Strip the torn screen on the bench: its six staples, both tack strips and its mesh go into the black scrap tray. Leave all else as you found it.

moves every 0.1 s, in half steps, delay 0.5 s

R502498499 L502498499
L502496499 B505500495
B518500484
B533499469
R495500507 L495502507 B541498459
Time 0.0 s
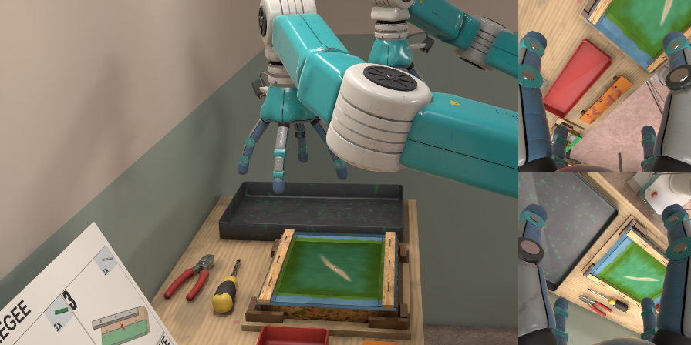C517 R560578607500600500471500404126t500427623i572500623m500572623r428500623e614555644 L509580516499600500529500596126t500573623i573500623m500427623r427500623e530545449

L497500505 B541498459
B532497473
B517496495
R506494492 L506494492
hold
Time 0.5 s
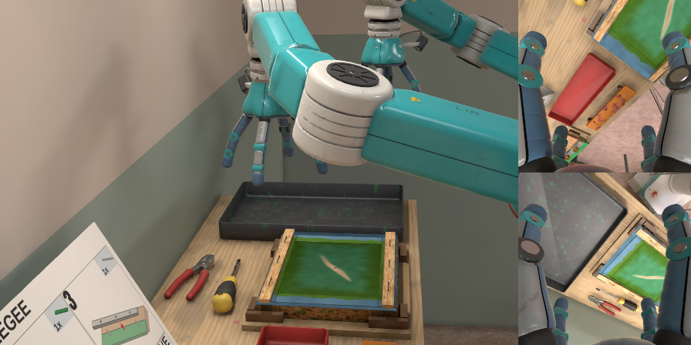C517 R557578615500600500466500406126t500427623i572500623m500572623r428500623e612556647 L501580526499600500534500594126t500573623i573500623m500427623r427500623e520545456

hold
L500498503
hold
hold
hold
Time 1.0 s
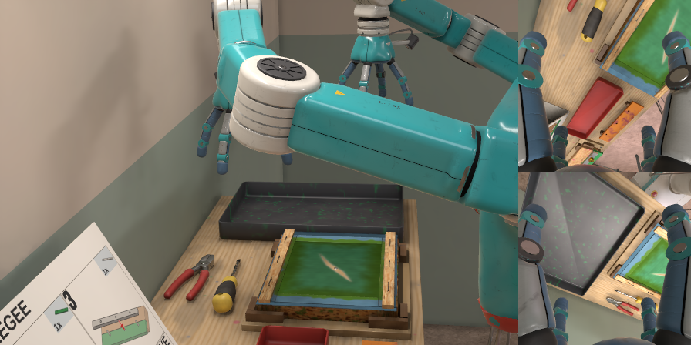C517 R554578623500600500459500409126t500427623i572500623m500572623r428500623e613555652 L492580539499600500541501591126t500573623i573500623m500427623r427500623e503545470

hold
hold
R510508512500496500500e522496505 L498518504500486500500t500497500i497500500m500503500r503500500e500500500 B500500500
R523522530500492500500e550488510 L495540512498470501500t500495501i493500502m500507502r507500502e501502507
R539542556500486500500e580486514 L488568520497450503500t500482504i473500505m500527505r527500505e500518518
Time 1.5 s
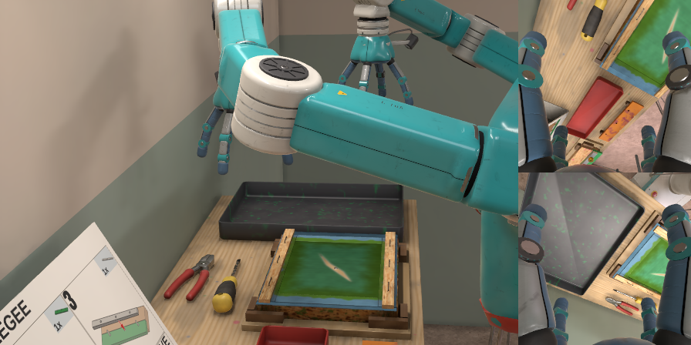C517 R554578623500600500459500409126t500427623i572500623m500572623r428500623e612555652 L492580539499600500541500591126t500573623i573500623m500427623r427500623e503545470

R549558576500480500500e597494512 L481590527497434503500t500496501i494500502m500506502r506500502
R554564582500478500500e596506508 L479602528497428503500t500484502i475500502m500525502r525500502
R555562577501478502500 L481600527498428504500t500507497i511500496m500489496r489500496
R543548560501482502500 L482600528498428504500t500496500i494500499m500506499r506500499
R529532541500488500500 L481594530500430503500t500510497i517500496m500483496r483500496
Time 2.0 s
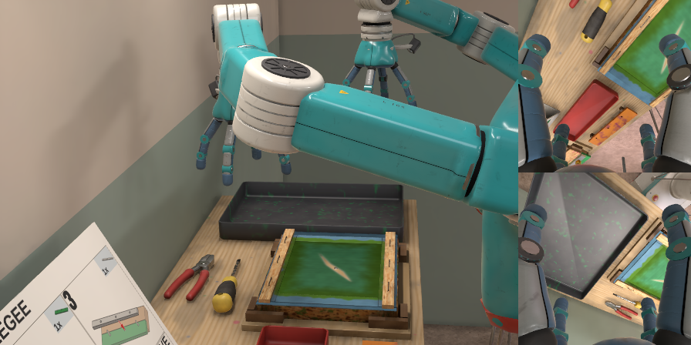C517 R557582627500600500463500407126t500427623i572500623m500572623r428500623e618554653 L491586541499600499526501597123t500569624i568500624m500432624r432500624e504545470

R514516522 L484576524498444501500
L490550516498462501500t500507498
L498522507500480503500
hold
L502496499
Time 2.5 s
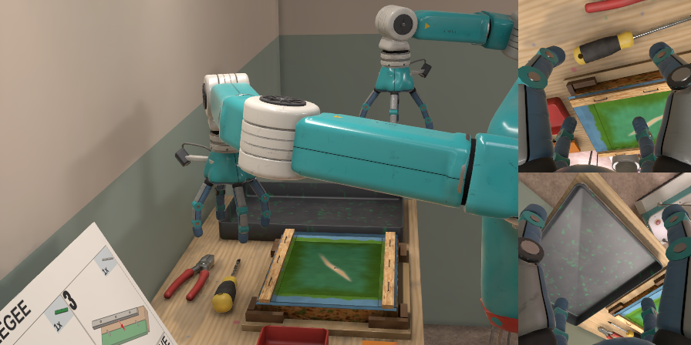C517 R570598647500600500481500402126t500427623i572500623m500572623r428500623e640554655 L485615548499600495460504591102t500560625i555500626m500445626r445500626e504558479

hold
hold
hold
R503494497 L502494499
R503492497 L502492499
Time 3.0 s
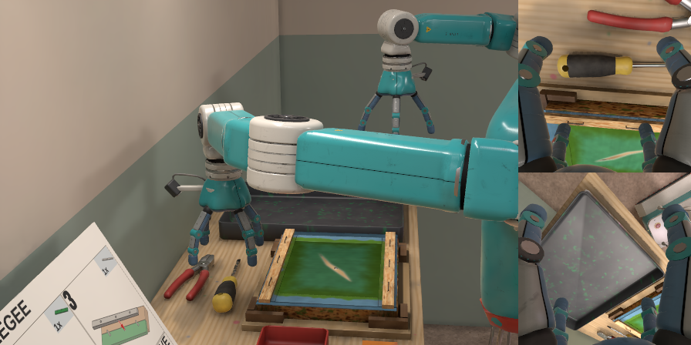C517 R571600649500600500482500402126t500427623i572500623m500572623r428500623e643554655 L483625551499600494438504579122t500568623i568500623m500432623r432500623e506565486

hold
R502496499
hold
hold
L500512497t500492500i494500500m500506500r506500500
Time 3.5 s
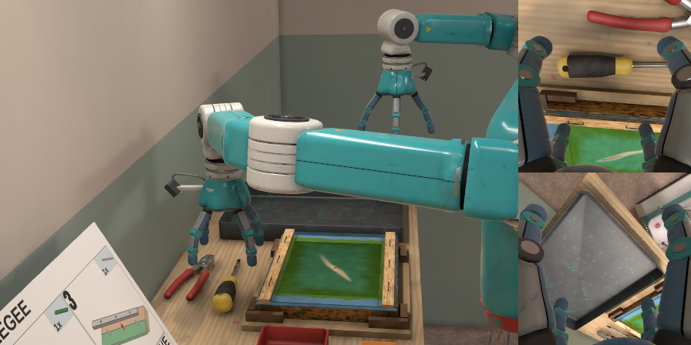C517 R571599648500600500482500402126t500427623i572500623m500572623r428500623e643554655 L483624551499600494439504579122t500568623i568500623m500432623r432500623e506565486

L500530494t500487500i489500500m500511500r511500500
L500546494500498500500t500488500i489500500m500511500r511500500
L500550494t500493500i489500500m500511500r511500500
L502546496t500496500i489500500m500511500r511500500
L502540499t500496500i489500500m500511500r511500500
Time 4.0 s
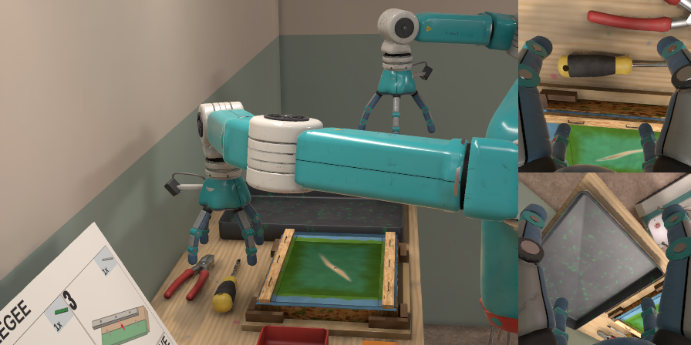C517 R571599648500600500482500402126t500427623i572500623m500572623r428500623e643554655 L483624551499600494439504579122t500567623i568500623m500432623r432500623e506564485

L500530500t500495500i489500500m500511500r511500500
L502520499t500493500i489500500m500511500r511500500
L502508499t500492500i495500500m500505500r505500500
Lt500492500i495500500m500505500r505500500
Lt500498500i499500500m500501500r501500500
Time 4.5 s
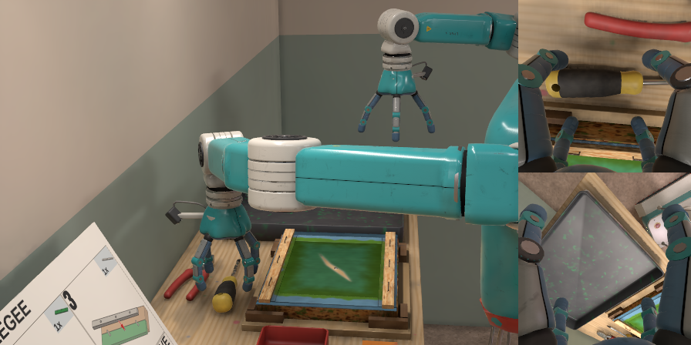C517 R571599648500600500482500402126t500427623i572500623m500572623r428500623e643554655 L482637550499600494438504578090t500553623i550500624m500450624r450500624e506571485

Lt500496499i490500498m500510498r510500498
Lt500497500i496500500m500504500r504500500
Lt500495500i495500500m500505500r505500500
Lt500495500i496500500m500504500r504500500
Lt500495500i495500500m500505500r505500500
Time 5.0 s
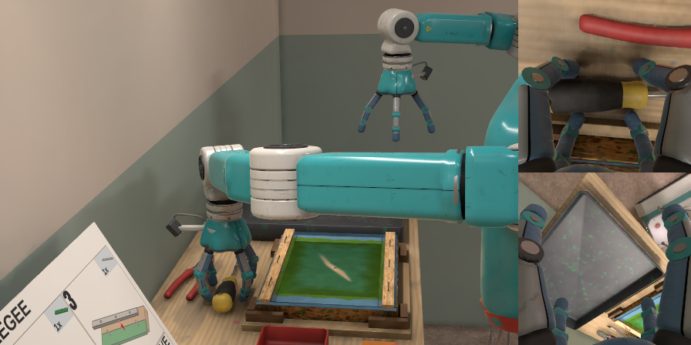C517 R571599648500600500482500402126t500427623i572500623m500572623r428500623e643554655 L482642550499600494438504578068t500542623i539500624m500461624r461500624e506574486

Lt500495500i495500500m500505500r505500500
Lt500496500i495500500m500505500r505500500
Lt500496500i501500500m500499500r505500500
Lt500496500i501500500m500499500r505500500
Lt500496500r505500500
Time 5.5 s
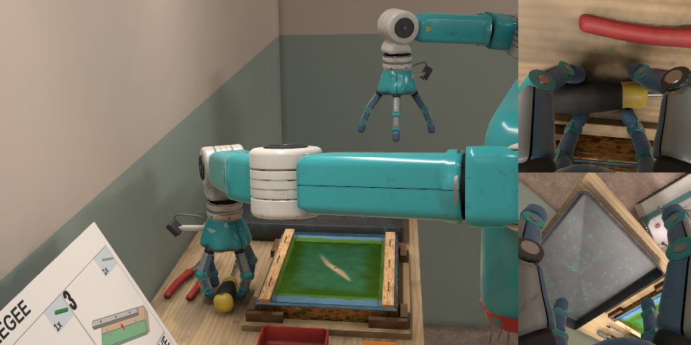C517 R571599648500600500482500402126t500427623i572500623m500572623r428500623e643554655 L482642550499600494438504578056t500537623i533500623m500468623r468500623e506574486

Lt500496500r505500500
Lt500496500r505500500
Lt500498500i496500499m500504499r503500499
L500482500t500491497i484500495m500516495r514500494
L499464498t500484493i474500489m500526489r524500487
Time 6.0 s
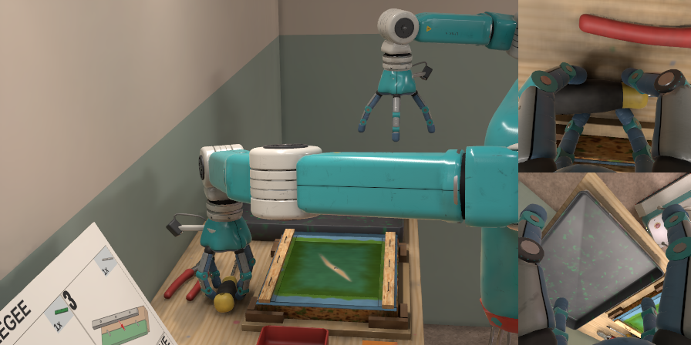C517 R571599648500600500482500402126t500427623i572500623m500572623r428500623e643554655 L482642550499600494438504578048t500530623i532500624m500468624r475500623e506574486

L500440497t500480490i471500486m500529486r529500483
L500424497t500482491i472500487m500527487
L502434499t500483492r527500484
L503454500i473500488
L503476500
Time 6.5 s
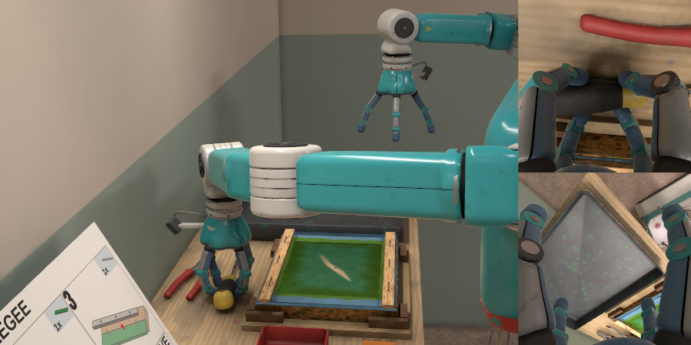C517 R571599648500600500482500402126t500427623i572500623m500572623r428500623e643554655 L482640550499600494438504578042t500526623i529500623m500471623r478500623e506574486

L502488499
hold
hold
L513492510500512500500
L525486521500530500500
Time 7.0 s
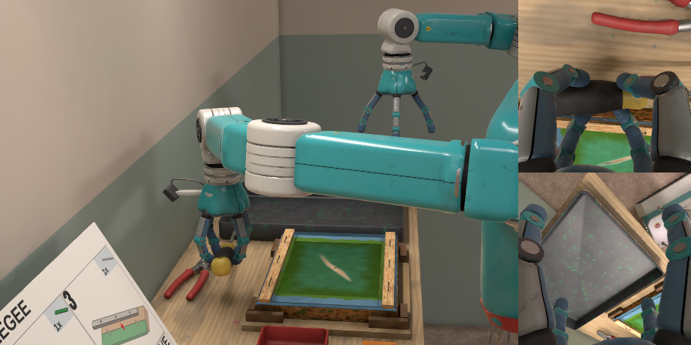C517 R571599648500600500482500402126t500427623i572500623m500572623r428500623e643554655 L482625550499600494438504578039t500525622i528500622m500472622r479500622e505565484

L543480535497552500500
L554478546497570500500
L564484551497578500500
L565494549497580500500
L564500548497582500500
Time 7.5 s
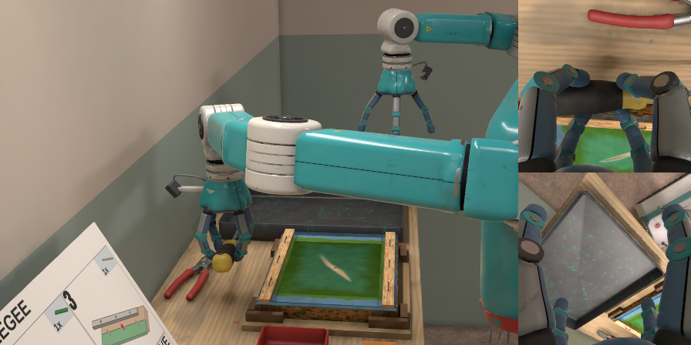C517 R571599648500600500482500402126t500427623i572500623m500572623r428500623e643554655 L484625552499600494443504582039t500525622i528500622m500472622r479500622e506565485

L560504546497580500500m499526487
L560504546497580500500m499526487
L559502547499580498500m498526487r527501483
L556502544499576498500i473501488m498526487r527501483
L551502535498566501500i473501488m498526487
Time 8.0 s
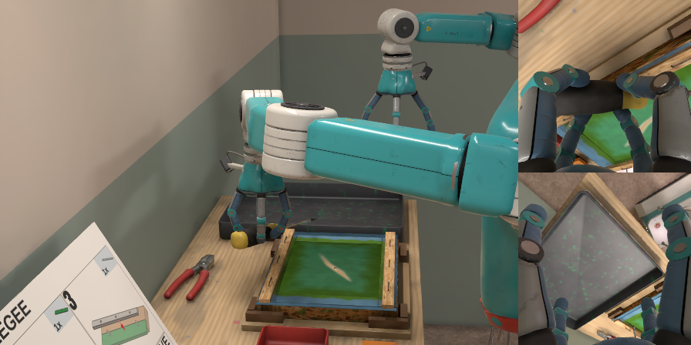C517 R571599648500600500482500402126t500427623i572500623m500572623r428500623e643554655 L499622564494600493508507599039t500525622i528500622m500472622r479500622e511563495

L535506523498542501500i473501488m498526487r527501484
L519512510500520500500i473501488m498526487r527501484
L507516502i473501488m498526487r527501484
L502514499i473501488m498526487r527501484
L502506499500500500500i473501488m498526487r527501484
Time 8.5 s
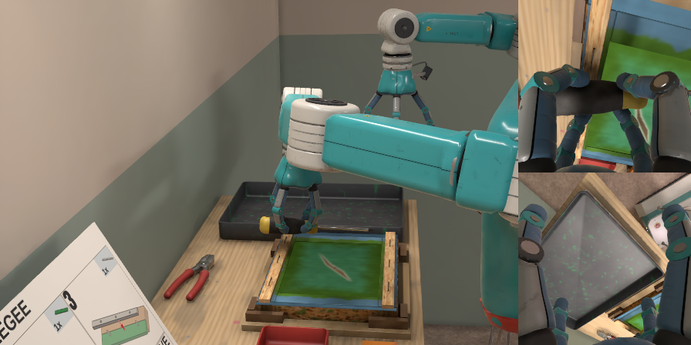C517 R571599648500600500482500402126t500427623i572500623m500572623r428500623e643554655 L514624577491600496573509568039t500525622i528500622m500472622r479500622e520564506

Li473501488m498526487r527501484
Li473501488m498526487r527501484
Li474501488m498526487r527501484
Li474501488m498526487r527501484
L504496499i474501488m497526487r527501484
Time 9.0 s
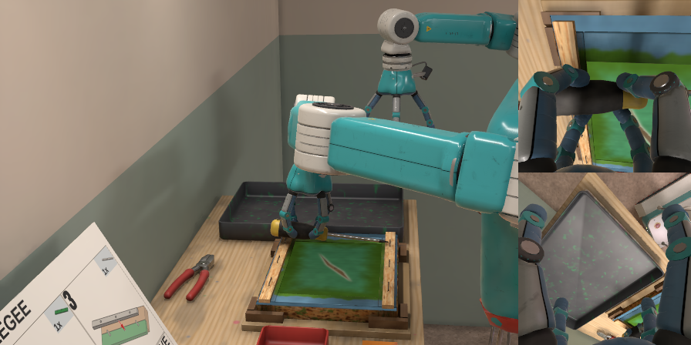C517 R571599648500600500482500402126t500427623i572500623m500572623r428500623e643554655 L518628579490599497582510557039t500525622i528500622m500472622r479500622e523566509

L509496498i474501488m497526488r527501484
L512496498i474501488m497526488r527501484
L510496499i474501488m497526488r527501484
Li473501488m497526487r527501484
L509488498501500504500i473501488m497526487r527501484
L522454495506500532500t500486494i475501489m497523489r524501485
L539420493511500559500t500487494i475501489m497524489r525501485
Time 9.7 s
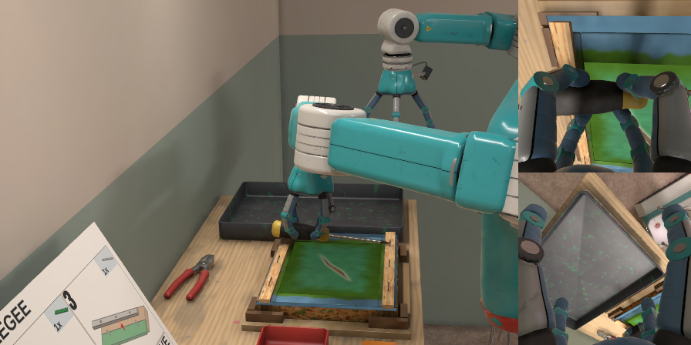C517 R571599648500600500482500402126t500427623i572500623m500572623r428500623e643554655 L519628579490599497582510557039t500525622i528500622m500472622r479500622e523567509

L540428492510500552500i475501488m497524488r524501485
L517466496505500525500i474501488m497524488r524501485
L500492497i474501488m497525488r524501485
Li474501488m497525488r524501485
L503494500i473501488m497525488r525501485
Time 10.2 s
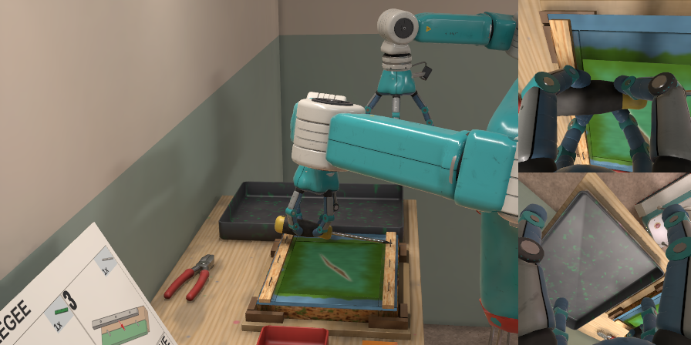C517 R570599648500600500482500402126t500427623i572500623m500572623r428500623e643554655 L520625579480598499580517557034t500522621i527500622m500474622r481500622e522562508

Li473501488m497525488r525501485
Li473501488m497525488r525501485
Li473501488m497525488r526501485
Li473501488m497525488r526501485
Li473501487m497525488r526501484
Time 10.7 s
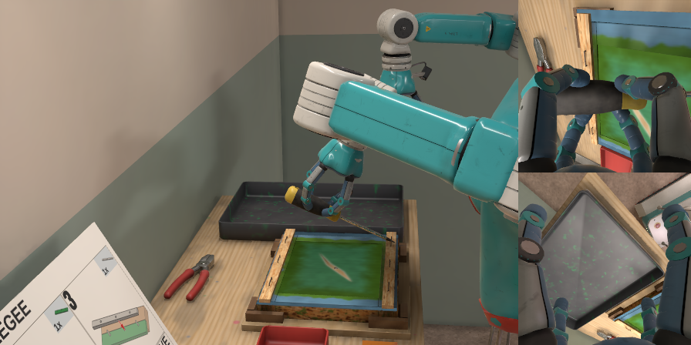C517 R571599648500600500482500402126t500427623i572500623m500572623r428500623e643554655 L525616578457590503575533558036t500522621i528500622m500473622r481500622e524553509

Li473501487m497525488r527501484
L497496500i473501487m497525488r527501484
L490496501i473501487m496525488r527501484
L486494502i474501488m496525488r527501484
L484492503t500485493i473500487m500525487r526500485
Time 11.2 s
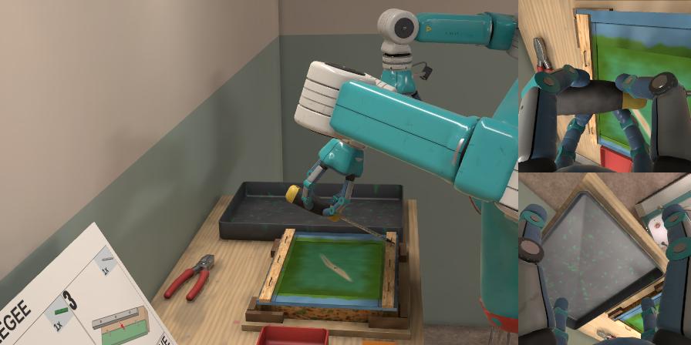C517 R571599648500600500482500402126t500427623i572500623m500572623r428500623e643554655 L525616578457590503575533558037t500523622i528500622m500473622r479500622e525553509

L484496493499500496500
L484508475498500488500
L477520448496500480500
L471532422493500467500
L471538417493500461500
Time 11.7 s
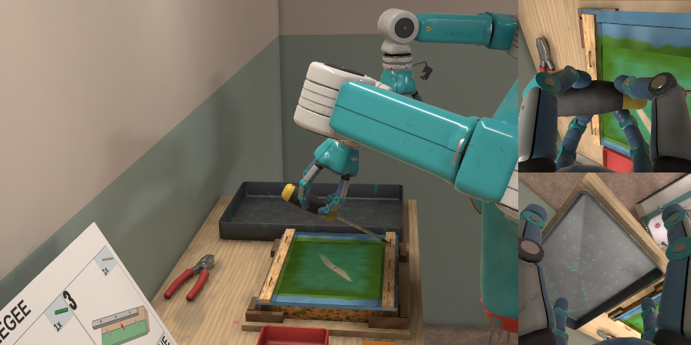C517 R571599648500600500482500402126t500427623i572500623m500572623r428500623e643554655 L522616578458590503575533558033t500522621i526500622m500475621r481500622e524553509

L476536429493500467500
L488528452495500478500
L500520479
L503510495
L502502499
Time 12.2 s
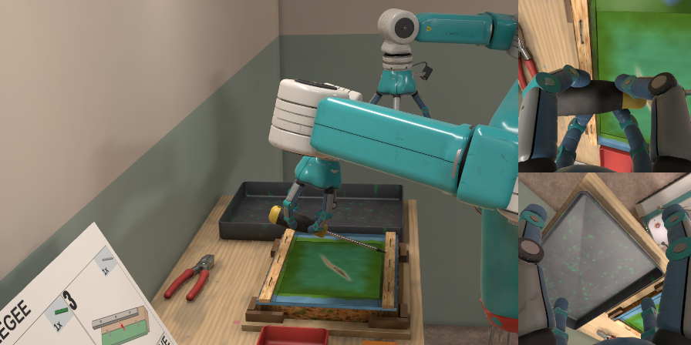C517 R571599648500600500482500402126t500427623i572500623m500572623r428500623e643554655 L516622566476597500580520557035t500523622i527500623m500474622r480500622e515557499

hold
hold
hold
L507496499
L510494499
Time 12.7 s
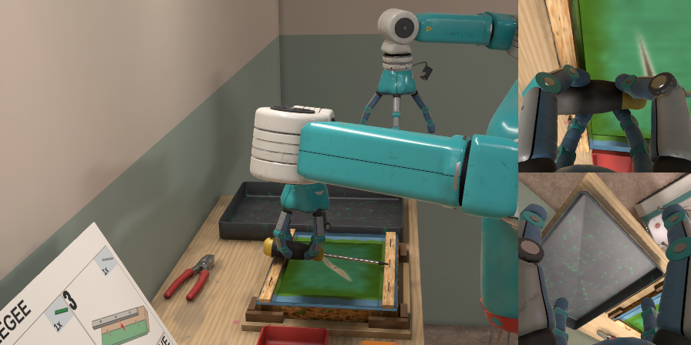C517 R571599648500600500482500402126t500427623i572500623m500572623r428500623e643554655 L514628557489599497582510556036t500523622i528500623m500474622r479500623e508563488

L510494499
L510496499
hold
L509490498502500506500
L528450492508500538500
L546414490513500568500
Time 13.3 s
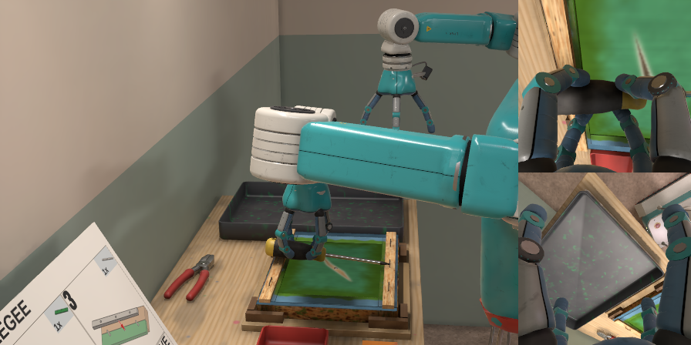C517 R571599648500600500482500402126t500427623i572500623m500572623r428500623e643554655 L515628557489599497582510556036t500523622i528500623m500474622r479500623e508563489

L540434492510500552500
L516474497t500484492i471500485m500527486r527500484
L497496497
L497496500500500500500
hold
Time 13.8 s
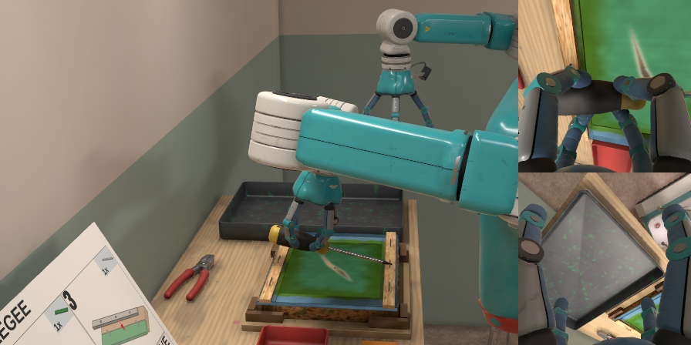C517 R570599648501600500482500402126t500427623i572500623m500572623r428500623e643554655 L518622556471596501579523557032t500521621i526500622m500476622r482500622e508558489

L498494501
L487496500
L481496503
L480492504
L481496490499500496500
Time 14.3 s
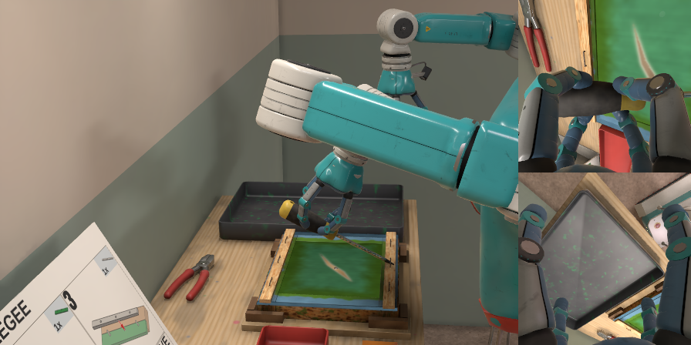C517 R571599648500600500482500402126t500427623i572500623m500572623r428500623e643554655 L522616556456590504574534558031t500520621i525500622m500476622r482500622e512549492

L481508471497500487500
L475522445495500475500
L467532421493502464500
L469536417493502461500
L477536433494500468500i471500486r529500482
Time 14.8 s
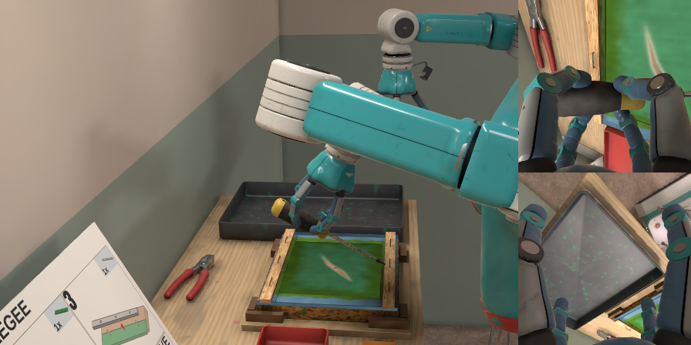C517 R571599648500600500482500402126t500427623i572500623m500572623r428500623e643554655 L517616556457590503574534558032t500521621i526500622m500475622r481500623e511549491

L490528461496500480500
L501520483
L503510495
hold
hold
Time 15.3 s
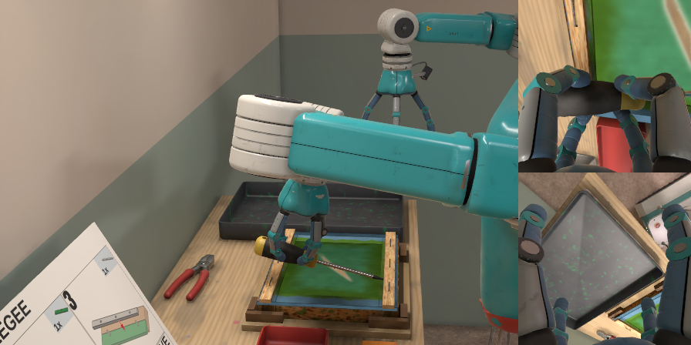C517 R571599648500600500482500402126t500427623i572500623m500572623r428500623e643554655 L510624539483599499581515556035t500522622i527500623m500474622r480500623e502556473

L507496499
L512496498
L512496498
L510496499
L507496499
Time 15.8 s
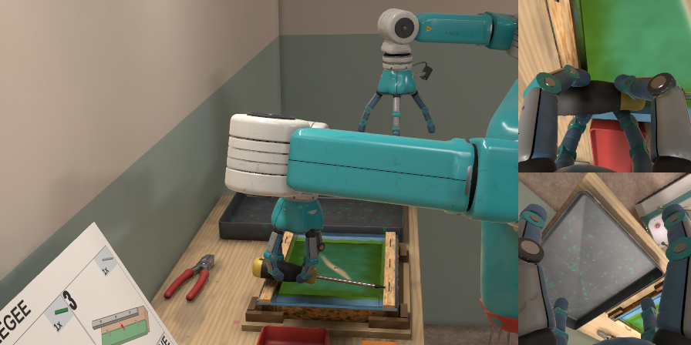C517 R571599648500600500482500402126t500427623i572500623m500572623r428500623e643554655 L510629535489599498582510556035t500522622i528500623m500474623r480500623e500560468

L509488498501500507500
L523450493507500539500
L539416490513500568500
L533436493511500551500
L516474497
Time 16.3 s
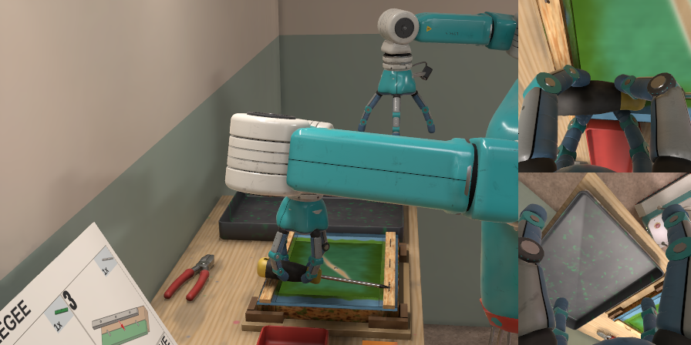C517 R571599648500600500482500402126t500427623i572500623m500572623r428500623e643554655 L512628535489599497582510556035t500522622i528500623m500474623r480500623e500560468

L502496499
L500498500500500500500
hold
hold
L497498500
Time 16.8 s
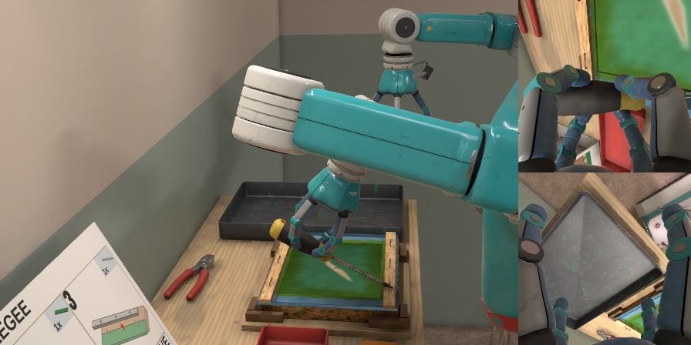C517 R571599648500600500482500402126t500427623i572500623m500572623r428500623e643554655 L517616534456590504575534557035t500522622i528500623m500474623r479500623e503548472

L490496501i470499485m499529485r530499481
L484494503
L481492503498500501500r527500484
L474490504496500493500
L467490507496500477500r528500483
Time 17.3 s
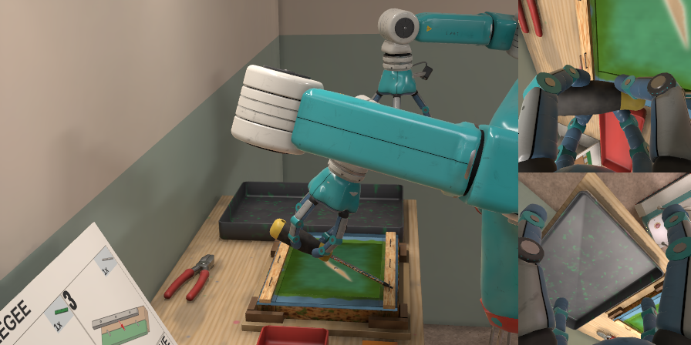C517 R571599648500600500482500402126t500427623i572500623m500572623r428500623e643554655 L517616534456590504575534557035t500522622i528500623m500474623r479500623e504547473

L475494505498492476500
L496498501501480486500
L514498501504460492500
L524500503505440493500
L527502501506426492500
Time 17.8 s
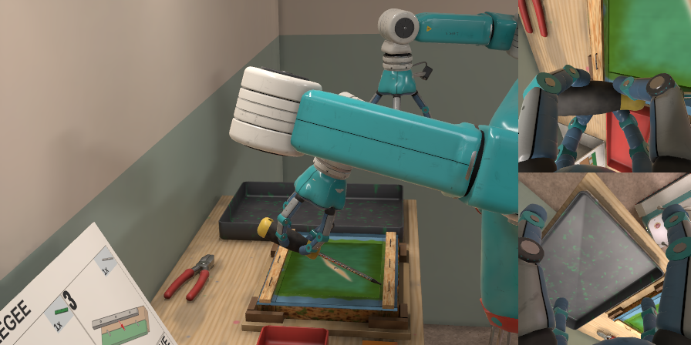C517 R571599648500600500482500402126t500427623i572500623m500572623r428500623e643554655 L510615536464593502577529557032t500521621i528500623m500475623r480500623e503548469

L528504499505422490500
L530504498505420490500
L530502498506420492500
L527502498506418492500
L524504498508420491500
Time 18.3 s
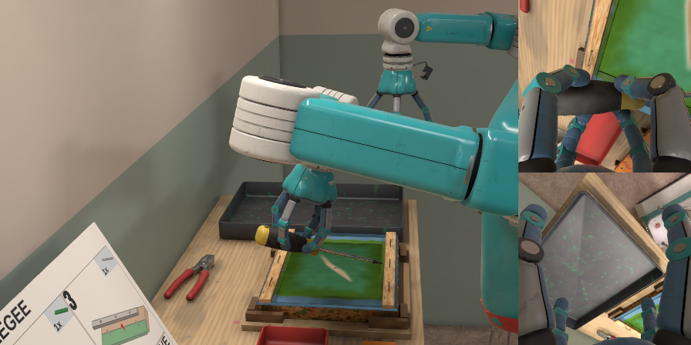C517 R571599648500600500482500402126t500427623i572500623m500572623r428500623e643554655 L512616536474596494554520582035t500522622i528500623m500474623r479500623e503550471

L526504496508420491500
L526502496506420492500e497502490
L525502495503418495500e498498491
L526504494503418497500e498500491
L526506491502420499500e497498487
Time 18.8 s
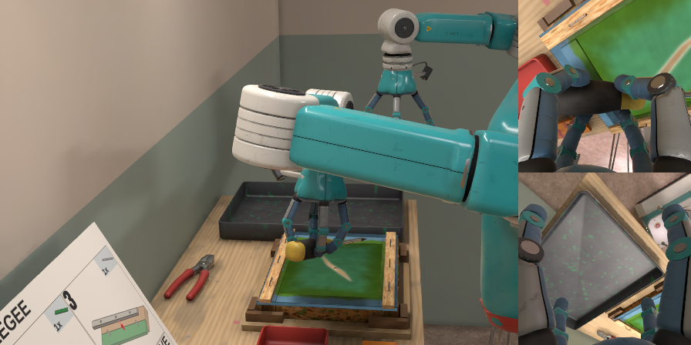C517 R571599648500600500482500402126t500427623i572500623m500572623r428500623e643554655 L520618536491598485483513598035t500522622i528500623m500474623r479500623e503553475

L525506489500418500500
L525504489500418500500
L527504488500418500500
L525506489500418500500
L522506489500420500500
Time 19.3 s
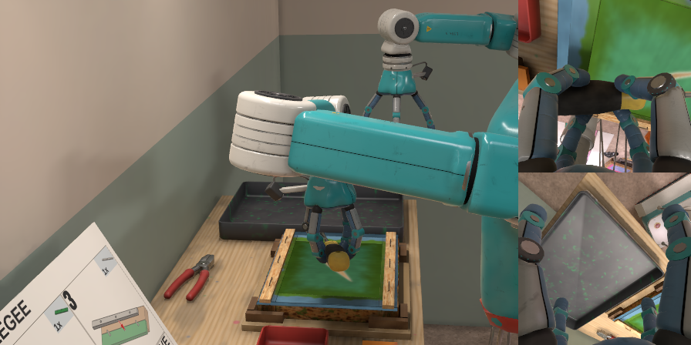C517 R571599648500600500482500402126t500427623i572500623m500572623r428500623e643554655 L527620535506599489421511560035t500522622i528500623m500474623r479500623e502555472

L521504490500424500500
L518506490500428500500
L515508493500446500500
L512510495500470500500
L507514496500488500500
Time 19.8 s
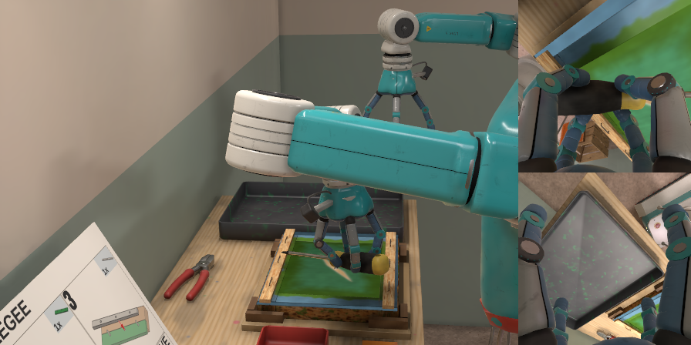C517 R571599648500600500482500402126t500427623i572500623m500572623r428500623e643554655 L534623532512599497403511480035t500522622i528500623m500474623r479500624e501553467

L503516497
L502510499
Li470500485m499529485r530500481
hold
hold
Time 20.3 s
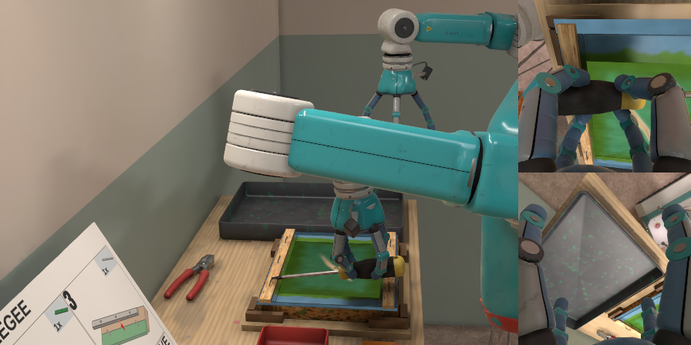C517 R571599648500600500482500402126t500427623i572500623m500572623r428500623e643554655 L537626530512599502418511443035t500522622i528500623m500474623r479500624e501553466

L497498500
L493496498m499529485
L490496498m499529485
L492496499m499529485
Lm499529485
L497490503498498494500m498529485
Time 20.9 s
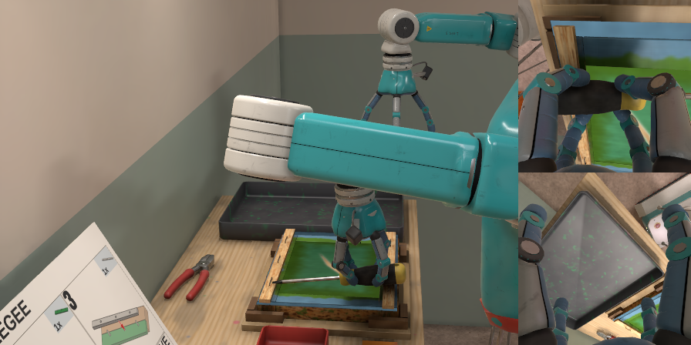C517 R571599648500600500482500402126t500427623i572500623m500572623r428500623e643554655 L537628530512599502419511443035t500522622i528500623m500474623r479500623e501554466

L478452508492498462500m498529485e494520481
L462416514486500434500m498529485e492536478
L469434510492500447500m498529485e495524488
L491472502i473500486m498526486e499510498
Lm498526486r528500483e500500500
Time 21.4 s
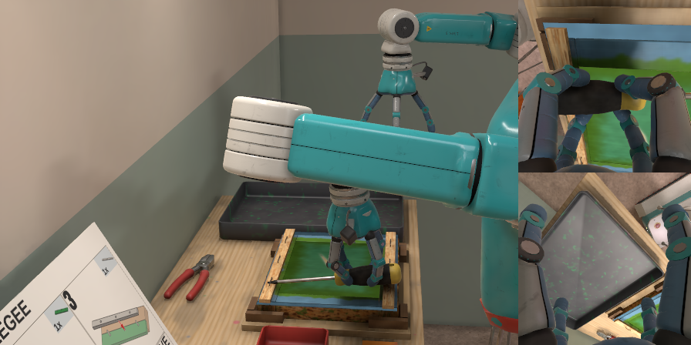C517 R571599648500600500482500402126t500427623i572500623m500572623r428500623e643554655 L535628530512599502419511443035t500522622i528500623m500474623r479500623e501555465

L503494500m498524487r526500484
Lm498525487
Lm498525487
L507496496m498525487
L515496493i472501486m498525486r527501483
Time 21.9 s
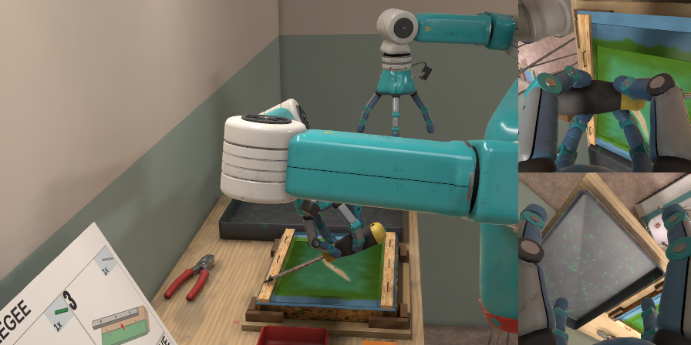C517 R570599648500600500482500402126t500427623i572500623m500572623r428500623e643554655 L530616532545589496427534441029t500520621i526500623m500477622r483500622e499559462

L518494493i472500486m500526486
L520492493
L522498507501500504500t500484492
L523506527503500513500i471500485r527500483
L530522554505502525500
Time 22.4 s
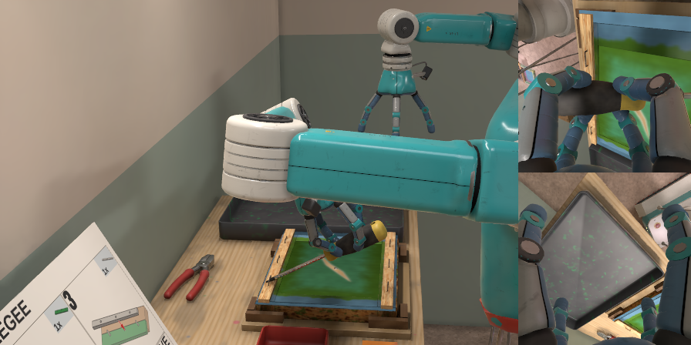C517 R571599648500600500482500402126t500427623i572500623m500572623r428500623e643554655 L531616532545589496427534441029t500520621i525500622m500477622r483500622e500559462

L536536577507502536500
L533538579508500538500
L524534566507500533500
L512528539504500520500
L504520517
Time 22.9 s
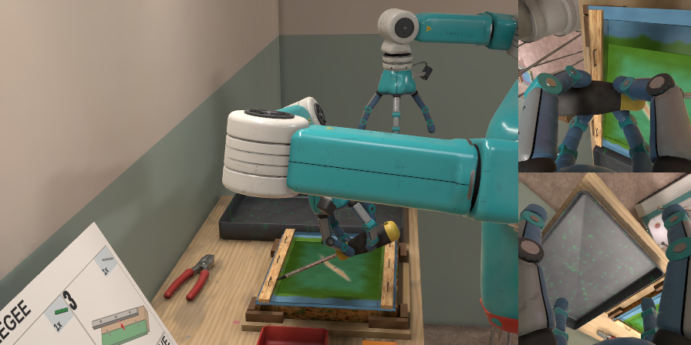C517 R571599648500600500482500402126t500427623i572500623m500572623r428500623e643554655 L536617533541591497426531441031t500521621i526500623m500476623r481500622e500558465

L501508504
L502502499503500500500
hold
hold
L493496501
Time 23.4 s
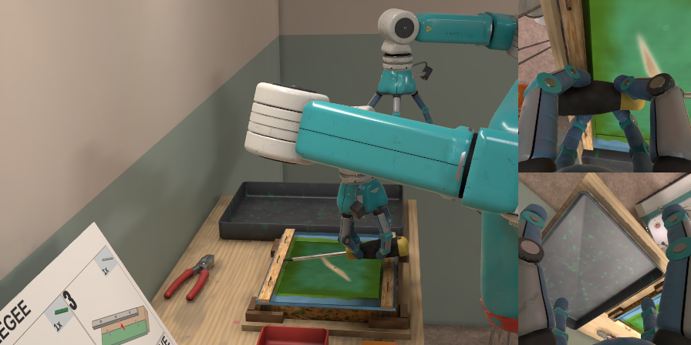C517 R571599648500600500482500402126t500427623i572500623m500572623r428500623e643554655 L542627551513599501419512443033t500521622i527500623m500475623r480500623e507555486

L488494502499500498500
L487494503
L488496502
L493496501
L493490501498500494500
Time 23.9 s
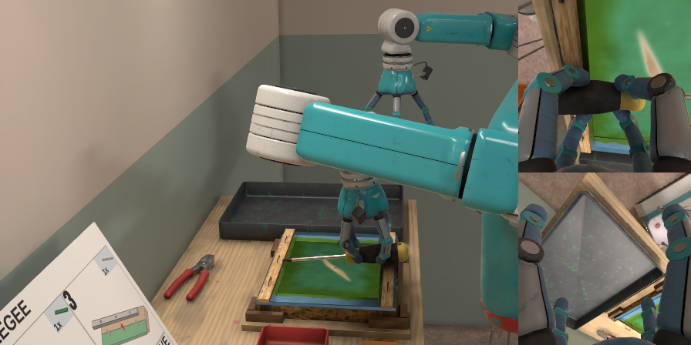C517 R571599648500600500482500402126t500427623i572500623m500572623r428500623e643554655 L542629552512599503419512443034t500522622i528500623m500475623r480500623e507556487

L477450504492500462500
L461414507487500435500m500529484
L467434504493500448500m500523486r525500484
L491474502498500479500
hold
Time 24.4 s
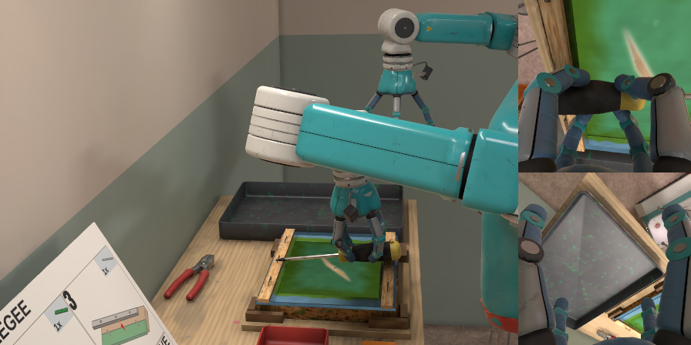C517 R571599648500600500482500402126t500427623i572500623m500572623r428500623e643554655 L539628552513599502419512443034t500522622i528500623m500475623r480500623e507556486

L504494499
hold
L504496499
L514494498
L519492497
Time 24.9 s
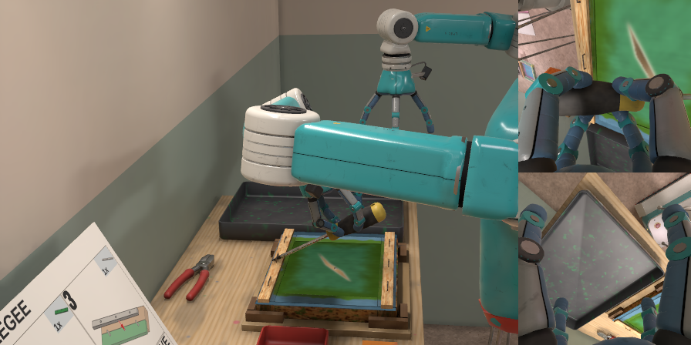C517 R571599648500600500482500402126t500427623i572500623m500572623r428500623e643554655 L534616553546589496427535441028t500520621i525500622m500478622r483500622e505561483

L520492496
L521498509502500506500
L520508527503500513500
L530522554504500526500
L536534577505500537500
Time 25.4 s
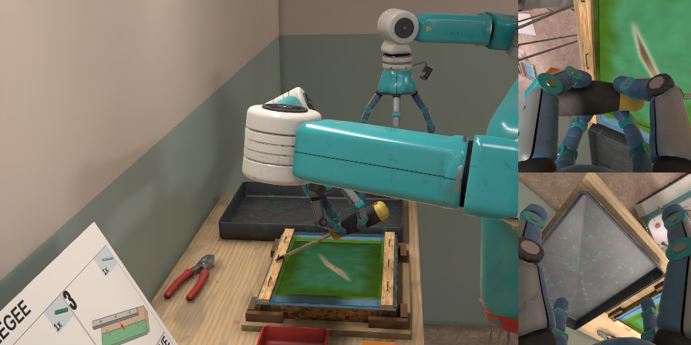C517 R571599648500600500482500402126t500427623i572500623m500572623r428500623e643554655 L535616553545589496427535441030t500520621i526500623m500477622r482500622e505561483

L535536578508500538500
L525532563509500532500
L511526541505500522500
L503518519
L501510504
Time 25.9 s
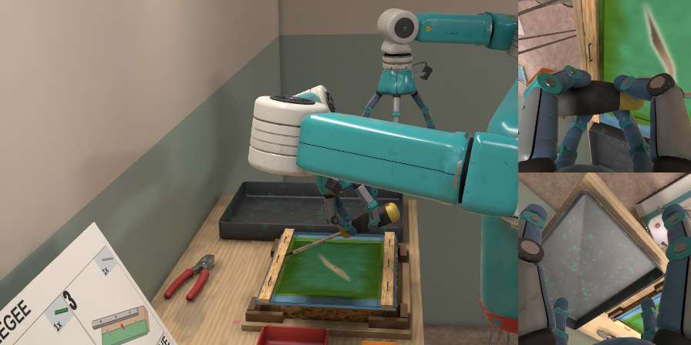C517 R571599648500600500482500402126t500427623i572500623m500572623r428500623e643554655 L541618559536593498424528442032t500522622i527500623m500476622r481500623e509559490

hold
hold
hold
hold
hold
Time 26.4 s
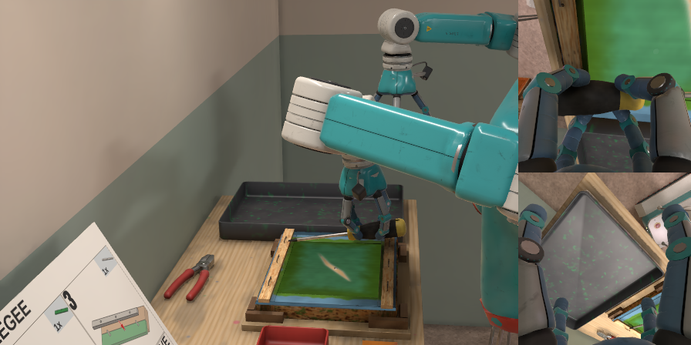C517 R571599648500600500482500402126t500427623i572500623m500572623r428500623e643554655 L545627574513599502419512443034t500522622i528500623m500475623r480500623e520558505

hold
L500498500
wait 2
L497498500
L491498502
L488498502
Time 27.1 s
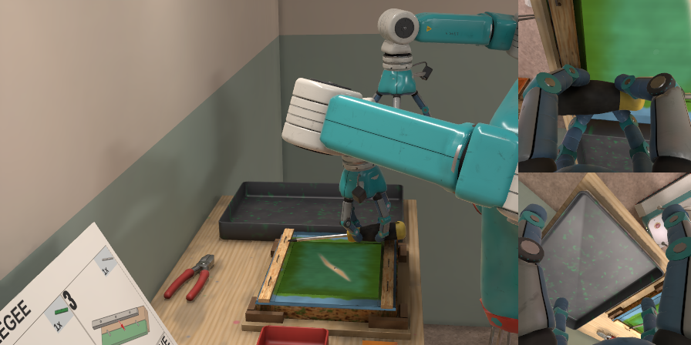C517 R571599648500600500482500402126t500427623i572500623m500572623r428500623e643554655 L545628574512599502419511443034t500522622i528500623m500475623r480500623e520558505

L490498501
hold
L494492500500500494500
L483462504494500471500t500481490i468500483
L467430507487500445500
L464432507489500444500
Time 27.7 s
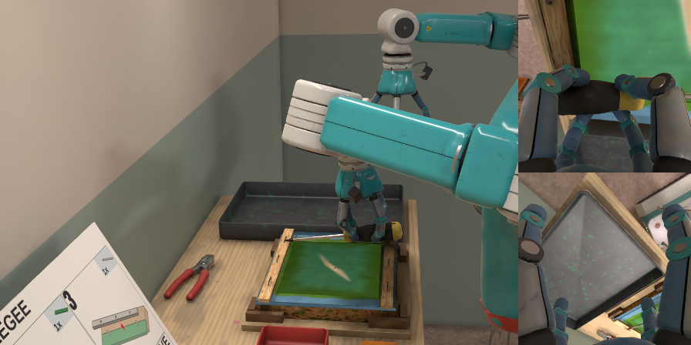C517 R571599648500600500482500402126t500427623i572500623m500572623r428500623e643554655 L543628574513599502419512443034t500522622i528500623m500475623r480500623e520558505

L484462503496500467500i472500485m500524487r525500485
L500486500
hold
Lt500485493m500525486r526500484
L504496499
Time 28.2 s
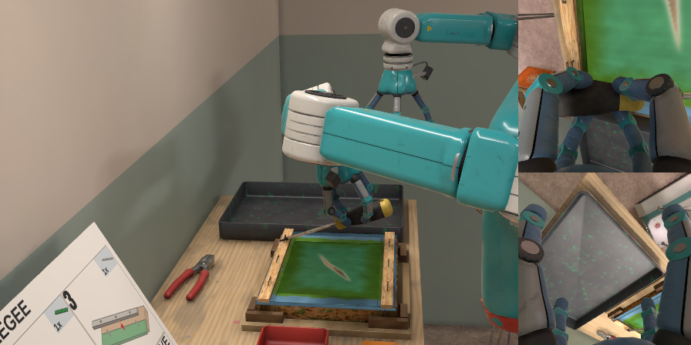C517 R571599648500600500482500402126t500427623i572500623m500572623r428500623e643554655 L538619575537593497424529441029t500520621i525500622m500478622r483500622e519561504

L512496498
L517496496
L519494494
L519484494
L516466494
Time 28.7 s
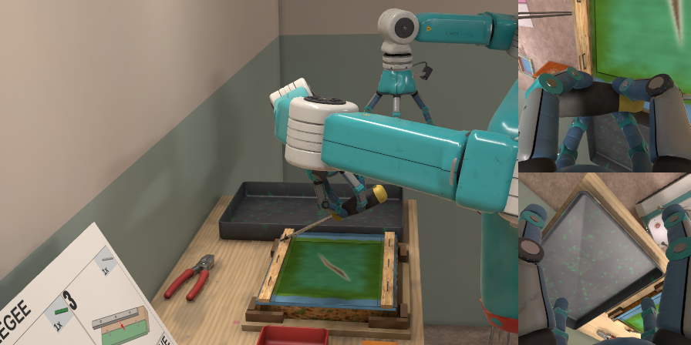C517 R571599648500600500482500402126t500427623i572500623m500572623r428500623e643554655 L538616575545589496427535441029t500519621i525500622m500477622r483500622e519564505

L505464493501506502500
L482482489503518503500
L452502480508536506500
L424512470513556512500
L406516464517568517500
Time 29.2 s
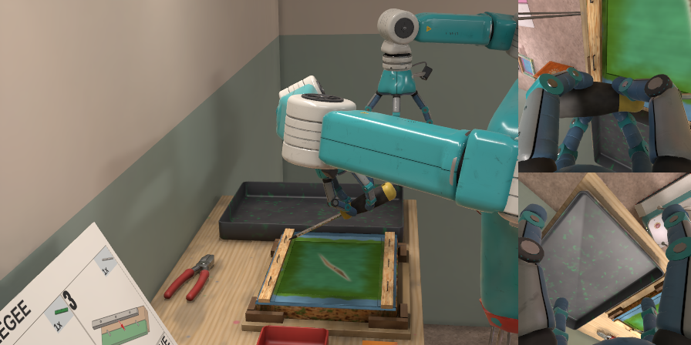C517 R571599648500600500482500402126t500427623i572500623m500572623r428500623e643554655 L542615575545589496427535441028t500519621i524500622m500478622r483500622e519562504

L400516459516574518500
L397516459516576518500t500483490m500527486r528500482
L395516460516576518500
L393518460518576519500
L397520462518576519500
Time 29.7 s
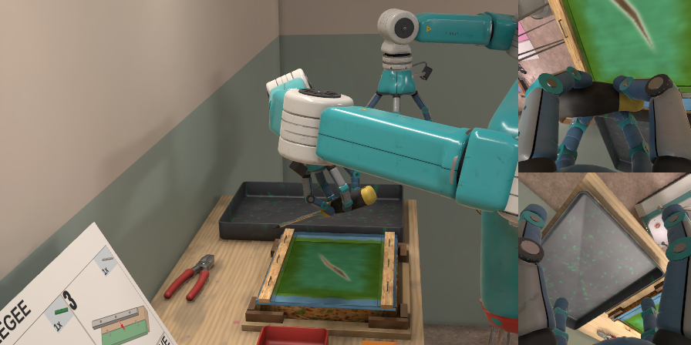C517 R571599648500600500482500402126t500427623i572500623m500572623r428500623e643554655 L530614569536593490410532471030t500520622i525500622m500477622r482500623e517560503

L402524462516576518500
L415528465514570517500
L437540472513554512500
L465556483508528506500
L484564493
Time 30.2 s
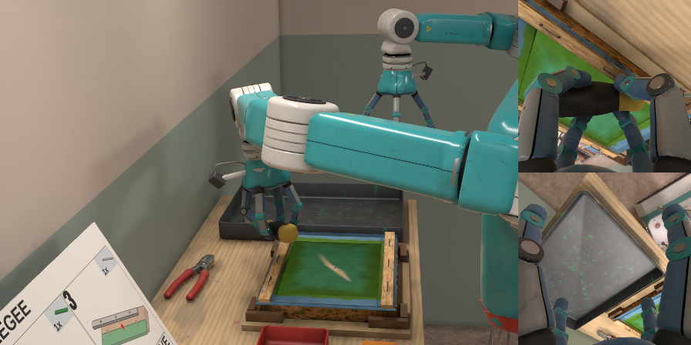C517 R571599648500600500482500402126t500427623i572500623m500572623r428500623e643554655 L497621557508599489413513548033t500522622i526500623m500476623r481500623e510561492

L494558500
L499546498
L502530499
L503516500t500489495i482500493m500517493r518500491
L501506502t500499500i498500500m500502500r502500500
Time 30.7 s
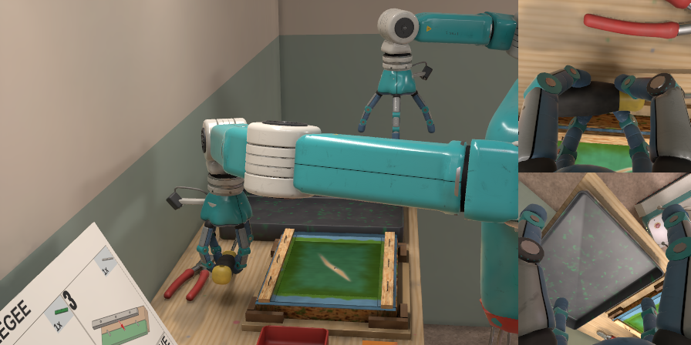C517 R571599648500600500482500402126t500427623i572500623m500572623r428500623e643554655 L482632551496600496438501579034t500522622i527500623m500475623r480500623e505566484

Lt500501500i501500500m500499500r499500500
L502500499t500503500i502500500m500498500r498500500
Lt500504500i503500500m500497500r497500500
Lt500508500i506500500m500493500r489500500
Lt500515500i512500499m500487499r481500499
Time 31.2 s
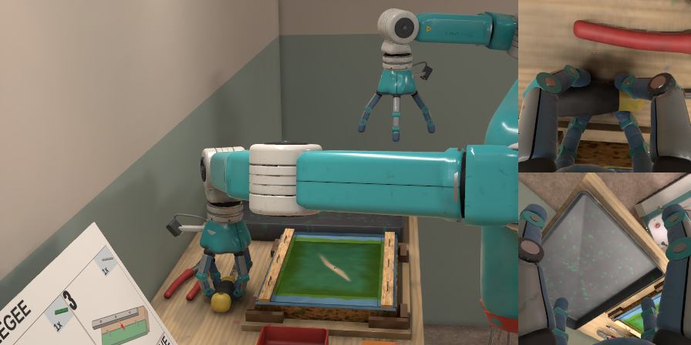C517 R571599648500600500482500402126t500427623i572500623m500572623r428500623e643554655 L481643551496600496438500578035t500523622i528500623m500474623r479500623e506573486

Lt500515500i513500499m500486499r482500499
Ri504500498r496500498 Lt500507501i506500500m500493500r490500500
Ri512500494r488500494 Lt500501501i499500500m500499500
Ri512500494r488500494 Lr501500500
Ri515500491r485500491 Lt500499500m500502500
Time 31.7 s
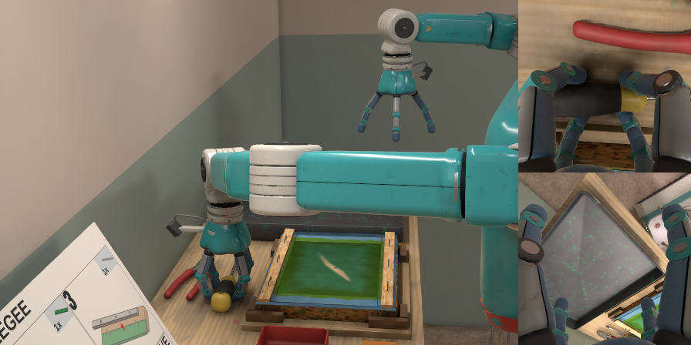C517 R571599648500600500482500402126t500427623i572500623m500572623r428500623e643554655 L482643551496600497438500578053t500533622i535500623m500467623r469500623e506573486

Ri513500491r487500491 Lt500499500
Ri511500492r489500492 Lr501500500
hold
hold
R491498487500490500500t500504500i501500499m500496500r499500499 L500478500
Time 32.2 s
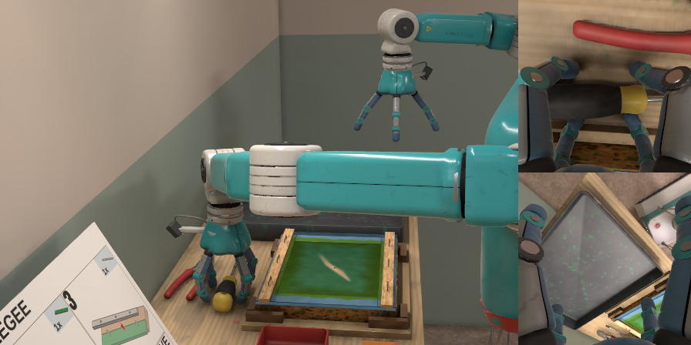C517 R571599648500600500482500402126t500427623i583500618m500572623r417500618e643554655 L482643551496600496438500578066t500539623i540500623m500460623r460500623e506573486

R477502473500478500500t500512500m500488500 L500454497
R454510452501462502500t500512500 L500424497
R436518434500446500500t500510499m500490499 L504404492500498500500t500504500i504500500m500496500r496500500
R427522420500438500500t500507500m500490500 L511398475502488499500t500513500i512500500m500488500r487500500
R423522413500434500500t500505500m500489500 L520408449503476495500t500520500i520500500m500480500r480500500
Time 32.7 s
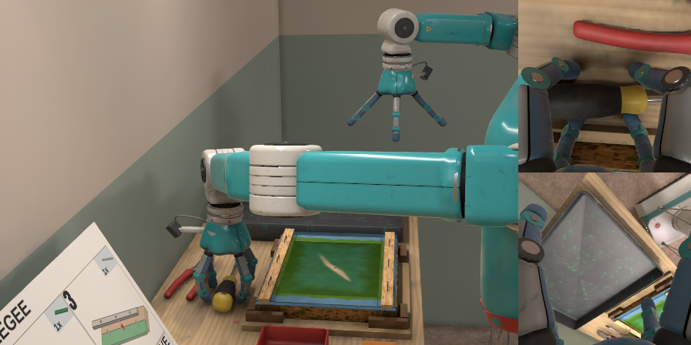C517 R570599648500600500482500402126t500428623i596500609m500572623r404500609e643554655 L482643551496600496438501578064t500539623i539500623m500461623r461500623e506573486

R425522412500434500500t500505500m500488500 L529426417506460492500t500525500i525500500m500475500r475500500
R425522414501434502500t500506500m500489499 L536444394509448489500t500520500i523500500m500477500r477500500
R423524416500434503500t500507500m500488496 L539452383510442487500
R423526416498434501500t500508500m500488492 L541452381510442487500t500506499
R423526416500434500500t500508500m500487489 L542450383510442487500
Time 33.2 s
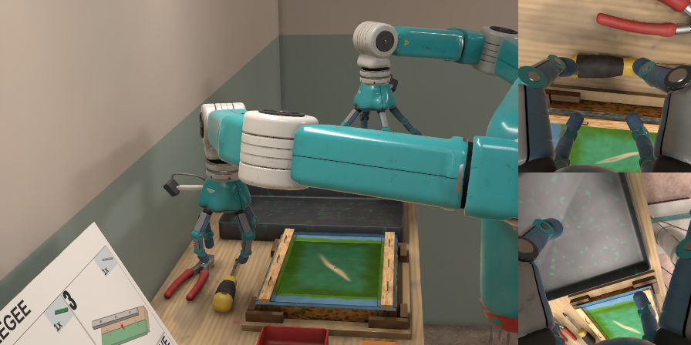C517 R555604632500600500528500404099t500443623i595500610m500555623r405500610e625561656 L483621548497600497433500574079t500547624i546500623m500454623r454500623e504562480

R425522414501434502500t500508498m500489492 L542450383510442487500
R423522413500434503500t500508494m500489495 L541450384510442487500
R422524411500434503500t500510491m500490498 L542450386510442487500
R427530417501436502500t500511490m500487499 L542452386507442486500
R436536428501444502500t500510494m500488500 L539452385508442485500
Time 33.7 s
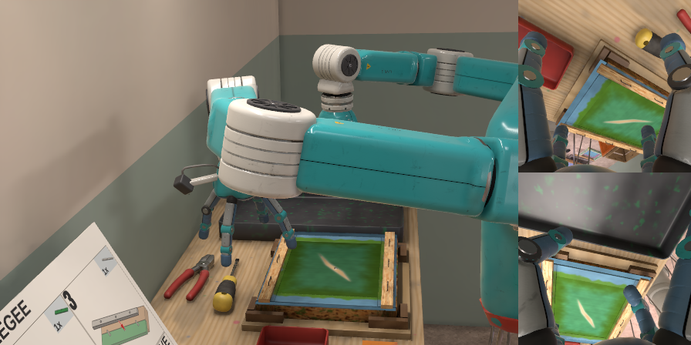C517 R533612608501600500579499439070t500454623i595500610m500536618r405500610e597570647 L493606519505600507406502534126t500571623i573500623m500428623r427500623e500552446

R461538457498466501500t500508497m500495500 L538452387510444487500
R487534485t500506499m500495500 L537454395508448488500
R500518500t500505500 L530462424506460492500
R503504503t500505500 L521474453503474495500
R501498502501500502500t500506500 L509486477502488496500
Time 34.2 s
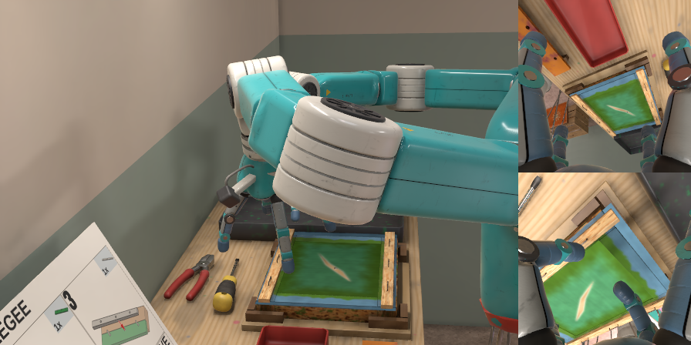C517 R512620585500600501600500496037t500469613i595500610m500520611r405500610e574573628 L504593488509598520403513481126t500573623i573500623m500428623r427500623e515545410

Rt500506500
Rt500505500
Rt500505500 L502498499
R500498500t500502498m500497498
R498514501t500503500m500500499
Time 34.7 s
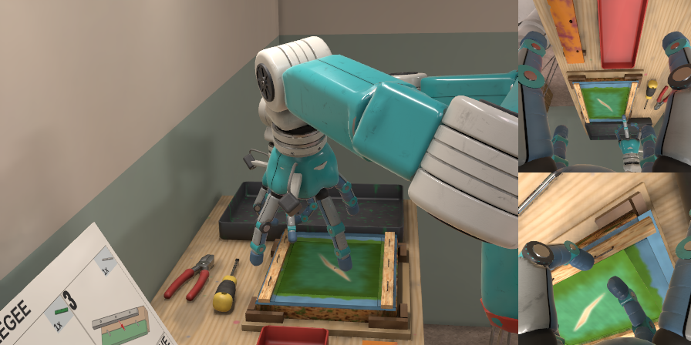C517 R509626581500600500600500506021t500479612i595500610m500513611r405500610e570577621 L511584467506595530418522448126t500573623i573500623m500428623r427500623e540542387

R497532503i502500498m500501500r498500498
R497532503m500501501
R499520498
R500508497500498500500
hold
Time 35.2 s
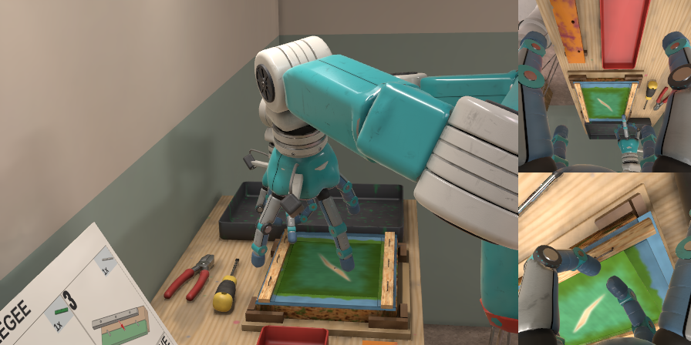C517 R509627581500600501600500506013t500486611i595500610m500512610r405500610e570577622 L511584467507595530418523448126t500573623i573500623m500428623r427500623e541542387

R500498500500500500500
Rt500505500m500496500
R502496499m500495500
Rt500505500m500495500
Rt500506500m500495500
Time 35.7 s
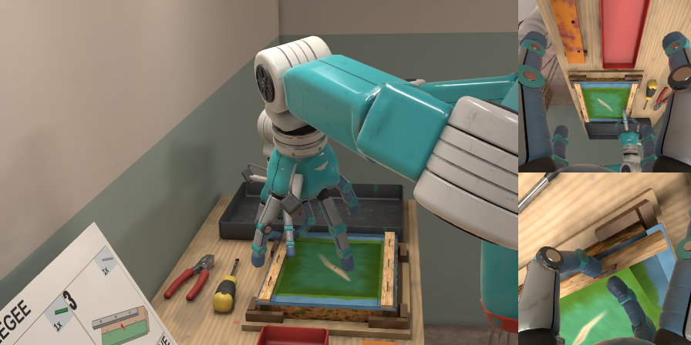C517 R508633581500600501600500507012t500488612i595500610m500513611r405500610e570580621 L511584467507595530418523448126t500573623i573500623m500428623r427500623e541542387

R503494500m500495500
R501484502t500501499m500498499
R500472500t500503497i499500500m500496496r501500500
R500464500i497500502r503500502
R500466500t500504498i497500503m500495497r503500503
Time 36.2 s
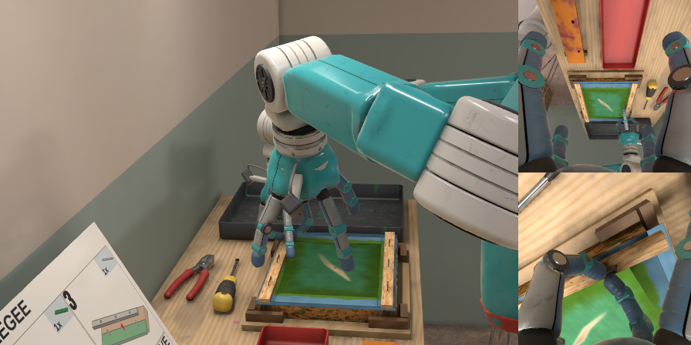C517 R508633581500600500600500506002t500493612i595500610m500508611r405500610e569580621 L511584467507595530418523448126t500573623i573500623m500428623r427500623e541542387

R501478502m500496498
Rt500502499
hold
Rm500496498
Rt500503498i499500501m500495497r501500501
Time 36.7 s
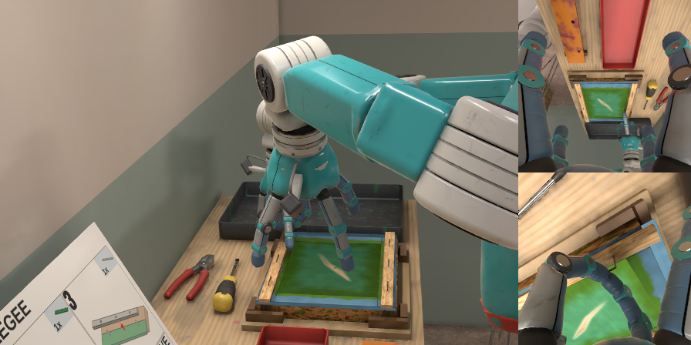C517 R508628581500600500600500506000t500496611i590500613m500505610r410500614e569578621 L511584467507595530418523448126t500573623i573500623m500428623r427500623e541542387

Ri498500501r502500501
Rt500504497i498500502m500494496r502500502
Ri497500502r503500502
R500496500i496500503r504500503
R494492508508500501500t500501497i499500501m500497497r501500501
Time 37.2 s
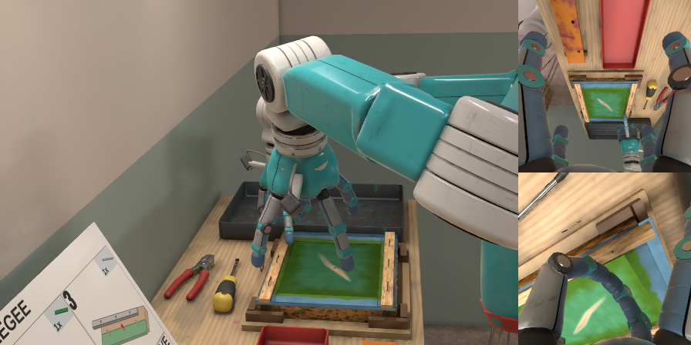C517 R508627582500600500600500506000t500496611i591500613m500505611r409500613e569577621 L511584467507595530418523448126t500573623i573500623m500428623r427500623e541542387

R484486519520500502500t500496499i505500496m500503499r495500496
R470478533537500503500t500492500m500507500
R458472546549500503500m500507501
R452472551555500503500i505500496r495500496
R453480550555500503500t500498500i504500497r496500497
R466504537539500503500i504500497r496500497
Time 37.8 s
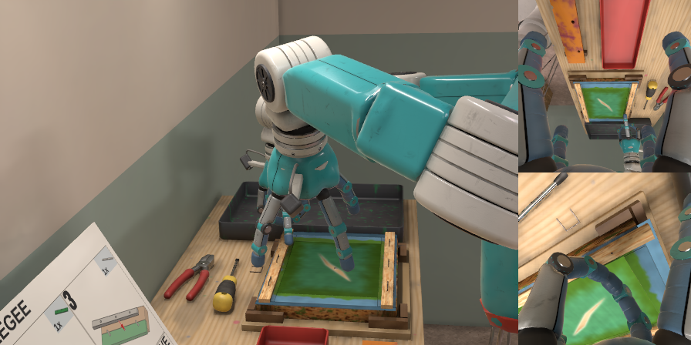C517 R507626583500600503600500506000t500496611i587500616m500505611r413500616e569576620 L511584467507595530418523448126t500573623i573500623m500428623r427500623e541542387

R481528521520500502500i503500497r497500497
R493540511508500501500i503500497r497500497
R500538503i503500497r497500497
R502530499i502500498r496500496
R502520499
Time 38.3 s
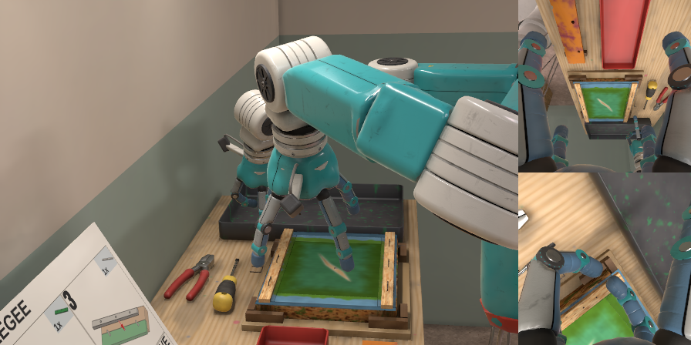C517 R496621596498589545600499506011t500488611i591500613m500512611r409500613e561568607 L511584467507595530418523448126t500573623i573500623m500428623r427500623e541542387

R502510499i502500498
hold
hold
hold
R503498500
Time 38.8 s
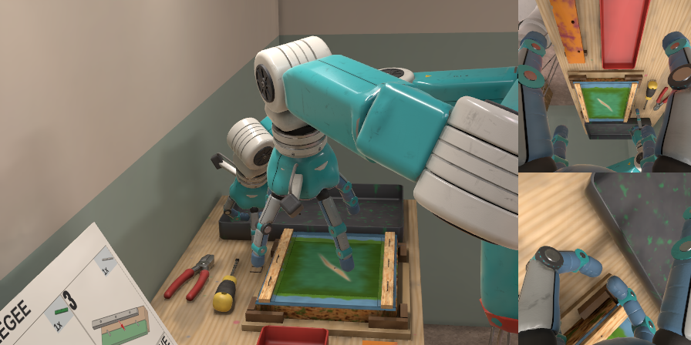C517 R493630599497585553600500506012t500487611i592500612m500512611r408500612e560573602 L511584467507595530418523448126t500573623i573500623m500428623r427500623e541542387

R503502497
R505504496
hold
hold
R500498500
R500498503
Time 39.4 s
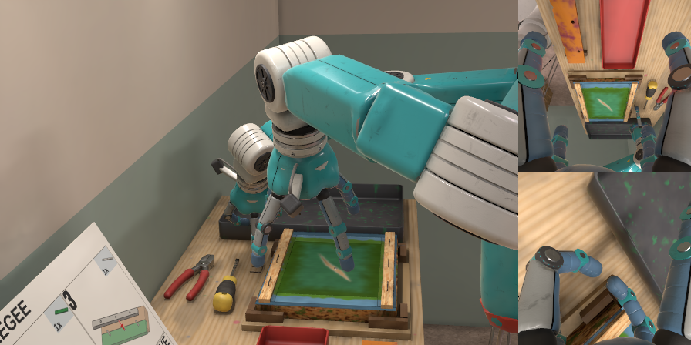C517 R493633599497585553600500506012t500487611i590500614m500512611r408500612e560574602 L511584467507595530418523448126t500573623i573500623m500428623r427500623e541542387

R501498510
R500498518
R498498523
R497498524
R496498529
R496498535
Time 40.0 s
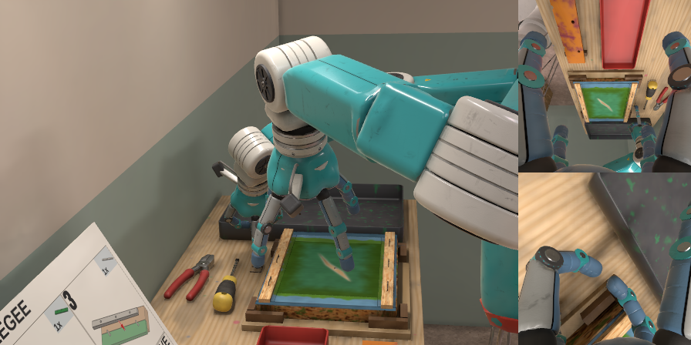C517 R493634598497585553600500506012t500487611i590500614m500512611r408500612e560575602 L511584467507595530418523448126t500573623i573500623m500428623r427500623e541542387

R496498535
R494498534
R496498535
R496498535r496500496
R496498535r495500496
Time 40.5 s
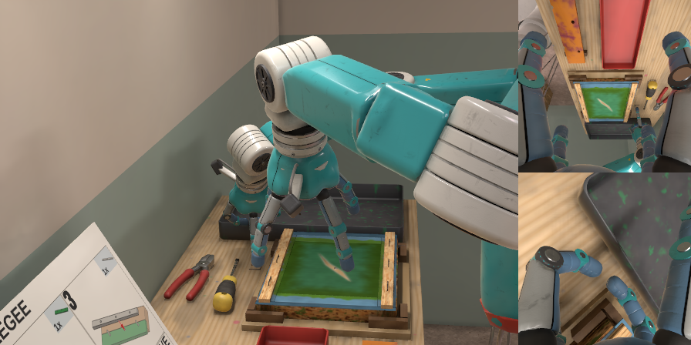C517 R492634605497585553600500506012t500487611i590500614m500512611r408500612e561575604 L511584467507595530418523448126t500573623i573500623m500428623r427500623e541542387

R496498535
R496498535r496500496
R496498535r497500497
R496498532r500500499
R498496523
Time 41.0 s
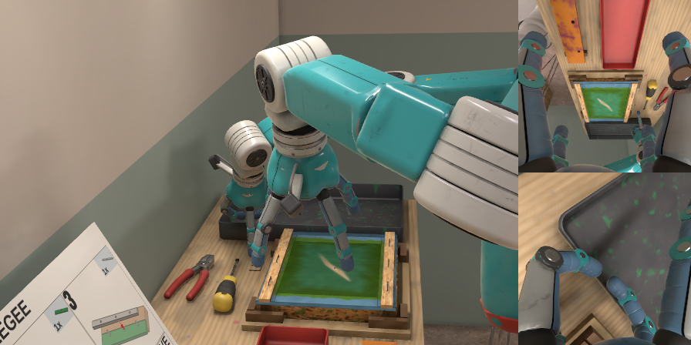C517 R491635615497585553600500506012t500487611i590500614m500512611r407500612e561575606 L511584467507595530418523448126t500573623i573500623m500428623r427500623e541542387

R501496510
Rr500500499
Rr500500499
Rr496500495
R500492497r495500494
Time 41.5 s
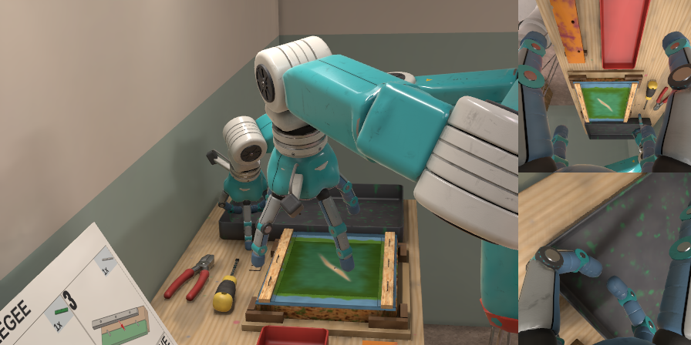C517 R489635624497585553600500506012t500487611i590500614m500512611r404500608e562576607 L511584467507595530418523448126t500573623i573500623m500428623r427500623e541542387

R501480489r495500493
R506476466r496500495
R508484435r498500498 L502496499
R510494413r499500499
R513498405r499500499
R515500416
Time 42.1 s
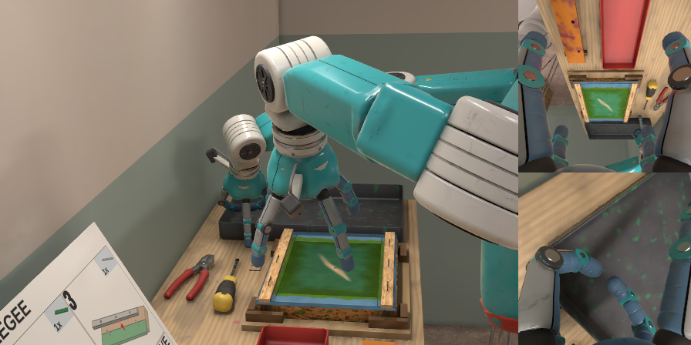C517 R489634625497585553600500506012t500487611i590500614m500512611r405500610e562576607 L511584467507595530418523448126t500573623i573500623m500428623r427500623e541542387

R512504440
R507508462
R504512483
R502512496
hold
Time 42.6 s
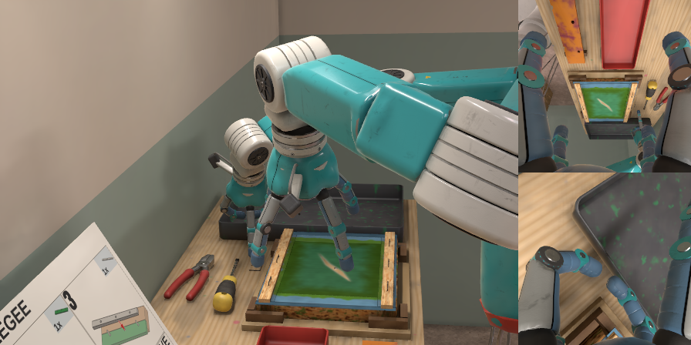C517 R492632605497585553600500506012t500487611i590500614m500512611r405500610e560574604 L511584467507595530418523448126t500573623i573500623m500428623r427500623e541542387

hold
L500498500500498500500
Rr497500497
hold
R503502503
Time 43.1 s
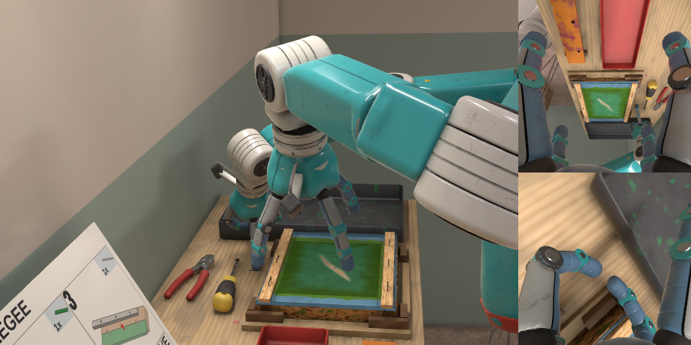C517 R493635599497585553600500506012t500487611i590500614m500512611r405500610e559575601 L511584467507595530418523448126t500573623i573500623m500428623r427500623e541542387

R505500509r496500496
R506500516
R507498523
R504498526r501500500
R499498527r501500500
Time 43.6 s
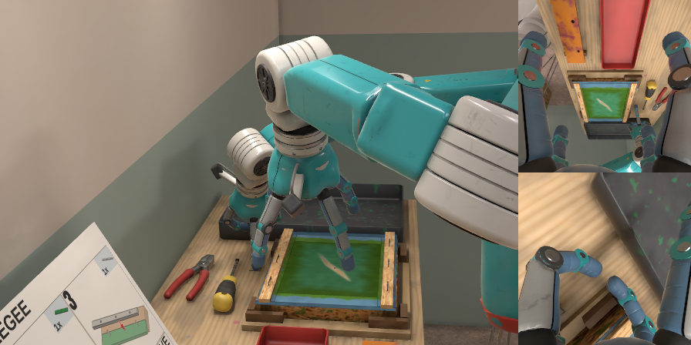C517 R493635599497585552600500506012t500487611i590500614m500512611r406500610e560575601 L511584467507595530418523447126t500573623i573500623m500428623r427500623e541542387

R498496528r501500499
R498498528r501500499
R496498527r501500499
R496498527r501500499
R498498528r496500494
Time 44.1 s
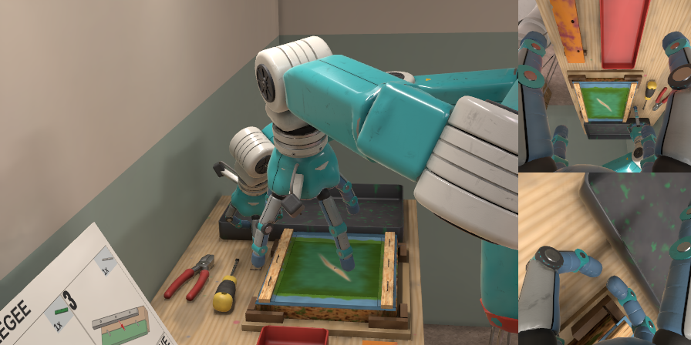C517 R493635603497585552600500506012t500487611i590500614m500512611r404500608e561575604 L511584467507595530418523447126t500573623i573500623m500428623r427500623e541542387

R497498531r495500493
R497498531r495500493
R496498529r499500497
R496498527r498500496 L502496499
R496496527r498500496
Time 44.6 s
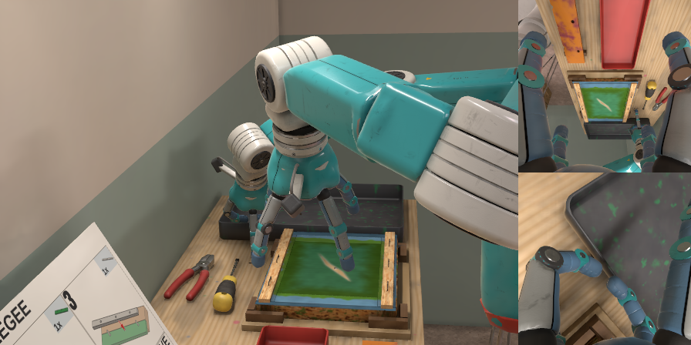C517 R492635611497585552600500506012t500487611i590500614m500512611r406500611e561575606 L511584467507595530418523447126t500573623i573500623m500428623r427500623e541542387

R495496528r498500495
R496496529r497500495
R498496525r497500494
R497496524r496500494
R497496518r496500493
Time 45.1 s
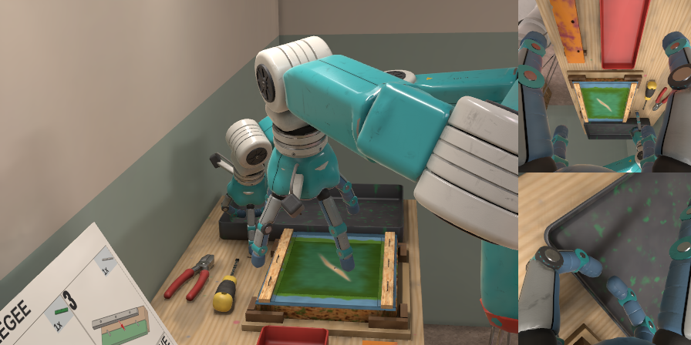C517 R491635618497585552600500506012t500487611i590500614m500512611r403500607e562575608 L511584467507595530418523447126t500573623i573500623m500428623r427500623e541542387

Rr496500493
Rr496500493
Rr496500493
Rr500500499
R503492497r504500504
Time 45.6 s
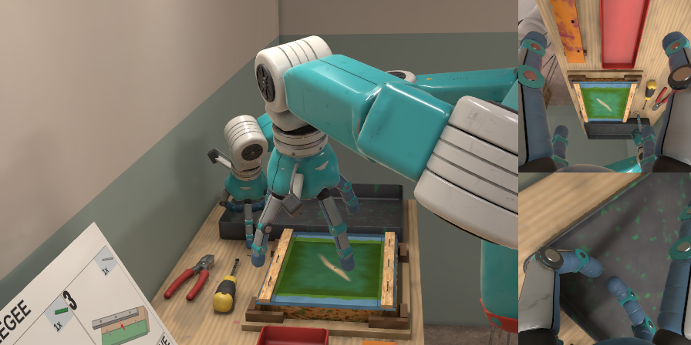C517 R490635626497585553600500506012t500487611i590500614m500512611r401500606e562575608 L511584467507595530418523447126t500573623i573500623m500428623r427500623e542542387

R505482490r504500504
R512478480r502500502
R520486459
R525498450r499500499
R523502457r498500498
R518506472
R510510484
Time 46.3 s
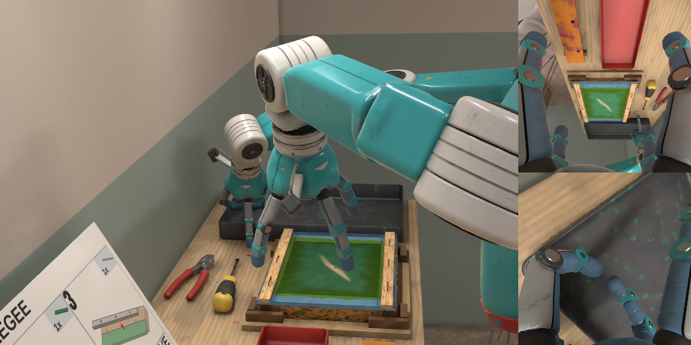C517 R490634625497585553600500506012t500487611i590500614m500512611r404500609e562575609 L511584467507595530418523447126t500573623i573500623m500428623r427500623e542542387

R502510496
R497504505
R496500511
R493500514
R493500516r501500501
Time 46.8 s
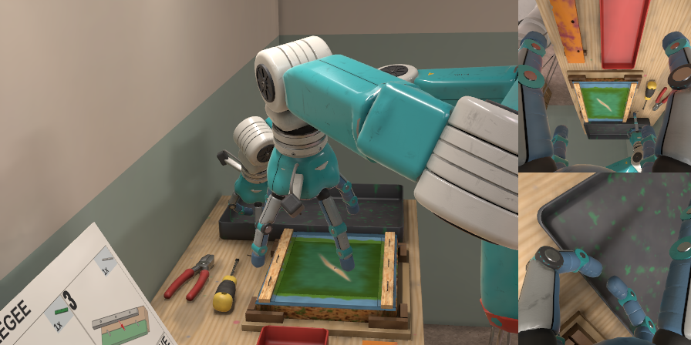C517 R495634615497585553600500506012t500487611i590500613m500512611r405500610e564573612 L511584467507595530418523447126t500573623i573500623m500428623r427500623e542542387

R493500516r501500501
R493498516r501500501
R493498516r501500500
R493498514r501500500
R496498508
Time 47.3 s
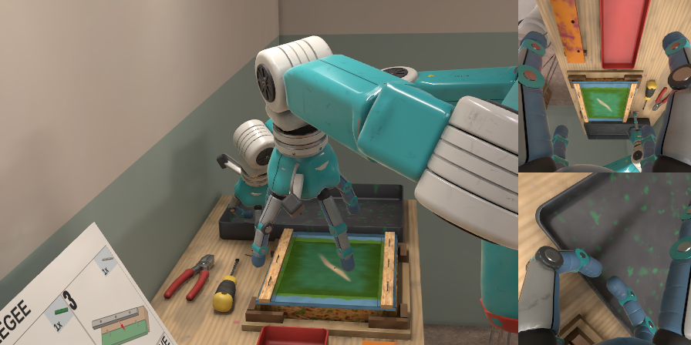C517 R494635616497585552600500506012t500487611i590500613m500512611r404500608e564574612 L511584467507595530418523447126t500573623i573500623m500428623r427500623e542542387

Rr502500501
Rr502500501
Rr502500501
Rr502500501
R500498506r502500500
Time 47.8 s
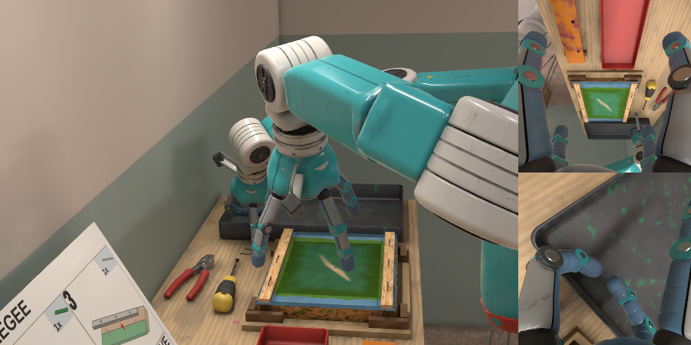C517 R492635620497585552600500506012t500487611i591500613m500512611r403500608e563575611 L511584467507595530418523447126t500573623i573500623m500428623r427500623e542542387

R496496511r497500496
R496496514r497500495
R496492511r496500494
R498482501500500500500r497500495
R499474490493500501500r497500495
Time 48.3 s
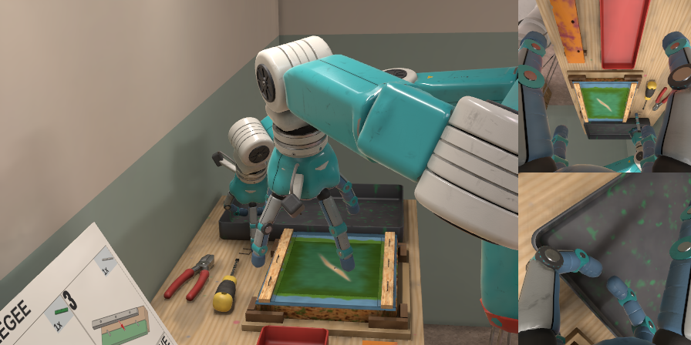C517 R492635620497585552600500506012t500487611i591500613m500512611r406500610e563575610 L511584467507595530418523447126t500573623i573500623m500428623r427500623e542542387

R499480464474504501500r498500498
R499490440455510499500
R500494426445510500500
R500498426443510501500r498500498
R500510442456508501500r498500498
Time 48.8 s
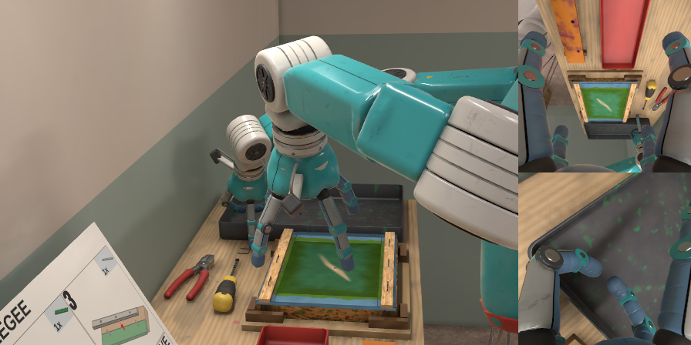C517 R491634622497585552600500506012t500487611i591500613m500512611r405500610e563574610 L511584467507595530418523447126t500573623i573500623m500428623r427500623e542542387

R500522460470506499500
R500528479484502500500r498500498
R500526494r498500498
R503514500r498500498
R503502500500500500500r498500498
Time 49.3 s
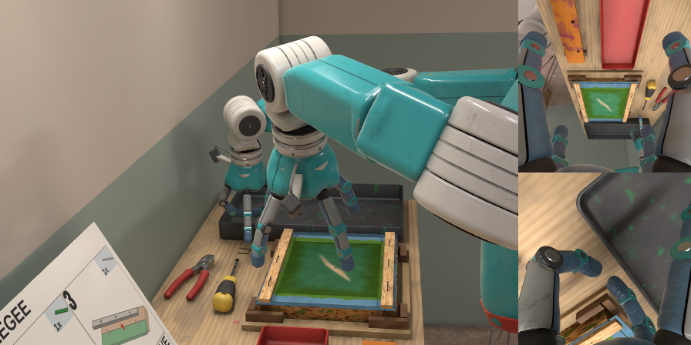C517 R491632606500599515600501499012t500487611i591500613m500512611r406500611e563574610 L511584467507595530418523447126t500573623i573500623m500428623r427500623e542542387

Rr498500498
Rr498500498
R500500500500502500500r498500498
R500512497503506500500r498500498
R500526497504508499500
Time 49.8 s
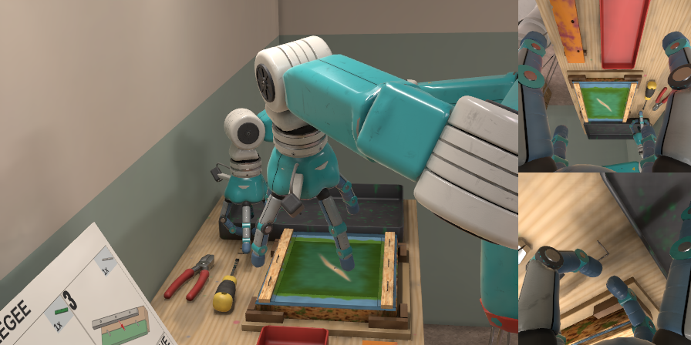C517 R491639601500600501600500497012t500487611i591500613m500512611r407500612e563578609 L511584467507595530418523447126t500573623i573500623m500428623r427500623e542542387

R502526499503506500500
R502520499503504500500r496500497
R503516500
R503512497
Rr496500497
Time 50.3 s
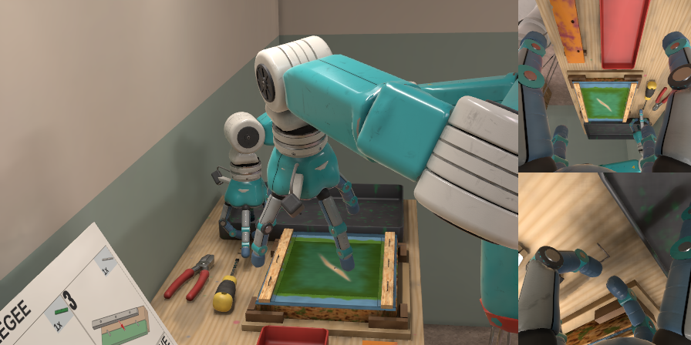C517 R491641600500600502600500494012t500487611i591500613m500512611r410500614e563579609 L511584467507595530418523447126t500573623i573500623m500428623r427500623e542542387

R502500499i503500497r497500497
Ri504500497r497500497
Ri504500496
R503500500i504500496r497500497
Ri504500496
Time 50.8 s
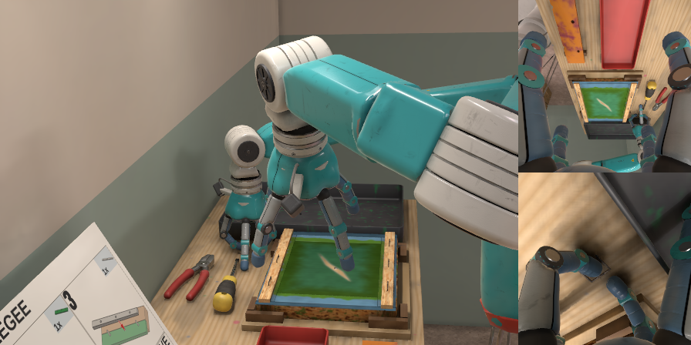C517 R491646600500600504600500491012t500487611i592500613m500512611r406500611e562582606 L511584467507595530418523447126t500573623i573500623m500428623r427500623e542542387

R504502499i505500496r497500497
Ri505500495r497500497
Ri505500495r497500497
Rr497500497
Ri503500497m500501501r499500498
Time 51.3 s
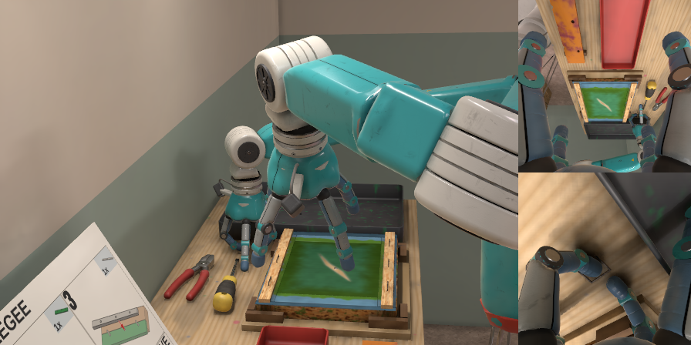C517 R491647600500600503600500491012t500487611i593500611m500512611r405500610e563582606 L511584467507595530418523447126t500573623i573500623m500428623r427500623e542542387

Rt500504501i501500499m500496501
Rr500500499
R500500500t500504500m500495500
Rt500505500m500495500r499500499
R501500502m500495500
Rt500504500
Rt500502499i501500499m500497498
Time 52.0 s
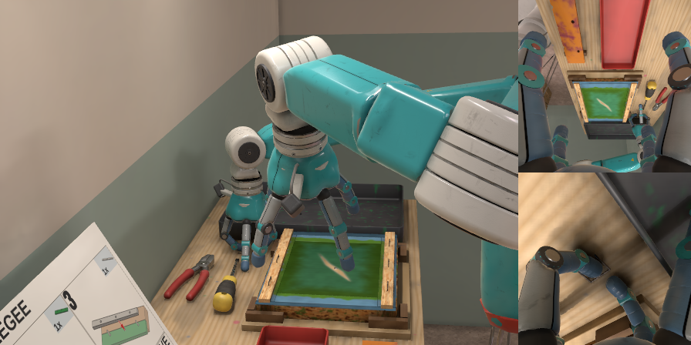C517 R491647600501600503600500491010t500488611i595500610m500511611r404500609e563582607 L511584467507595530418523447126t500573623i573500623m500428623r427500623e542542387

R501500502t500503497i498500501m500494496r503500502
R501494502i496500503r505500504
R501488502i495500504r506500505
R501484502i496500503r506500504
R500480500
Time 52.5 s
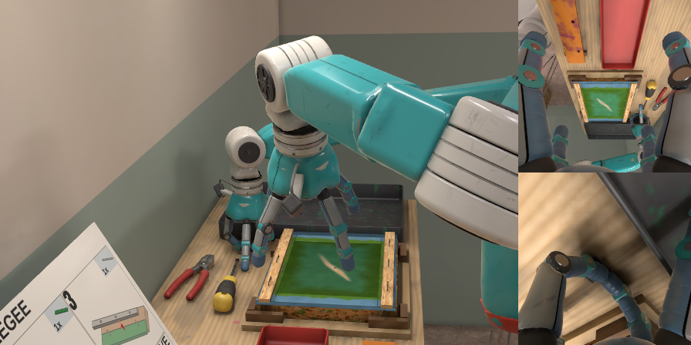C517 R491647600500600503600500491000t500495611i595500610m500505611r405500609e563582607 L511584467507595530418523447126t500573623i573500623m500428623r427500623e542542387

R500476500i499500500r502500501
R502476499
R502474499
R502476499
R502484499
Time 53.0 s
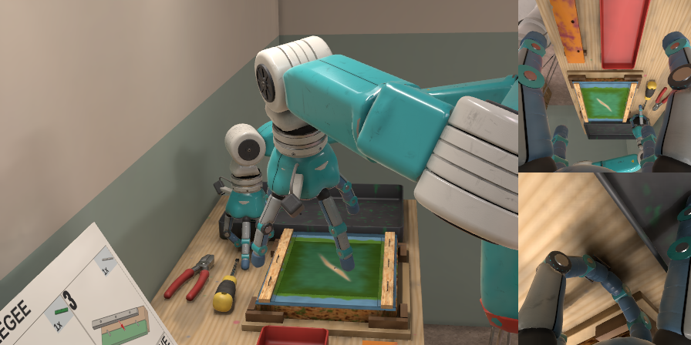C517 R491645600501600503600500491000t500495611i588500616m500504611r411500615e563582607 L511584467507595530418523447126t500573623i573500623m500428623r427500623e542542387

hold
hold
R501494502
R505478503
R509460508
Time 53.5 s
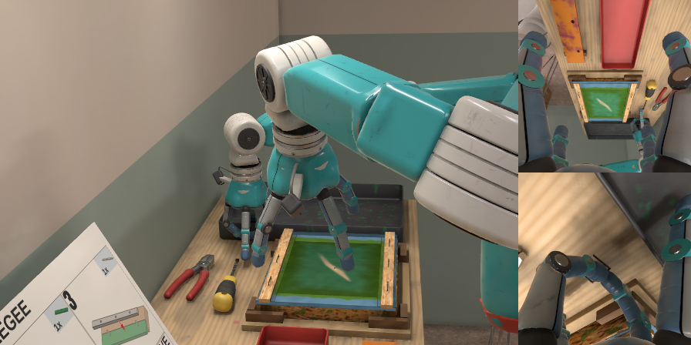C517 R491640600500600504600500491000t500495611i583500619m500504611r417500619e563579609 L511584467507595530418523447126t500573623i573500623m500428623r427500623e542542387

R518448519500490500500
R527446529500474500500
R536462540497452500500
R542480543497434500500
R544490546499426498500
R543494547499424498500
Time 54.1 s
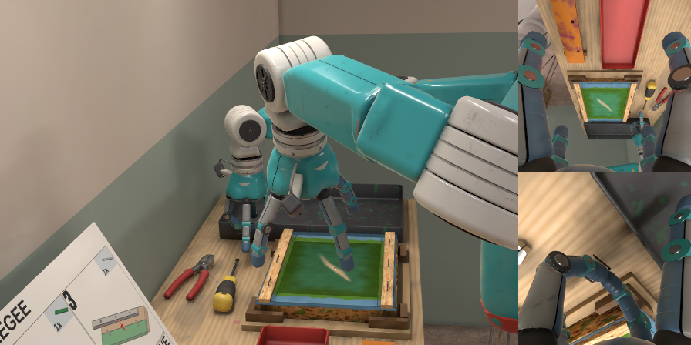C517 R492635601500600504600500491000t500495611i583500619m500504611r417500619e564577611 L511584467507595530418523447126t500573623i573500623m500428623r427500623e542542387

R542498546497424497500
R540504544497426497500
R534518537499438498500
R529532528499454498500
R517552514499476498500
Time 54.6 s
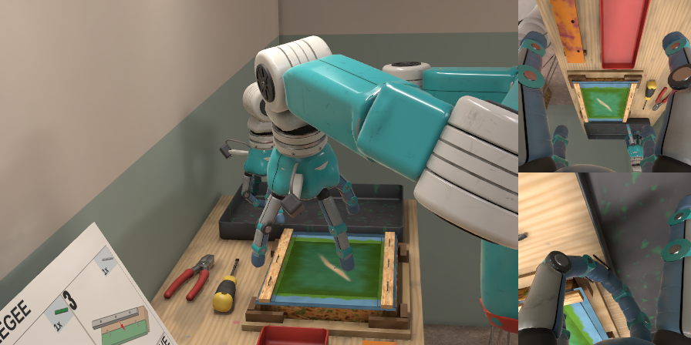C517 R501628612499600503592500538000t500495611i583500619m500504611r417500619e573573627 L511584467507595530418523447126t500573623i573500623m500428623r427500623e542542387

R507564505
R503554500
R502534499501500502500t500503498i503500498m500496497r497500498
R500512500t500501499i501500499m500499499r499500499
Rt500499500i501500500m500501500r499500500
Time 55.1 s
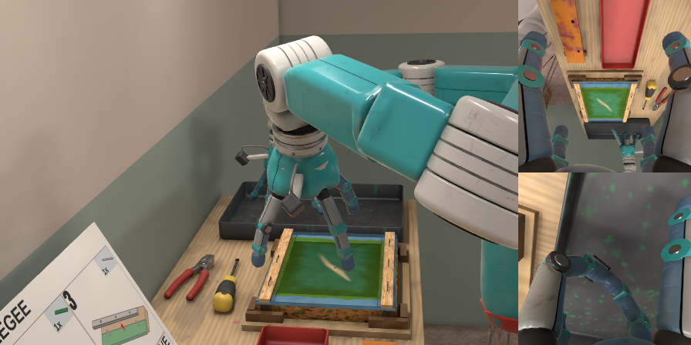C517 R511632622500600501554499584000t500495611i583500619m500504611r417500619e582574636 L511584467507595530418523447126t500573623i573500623m500428623r427500623e542542387

Rt500497500m500502500
Rt500496500m500504500
Rt500495500i499500501m500505500r501500501
R502496499t500489500i504500497m500513500r496500497
R502494499t500489500i507500495m500513500r490500492
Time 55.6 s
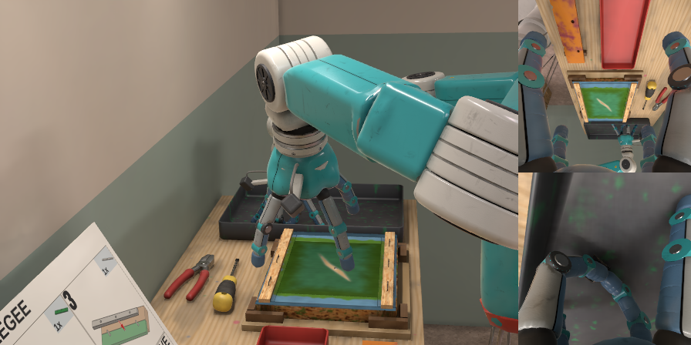C517 R512644623500600501551500586000t500495611i583500619m500505611r417500619e583580636 L511584467507595530418523447126t500573623i573500623m500428623r427500623e542542387

R500480500i513500490
R500460500t500503500i513500489m500498500r488500490
R499430493t500504499i508500493m500496499r492500493
R499408483500502500500t500502500m500499500
R495424444500522500500t500501500m500499500
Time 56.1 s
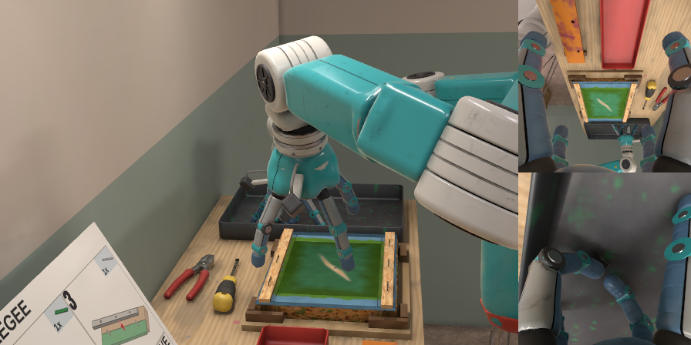C517 R512644623500600501551500586015t500485611i584500618m500513611r415500618e583580636 L511584467507595530418523447126t500573623i573500623m500428623r427500623e542542387

R489460397500546500500t500502499i501500499m500497498r498500498
R484484370500558500500t500501500i503500497m500499500r497500497
R483492365500560500500t500501499i502500498m500497499r497500497
R482494368500560500500t500500501i503500497m500500501r496500496
R482494371498560501500m500499500
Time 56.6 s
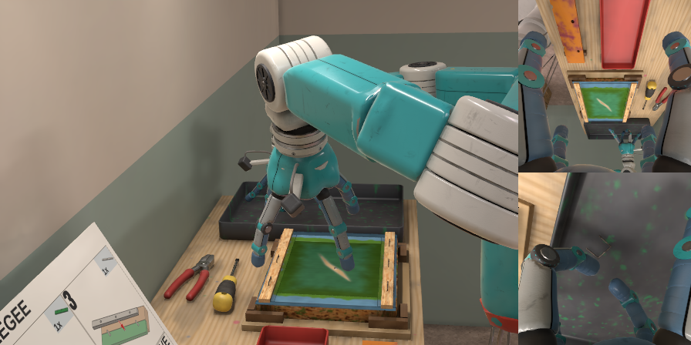C517 R512631622500600501552500586018t500484610i594500611m500516610r407500611e583574637 L511584467507595530418523447126t500573623i573500623m500428623r427500623e542542387

R482496371498558501500m500500501e454514424
R483498375500556500500t500501500m500499500e456510417
R490500401500544500500m500500501
R495500436500528500500t500501499m500498499r496500497
R498498467498514501500t500501501m500499501
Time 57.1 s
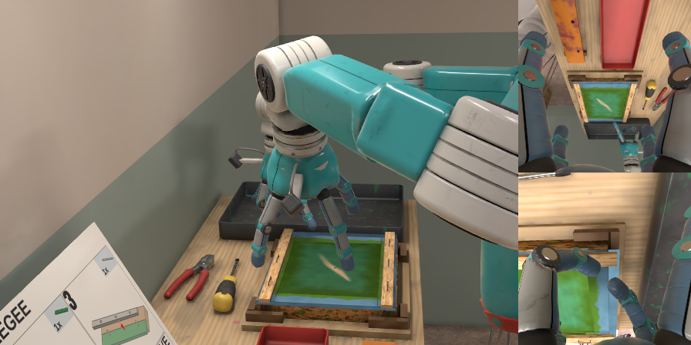C517 R507626589500600501587500550015t500486610i593500612m500514610r408500612e571572624 L511584467507595530418523447126t500573623i573500623m500428623r427500623e542542387

Rt500501499m500498499
Rt500503498i501500499m500495497r501500501
R501496502500500500500t500501500i502500498m500500501r499500499
Rt500500501i504500496
R503512500m500503502
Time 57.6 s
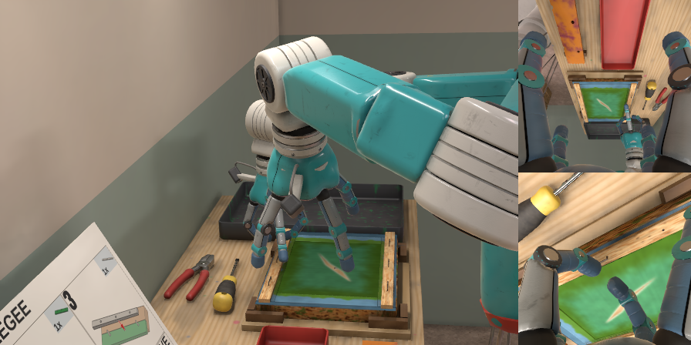C517 R503626561500600501600500508014t500486611i592500612m500513611r407500612e561574605 L511584466507595530418523447126t500573623i573500623m500428623r427500623e542542387

R506530500t500499501r498500498
R506534500m500501500
R503526500
R503514500
hold
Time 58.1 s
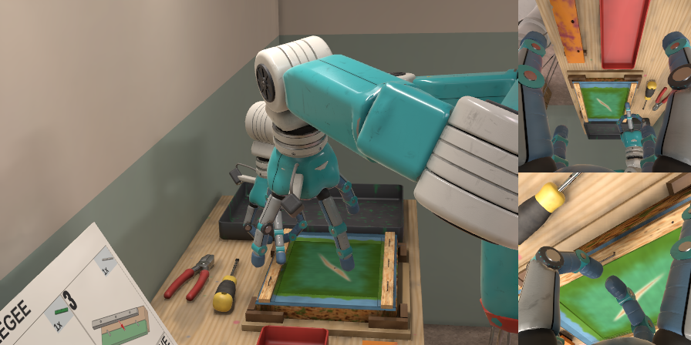C517 R503626559500600500600500506010t500488610i591500613m500511611r405500610e561574605 L511584467507595530418523447126t500573623i573500623m500428623r427500623e542542387

hold
R500496500t500505500m500495500r499500499
hold
Rt500505500m500495500
R502496499t500505500m500495500
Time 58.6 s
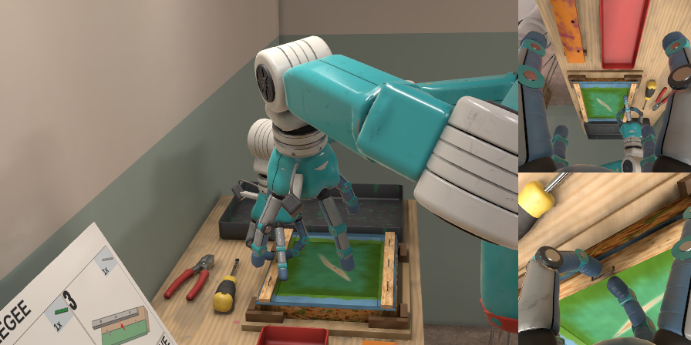C517 R504634560500600500600500506012t500487611i592500612m500513611r405500610e561578605 L511584467507595530418523447126t500573623i573500623m500428623r427500623e542542387

Rt500505500m500495500r498500498
Rt500501499m500498499
Rt500504497i502500498m500494496r500500499
Rt500504497i499500501m500493495r503500502
Ri497500502r504500503
Ri497500502r503500502
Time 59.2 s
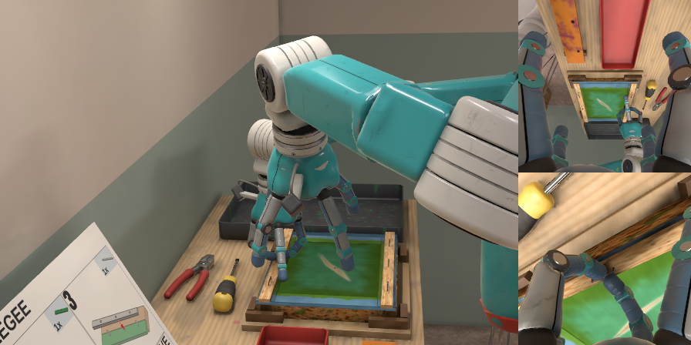C517 R504634560500600500600500506000t500494612i592500612m500507612r406500610e561578605 L511584467507595530418523447126t500573623i573500623m500428623r427500623e542542387

Ri497500502r501500501
Ri495500503
Ri495500503r499500499
R500494500i495500503
R501480502i495500503
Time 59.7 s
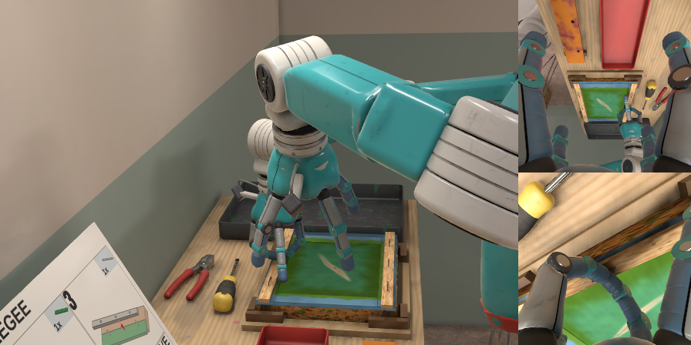C517 R504634560500600500600500506000t500496611i590500614m500505611r411500615e561578605 L511584467507595530418523447126t500573623i573500623m500428623r427500623e542542387

R501468502r502500501
R503464500i497500502r504500502
R503470500i498500501
R502480499r504500502
Rr504500502
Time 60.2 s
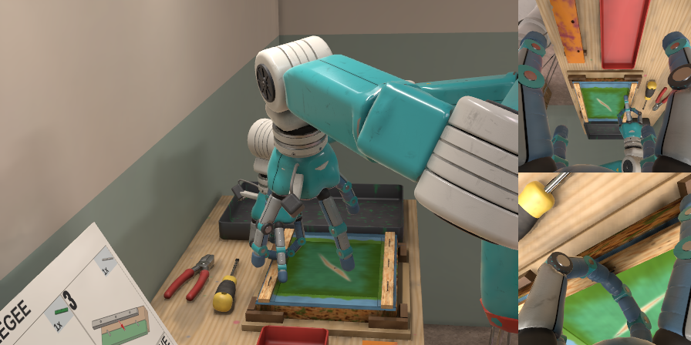C517 R504634560500600500600500506000t500496611i584500618m500505611r414500616e561578605 L511584467507595530418523447126t500573623i573500623m500428623r427500623e542542387

hold
hold
R509490513500494500500
R520484533500484500500
R539488567500468500500
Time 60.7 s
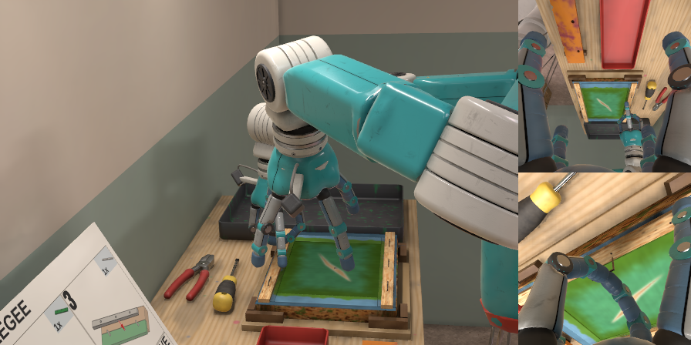C517 R504627560500600500600500506000t500496611i579500620m500504611r418500618e561574606 L511584467507595530418523447126t500573623i573500623m500428623r427500623e542542387

R556494597500454500500
R567498613500446500500
R570500616500442500500
R570502616500442497500
R568504618500442497500
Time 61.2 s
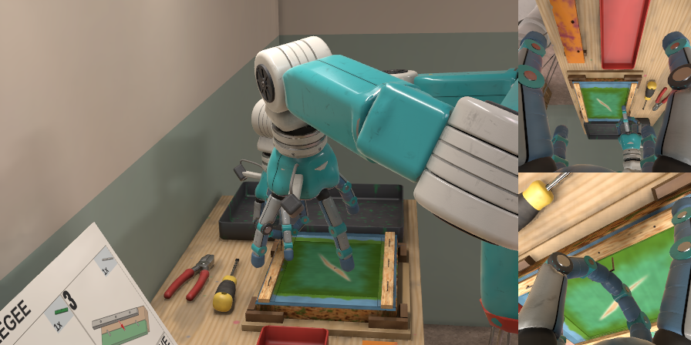C517 R507625565500600500599500515000t500496611i579500620m500504611r421500620e563573609 L511584467507595530418523447126t500573623i573500623m500428623r427500623e542542387

R566508617500442500500
R560516611500444500500
R545538580502460499500
R526560543502480499500
R514558517
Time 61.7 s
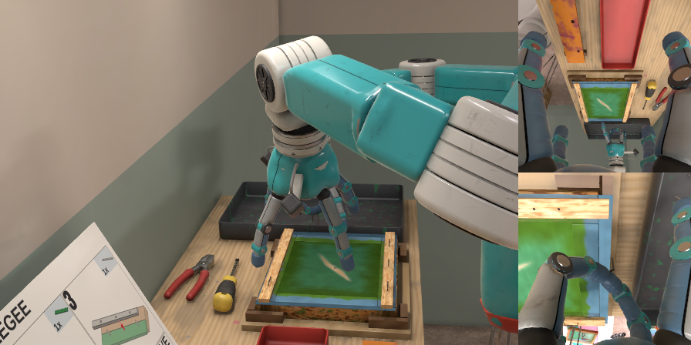C517 R525626596500600500578500562000t500496611i579500620m500504611r421500620e582573636 L511584467507595530418523447126t500573623i573500623m500428623r427500623e542542387

R505540503500498500500t500502498i505500497m500496497r495500498
R502520499t500501499i511500493m500499499r490500494
Rt500495500i511500493m500504500r489500493
Rt500491500i510500493m500509500r491500494
Rt500482501i507500495m500519500r493500494
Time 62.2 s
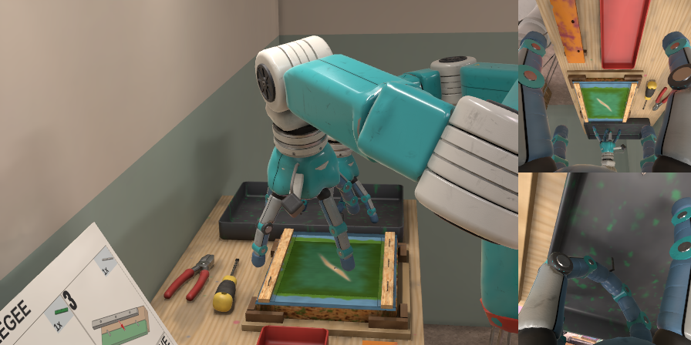C517 R537637618500600500551500586000t500496611i579500620m500504611r421500620e601575649 L511584467507595530418523447126t500573623i573500623m500428623r427500623e542542387

Rt500487500i505500496m500515500r495500496
R502494499t500493500i503500497m500509500r497500497
hold
Ri503500498m500500501r497500497
R501484502
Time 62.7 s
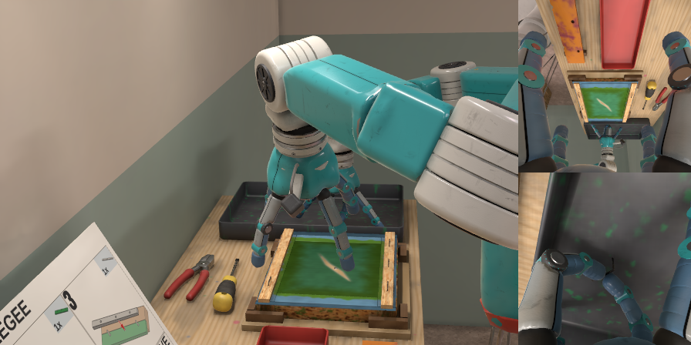C517 R537641618500600500551500586007t500489611i592500612m500509610r408500612e602578649 L511584467507595530418523447126t500573623i573500623m500428623r427500623e542542387

R501464502i503500497
R495442488500504500500t500505500m500495500r497500497
R487424466500512500500m500495500
R471432432500522500500m500495500
R455464397500534500500t500504500m500495500
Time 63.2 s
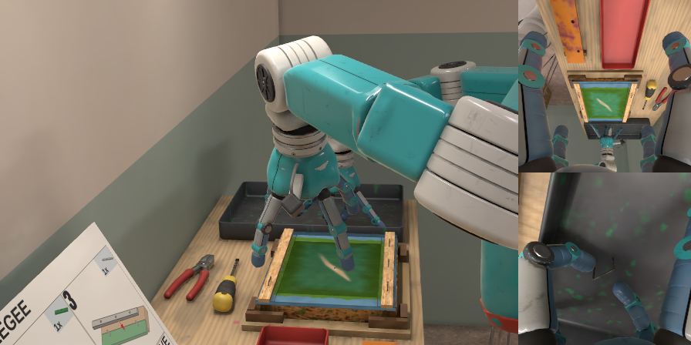C517 R537641618500600500551500586029t500479611i594500610m500521611r407500611e602578649 L511584467507595530418523447126t500573623i573500623m500428623r427500623e542542387

R443488378500542500500t500499500m500498499
R441496372500546500500t500502498i497500503m500495497r498500498
R441496372500546500500t500500499i500500501m500498499r496500497
R440498370500546500500t500503499i498500502m500496498r498500498
R440500370501546502500t500503499i496500503m500496498r501500500
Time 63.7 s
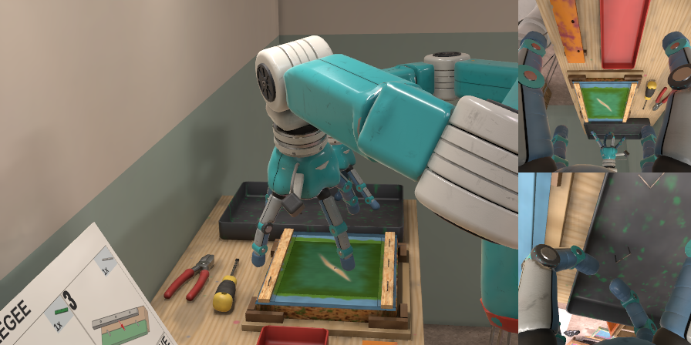C517 R532626607500600500561500579019t500484611i596500608m500516611r407500612e597572647 L511584467507595530418523447126t500573623i573500623m500428623r427500623e542542387

R442500370501544502500i495500504r503500503
R445498373498544501500t500499501i503500497m500501501r495500496
R448500377498542501500t500499502i507500494m500503503
R457500397500536503500r496500496
R469498427500524503500r498500498
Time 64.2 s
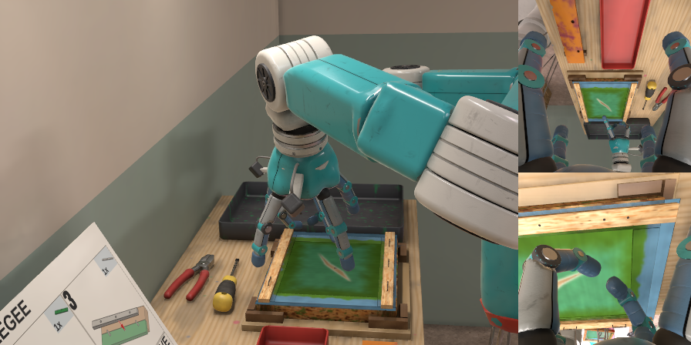C517 R516626572501600500589499546012t500486610i595500610m500511609r408500612e571574624 L511584467507595530418523447126t500573623i573500623m500428623r427500623e542542387

R483496459500514503500i501500499r498500498
R494496484m500501500
hold
R500496500500500500500r497500497
hold
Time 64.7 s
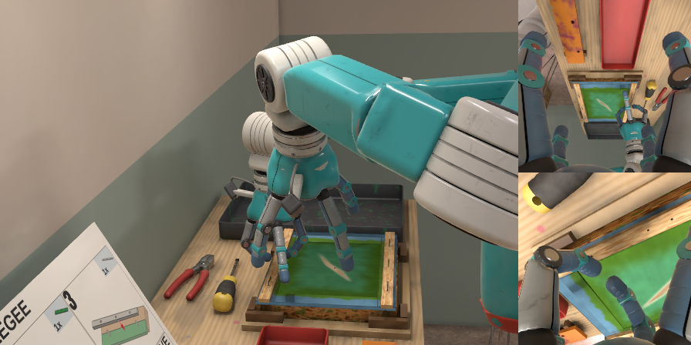C517 R502627541500600501599500510012t500487611i596500609m500512611r406500610e557573591 L511584466507595530418523447126t500573623i573500623m500428623r427500623e542542387

hold
R502516499r498500498
R500532500
R500532500
R500524500r498500498
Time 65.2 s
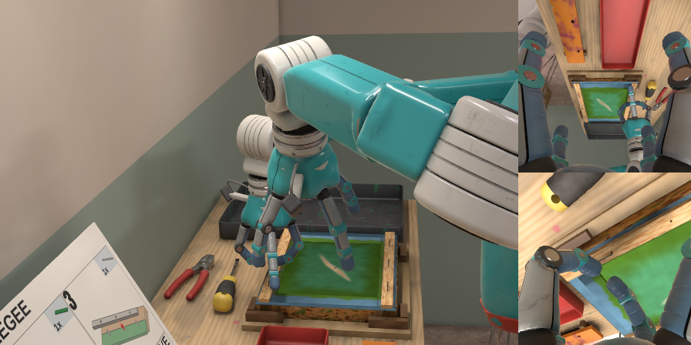C517 R500627538500600501600500506013t500487611i596500609m500513611r406500610e556573584 L511584467507595530418523447126t500573623i573500623m500428623r427500623e542542387

hold
R503500500
Rt500504500m500496500r497500497
Rt500505500m500495500
Rt500505500m500495500
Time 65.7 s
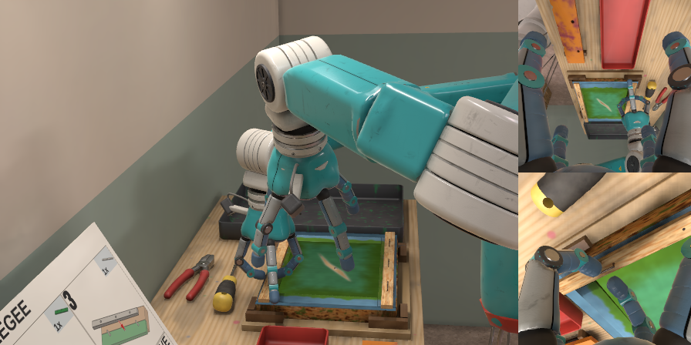C517 R500633538500600500600500506013t500487611i596500609m500513611r406500611e556576584 L511584467507595530418523447126t500573623i573500623m500428623r427500623e542542387

Rt500505500m500495500
Rt500505500m500495500
R502494499t500505500m500495500
R500488497t500502499i499500500m500496498r497500497
R500480497t500503497i496500503m500494495r500500499
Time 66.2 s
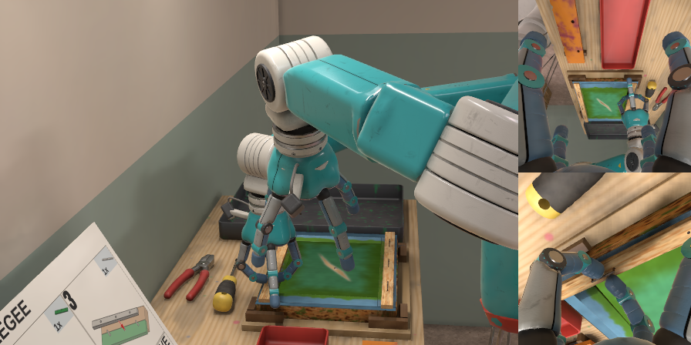C517 R500634538500600500600500506006t500491611i596500609m500510611r407500612e556577584 L511584467507595530418523447126t500573623i573500623m500428623r427500623e542542387

R500472497t500504497i495500504m500494495r502500502
R502466499i495500504m500494496r503500502
R502468499i495500504r503500502
R500480500i495500504
Ri494500504r504500503
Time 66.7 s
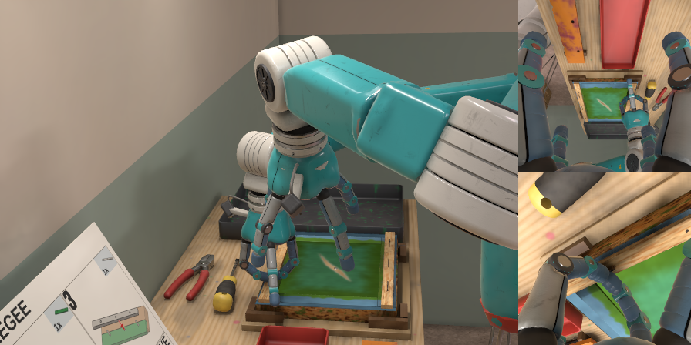C517 R500633537500600500600500506000t500496611i595500610m500504611r408500612e556576584 L511584467507595530418523447126t500573623i573500623m500428623r427500623e542542387

Ri494500504r505500503
R503496500i495500503r504500502
Ri495500503r502500501
Rr503500501
R501496502500498500500r504500502
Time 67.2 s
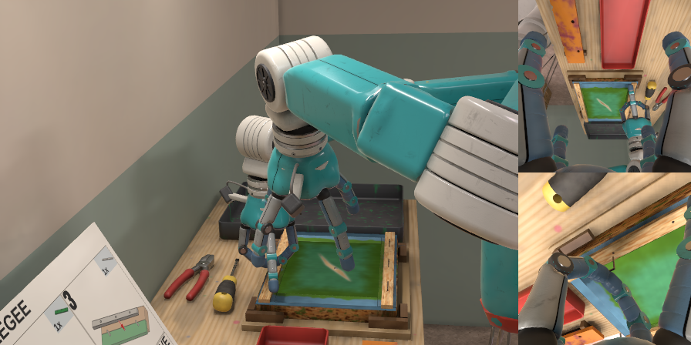C517 R500627537500600500600500506000t500496611i588500615m500505611r412500615e556573584 L511584467507595530418523447126t500573623i573500623m500428623r427500623e542542387

R504488507500496500500
R511482522500492500500
R525488557500480500500i499500500
R542498593500468500500
R552502613500462500500e538512625
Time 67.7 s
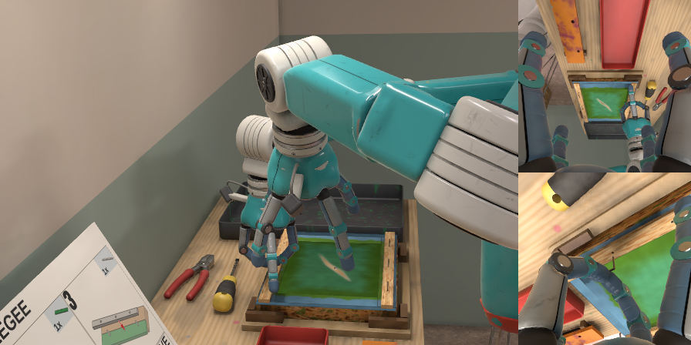C517 R500627537500600500600500506000t500496611i581500620m500504611r418500619e556573584 L511584467507595530418523447126t500573623i573500623m500428623r427500623e542542387

R556500618499460498500e550514620
R556496618499458498500
R553492621500458500500
R552496623502460499500
R554498622502460499500
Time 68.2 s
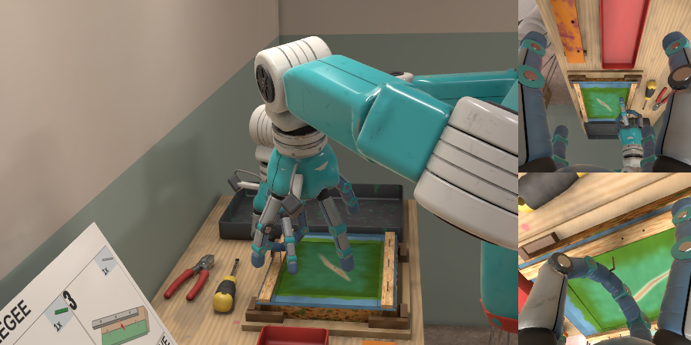C517 R506626553499600501597500525000t500496611i579500620m500504611r420500620e559573599 L511584467507595530418523447126t500573623i573500623m500428623r427500623e542542387

R551498619502458499500
R549500616499458498500
R545506612499458498500
R543518603500460500500
R530544572502474499500
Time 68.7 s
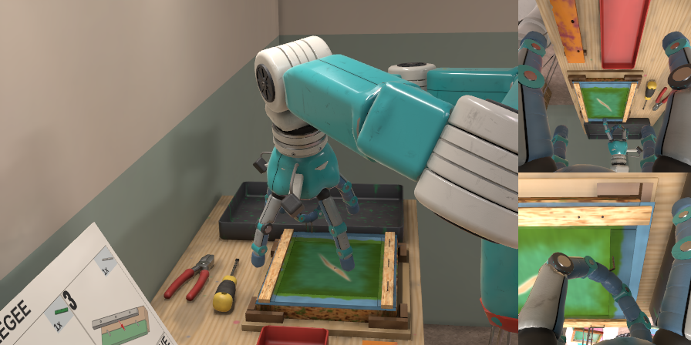C517 R521626586500600500580500560000t500496611i579500620m500504611r421500620e575574629 L511584467507595530418523447126t500573623i573500623m500428623r427500623e542542387

R514564538
R503558513
R500540503501500502500
Rt500499498i504500498m500499497r496500498
Rt500490500i512500493m500509499r489500494
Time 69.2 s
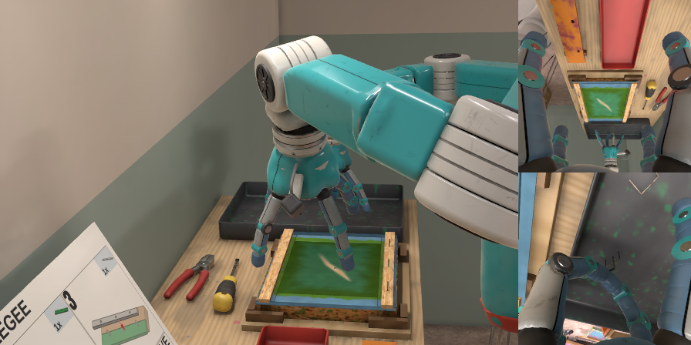C517 R533629616500600500553500585000t500496611i579500620m500505611r421500620e597573647 L511584467507595530418523447126t500573623i573500623m500428623r427500623e542542387

Rt500484502i512500492m500516501r489500493
R499496498t500485502i511500492m500517502r490500493
Rt500492500i508500494m500514502
Rt500497499m500507500
Rm500501500r497500497
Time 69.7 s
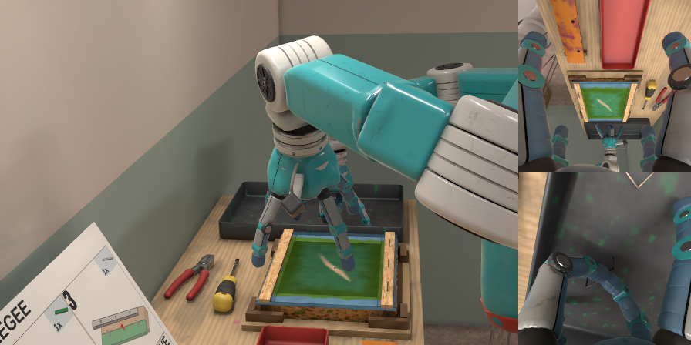C517 R534641619500600501551500586000t500496610i581500619m500504610r418500619e600578648 L511584467507595530418523447126t500573623i573500623m500428623r427500623e542542387

R500482500r497500497
R500464500t500504500m500498500
R501438489500502500500t500505500m500495500
R504422471500506500500m500495500
R510436434500520500500t500504500m500495500
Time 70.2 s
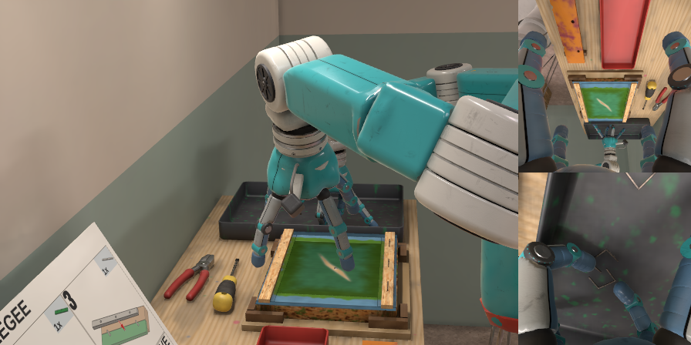C517 R534641619500600501551500586030t500480611i596500609m500522611r407500611e600579648 L511584467507595530418523447126t500573623i573500623m500428623r427500623e542542387

R515466398499532498500t500504500m500495500
R517488375499538498500t500500499m500498499
R518496369500540500500t500502498i498500502m500494497r499500499
R522498371500540500500t500500499i500500499m500499500r496500497
R524498374500540500500t500502499i499500501m500497498r497500498
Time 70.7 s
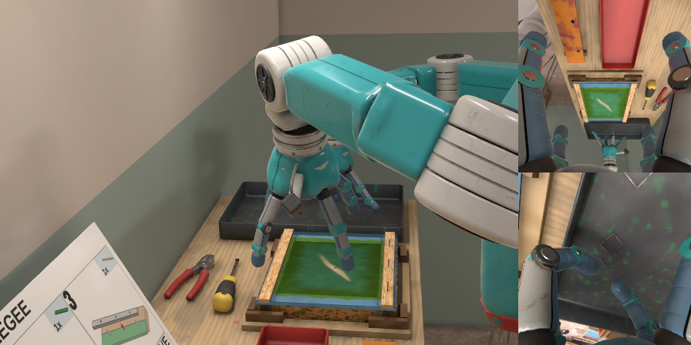C517 R534628614500600501555500584020t500484611i596500609m500518611r407500612e599573648 L511584467507595530418523447126t500573623i573500623m500428623r427500623e542542387

R523500373500540500500t500503499i497500503m500497498r501500500
R522498371500542500500i495500504r504500503
R520496373500542500500i495500504r505500504
R520496373498540501500t500498502i504500496m500502503r495500496
R519496377498538501500
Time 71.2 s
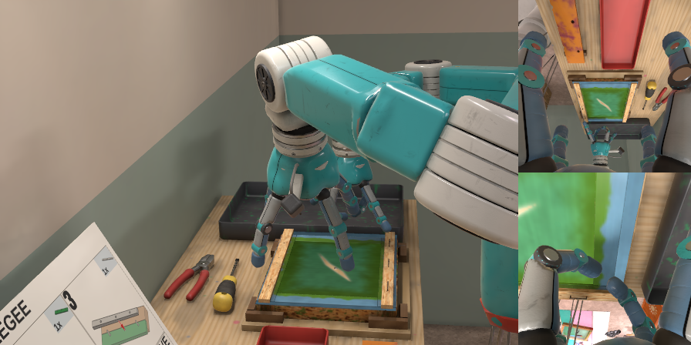C517 R539626581500600500580500559012t500487610i595500610m500513610r407500612e586574639 L511584467507595530418523447126t500573623i573500623m500428623r427500623e542542387

R515494385500536500500
R511494412500528500500
R509496443500518500500i501500499
R505496472497510500500
R502496490
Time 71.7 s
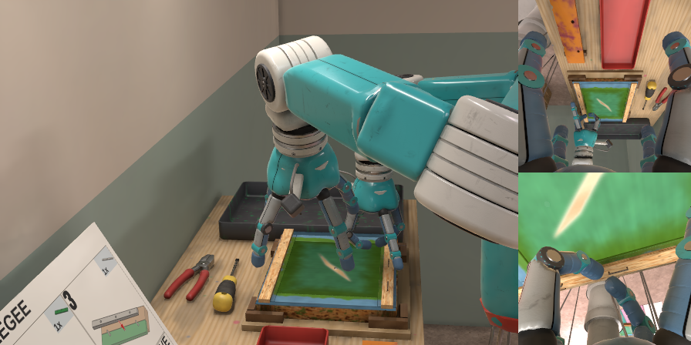C517 R544626546500600500597500526009t500489610i592500612m500511610r407500612e567577618 L511584467507595530418523447126t500573623i573500623m500428623r427500623e542542387

hold
hold
R503518500
R501538502501500502500
R500538500
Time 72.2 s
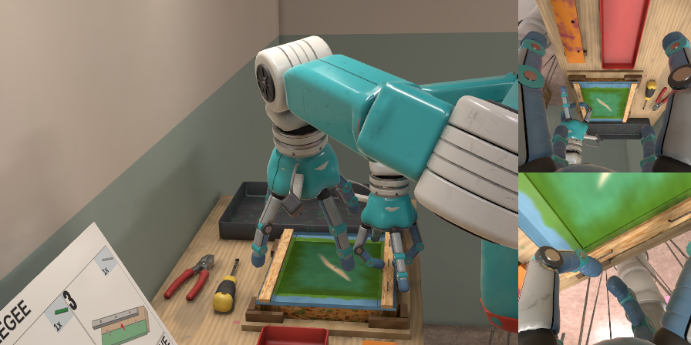C517 R547626529500600500600500507012t500487611i596500608m500512611r404500609e560578600 L511584467507595530418523447126t500573623i573500623m500428623r427500623e542542387

R500526497
R502512499
hold
hold
Rt500504500m500496500
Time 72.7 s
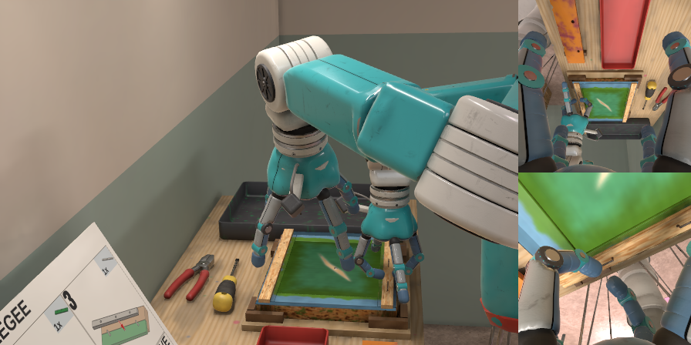C517 R547631529500600500600500507012t500487611i596500608m500512611r404500609e560580600 L511584467507595530418523447126t500573623i573500623m500428623r427500623e542542387

Rt500505500m500495500
Rt500505500m500495500
Rt500505500m500495500
Rt500505500m500495500
Rt500501500m500498499
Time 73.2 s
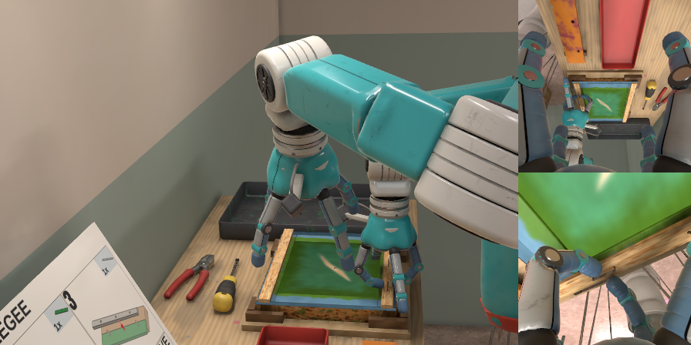C517 R547634529500600500600500507011t500487611i596500608m500512611r404500609e560583600 L511584467507595530418523447126t500573623i573500623m500428623r427500623e542542387

Rt500502498i498500502m500496496r501500501
Rt500502497i496500503m500495495r504500504
Rt500504497i495500504m500494496r506500505
R500496500i495500504m500495498r506500505
R500492500i495500504r505500504
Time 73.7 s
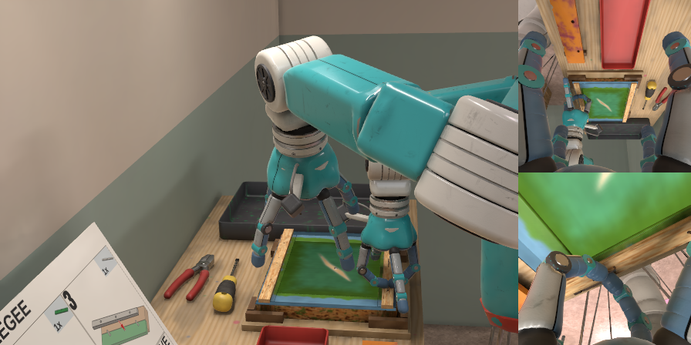C517 R546634529500600500600500507000t500495611i596500608m500506612r404500609e560582600 L511584467507595530418523447126t500573623i573500623m500428623r427500623e542542387

R500482500i495500504r505500504
R500472500i494500504m500495496r503500502
R502468499i494500504
R502468499i494500503
R502478499i494500503
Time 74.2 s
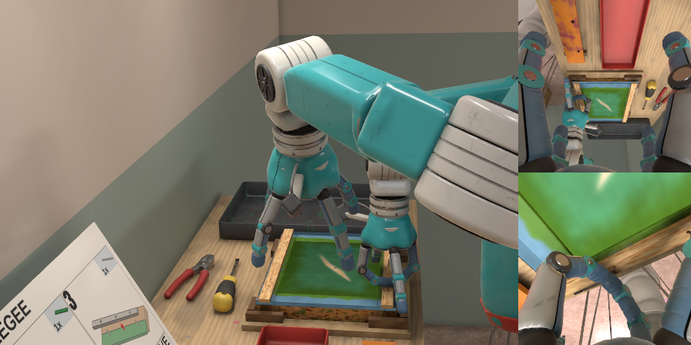C517 R546634529500600500600500507000t500495610i591500613m500504610r409500613e560582600 L511584467507595530418523447126t500573623i573500623m500428623r427500623e542542387

hold
hold
Ri499500501
hold
R500494506500498500500
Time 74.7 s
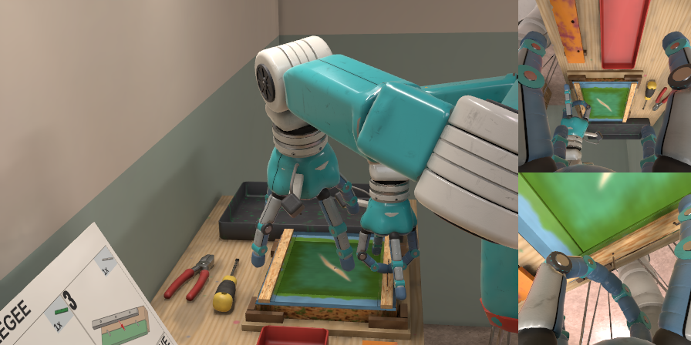C517 R546627529500600500600500507000t500495610i582500618m500504611r416500618e560579600 L511584467507595530418523447126t500573623i573500623m500428623r427500623e542542387

R499486517500496500500
R492484546500486500500
R483492588500474500500
R478498619500464500500
R478498632500460500500
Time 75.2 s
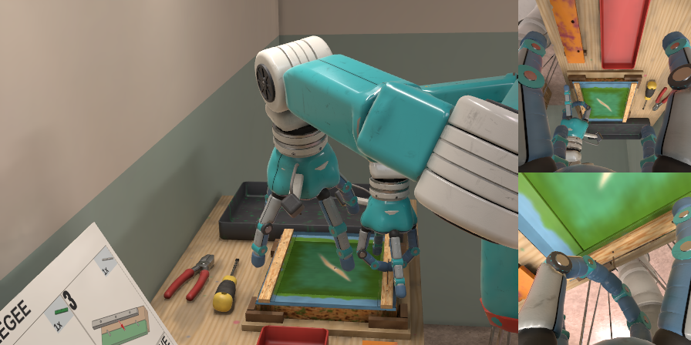C517 R546627529500600500600500507000t500495610i580500620m500504611r416500618e560578600 L511584467507595530418523447126t500573623i573500623m500428623r427500623e542542387

R479496633500460500500
R479496630502460499500
R477496630502458499500
R474496633500458500500m500495497
R475498634500458500500
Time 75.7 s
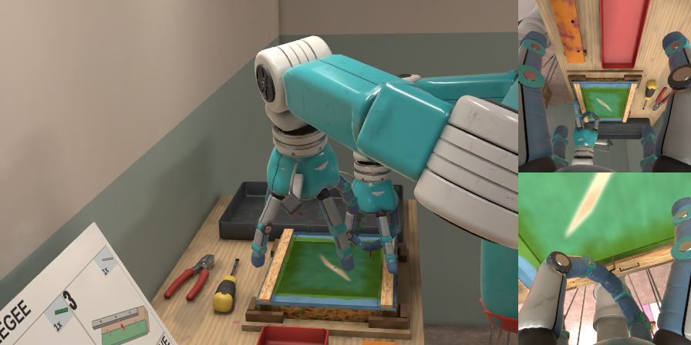C517 R542625550500600500596500528000t500495610i579500620m500504611r416500618e566577615 L511584467507595530418523447126t500573623i573500623m500428623r427500623e542542387

R477502630501458502500
R477504627501458502500
R479510623500458500500
R483526601500466500500
R492554562501480502500
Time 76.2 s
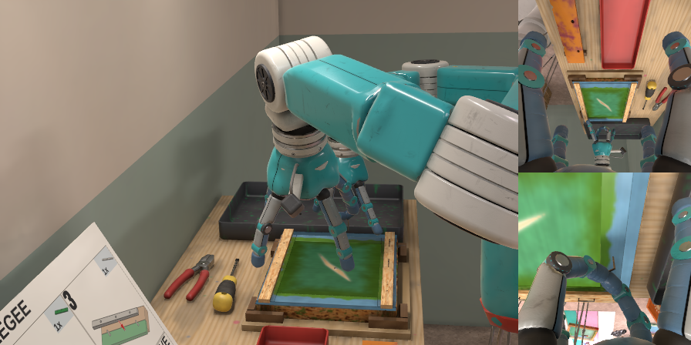C517 R535625586500600500578500562000t500495610i579500620m500504611r416500618e584574638 L511584467507595530418523447126t500573623i573500623m500428623r427500623e542542387

R496562529
R501554510
R501532502t500502499m500497498r499500499
Rt500500499m500499500r499500500
Rt500498500m500502500
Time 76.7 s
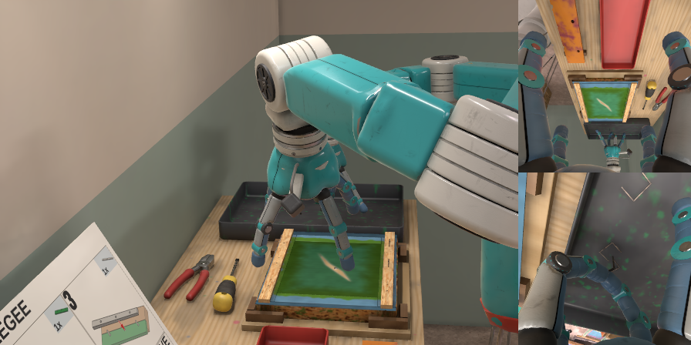C517 R530631617500600500553500585000t500495611i579500620m500504611r416500618e596574646 L511584467507595530418523447126t500573623i573500623m500428623r427500623e542542387

R503496497t500497500m500503500r499500499
Rt500496500m500505500
Rt500491500i505500497m500509500r496500498
Rt500483501i510500494m500514500r492500494
R500488500t500483501i511500493r490500493
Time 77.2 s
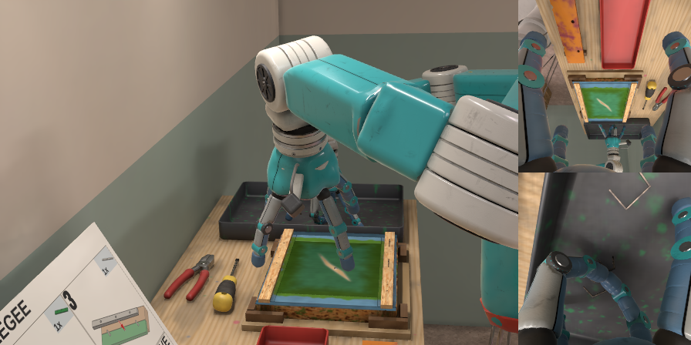C517 R529641620499600500551500586000t500495611i579500620m500504611r417500619e597579646 L511584467507595530418523447126t500573623i573500623m500428623r427500623e542542387

R500470500t500487500i510500493m500508501r492500494
R505446490500502500500t500506500i509500493m500496501r494500495
R511424470500510500500t500504500m500496501
R519424439500524500500t500504500m500495500
R530456399500540500500t500506500m500497500
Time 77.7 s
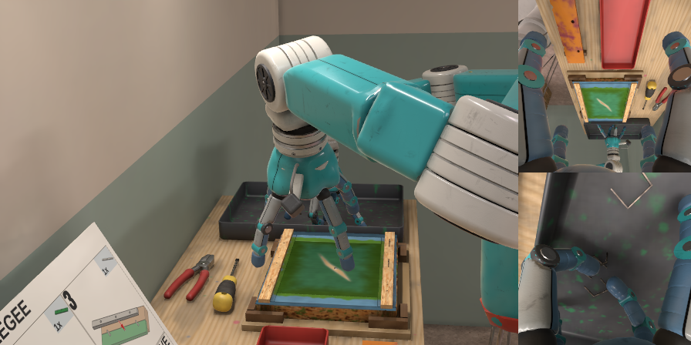C517 R530640620500600500551500586026t500478611i587500615m500517610r410500614e597579646 L511584467507595530418523447126t500573623i573500623m500428623r427500623e542542387

R536486372499550498500t500505500
R537498364499554498500t500505500
R539500364500556500500t500500499m500498499
R545498365500556500500t500502498i498500502m500495497r499500499
R546496369500556500500t500500499i501500500m500499499r498500498
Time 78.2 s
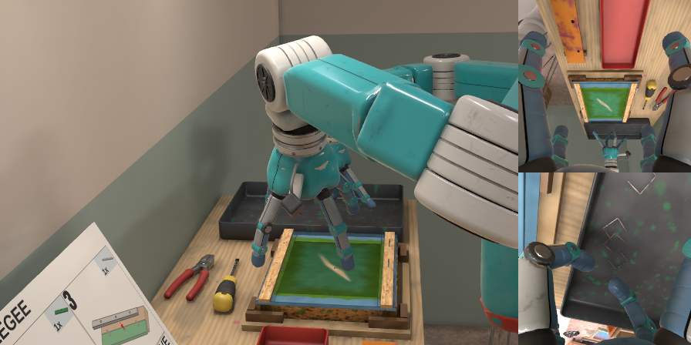C517 R532626610499600500562500578022t500479611i596500609m500515612r406500610e596573646 L511584467507595530418523447126t500573623i573500623m500428623r427500623e542542387

R542496373499554498500t500503499i499500501m500497498r499500499
R535496389499548498500t500503499i496500503m500497498r502500501
R525496418500534500500i494500505r504500503
R517496452500520500500t500501501i501500499m500503502r497500497
R509498479499510498500t500500502r492500493
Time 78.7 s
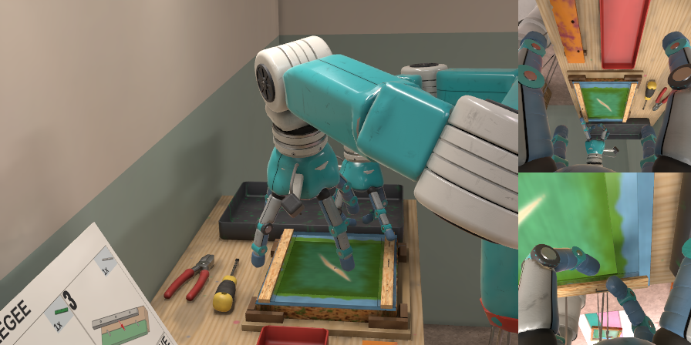C517 R543626573499600500592500539013t500485610i596500609m500511610r406500611e583576637 L511584467507595530418523447126t500573623i573500623m500428623r427500623e542542387

hold
hold
Rr497500497
Ri503500497
hold
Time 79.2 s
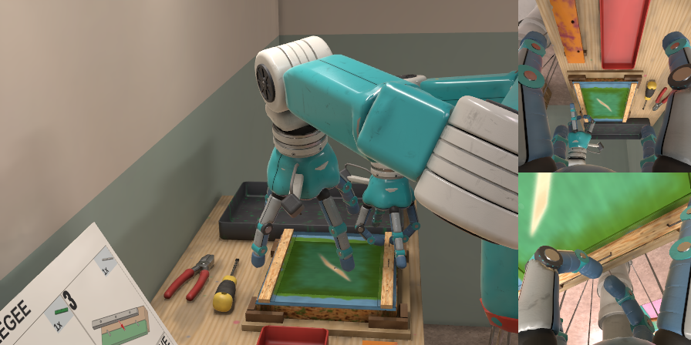C517 R551626551500600501600500507009t500488610i590500614m500510610r410500614e570578621 L511584467507595530418523447126t500573623i573500623m500428623r427500623e542542387

R500498500i503500497r499500499
Ri502500498
Ri502500498r498500498
Ri502500498r497500497
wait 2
R500512500i504500497r498500498
R502530499501500502500
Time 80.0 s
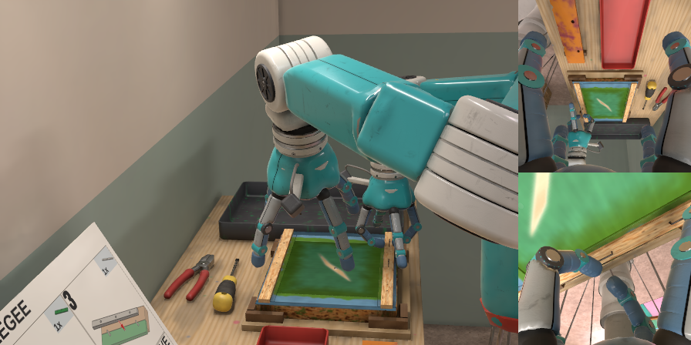C517 R550626551501600500600499507012t500487611i591500613m500512611r406500611e570579621 L511584467507595530418523447126t500573623i573500623m500428623r427500623e542542387

R502534499
R502526499i503500497
R502514499i503500497r498500498
R502504499i503500497
hold
Rt500503500m500498500r496500497
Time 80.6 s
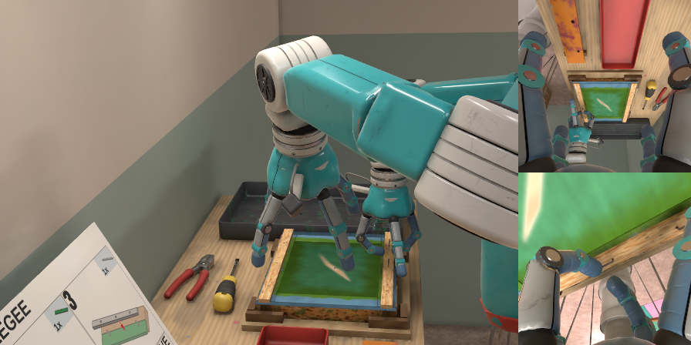C517 R550631551500600501600500507012t500487611i592500612m500512611r407500611e570581621 L511584467507595530418523447126t500573623i573500623m500428623r427500623e542542387

Rt500505500m500495500
Rt500505500
Rt500505500m500495500
Rt500505500m500495500
R502494499t500503500m500497500
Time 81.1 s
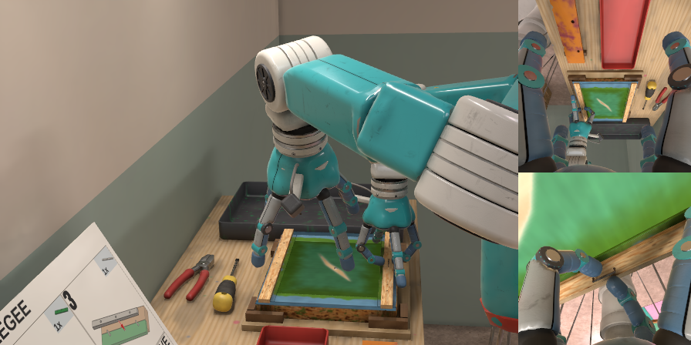C517 R550634551500600501600500507011t500488611i593500612m500512611r407500612e570583621 L511584467507595530418523447126t500573623i573500623m500428623r427500623e542542387

R502490499t500502498i502500498m500497497r501500501
R503482500t500504497i499500500m500494496r505500504
R503474500i497500502m500494496
R502470499i497500502r505500504
R502470499i498500501r505500504
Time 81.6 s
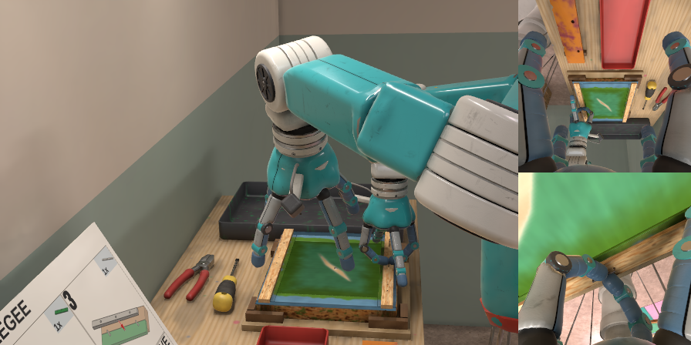C517 R550634551500600501600500507000t500495612i593500611m500506612r404500608e570583621 L511584467507595530418523447126t500573623i573500623m500428623r427500623e542542387

R502478499r505500504
Rr506500504
Ri502500498r505500503
R500496500
Rr504500502
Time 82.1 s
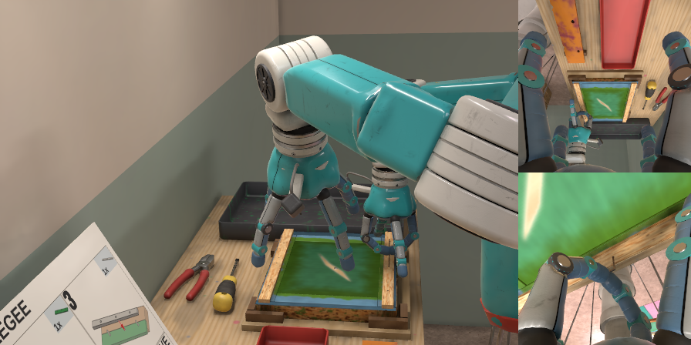C517 R551629551500600501600500506000t500496611i586500616m500505611r409500613e570581621 L511584467507595530418523447126t500573623i573500623m500428623r427500623e542542387

R498490510500496500500r504500502
R492484525500490500500r504500502
R481486555500478500500
R470494588500466500500
R464500609500456500500
R462500619500452500500
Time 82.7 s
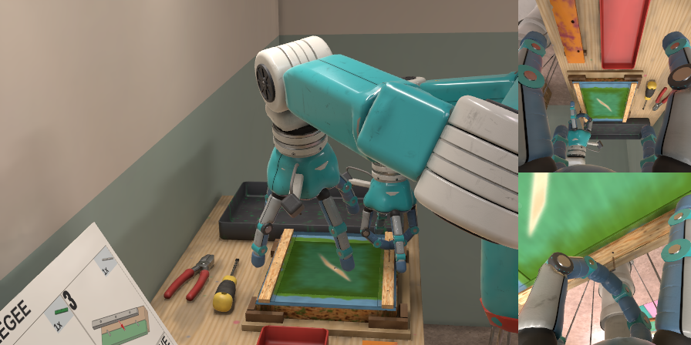C517 R551627551500600501600500507000t500496611i583500619m500505611r417500618e569579621 L511584467507595530418523447126t500573623i573500623m500428623r427500623e542542387

R459500622500450500500
R456498624500450500500
R456498624500450500500
R456498621501450502500
R458504614501448502500
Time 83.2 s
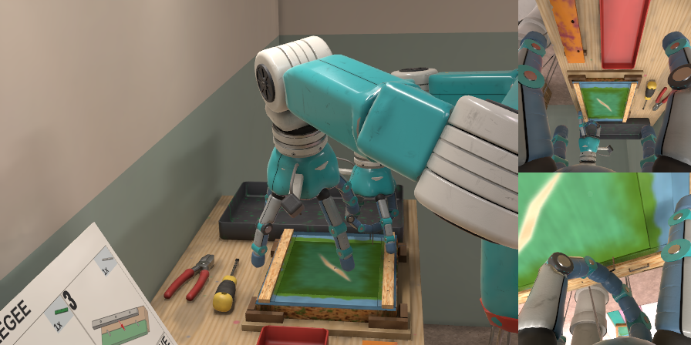C517 R544625569500600501595500531000t500496611i583500619m500505611r420500620e579576633 L511584467507595530418523447126t500573623i573500623m500428623r427500623e542542387

R462514606500450500500
R474538577500466500500
R485560541501484502500
R495560515
R501544504m500495497
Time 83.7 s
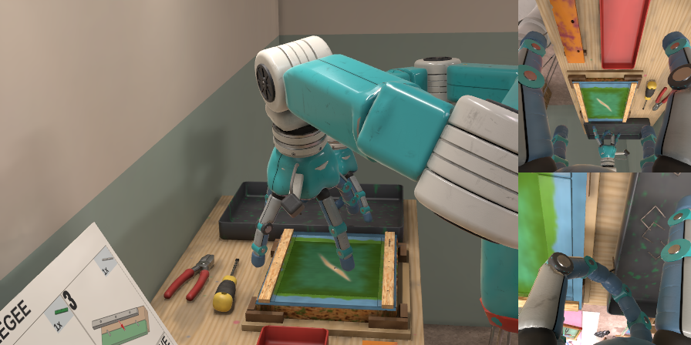C517 R532626602500600500571500570000t500496611i583500619m500505611r420500620e592573644 L511584467507595530418523447126t500573623i573500623m500428623r427500623e542542387

R502520499t500501499i502500499m500498499
Rt500499500i501500500m500501500
Rt500498500m500502500
Rt500496500m500504500
Rt500495500i499500500m500505500
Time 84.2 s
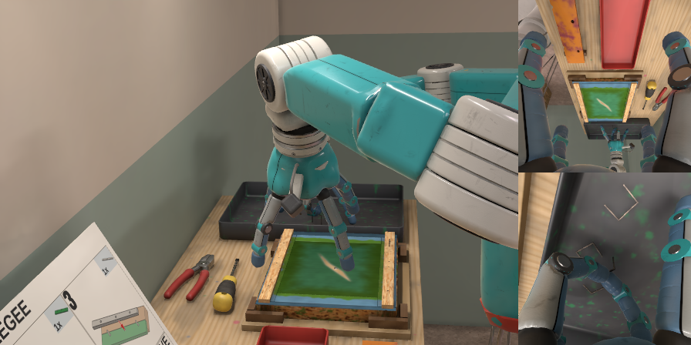C517 R526638620500600500551500586000t500496611i583500619m500505611r420500620e594578644 L511584467507595530418523447126t500573623i573500623m500428623r427500623e542542387

Rt500490500i505500496m500510500r493500496
Rt500487500i510500493m500513500r488500493
Ri511500492r487500492
R502492499i508500494r491500493
R502474499i504500496r495500496
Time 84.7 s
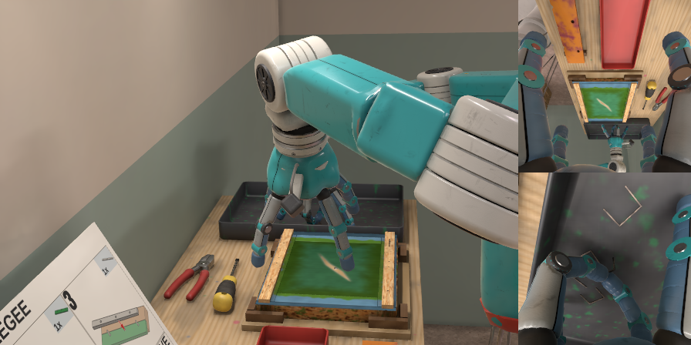C517 R526641620500600500551500586000t500494611i583500619m500506611r420500620e594580644 L511584467507595530418523447126t500573623i573500623m500428623r427500623e542542387

R505452496500502500500t500506500i504500496m500496500r496500497
R514430480500512500500
R530422458500526500500
R553446423500546500500t500503500m500495500
R570480394500562500500t500501499i503500497m500497499r499500499
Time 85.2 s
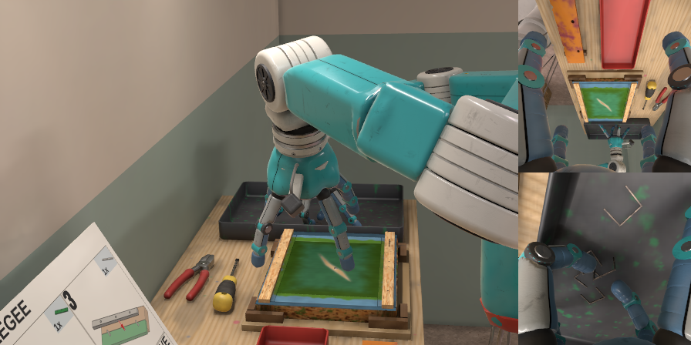C517 R526641620500600500551500586026t500480611i592500612m500520611r407500612e594580644 L511584467507595530418523447126t500573623i573500623m500428623r427500623e542542387

R575496381499570498500t500503498i501500500m500495497r501500501
R572498378499572498500t500501500i503500497m500499500r498500498e474504485
R571498382499570498500t500502499i502500498m500497498r499500499
R564496393500562500500t500499501i503500497m500500501r498500498
R546496421500546500500t500502499i499500501m500497499r500500499
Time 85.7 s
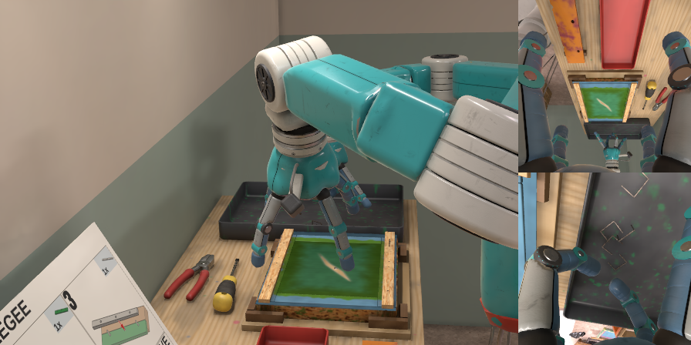C517 R532626611499600501567500574016t500486611i593500612m500515611r406500610e596573646 L511584467507595530418523447126t500573623i573500623m500428623r427500623e542542387

R530498451499530498500t500500501i501500499m500500501r497500498
R513498478499516498500t500499501i501500499m500501501r498500498
Rm500502502r497500497
R502498499r498500498
hold
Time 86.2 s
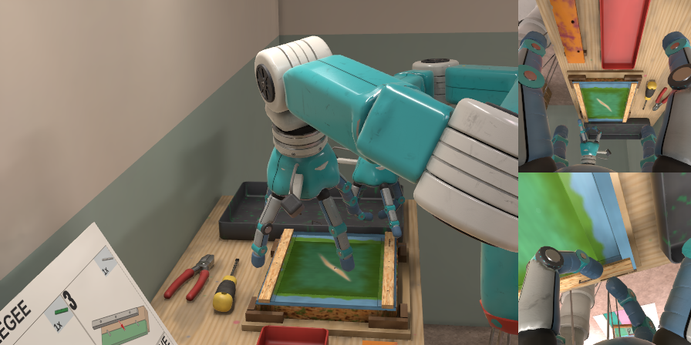C517 R551626579500600501598500521010t500488610i595500610m500512609r407500611e589575642 L511584467507595530418523447126t500573623i573500623m500428623r427500623e541542387

R502502499
R500518500
R500532500
R500532500
R499524498
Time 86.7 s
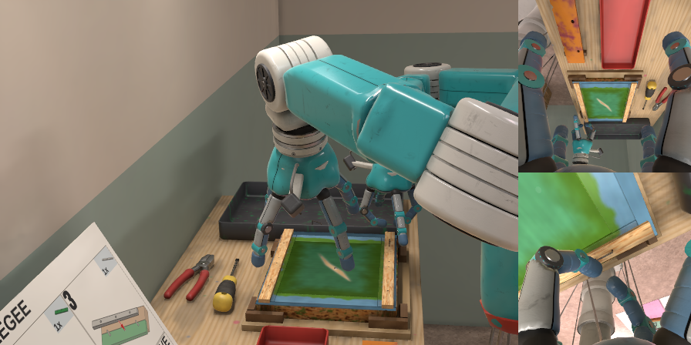C517 R555626573500600500600500506012t500487611i596500609m500512611r405500609e585576639 L511584467507595530418523447126t500573623i573500623m500428623r427500623e541542387

hold
R502500499
Rt500501500m500499500
Rt500505500m500495500
hold
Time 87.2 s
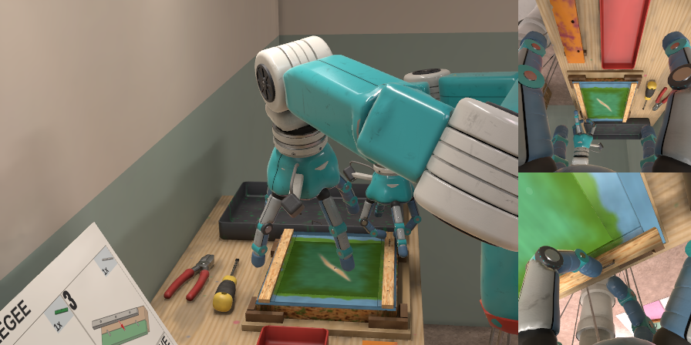C517 R555632573500600500600500507012t500487611i596500609m500512611r404500609e586580639 L511584467507595530418523447126t500573623i573500623m500428623r427500623e541542387

Rt500505500m500495500
Rt500505500m500495500
Rt500505500m500495500
R500496500t500501499m500497498
R500496500t500502497i497500503m500495495r504500503
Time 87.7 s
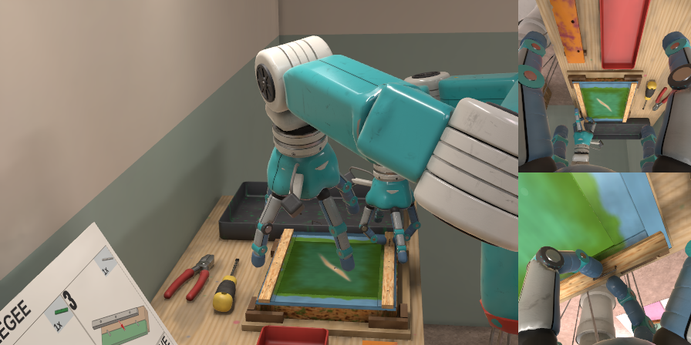C517 R555634573500600500600500507009t500489611i596500609m500511611r404500609e586581638 L511584467507595530418523447126t500573623i573500623m500428623r427500623e541542387

R500494500i495500504r505500504
R500486500t500503498i495500504m500495497r505500504
R500476500i495500504r505500504
R500468500i495500504r505500504
R500466500i494500504m500495497r506500504
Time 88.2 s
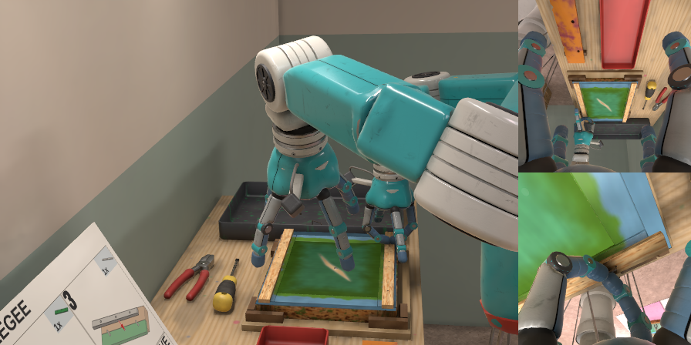C517 R555634573500600500600500507000t500495611i596500609m500506612r404500609e586581638 L511584467507595530418523447126t500573623i573500623m500428623r427500623e541542387

R503474500i494500504r506500504
Rt500503498i494500503r506500504
Ri495500503r505500503
Ri495500503
R500496500
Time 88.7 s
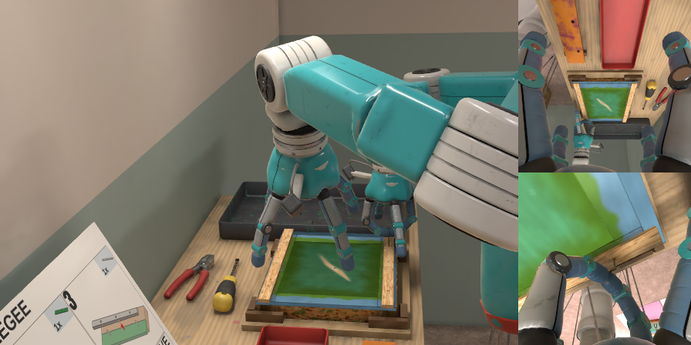C517 R554630573500600500600500507000t500495610i589500614m500504610r411500614e585578639 L511584467507595530418523447126t500573623i573500623m500428623r427500623e541542387

R497492505500496500500
R490486516500490500500r502500501
R474486540500476500500
R453492569500460500500
R437498593498448501500
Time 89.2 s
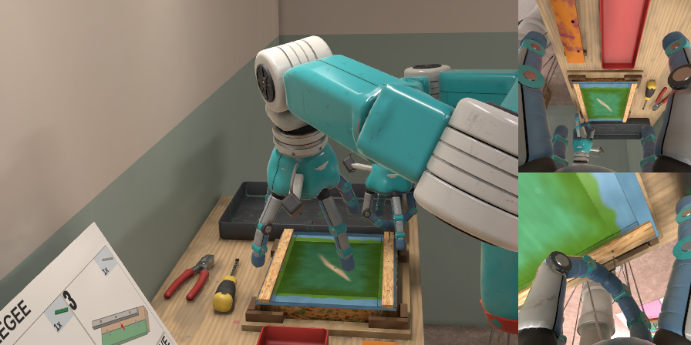C517 R555627573500600500600500507000t500495610i581500619m500504611r419500619e585577639 L511584467507595530418523447126t500573623i573500623m500428623r427500623e541542387

R431500604498440501500
R427500606501438502500
R429500605501438502500
R434506601501436502500
R438514594501434502500
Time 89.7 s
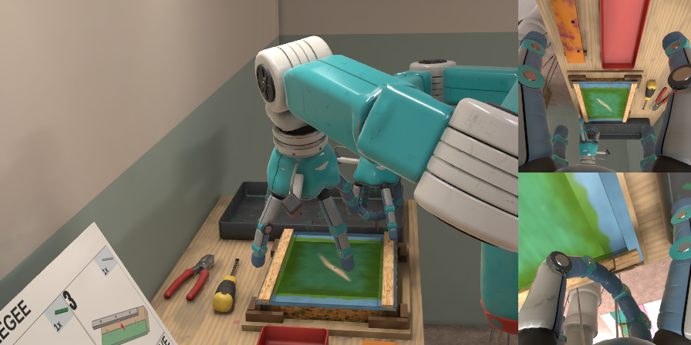C517 R547625584500600500596499529000t500495610i579500620m500504611r421500620e591574643 L511584467507595530418523447126t500573623i573500623m500428623r427500623e541542387

R453534571501452502500
R471558543501478502500
R489562518
R498546507
R503524500t500501499m500498498
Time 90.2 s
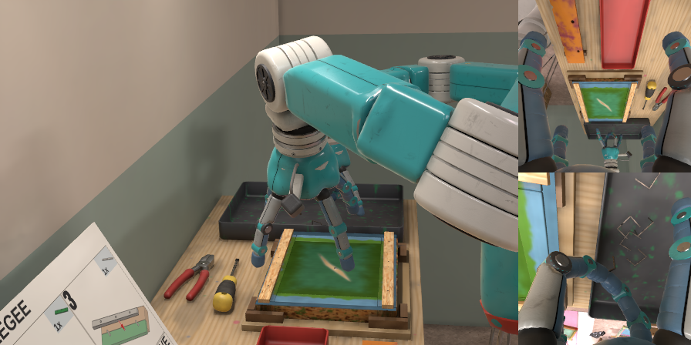C517 R529626610500600500569500573000t500495610i579500620m500504611r421500620e593573645 L511584467507595530418523447126t500573623i573500623m500428623r427500623e542542387

Rt500499500m500501500
Rt500498500m500502500
Rt500497500m500503500
Rt500496500m500505500
Rt500491500i506500497m500509500r494500497
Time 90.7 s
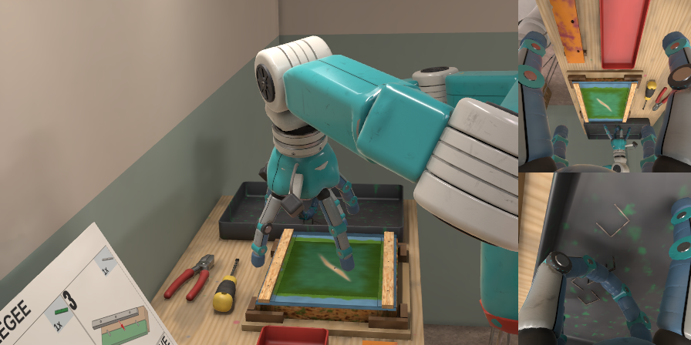C517 R522640621500600500551500586000t500495610i579500620m500504611r421500620e591579642 L511584467507595530418523447126t500573623i573500623m500428623r427500623e542542387

Rt500487501i511500493m500514501r489500493
R502486499i510500493r489500493
R503468500i508500494r490500493
R499448493500502500500i508500494r492500494
R495426478500506500500i506500495
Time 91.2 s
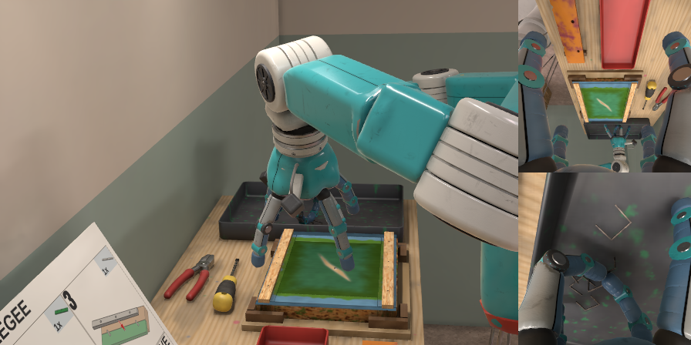C517 R522641621500600500551500586001t500492610i579500620m500507610r421500620e591580643 L511584467507595530418523447126t500573623i573500623m500428623r427500623e541542387

R487428451500518500500r497500497
R474458414500538500500i501500499
R468486385500550500500i503500497
R466496377500554500500i503500497r497500497
R467496378500554500500i503500497r497500497
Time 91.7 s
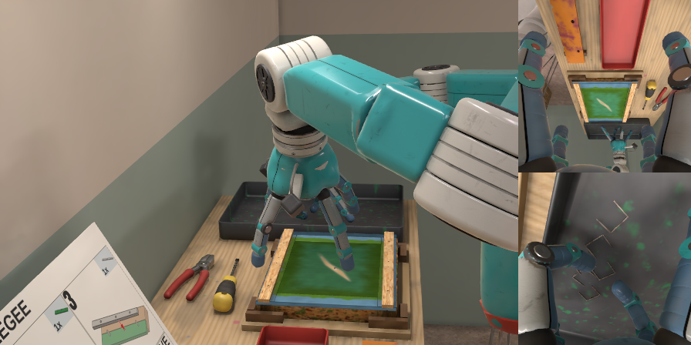C517 R522635621500600500552500586027t500480611i592500612m500520611r407500611e591577643 L511584467507595530418523447126t500573623i573500623m500428623r427500623e541542387

R466496374500554500500
R465498375500552500500
R467496381498550501500
R474494401498542501500
R483496430500528500500
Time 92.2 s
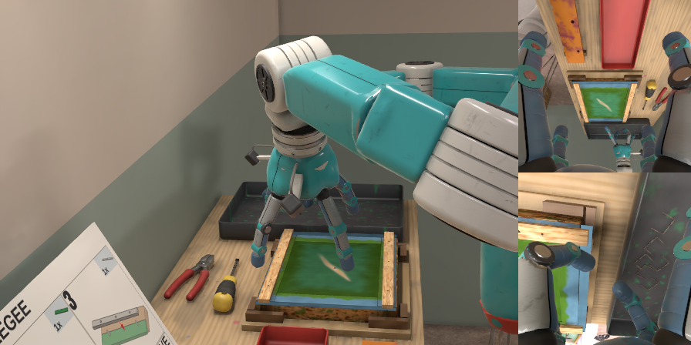C517 R515626597500600500578500563028t500479611i594500611m500521611r407500611e578574633 L511584467507595530418523447126t500573623i573500623m500428623r427500623e541542387

R491498458500516500500
R496496483
R500496497500502503500
hold
R501498502500500500500
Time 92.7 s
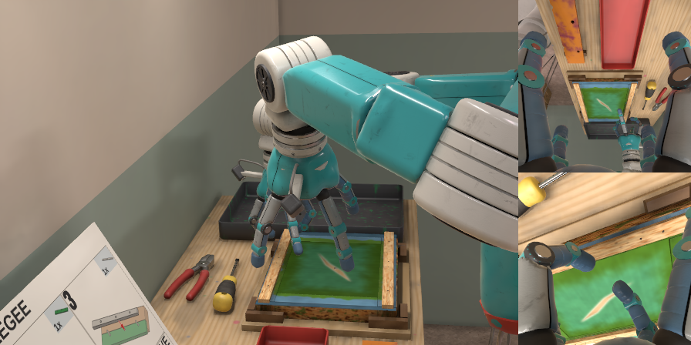C517 R506626565500600500598500521028t500479611i593500611m500521611r407500611e563575611 L511584467507595530418523447126t500573623i573500623m500428623r427500623e541542387

hold
R502496499
hold
hold
R502494499
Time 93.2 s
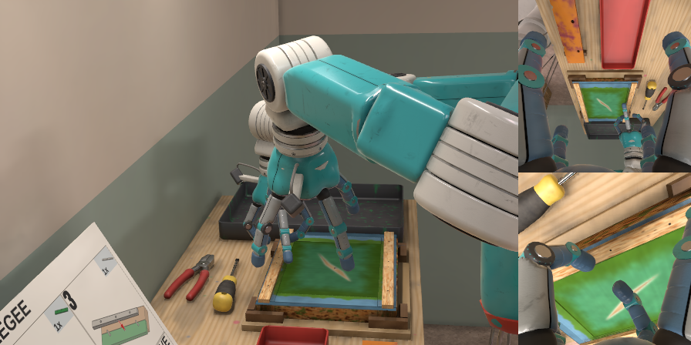C517 R505626560499600500599501513028t500479611i593500611m500521611r407500611e561575606 L511584467507595530418523447126t500573623i573500623m500428623r427500623e541542387

hold
R502496499
hold
hold
R500510497
R499522498
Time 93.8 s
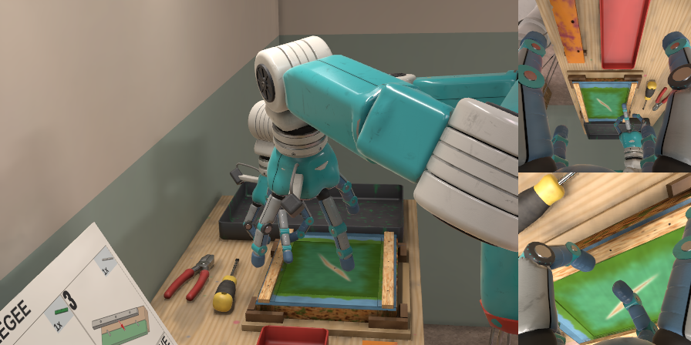C517 R504626560500600500599500514028t500479611i593500611m500521611r407500611e561574606 L511584467507595530418523447126t500573623i573500623m500428623r427500623e541542387

R497528497
R497528497
R497522497
R500512500
R504506499
R507504499
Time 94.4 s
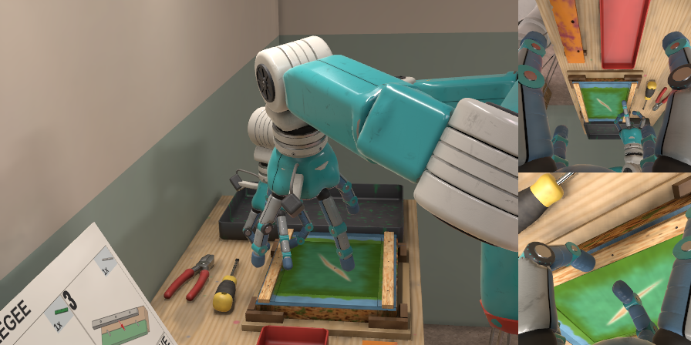C517 R504630559500600500599500514028t500479611i593500611m500521611r407500611e561576605 L511584467507595530418523447126t500573623i573500623m500428623r427500623e541542387

R506504500
R504502499
R504500499
hold
hold
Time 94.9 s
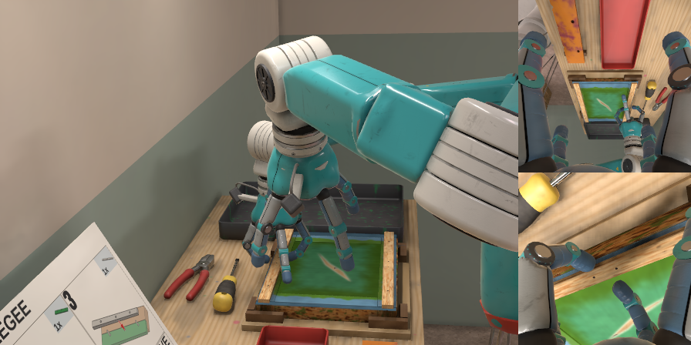C517 R504635559500600500599500514028t500479611i593500611m500521611r407500611e561579604 L511584467507595530418523447126t500573623i573500623m500428623r427500623e541542387

Rt500504500i503500497m500496500r497500497
Rt500505500m500495500
Rt500505500m500495500
Rt500504500m500495500
Rt500504500m500495500
Rt500504500m500495500
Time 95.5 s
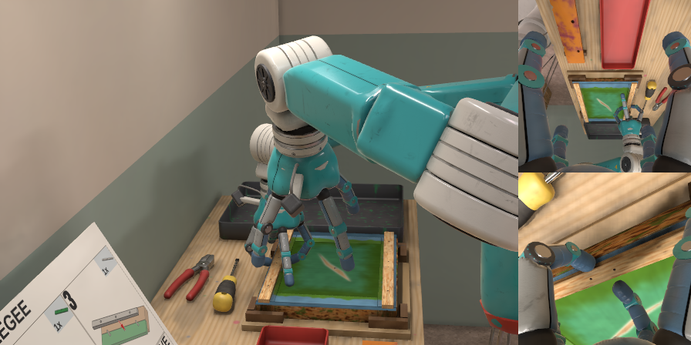C517 R505636559500600500599500514028t500479611i593500611m500521611r407500611e561580605 L511584467507595530418523447126t500573623i573500623m500428623r427500623e541542387

Rt500500499m500499499
Rt500503498i503500498m500494497r497500498
Rt500505496i500500499m500491494r500500499
Rt500507497i497500503m500489494r503500503
R502498499t500506497i495500504r505500504
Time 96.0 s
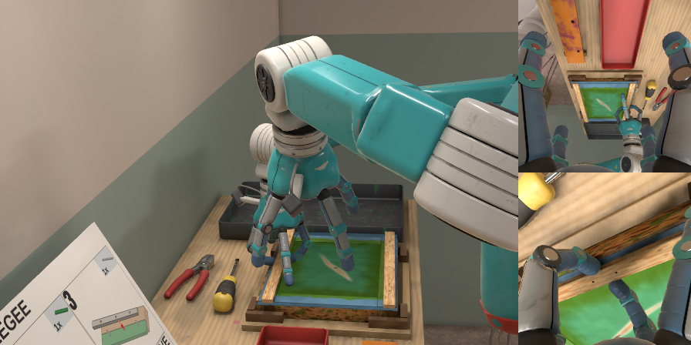C517 R505636559500600500599500513016t500486612i593500611m500515612r407500611e561580605 L511584467507595530418523447126t500573623i573500623m500428623r427500623e541542387

R503490500i495500504m500491495r505500504
R501484502i495500504r505500504
R500472500t500503499i494500504r506500504
R500466500i494500504m500498500r506500504
R502504499t500501503i509500492m500501505r491500492
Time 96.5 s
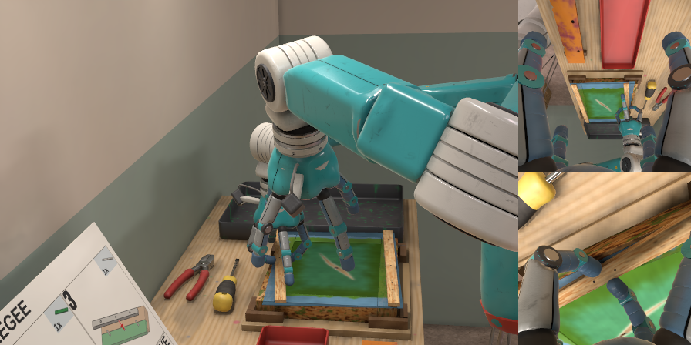C517 R505635559500600500599500514012t500487610i593500611m500512610r408500612e561579605 L511584467507595530418523447126t500573623i573500623m500428623r427500623e541542387

Rt500501503
Rt500502502m500499503
Rt500504500i505500496m500498501r495500496 L502498499
Rt500502499i502500499m500498499r498500499
R501492502t500502498i500500501m500497498r500500501
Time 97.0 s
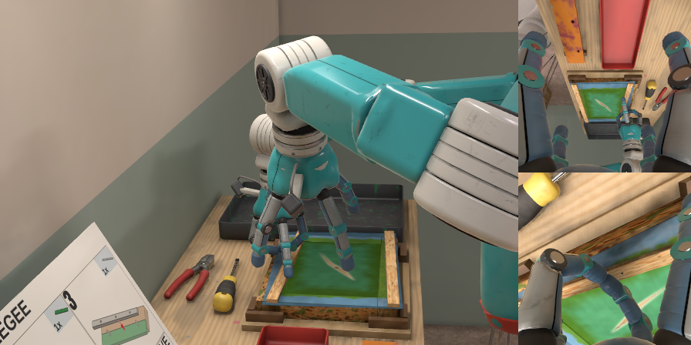C517 R505631559500600500599500514000t500493608i584500618m500504607r416500618e561578605 L511584467507595530418523447126t500573623i573500623m500428623r427500623e541542387

R501480502t500496499i499500501m500503499r501500501
R502468499t500489500m500511500
R502462499t500486500i500500499m500516501r499500499
R503468500i501500499r499500499
R503480500
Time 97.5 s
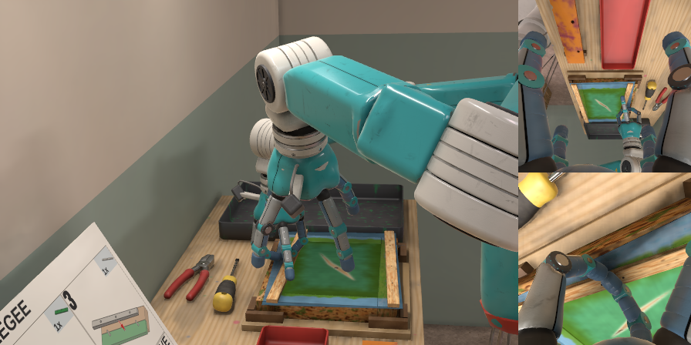C517 R505634559500600500599500514000t500494612i597500608m500505611r403500608e561578605 L511585467507595530418523447126t500573623i573500623m500428623r427500623e542542387

hold
hold
hold
hold
hold
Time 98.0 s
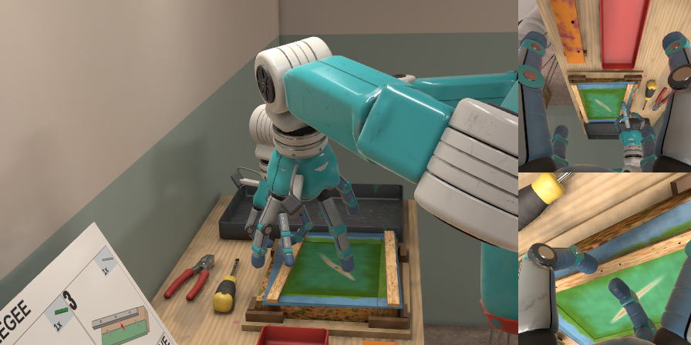C517 R505627559500600500599500514023t500481611i595500609m500517611r404500609e561575606 L511585467507595530418523447126t500573623i573500623m500428623r427500623e542542387

R502498499
hold
hold
R516496497500506500500
R529496494500510500500
R523496496500508500500
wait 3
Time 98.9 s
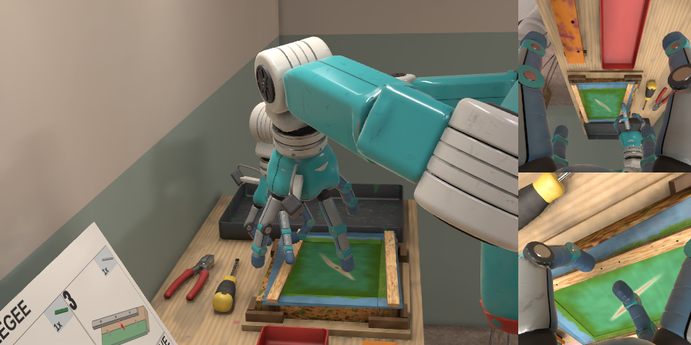C517 R505627559500600500599500513028t500479611i596500608m500521611r404500608e561575606 L511585467507595530418523447126t500573623i573500623m500428623r427500623e542542387

R500510500
R500522500
R503528500
R503526500
R502518499
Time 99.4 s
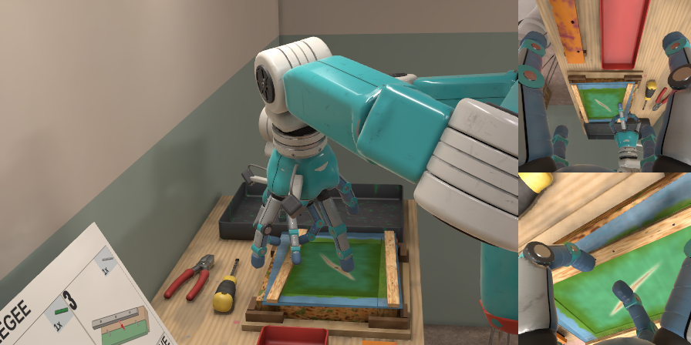C517 R509627558500600500600500508028t500479611i596500608m500521611r404500608e562575608 L511585467507595530418523447126t500573623i573500623m500428623r427500623e542542387

R500512500
R500508500
R500504500
R500502500
R502502499
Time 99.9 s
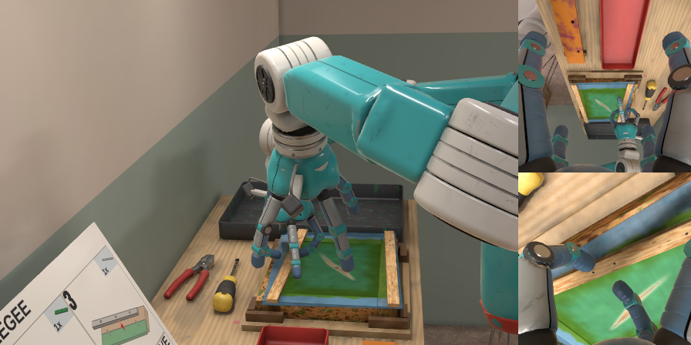C517 R509633558500600500600500509028t500479611i596500608m500521611r404500608e562578608 L511585467507595530418523447126t500573623i573500623m500428623r427500623e542542387

R502500499
hold
Rt500505500m500496500
Rt500506500m500495500
Rm500495500
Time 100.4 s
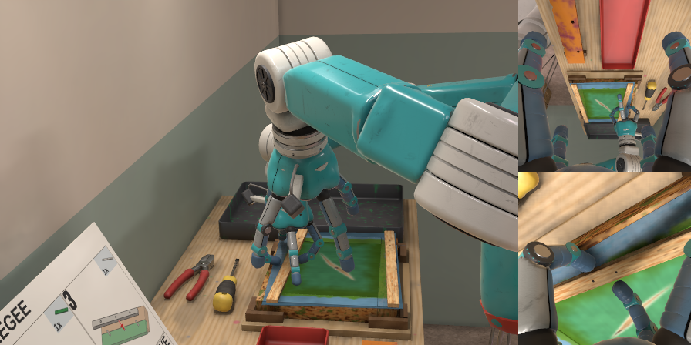C517 R509636559500600500600500508028t500479611i596500608m500521611r404500608e562580608 L511585467507595530418523447126t500573623i573500623m500428623r427500623e542542387

Rt500504500m500495500
Rt500504500m500495500
Rt500500499m500498499
R502496499t500502497i497500502m500495496r503500502
R502488499t500504496i495500504m500492494r505500504
R502476499i495500504r505500504
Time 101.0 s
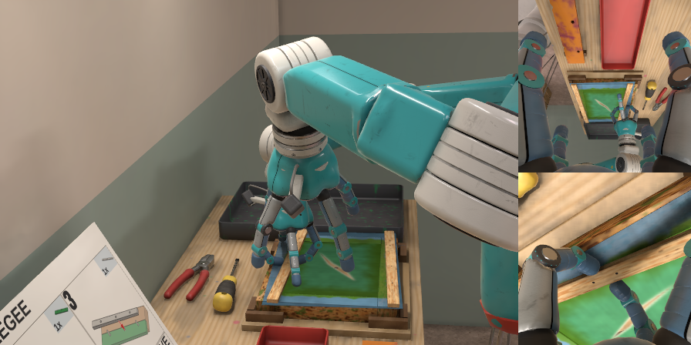C517 R509636558500600500600500508018t500485611i596500608m500516611r404500608e563580608 L511585467507595530418523447126t500573623i573500623m500428623r427500623e542542387

R500468500t500505497i495500504r505500504
R501468502i495500504m500493496r505500504
R501470502i495500504r506500504
R502472499i494500504r506500504
R502482499i494500504r506500504
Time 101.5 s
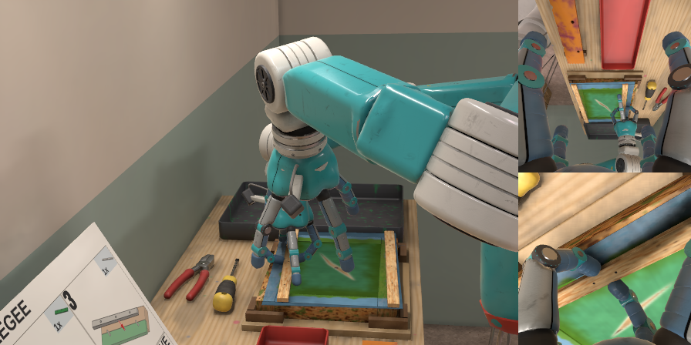C517 R509635558500600500600500509015t500486610i593500611m500514610r407500611e562580608 L511585467507595530418523447126t500573623i573500623m500428623r427500623e542542387

R502492499i494500504r506500503
Ri494500503m500492496r506500503
Ri494500503r506500503
R501494502500498500500
R505486512500492500500i495500502m500492495r504500502
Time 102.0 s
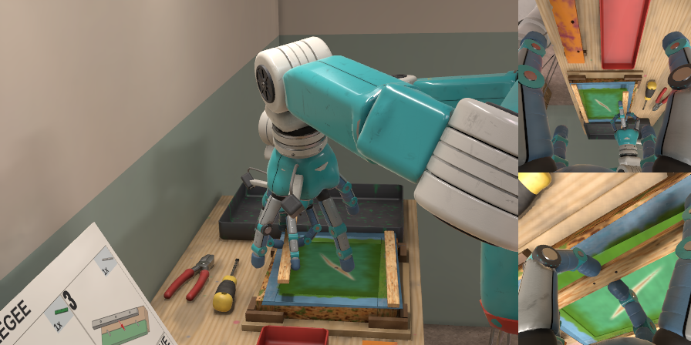C517 R509628558500600500600500509015t500486610i586500616m500514610r414500616e562576608 L511585467507595530418523447126t500573623i573500623m500428623r427500623e542542387

R510480531500484500500
R522486566500468500500
R529498599500450500500
R530500616500440500500
R530496622500438500500
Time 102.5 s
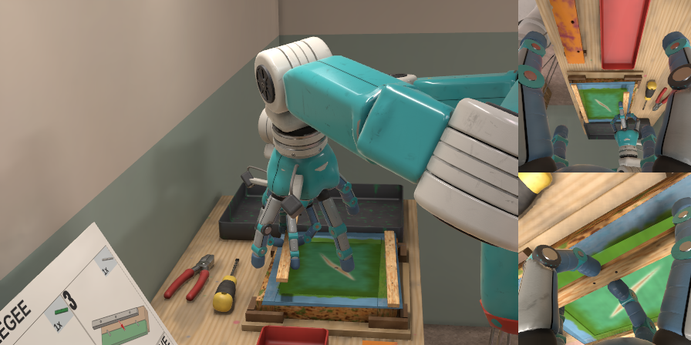C517 R509627559500600500600500510015t500486610i579500620m500514611r422500620e562575608 L511585467507595530418523447126t500573623i573500623m500428623r427500623e542542387

R531496623502438499500 L502496499
R535496622502438499500
R535494625500436500500
R534494626500436500500
R531494623500436500500
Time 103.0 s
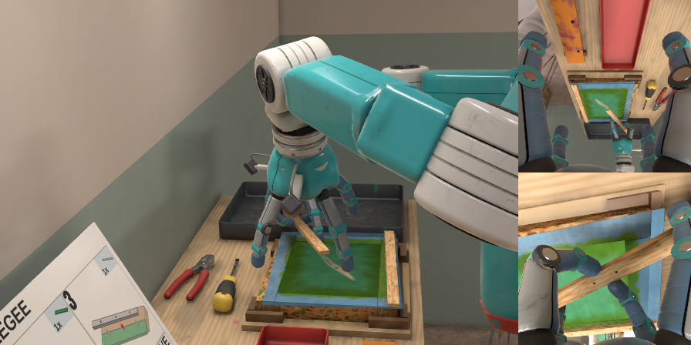C517 R515626582500600500587500549015t500486610i576500621m500514611r424500621e571574624 L511585467507595530418523447126t500573623i573500623m500428623r427500623e542542387

R532496618500436500500
R530502613502436499500
R527514603502442499500
R518536571500462500500
R508556538500482500500
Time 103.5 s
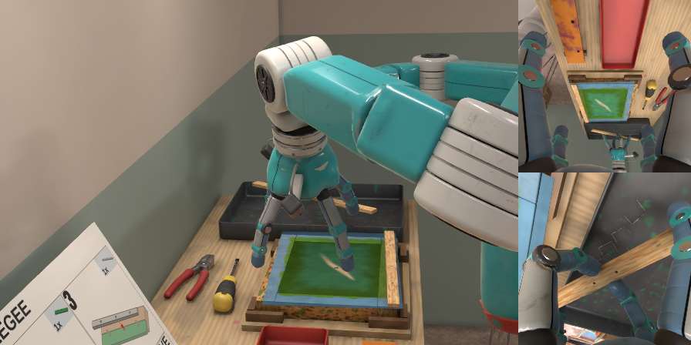C517 R524625616500600500545500589015t500486610i576500621m500514611r424500621e590572642 L511584467507595530418523447126t500573623i573500623m500428623r427500623e542542387

R503562513
R503560500
R503544497
R500526497t500504498m500494496
R499508498t500501499m500498499
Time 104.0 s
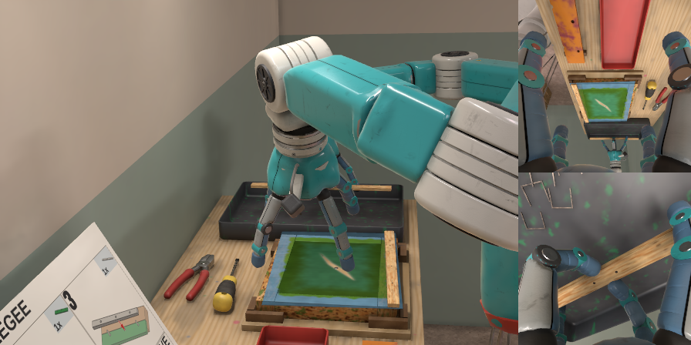C517 R530631642500600500500500600015t500486610i576500621m500514611r424500621e602572649 L511584467507595530418523447126t500573623i573500623m500428623r427500623e542542387

R499498498t500499500i499500500m500501500
Rt500498500i501500500m500502500
Rt500496500i501500500m500504500
Rt500495500m500504500
Ri510500495m500505500r492500496
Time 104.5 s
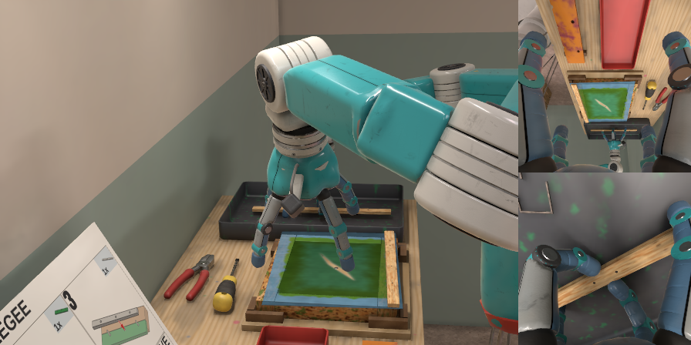C517 R530644643500600500499500600015t500486611i576500621m500514611r423500621e601579648 L511584467507595530418523447126t500573623i573500623m500428623r427500623e542542387

R502498499i516500491r489500494
R502484499i516500490r483500489
R502462499i512500491
R502436496r492500494
R502416490
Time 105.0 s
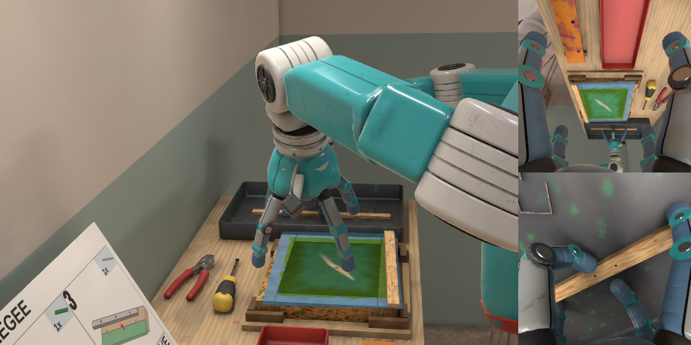C517 R530644643500600500499500600024t500481611i576500621m500518611r423500621e601579648 L511584467507595530418523447126t500573623i573500623m500428623r427500623e542542387

R507424462500514500500
R517444430500534500500r499500499
R522468402500546500500
R526484386500552500500
R527492377500554500500
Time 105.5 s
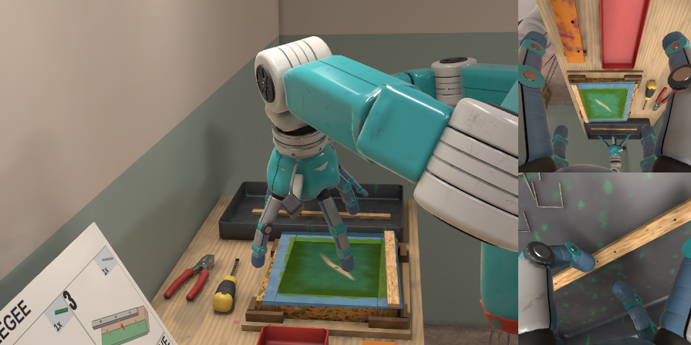C517 R530635642500600500499500600029t500479611i595500610m500521611r405500610e602576649 L511584467507595530418523447126t500573623i573500623m500428623r427500623e541542387

R527496377500554500500
R526496379499556498500
R526496379497556500500
R527496377498556501500
R530496378500556500500
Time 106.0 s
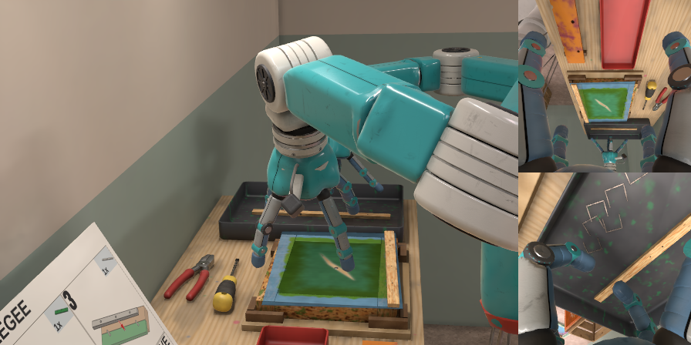C517 R535624619500600501534499594029t500479611i596500609m500521611r405500610e602570649 L511584467507595530418523447126t500573623i573500623m500428623r427500623e541542387

R530496380499556498500
R529496383500556500500
R529498386500554500500
R526500391500552500500
R521504417499540498500
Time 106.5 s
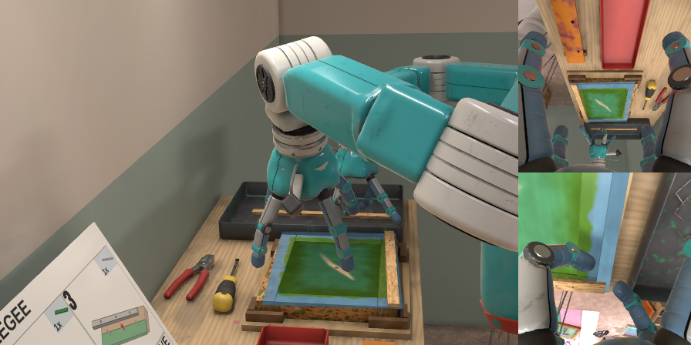C517 R542624585499600501576500565029t500479611i596500609m500521611r405500610e590573643 L511584467507595530418523447126t500573623i573500623m500428623r427500623e541542387

R514510449498524501500
R507508478498512501500
hold
hold
R504510502500498500500
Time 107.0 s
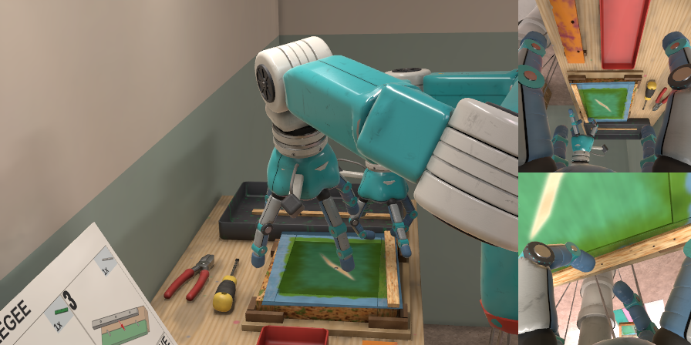C517 R550625555500600501598500521029t500479611i596500609m500521611r405500610e572576626 L511584467507595530418523447126t500573623i573500623m500428623r427500623e541542387

R505522503500496500500
R505526506500494500500
R505526506
R504520502500498500500
R502512499500498500500
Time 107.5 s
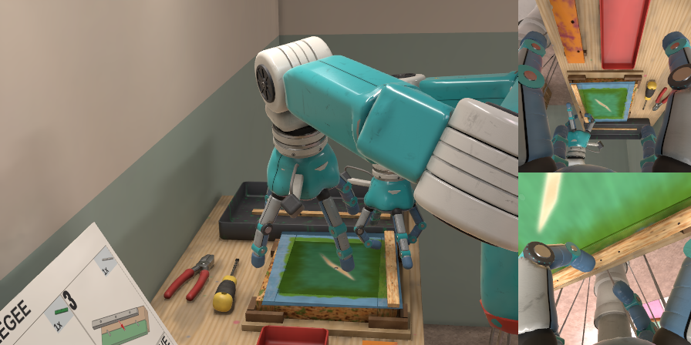C517 R551627550500600500599500513029t500479611i596500609m500521611r405500610e569578621 L511584467507595530418523447126t500573623i573500623m500428623r427500623e541542387

R497508500
R496506501
R496504501
R496502501
R497500500
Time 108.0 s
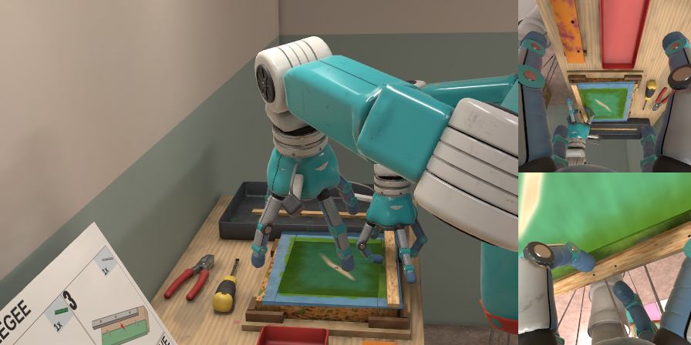C517 R552634551500600500599500517029t500479611i596500609m500521611r405500610e570582622 L511584467507595530418523447126t500573623i573500623m500428623r427500623e542542387

hold
hold
R500498500
R498500501t500504500m500496500
hold
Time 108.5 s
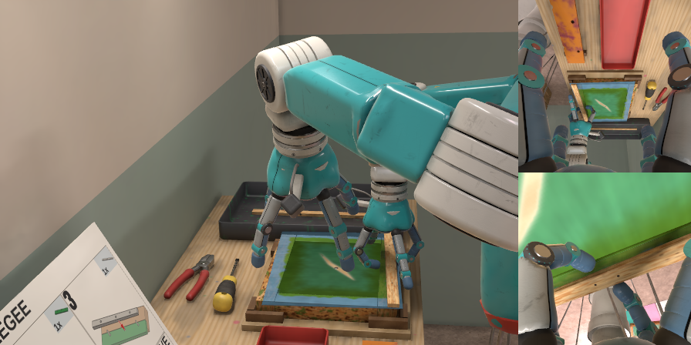C517 R550636552500600500599500517029t500479611i596500609m500521611r405500610e571583622 L511584467507595530418523447126t500573623i573500623m500428623r427500623e542542387

Rt500504501m500496501
Rt500503501m500496501
Rt500503501m500496501
Rt500504500m500495500
R501498502t500500499m500499499
R501488502t500501498i499500501m500496497r500500499
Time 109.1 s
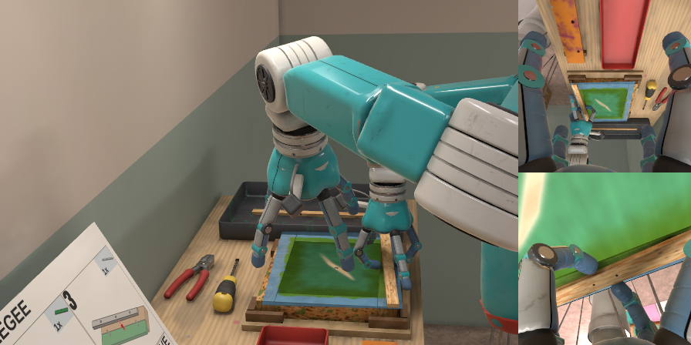C517 R550636552500600500598500517021t500483611i596500609m500518611r405500610e571583622 L511584467507595530418523447126t500573623i573500623m500428623r427500623e542542387

R501478502t500503497i495500504m500493495r503500502
R502468499t500505497m500492495r505500504
R502466499i495500504r505500504
R502468499t500505497i495500504m500493496r504500503
R499474498i495500504
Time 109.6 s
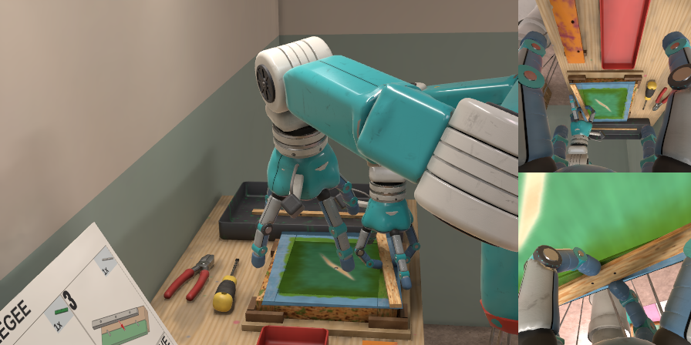C517 R550636552500600500599500517017t500485611i596500609m500515611r405500610e571583622 L511584467507595530418523447126t500573623i573500623m500428623r427500623e541542387

R502484499i494500504r502500501
R502492499i494500504
Ri494500504
Ri494500503
R500496503
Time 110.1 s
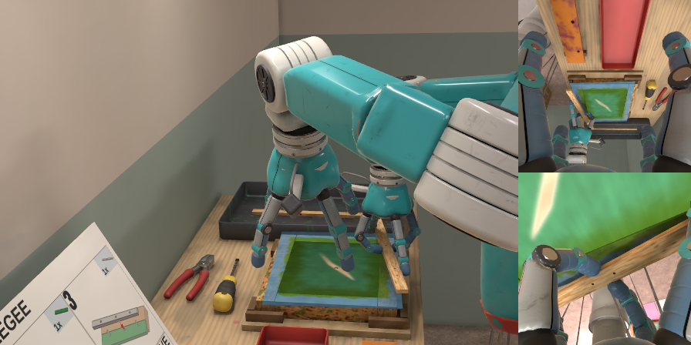C517 R550629552500600500599500517015t500486610i590500614m500514610r414500617e570579622 L511584467507595530418523447126t500573623i573500623m500428623r427500623e541542387

R496488511500494500500i496500502r497500498
R494480526500486500500i495500502
R484482561500468500500
R474490596500452500500
R471496614500444500500
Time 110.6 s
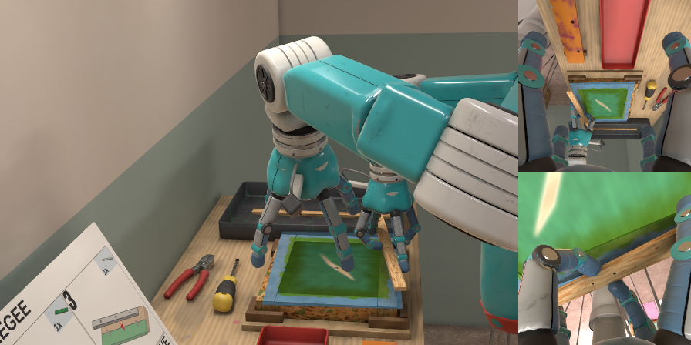C517 R550628552500600500599500517015t500486610i581500619m500514610r419500620e570578622 L511584467507595530418523447126t500573623i573500623m500428623r427500623e541542387

R470496620500440500500
R470496620500440500500
R471498617500440500500
R469500615501438502500
R468500617501438502500
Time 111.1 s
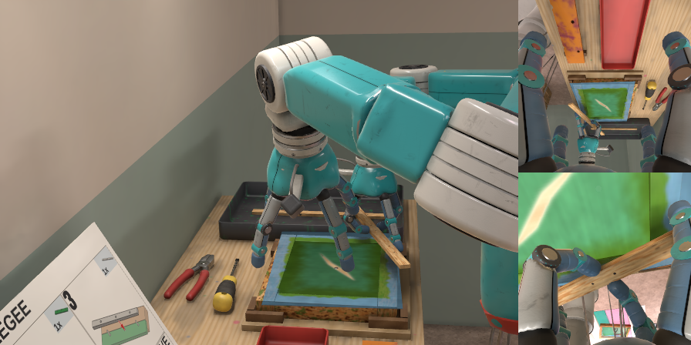C517 R545625568500600500590500544015t500486610i576500621m500514610r419500620e577575631 L511584467507595530418523447126t500573623i573500623m500428623r427500623e542542387

R468498617500438500500
R469498615500438500500
R473506607501440502500
R477514596501444502500
R485534565500464500500
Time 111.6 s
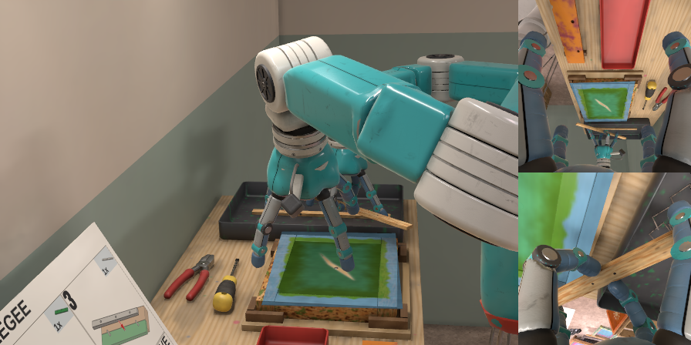C517 R537625600500600500552500585015t500486610i576500621m500514610r418500620e593573644 L511584467507595530418523447126t500573623i573500623m500428623r427500623e542542387

R493552535500486500500
R499562514501496502500
R500558503
R502544499
R502526499t500504498m500494497r498500499
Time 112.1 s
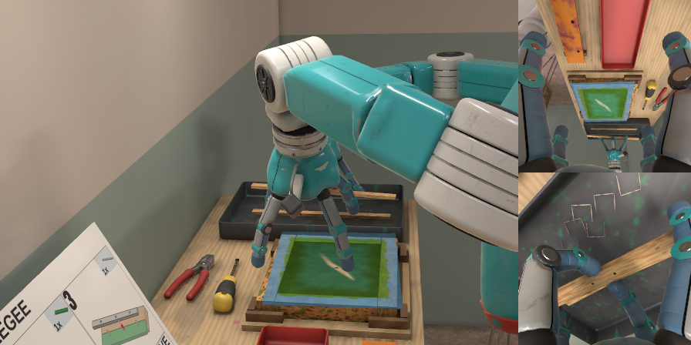C517 R529630630500600500501500600015t500486610i576500621m500514610r418500620e599573648 L511584467507595530418523447126t500573623i573500623m500428623r427500623e542542387

Rt500501499m500498499r499500500
R500500500t500499500i499500500m500501500
Rt500498500m500502500r501500501
Rt500496500m500504500r499500499
R502498499t500495500m500504500r501500501
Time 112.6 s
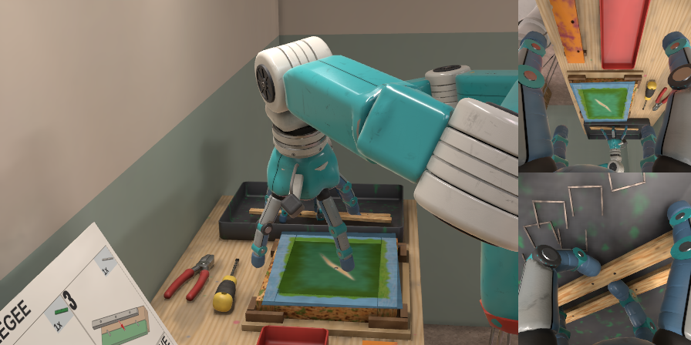C517 R528643632499600500499500600015t500486610i576500621m500514610r418500620e599579647 L511584467507595530418523447126t500573623i573500623m500428623r427500623e542542387

Ri507500497m500504500r495500496
Ri513500494m500503500r488500491
R500480500i517500490r490500493
R499454498i515500489r491500493
R500422494i506500495
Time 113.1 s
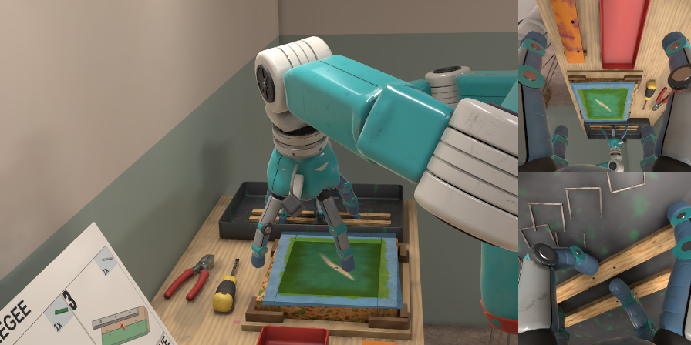C517 R528644632499600500499500600021t500483611i576500621m500517611r417500619e599580647 L511584467507595530418523447126t500573623i573500623m500428623r427500623e541542387

R505402490i504500497m500501500
R512396480500522500500i503500497
R520402465499546498500r499500499
R524420464500552497500
R521442469502542499500
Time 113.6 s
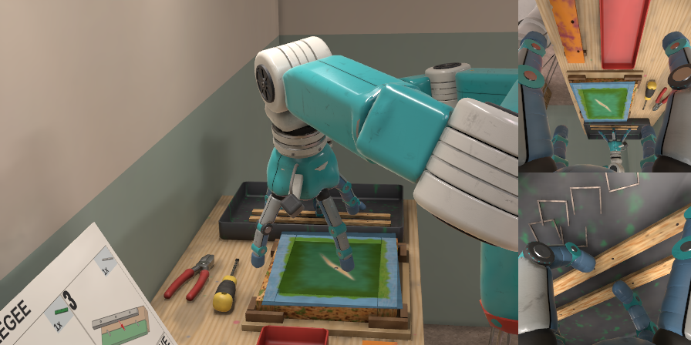C517 R528638632499600500499500600028t500479611i593500612m500521611r406500611e599578647 L511584467507595530418523447126t500573623i573500623m500428623r427500623e541542387

R513468481500524500500
R505486493
R502496499500502500500r498500498
hold
hold
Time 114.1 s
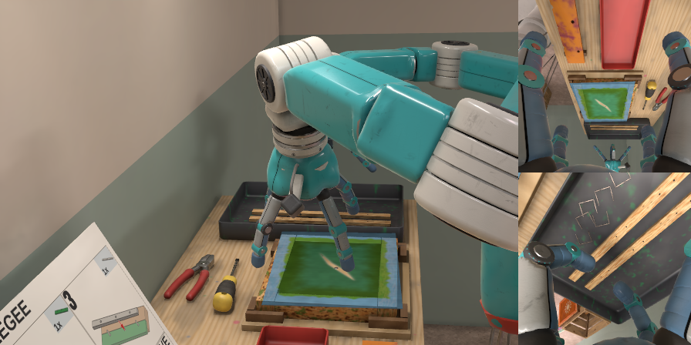C517 R532614625500600501529499596029t500479611i596500609m500521611r405500610e600567649 L511584467507595530418523447126t500573623i573500623m500428623r427500623e541542387

hold
Rt500495504i498500502m500504504r501500500
Rt500483511i491500507m500518512r507500505
Rt500464514i483500512m500537514r515500510
Rt500459508i480500512m500543508r518500510
Rt500467501i484500508m500533500r513500506
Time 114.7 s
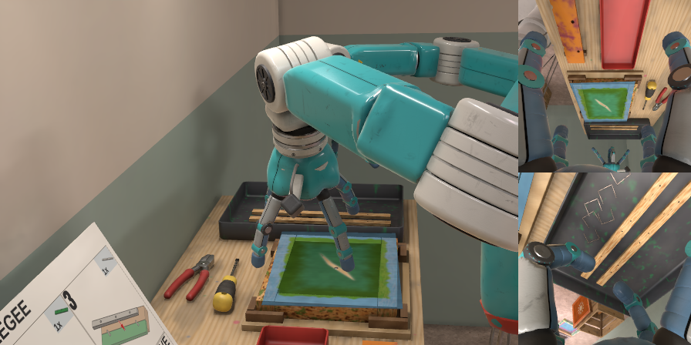C517 R533612623500600501535500594029t500479611i596500608m500521611r405500610e601565649 L511584467507595530418523447126t500573623i573500623m500428623r427500623e541542387

Rt500481498i491500505m500519497r506500502
Ri496500502m500508498r500500499
Rr497500498
Rt500502500i496500500m500498500r499500497
R502496496494504500500t500512500i489500500m500489500r507500497
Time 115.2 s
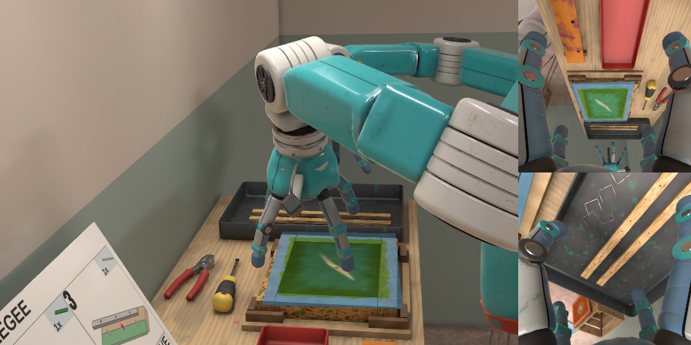C517 R533612623500600501535500594107t500440625i579500620m500560626r425500623e601565649 L511584467507595530418523447126t500573623i573500623m500428623r427500623e541542387

R504498492487508498500i488500500m500488500r509500497
R507502484476516497500t500510499i489500499m500489499
R508506475465524496500t500507500i489500500m500490500r508500499
R507508468456528495500t500506500i488500500m500489500r511500500
R507508462452532493500t500506500i488500500m500488500r512500500
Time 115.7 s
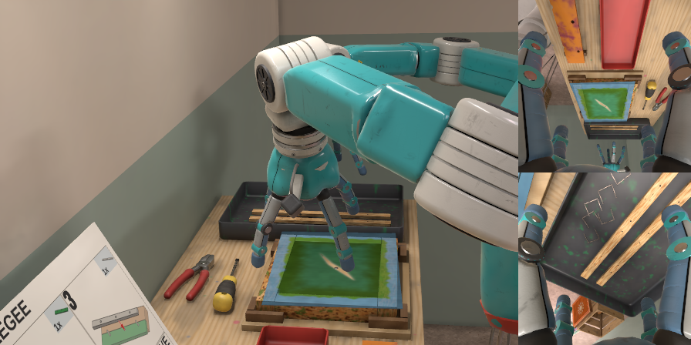C517 R533612623500600500536500593126t500429624i570500623m500571624r432500626e601565649 L511584467507595530418523447126t500573623i573500623m500428623r427500623e542542387

R509508461449534493500t500506500i488500500m500489500r511500500
R510510463449534493500t500507500i488500500m500489500r511500500e536532511
R510514465451534495500t500508500i488500500m500488500r512500500
R507518468452532493500t500508500i488500500m500488500r512500500
R506526466468522496500t500508500i488500500m500488500r512500500
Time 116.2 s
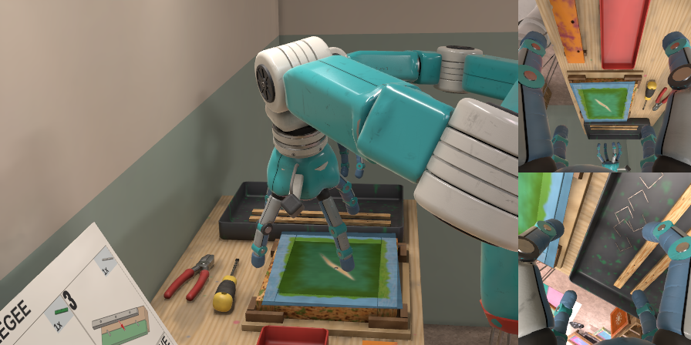C517 R534614616501595470554525581095t500444624i552500623m500552623r447500623e603569650 L511584467507595530418523447126t500573623i573500623m500428623r427500623e542542387

R505536462486510499500t500511500i488500500m500487500r512500500
R501532467t500512500i488500500m500487500r513500500
R500524482t500513500i492500500m500489500r512500500
R499512493t500513500i494500500m500494500r506500500
Rt500513500i496500500m500496500r505500500
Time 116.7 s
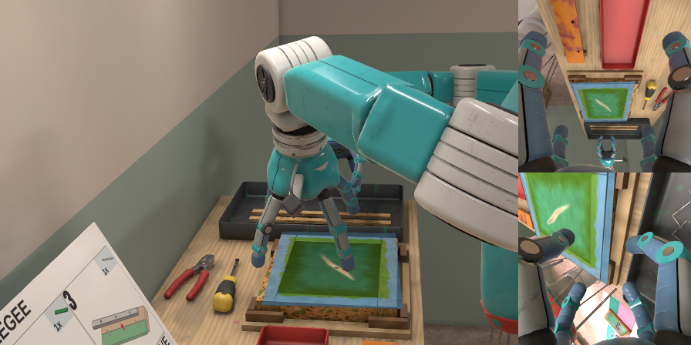C517 R536618606491573432576549543066t500456624i534500623m500535623r464500623e612579652 L511584467507595530418523447126t500573623i573500623m500428623r427500623e541542387

Rt500504498i492500497m500493497r507500497
Rt500502499i498500499m500499499r502500499
R502498499t500503500
R500508494i502500501m500502501
R500522484r499500501
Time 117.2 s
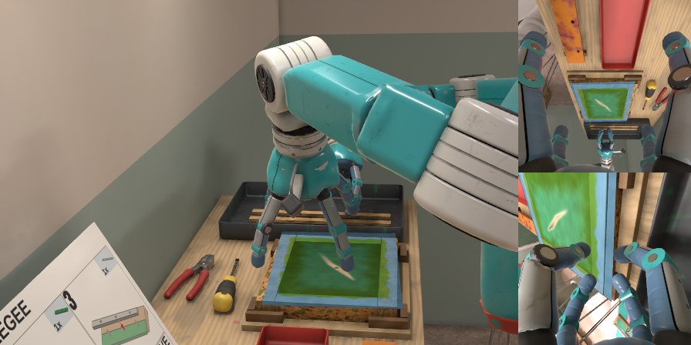C517 R536625600490571430577550540033t500474624i521500624m500521624r479500624e612585652 L511584467507595530418523447126t500573623i573500623m500428623r427500623e541542387

R498534479
R498536476
R498528476
R498514476
R499508477
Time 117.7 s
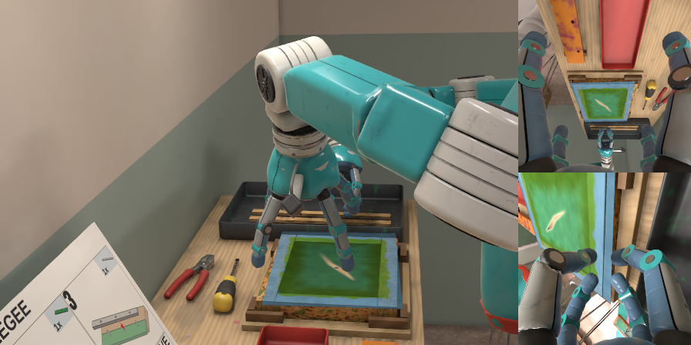C517 R536627599490571430577550540024t500481623i518500623m500519623r481500623e612585652 L511584467507595530418523447126t500573623i573500623m500428623r427500623e541542387

R499504480t500503500i498500500m500498500r503500500
R500500487t500505500i496500500m500496500r505500500
R500496494t500505500i496500500r505500500
R500496497t500505500i495500500m500495500r500500499
R502496499t500505500i495500500m500495500r499500499
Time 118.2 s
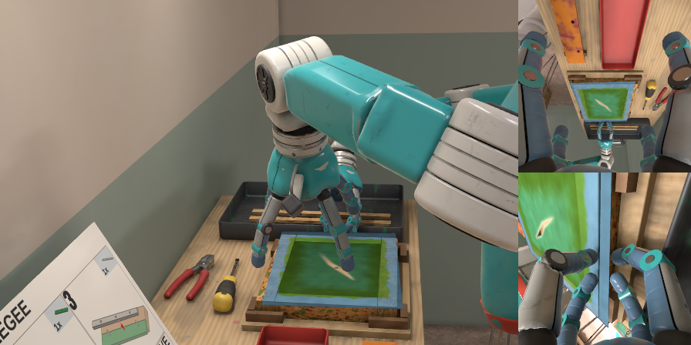C517 R535634593490571430577550540023t500482623i518500623m500518623r481500623e610590650 L511584467507595530418523447126t500573623i573500623m500428623r427500623e541542387

R502494499t500506500i499500500m500499500
R500494500t500507499i500500499m500500499
Rt500504498i496500498m500495498r502500500
Rt500507495i489500495m500488495r508500497
R502496499t500511493i484500492m500483492r513500494
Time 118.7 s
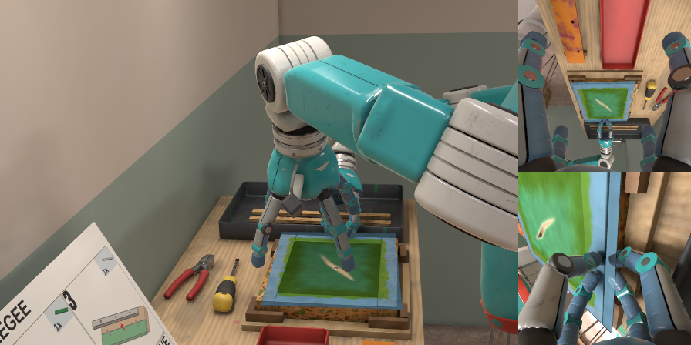C517 R534635591490571430577550540015t500486624i515500623m500515624r484500623e609591649 L511584467507595530418523447126t500573623i573500623m500428623r427500623e541542387

Rt500513492i483500491m500483491r513500493
Rm500483491
Rt500511494r505500497
Rt500510495r503500499
R500486497
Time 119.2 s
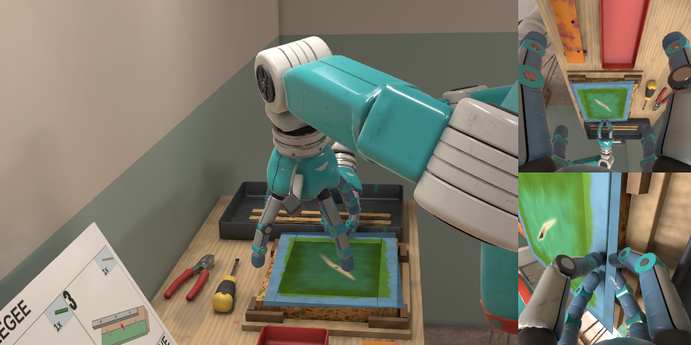C517 R534634591490571430577550540012t500488624i514500623m500514623r487500622e609591649 L511584467507595530418523447126t500573623i573500623m500428623r427500623e541542387

R500472497t500509496r501500501
R499462496
R499458496i484500491m501483490
R500452494
R498446491500500500500
R498434486
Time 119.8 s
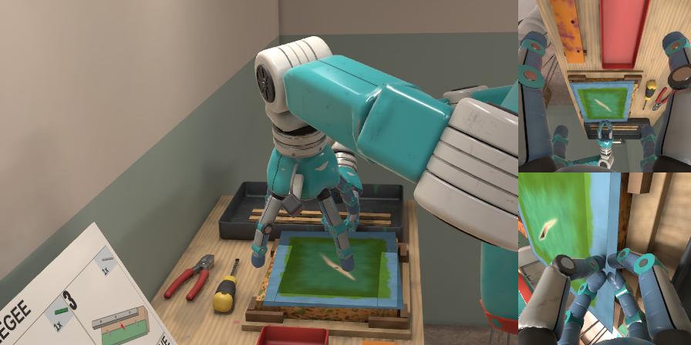C517 R534633591490570430577551539009t500491622i513500623m500513623r493500618e609590649 L511584467507595530418523447126t500573623i573500623m500428623r427500623e541542387

R500424479500500500500i485501491m501485491r502501499
R499416472498500501500i486501492m501485492r503501499
R497414466i486501492m501486492r503501499
R496416461t500506497i487501493m501487493r503501499
R495416454i488501493m501488493r504501498
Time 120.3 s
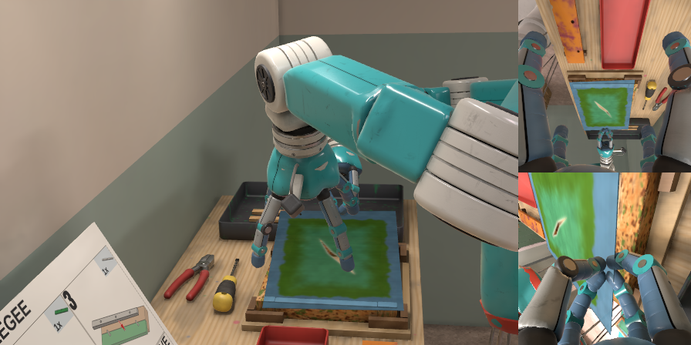C517 R534622589490570430577551539005t500493622i511500623m500511623r493500618e608585650 L511584467507595530418523447126t500573623i573500623m500428623r427500623e541542387

R494416447
R493416443t500506496i490501494r505501498e462454483
R493420436e457450477
R491424431
R492420444i491501494m500490494
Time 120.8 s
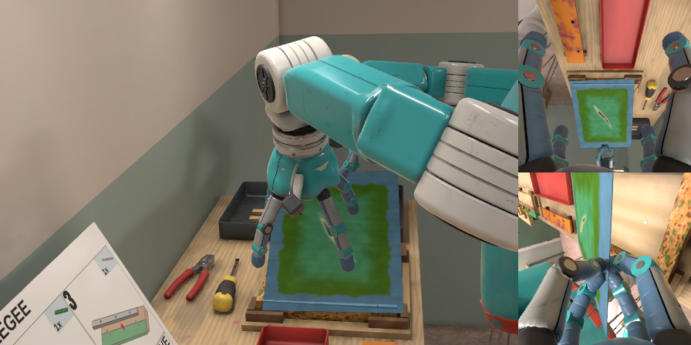C517 R533601581489570429576551539001t500493622i509500621m500508622r492500619e603576650 L511584467507595530418523447126t500573623i573500623m500428623r427500623e541542387

R493414467
R496422485
R500440497
R501466502
R501486502
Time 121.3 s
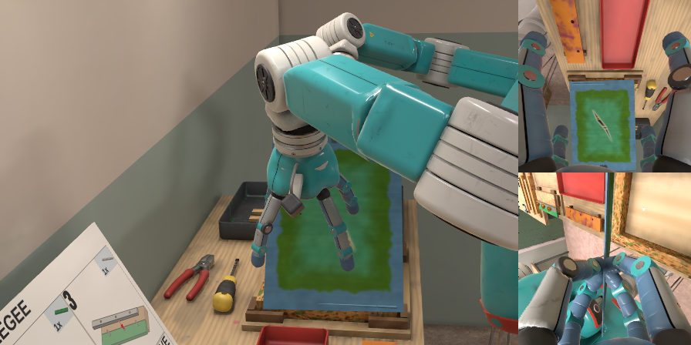C517 R531579565490570429576551539001t500493622i508500621m500507621r492500619e592564644 L511584467507595530418523447126t500573623i573500623m500428623r427500623e542542387

Ri491500496m499491495r505500497
hold
R503496500500502500500m499491495
R504500515500510500500m499491495
R509504535500520500500m498491495
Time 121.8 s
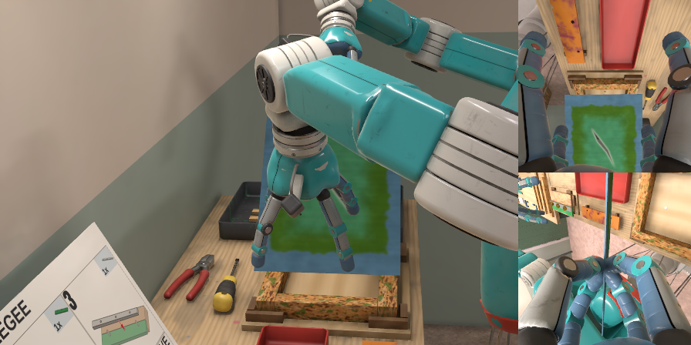C517 R530562560489570429576551539001t500493622i508500621m500507621r492500619e588555640 L511584467507595530418523447126t500573623i573500623m500428623r427500623e542542387

R511506562500536500500m498491495
R513508586500550500500m498491495
R516508594500556500500m498491495
R518506592500558500500t499507496m498491495r506500497
R517504591500558500500t499507496m498491495
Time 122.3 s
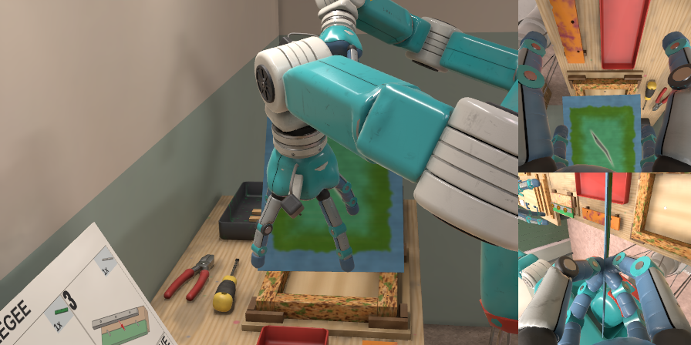C517 R530563562487570430578551537001t500493622i508500621m500507621r493500619e589555641 L511584467507595530418523447126t500573623i573500623m500428623r427500623e542542387

R515506595500558500500t499507496m497491495
R515508595500558500500t499507496m497491495r506500496
R512508592500558500500t499507496i492500495m497491495
R514508591500558500500t499507496m497491495
R512506592500558500500t499507496m497491495
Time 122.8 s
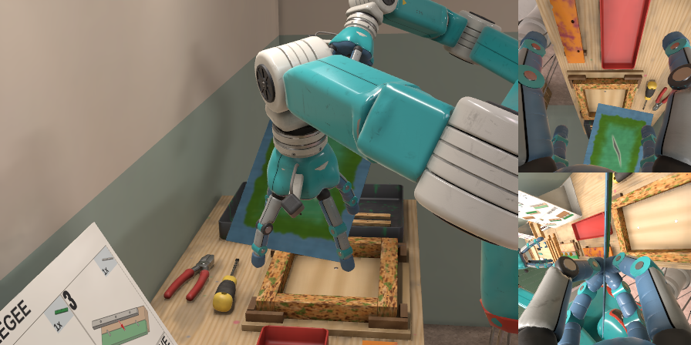C517 R532565584458570442586551499001t500493622i508500621m500507621r493500619e613553652 L511584467507595530418523447126t500573623i573500623m500428623r427500623e541542387

R514504593500558500500t499507496m497491495
R512508592502558499500t499507496i492499496m497491495r507499496
R509518582502554499500t499507496i492499496m497491495r507499496
R506530566500546500500t499507496i492499496m497491495r507499496
R505548543500530500500t499507496i492499496m497491495r507499496
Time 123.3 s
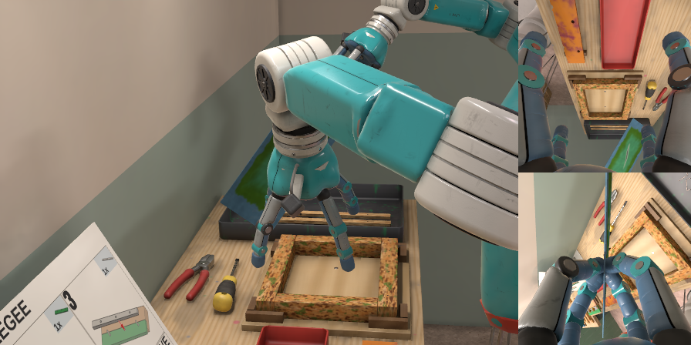C517 R535568611433570473572551454001t500493622i508500621m500507621r493500618e635549654 L511584467507595530418523447126t500573623i573500623m500428623r427500623e541542387

R504562520t499507496i492499496m497492495r507499496
R505562506t499507496i493499496m496492495r507499496
R507552499500500500500t499507496i493499496m496492495r508499496
R512542498t499507496i493499496m496492495r508499495e509500498
R517536496t499507496i493499496m496492495r508499495
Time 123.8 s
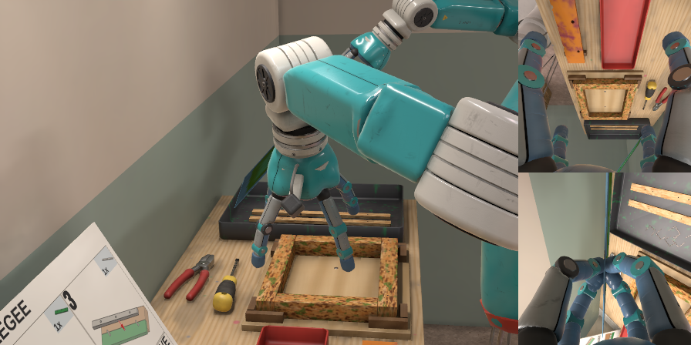C517 R537575636429570511539551423001t500493622i508500621m500507621r493500618e644548653 L511584467507595530418523447126t500573623i573500623m500428623r427500623e542542387

R529538494t499507496i493499496m496492495r508499495
R542548491t499507496i493499496m496492496r508499495
R549556493t499507496i493499496m496492496r508499495
R549564493t499507496i493499497m496492496r507499496
R546570490499500498500t499507496i493499496m496491495r506499496
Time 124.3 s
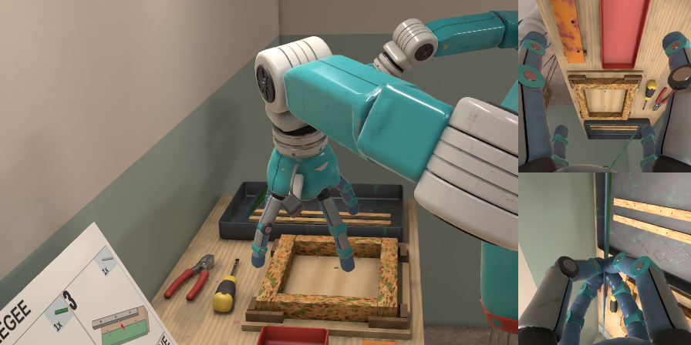C517 R539590638430570512537551422001t500493622i508500621m500507621r493500618e646550653 L511584467507595530418523447126t500573623i573500623m500428623r427500623e542542387

R543572489499500496500t499507496i493499496m496491495r506499497
R538574492498500491500t499507496i493499496m496491495r506499497
R530572493498500488500t499506496i492499495m496490494r506499496
R522566495497500484500t499506496i492499495m496490494r506499496
R516558497496500480500t499506496i491499494m496489493r506499496
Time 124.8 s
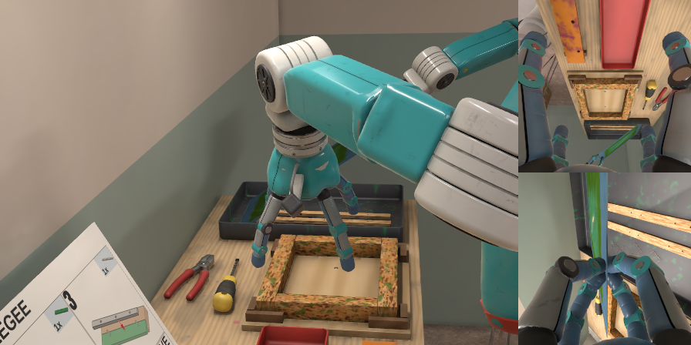C517 R549604636429570513537551422001t500494621i508500621m500508621r493500618e654550651 L511584467507595530418523447126t500573623i573500623m500428623r427500623e541542387

R512548498496500480500t499507497i490499494m496488493r506499497
R509538498497500481500t499506498i490499495m497489494r505499498
R507522499497500487500t500503499i495500497m498495497r502500499
R503506497t500500499i498500499m500499499r499500500
R502498499t500499500i499500498m500500499r498500500
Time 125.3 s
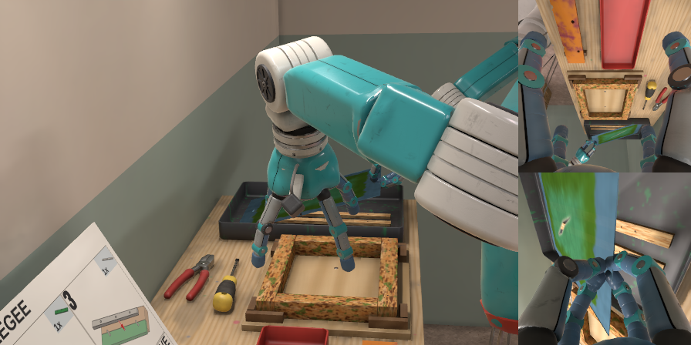C517 R559624634435575511541547421003t500493621i510500622m500510623r492500618e655555652 L511584467507595530418523447126t500573623i573500623m500428623r427500623e541542387

R502496499499500496500t500497500i500500498m500501499r496500501
Rt500496500i501500498m500502498r495500501
Rt500491501i505500498m500507498r488500503
Rt500489502i505500499m500508499r484500505
Rt500490502r486500505
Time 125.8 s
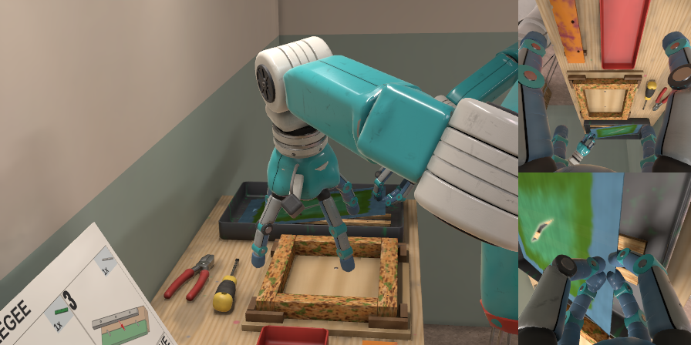C517 R561633633444582510545541421008t500492621i515500625m500513624r493500617e651559654 L511584467507595530418523447126t500573623i573500623m500428623r427500623e542542387

Rt500496501i502500501m500502501r495500503
R498494501t500500501r502500501
Rr505500500
Ri499500500
Rr502500500
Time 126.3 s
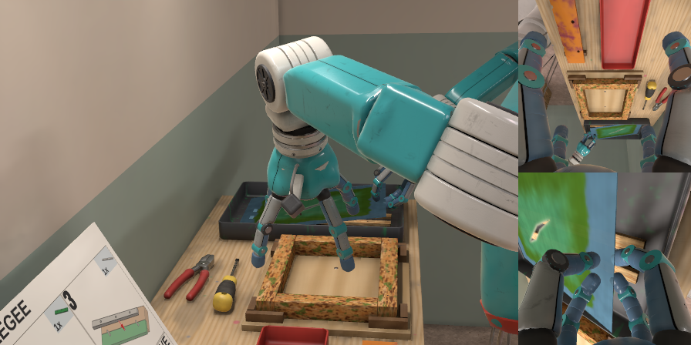C517 R561633633445583509546539420023t500483622i519500622m500519622r482500620e651559654 L511584467507595530418523447126t500573623i573500623m500428623r427500623e542542387

hold
R504492499
R510476497500500497500
R513456497499500493500
R512438498498500488500
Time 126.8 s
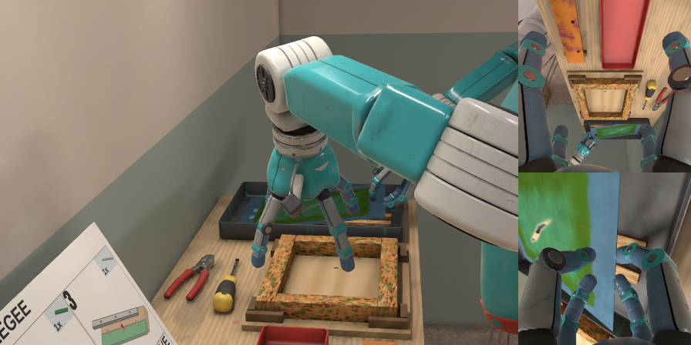C517 R560633634445583509546539420028t500479624i521500623m500521623r480500623e651559654 L511584467507595530418523447126t500573623i573500623m500428623r427500623e542542387

R504422502498500479500t500494500i507500500m500506500r493500500
R497402503494500465500t500485500i515500500m500514500r485500500
R494394500492500462500t500478500i522500500m500522500r478500500e459480504
R495414497493500470500t500480499i521500500m500521500r479500500e456482503
R497442497495500478500e464492504
R500472497498500488500
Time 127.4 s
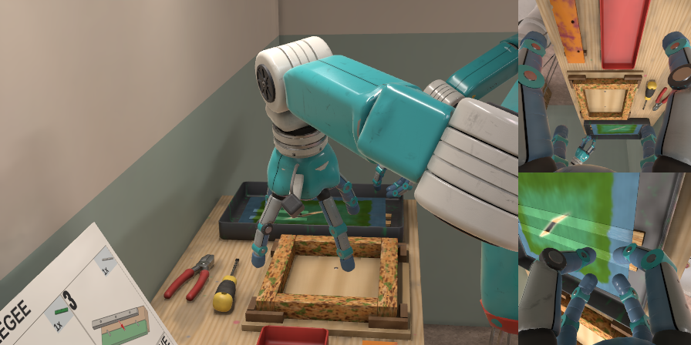C517 R563623633451587509548535420028t500479624i520500623m500521623r480500623e653552652 L511584467507595530418523447126t500573623i573500623m500428623r427500623e541542387

hold
hold
hold
hold
hold
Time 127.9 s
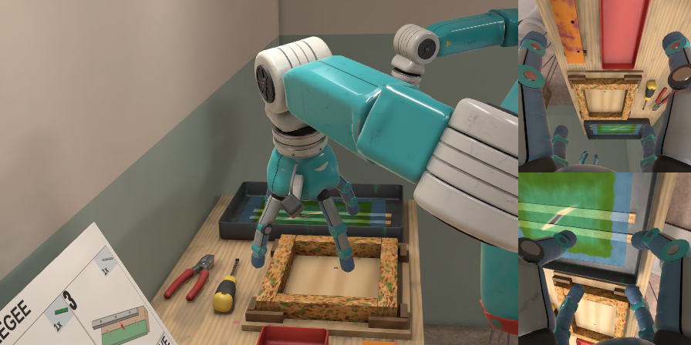C517 R562603633475597504555518419075t500455623i544500624m500544623r457500623e645549653 L511584467507595530418523447126t500573623i573500623m500428623r427500623e542542387

R503498500
hold
hold
hold
hold
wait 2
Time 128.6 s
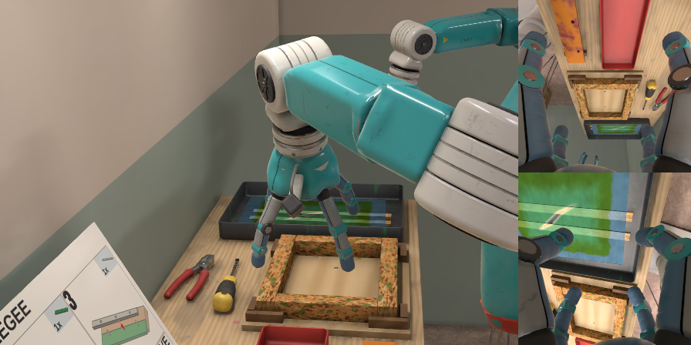C517 R562602633476597504556517419080t500453623i546500623m500546623r454500623e644549653 L511584467507595530418523447126t500573623i573500623m500428623r427500623e542542387

hold
hold
hold
hold
hold
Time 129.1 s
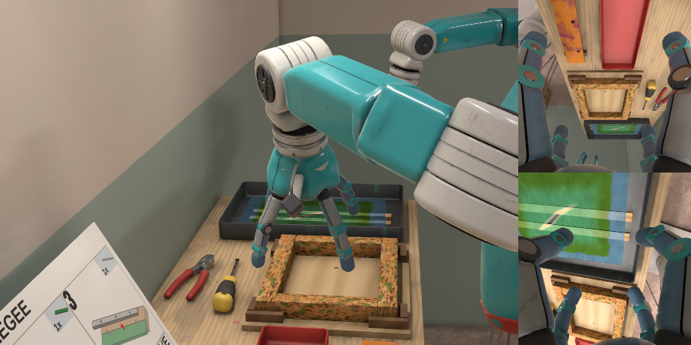C517 R562602633476597504556517419080t500453623i546500623m500546623r454500623e644549653 L511584467507595530418523447126t500573623i573500623m500428623r427500623e541542387

hold
hold
hold
hold
hold
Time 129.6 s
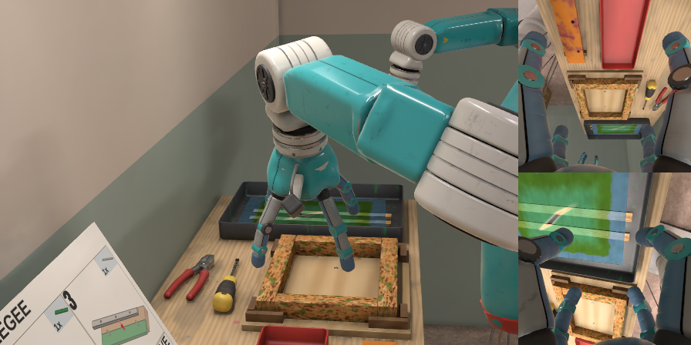C517 R562602633476597504556517419080t500453623i546500623m500546623r454500623e644549653 L511584467507595530418523447126t500573623i573500623m500428623r427500623e541542387

done
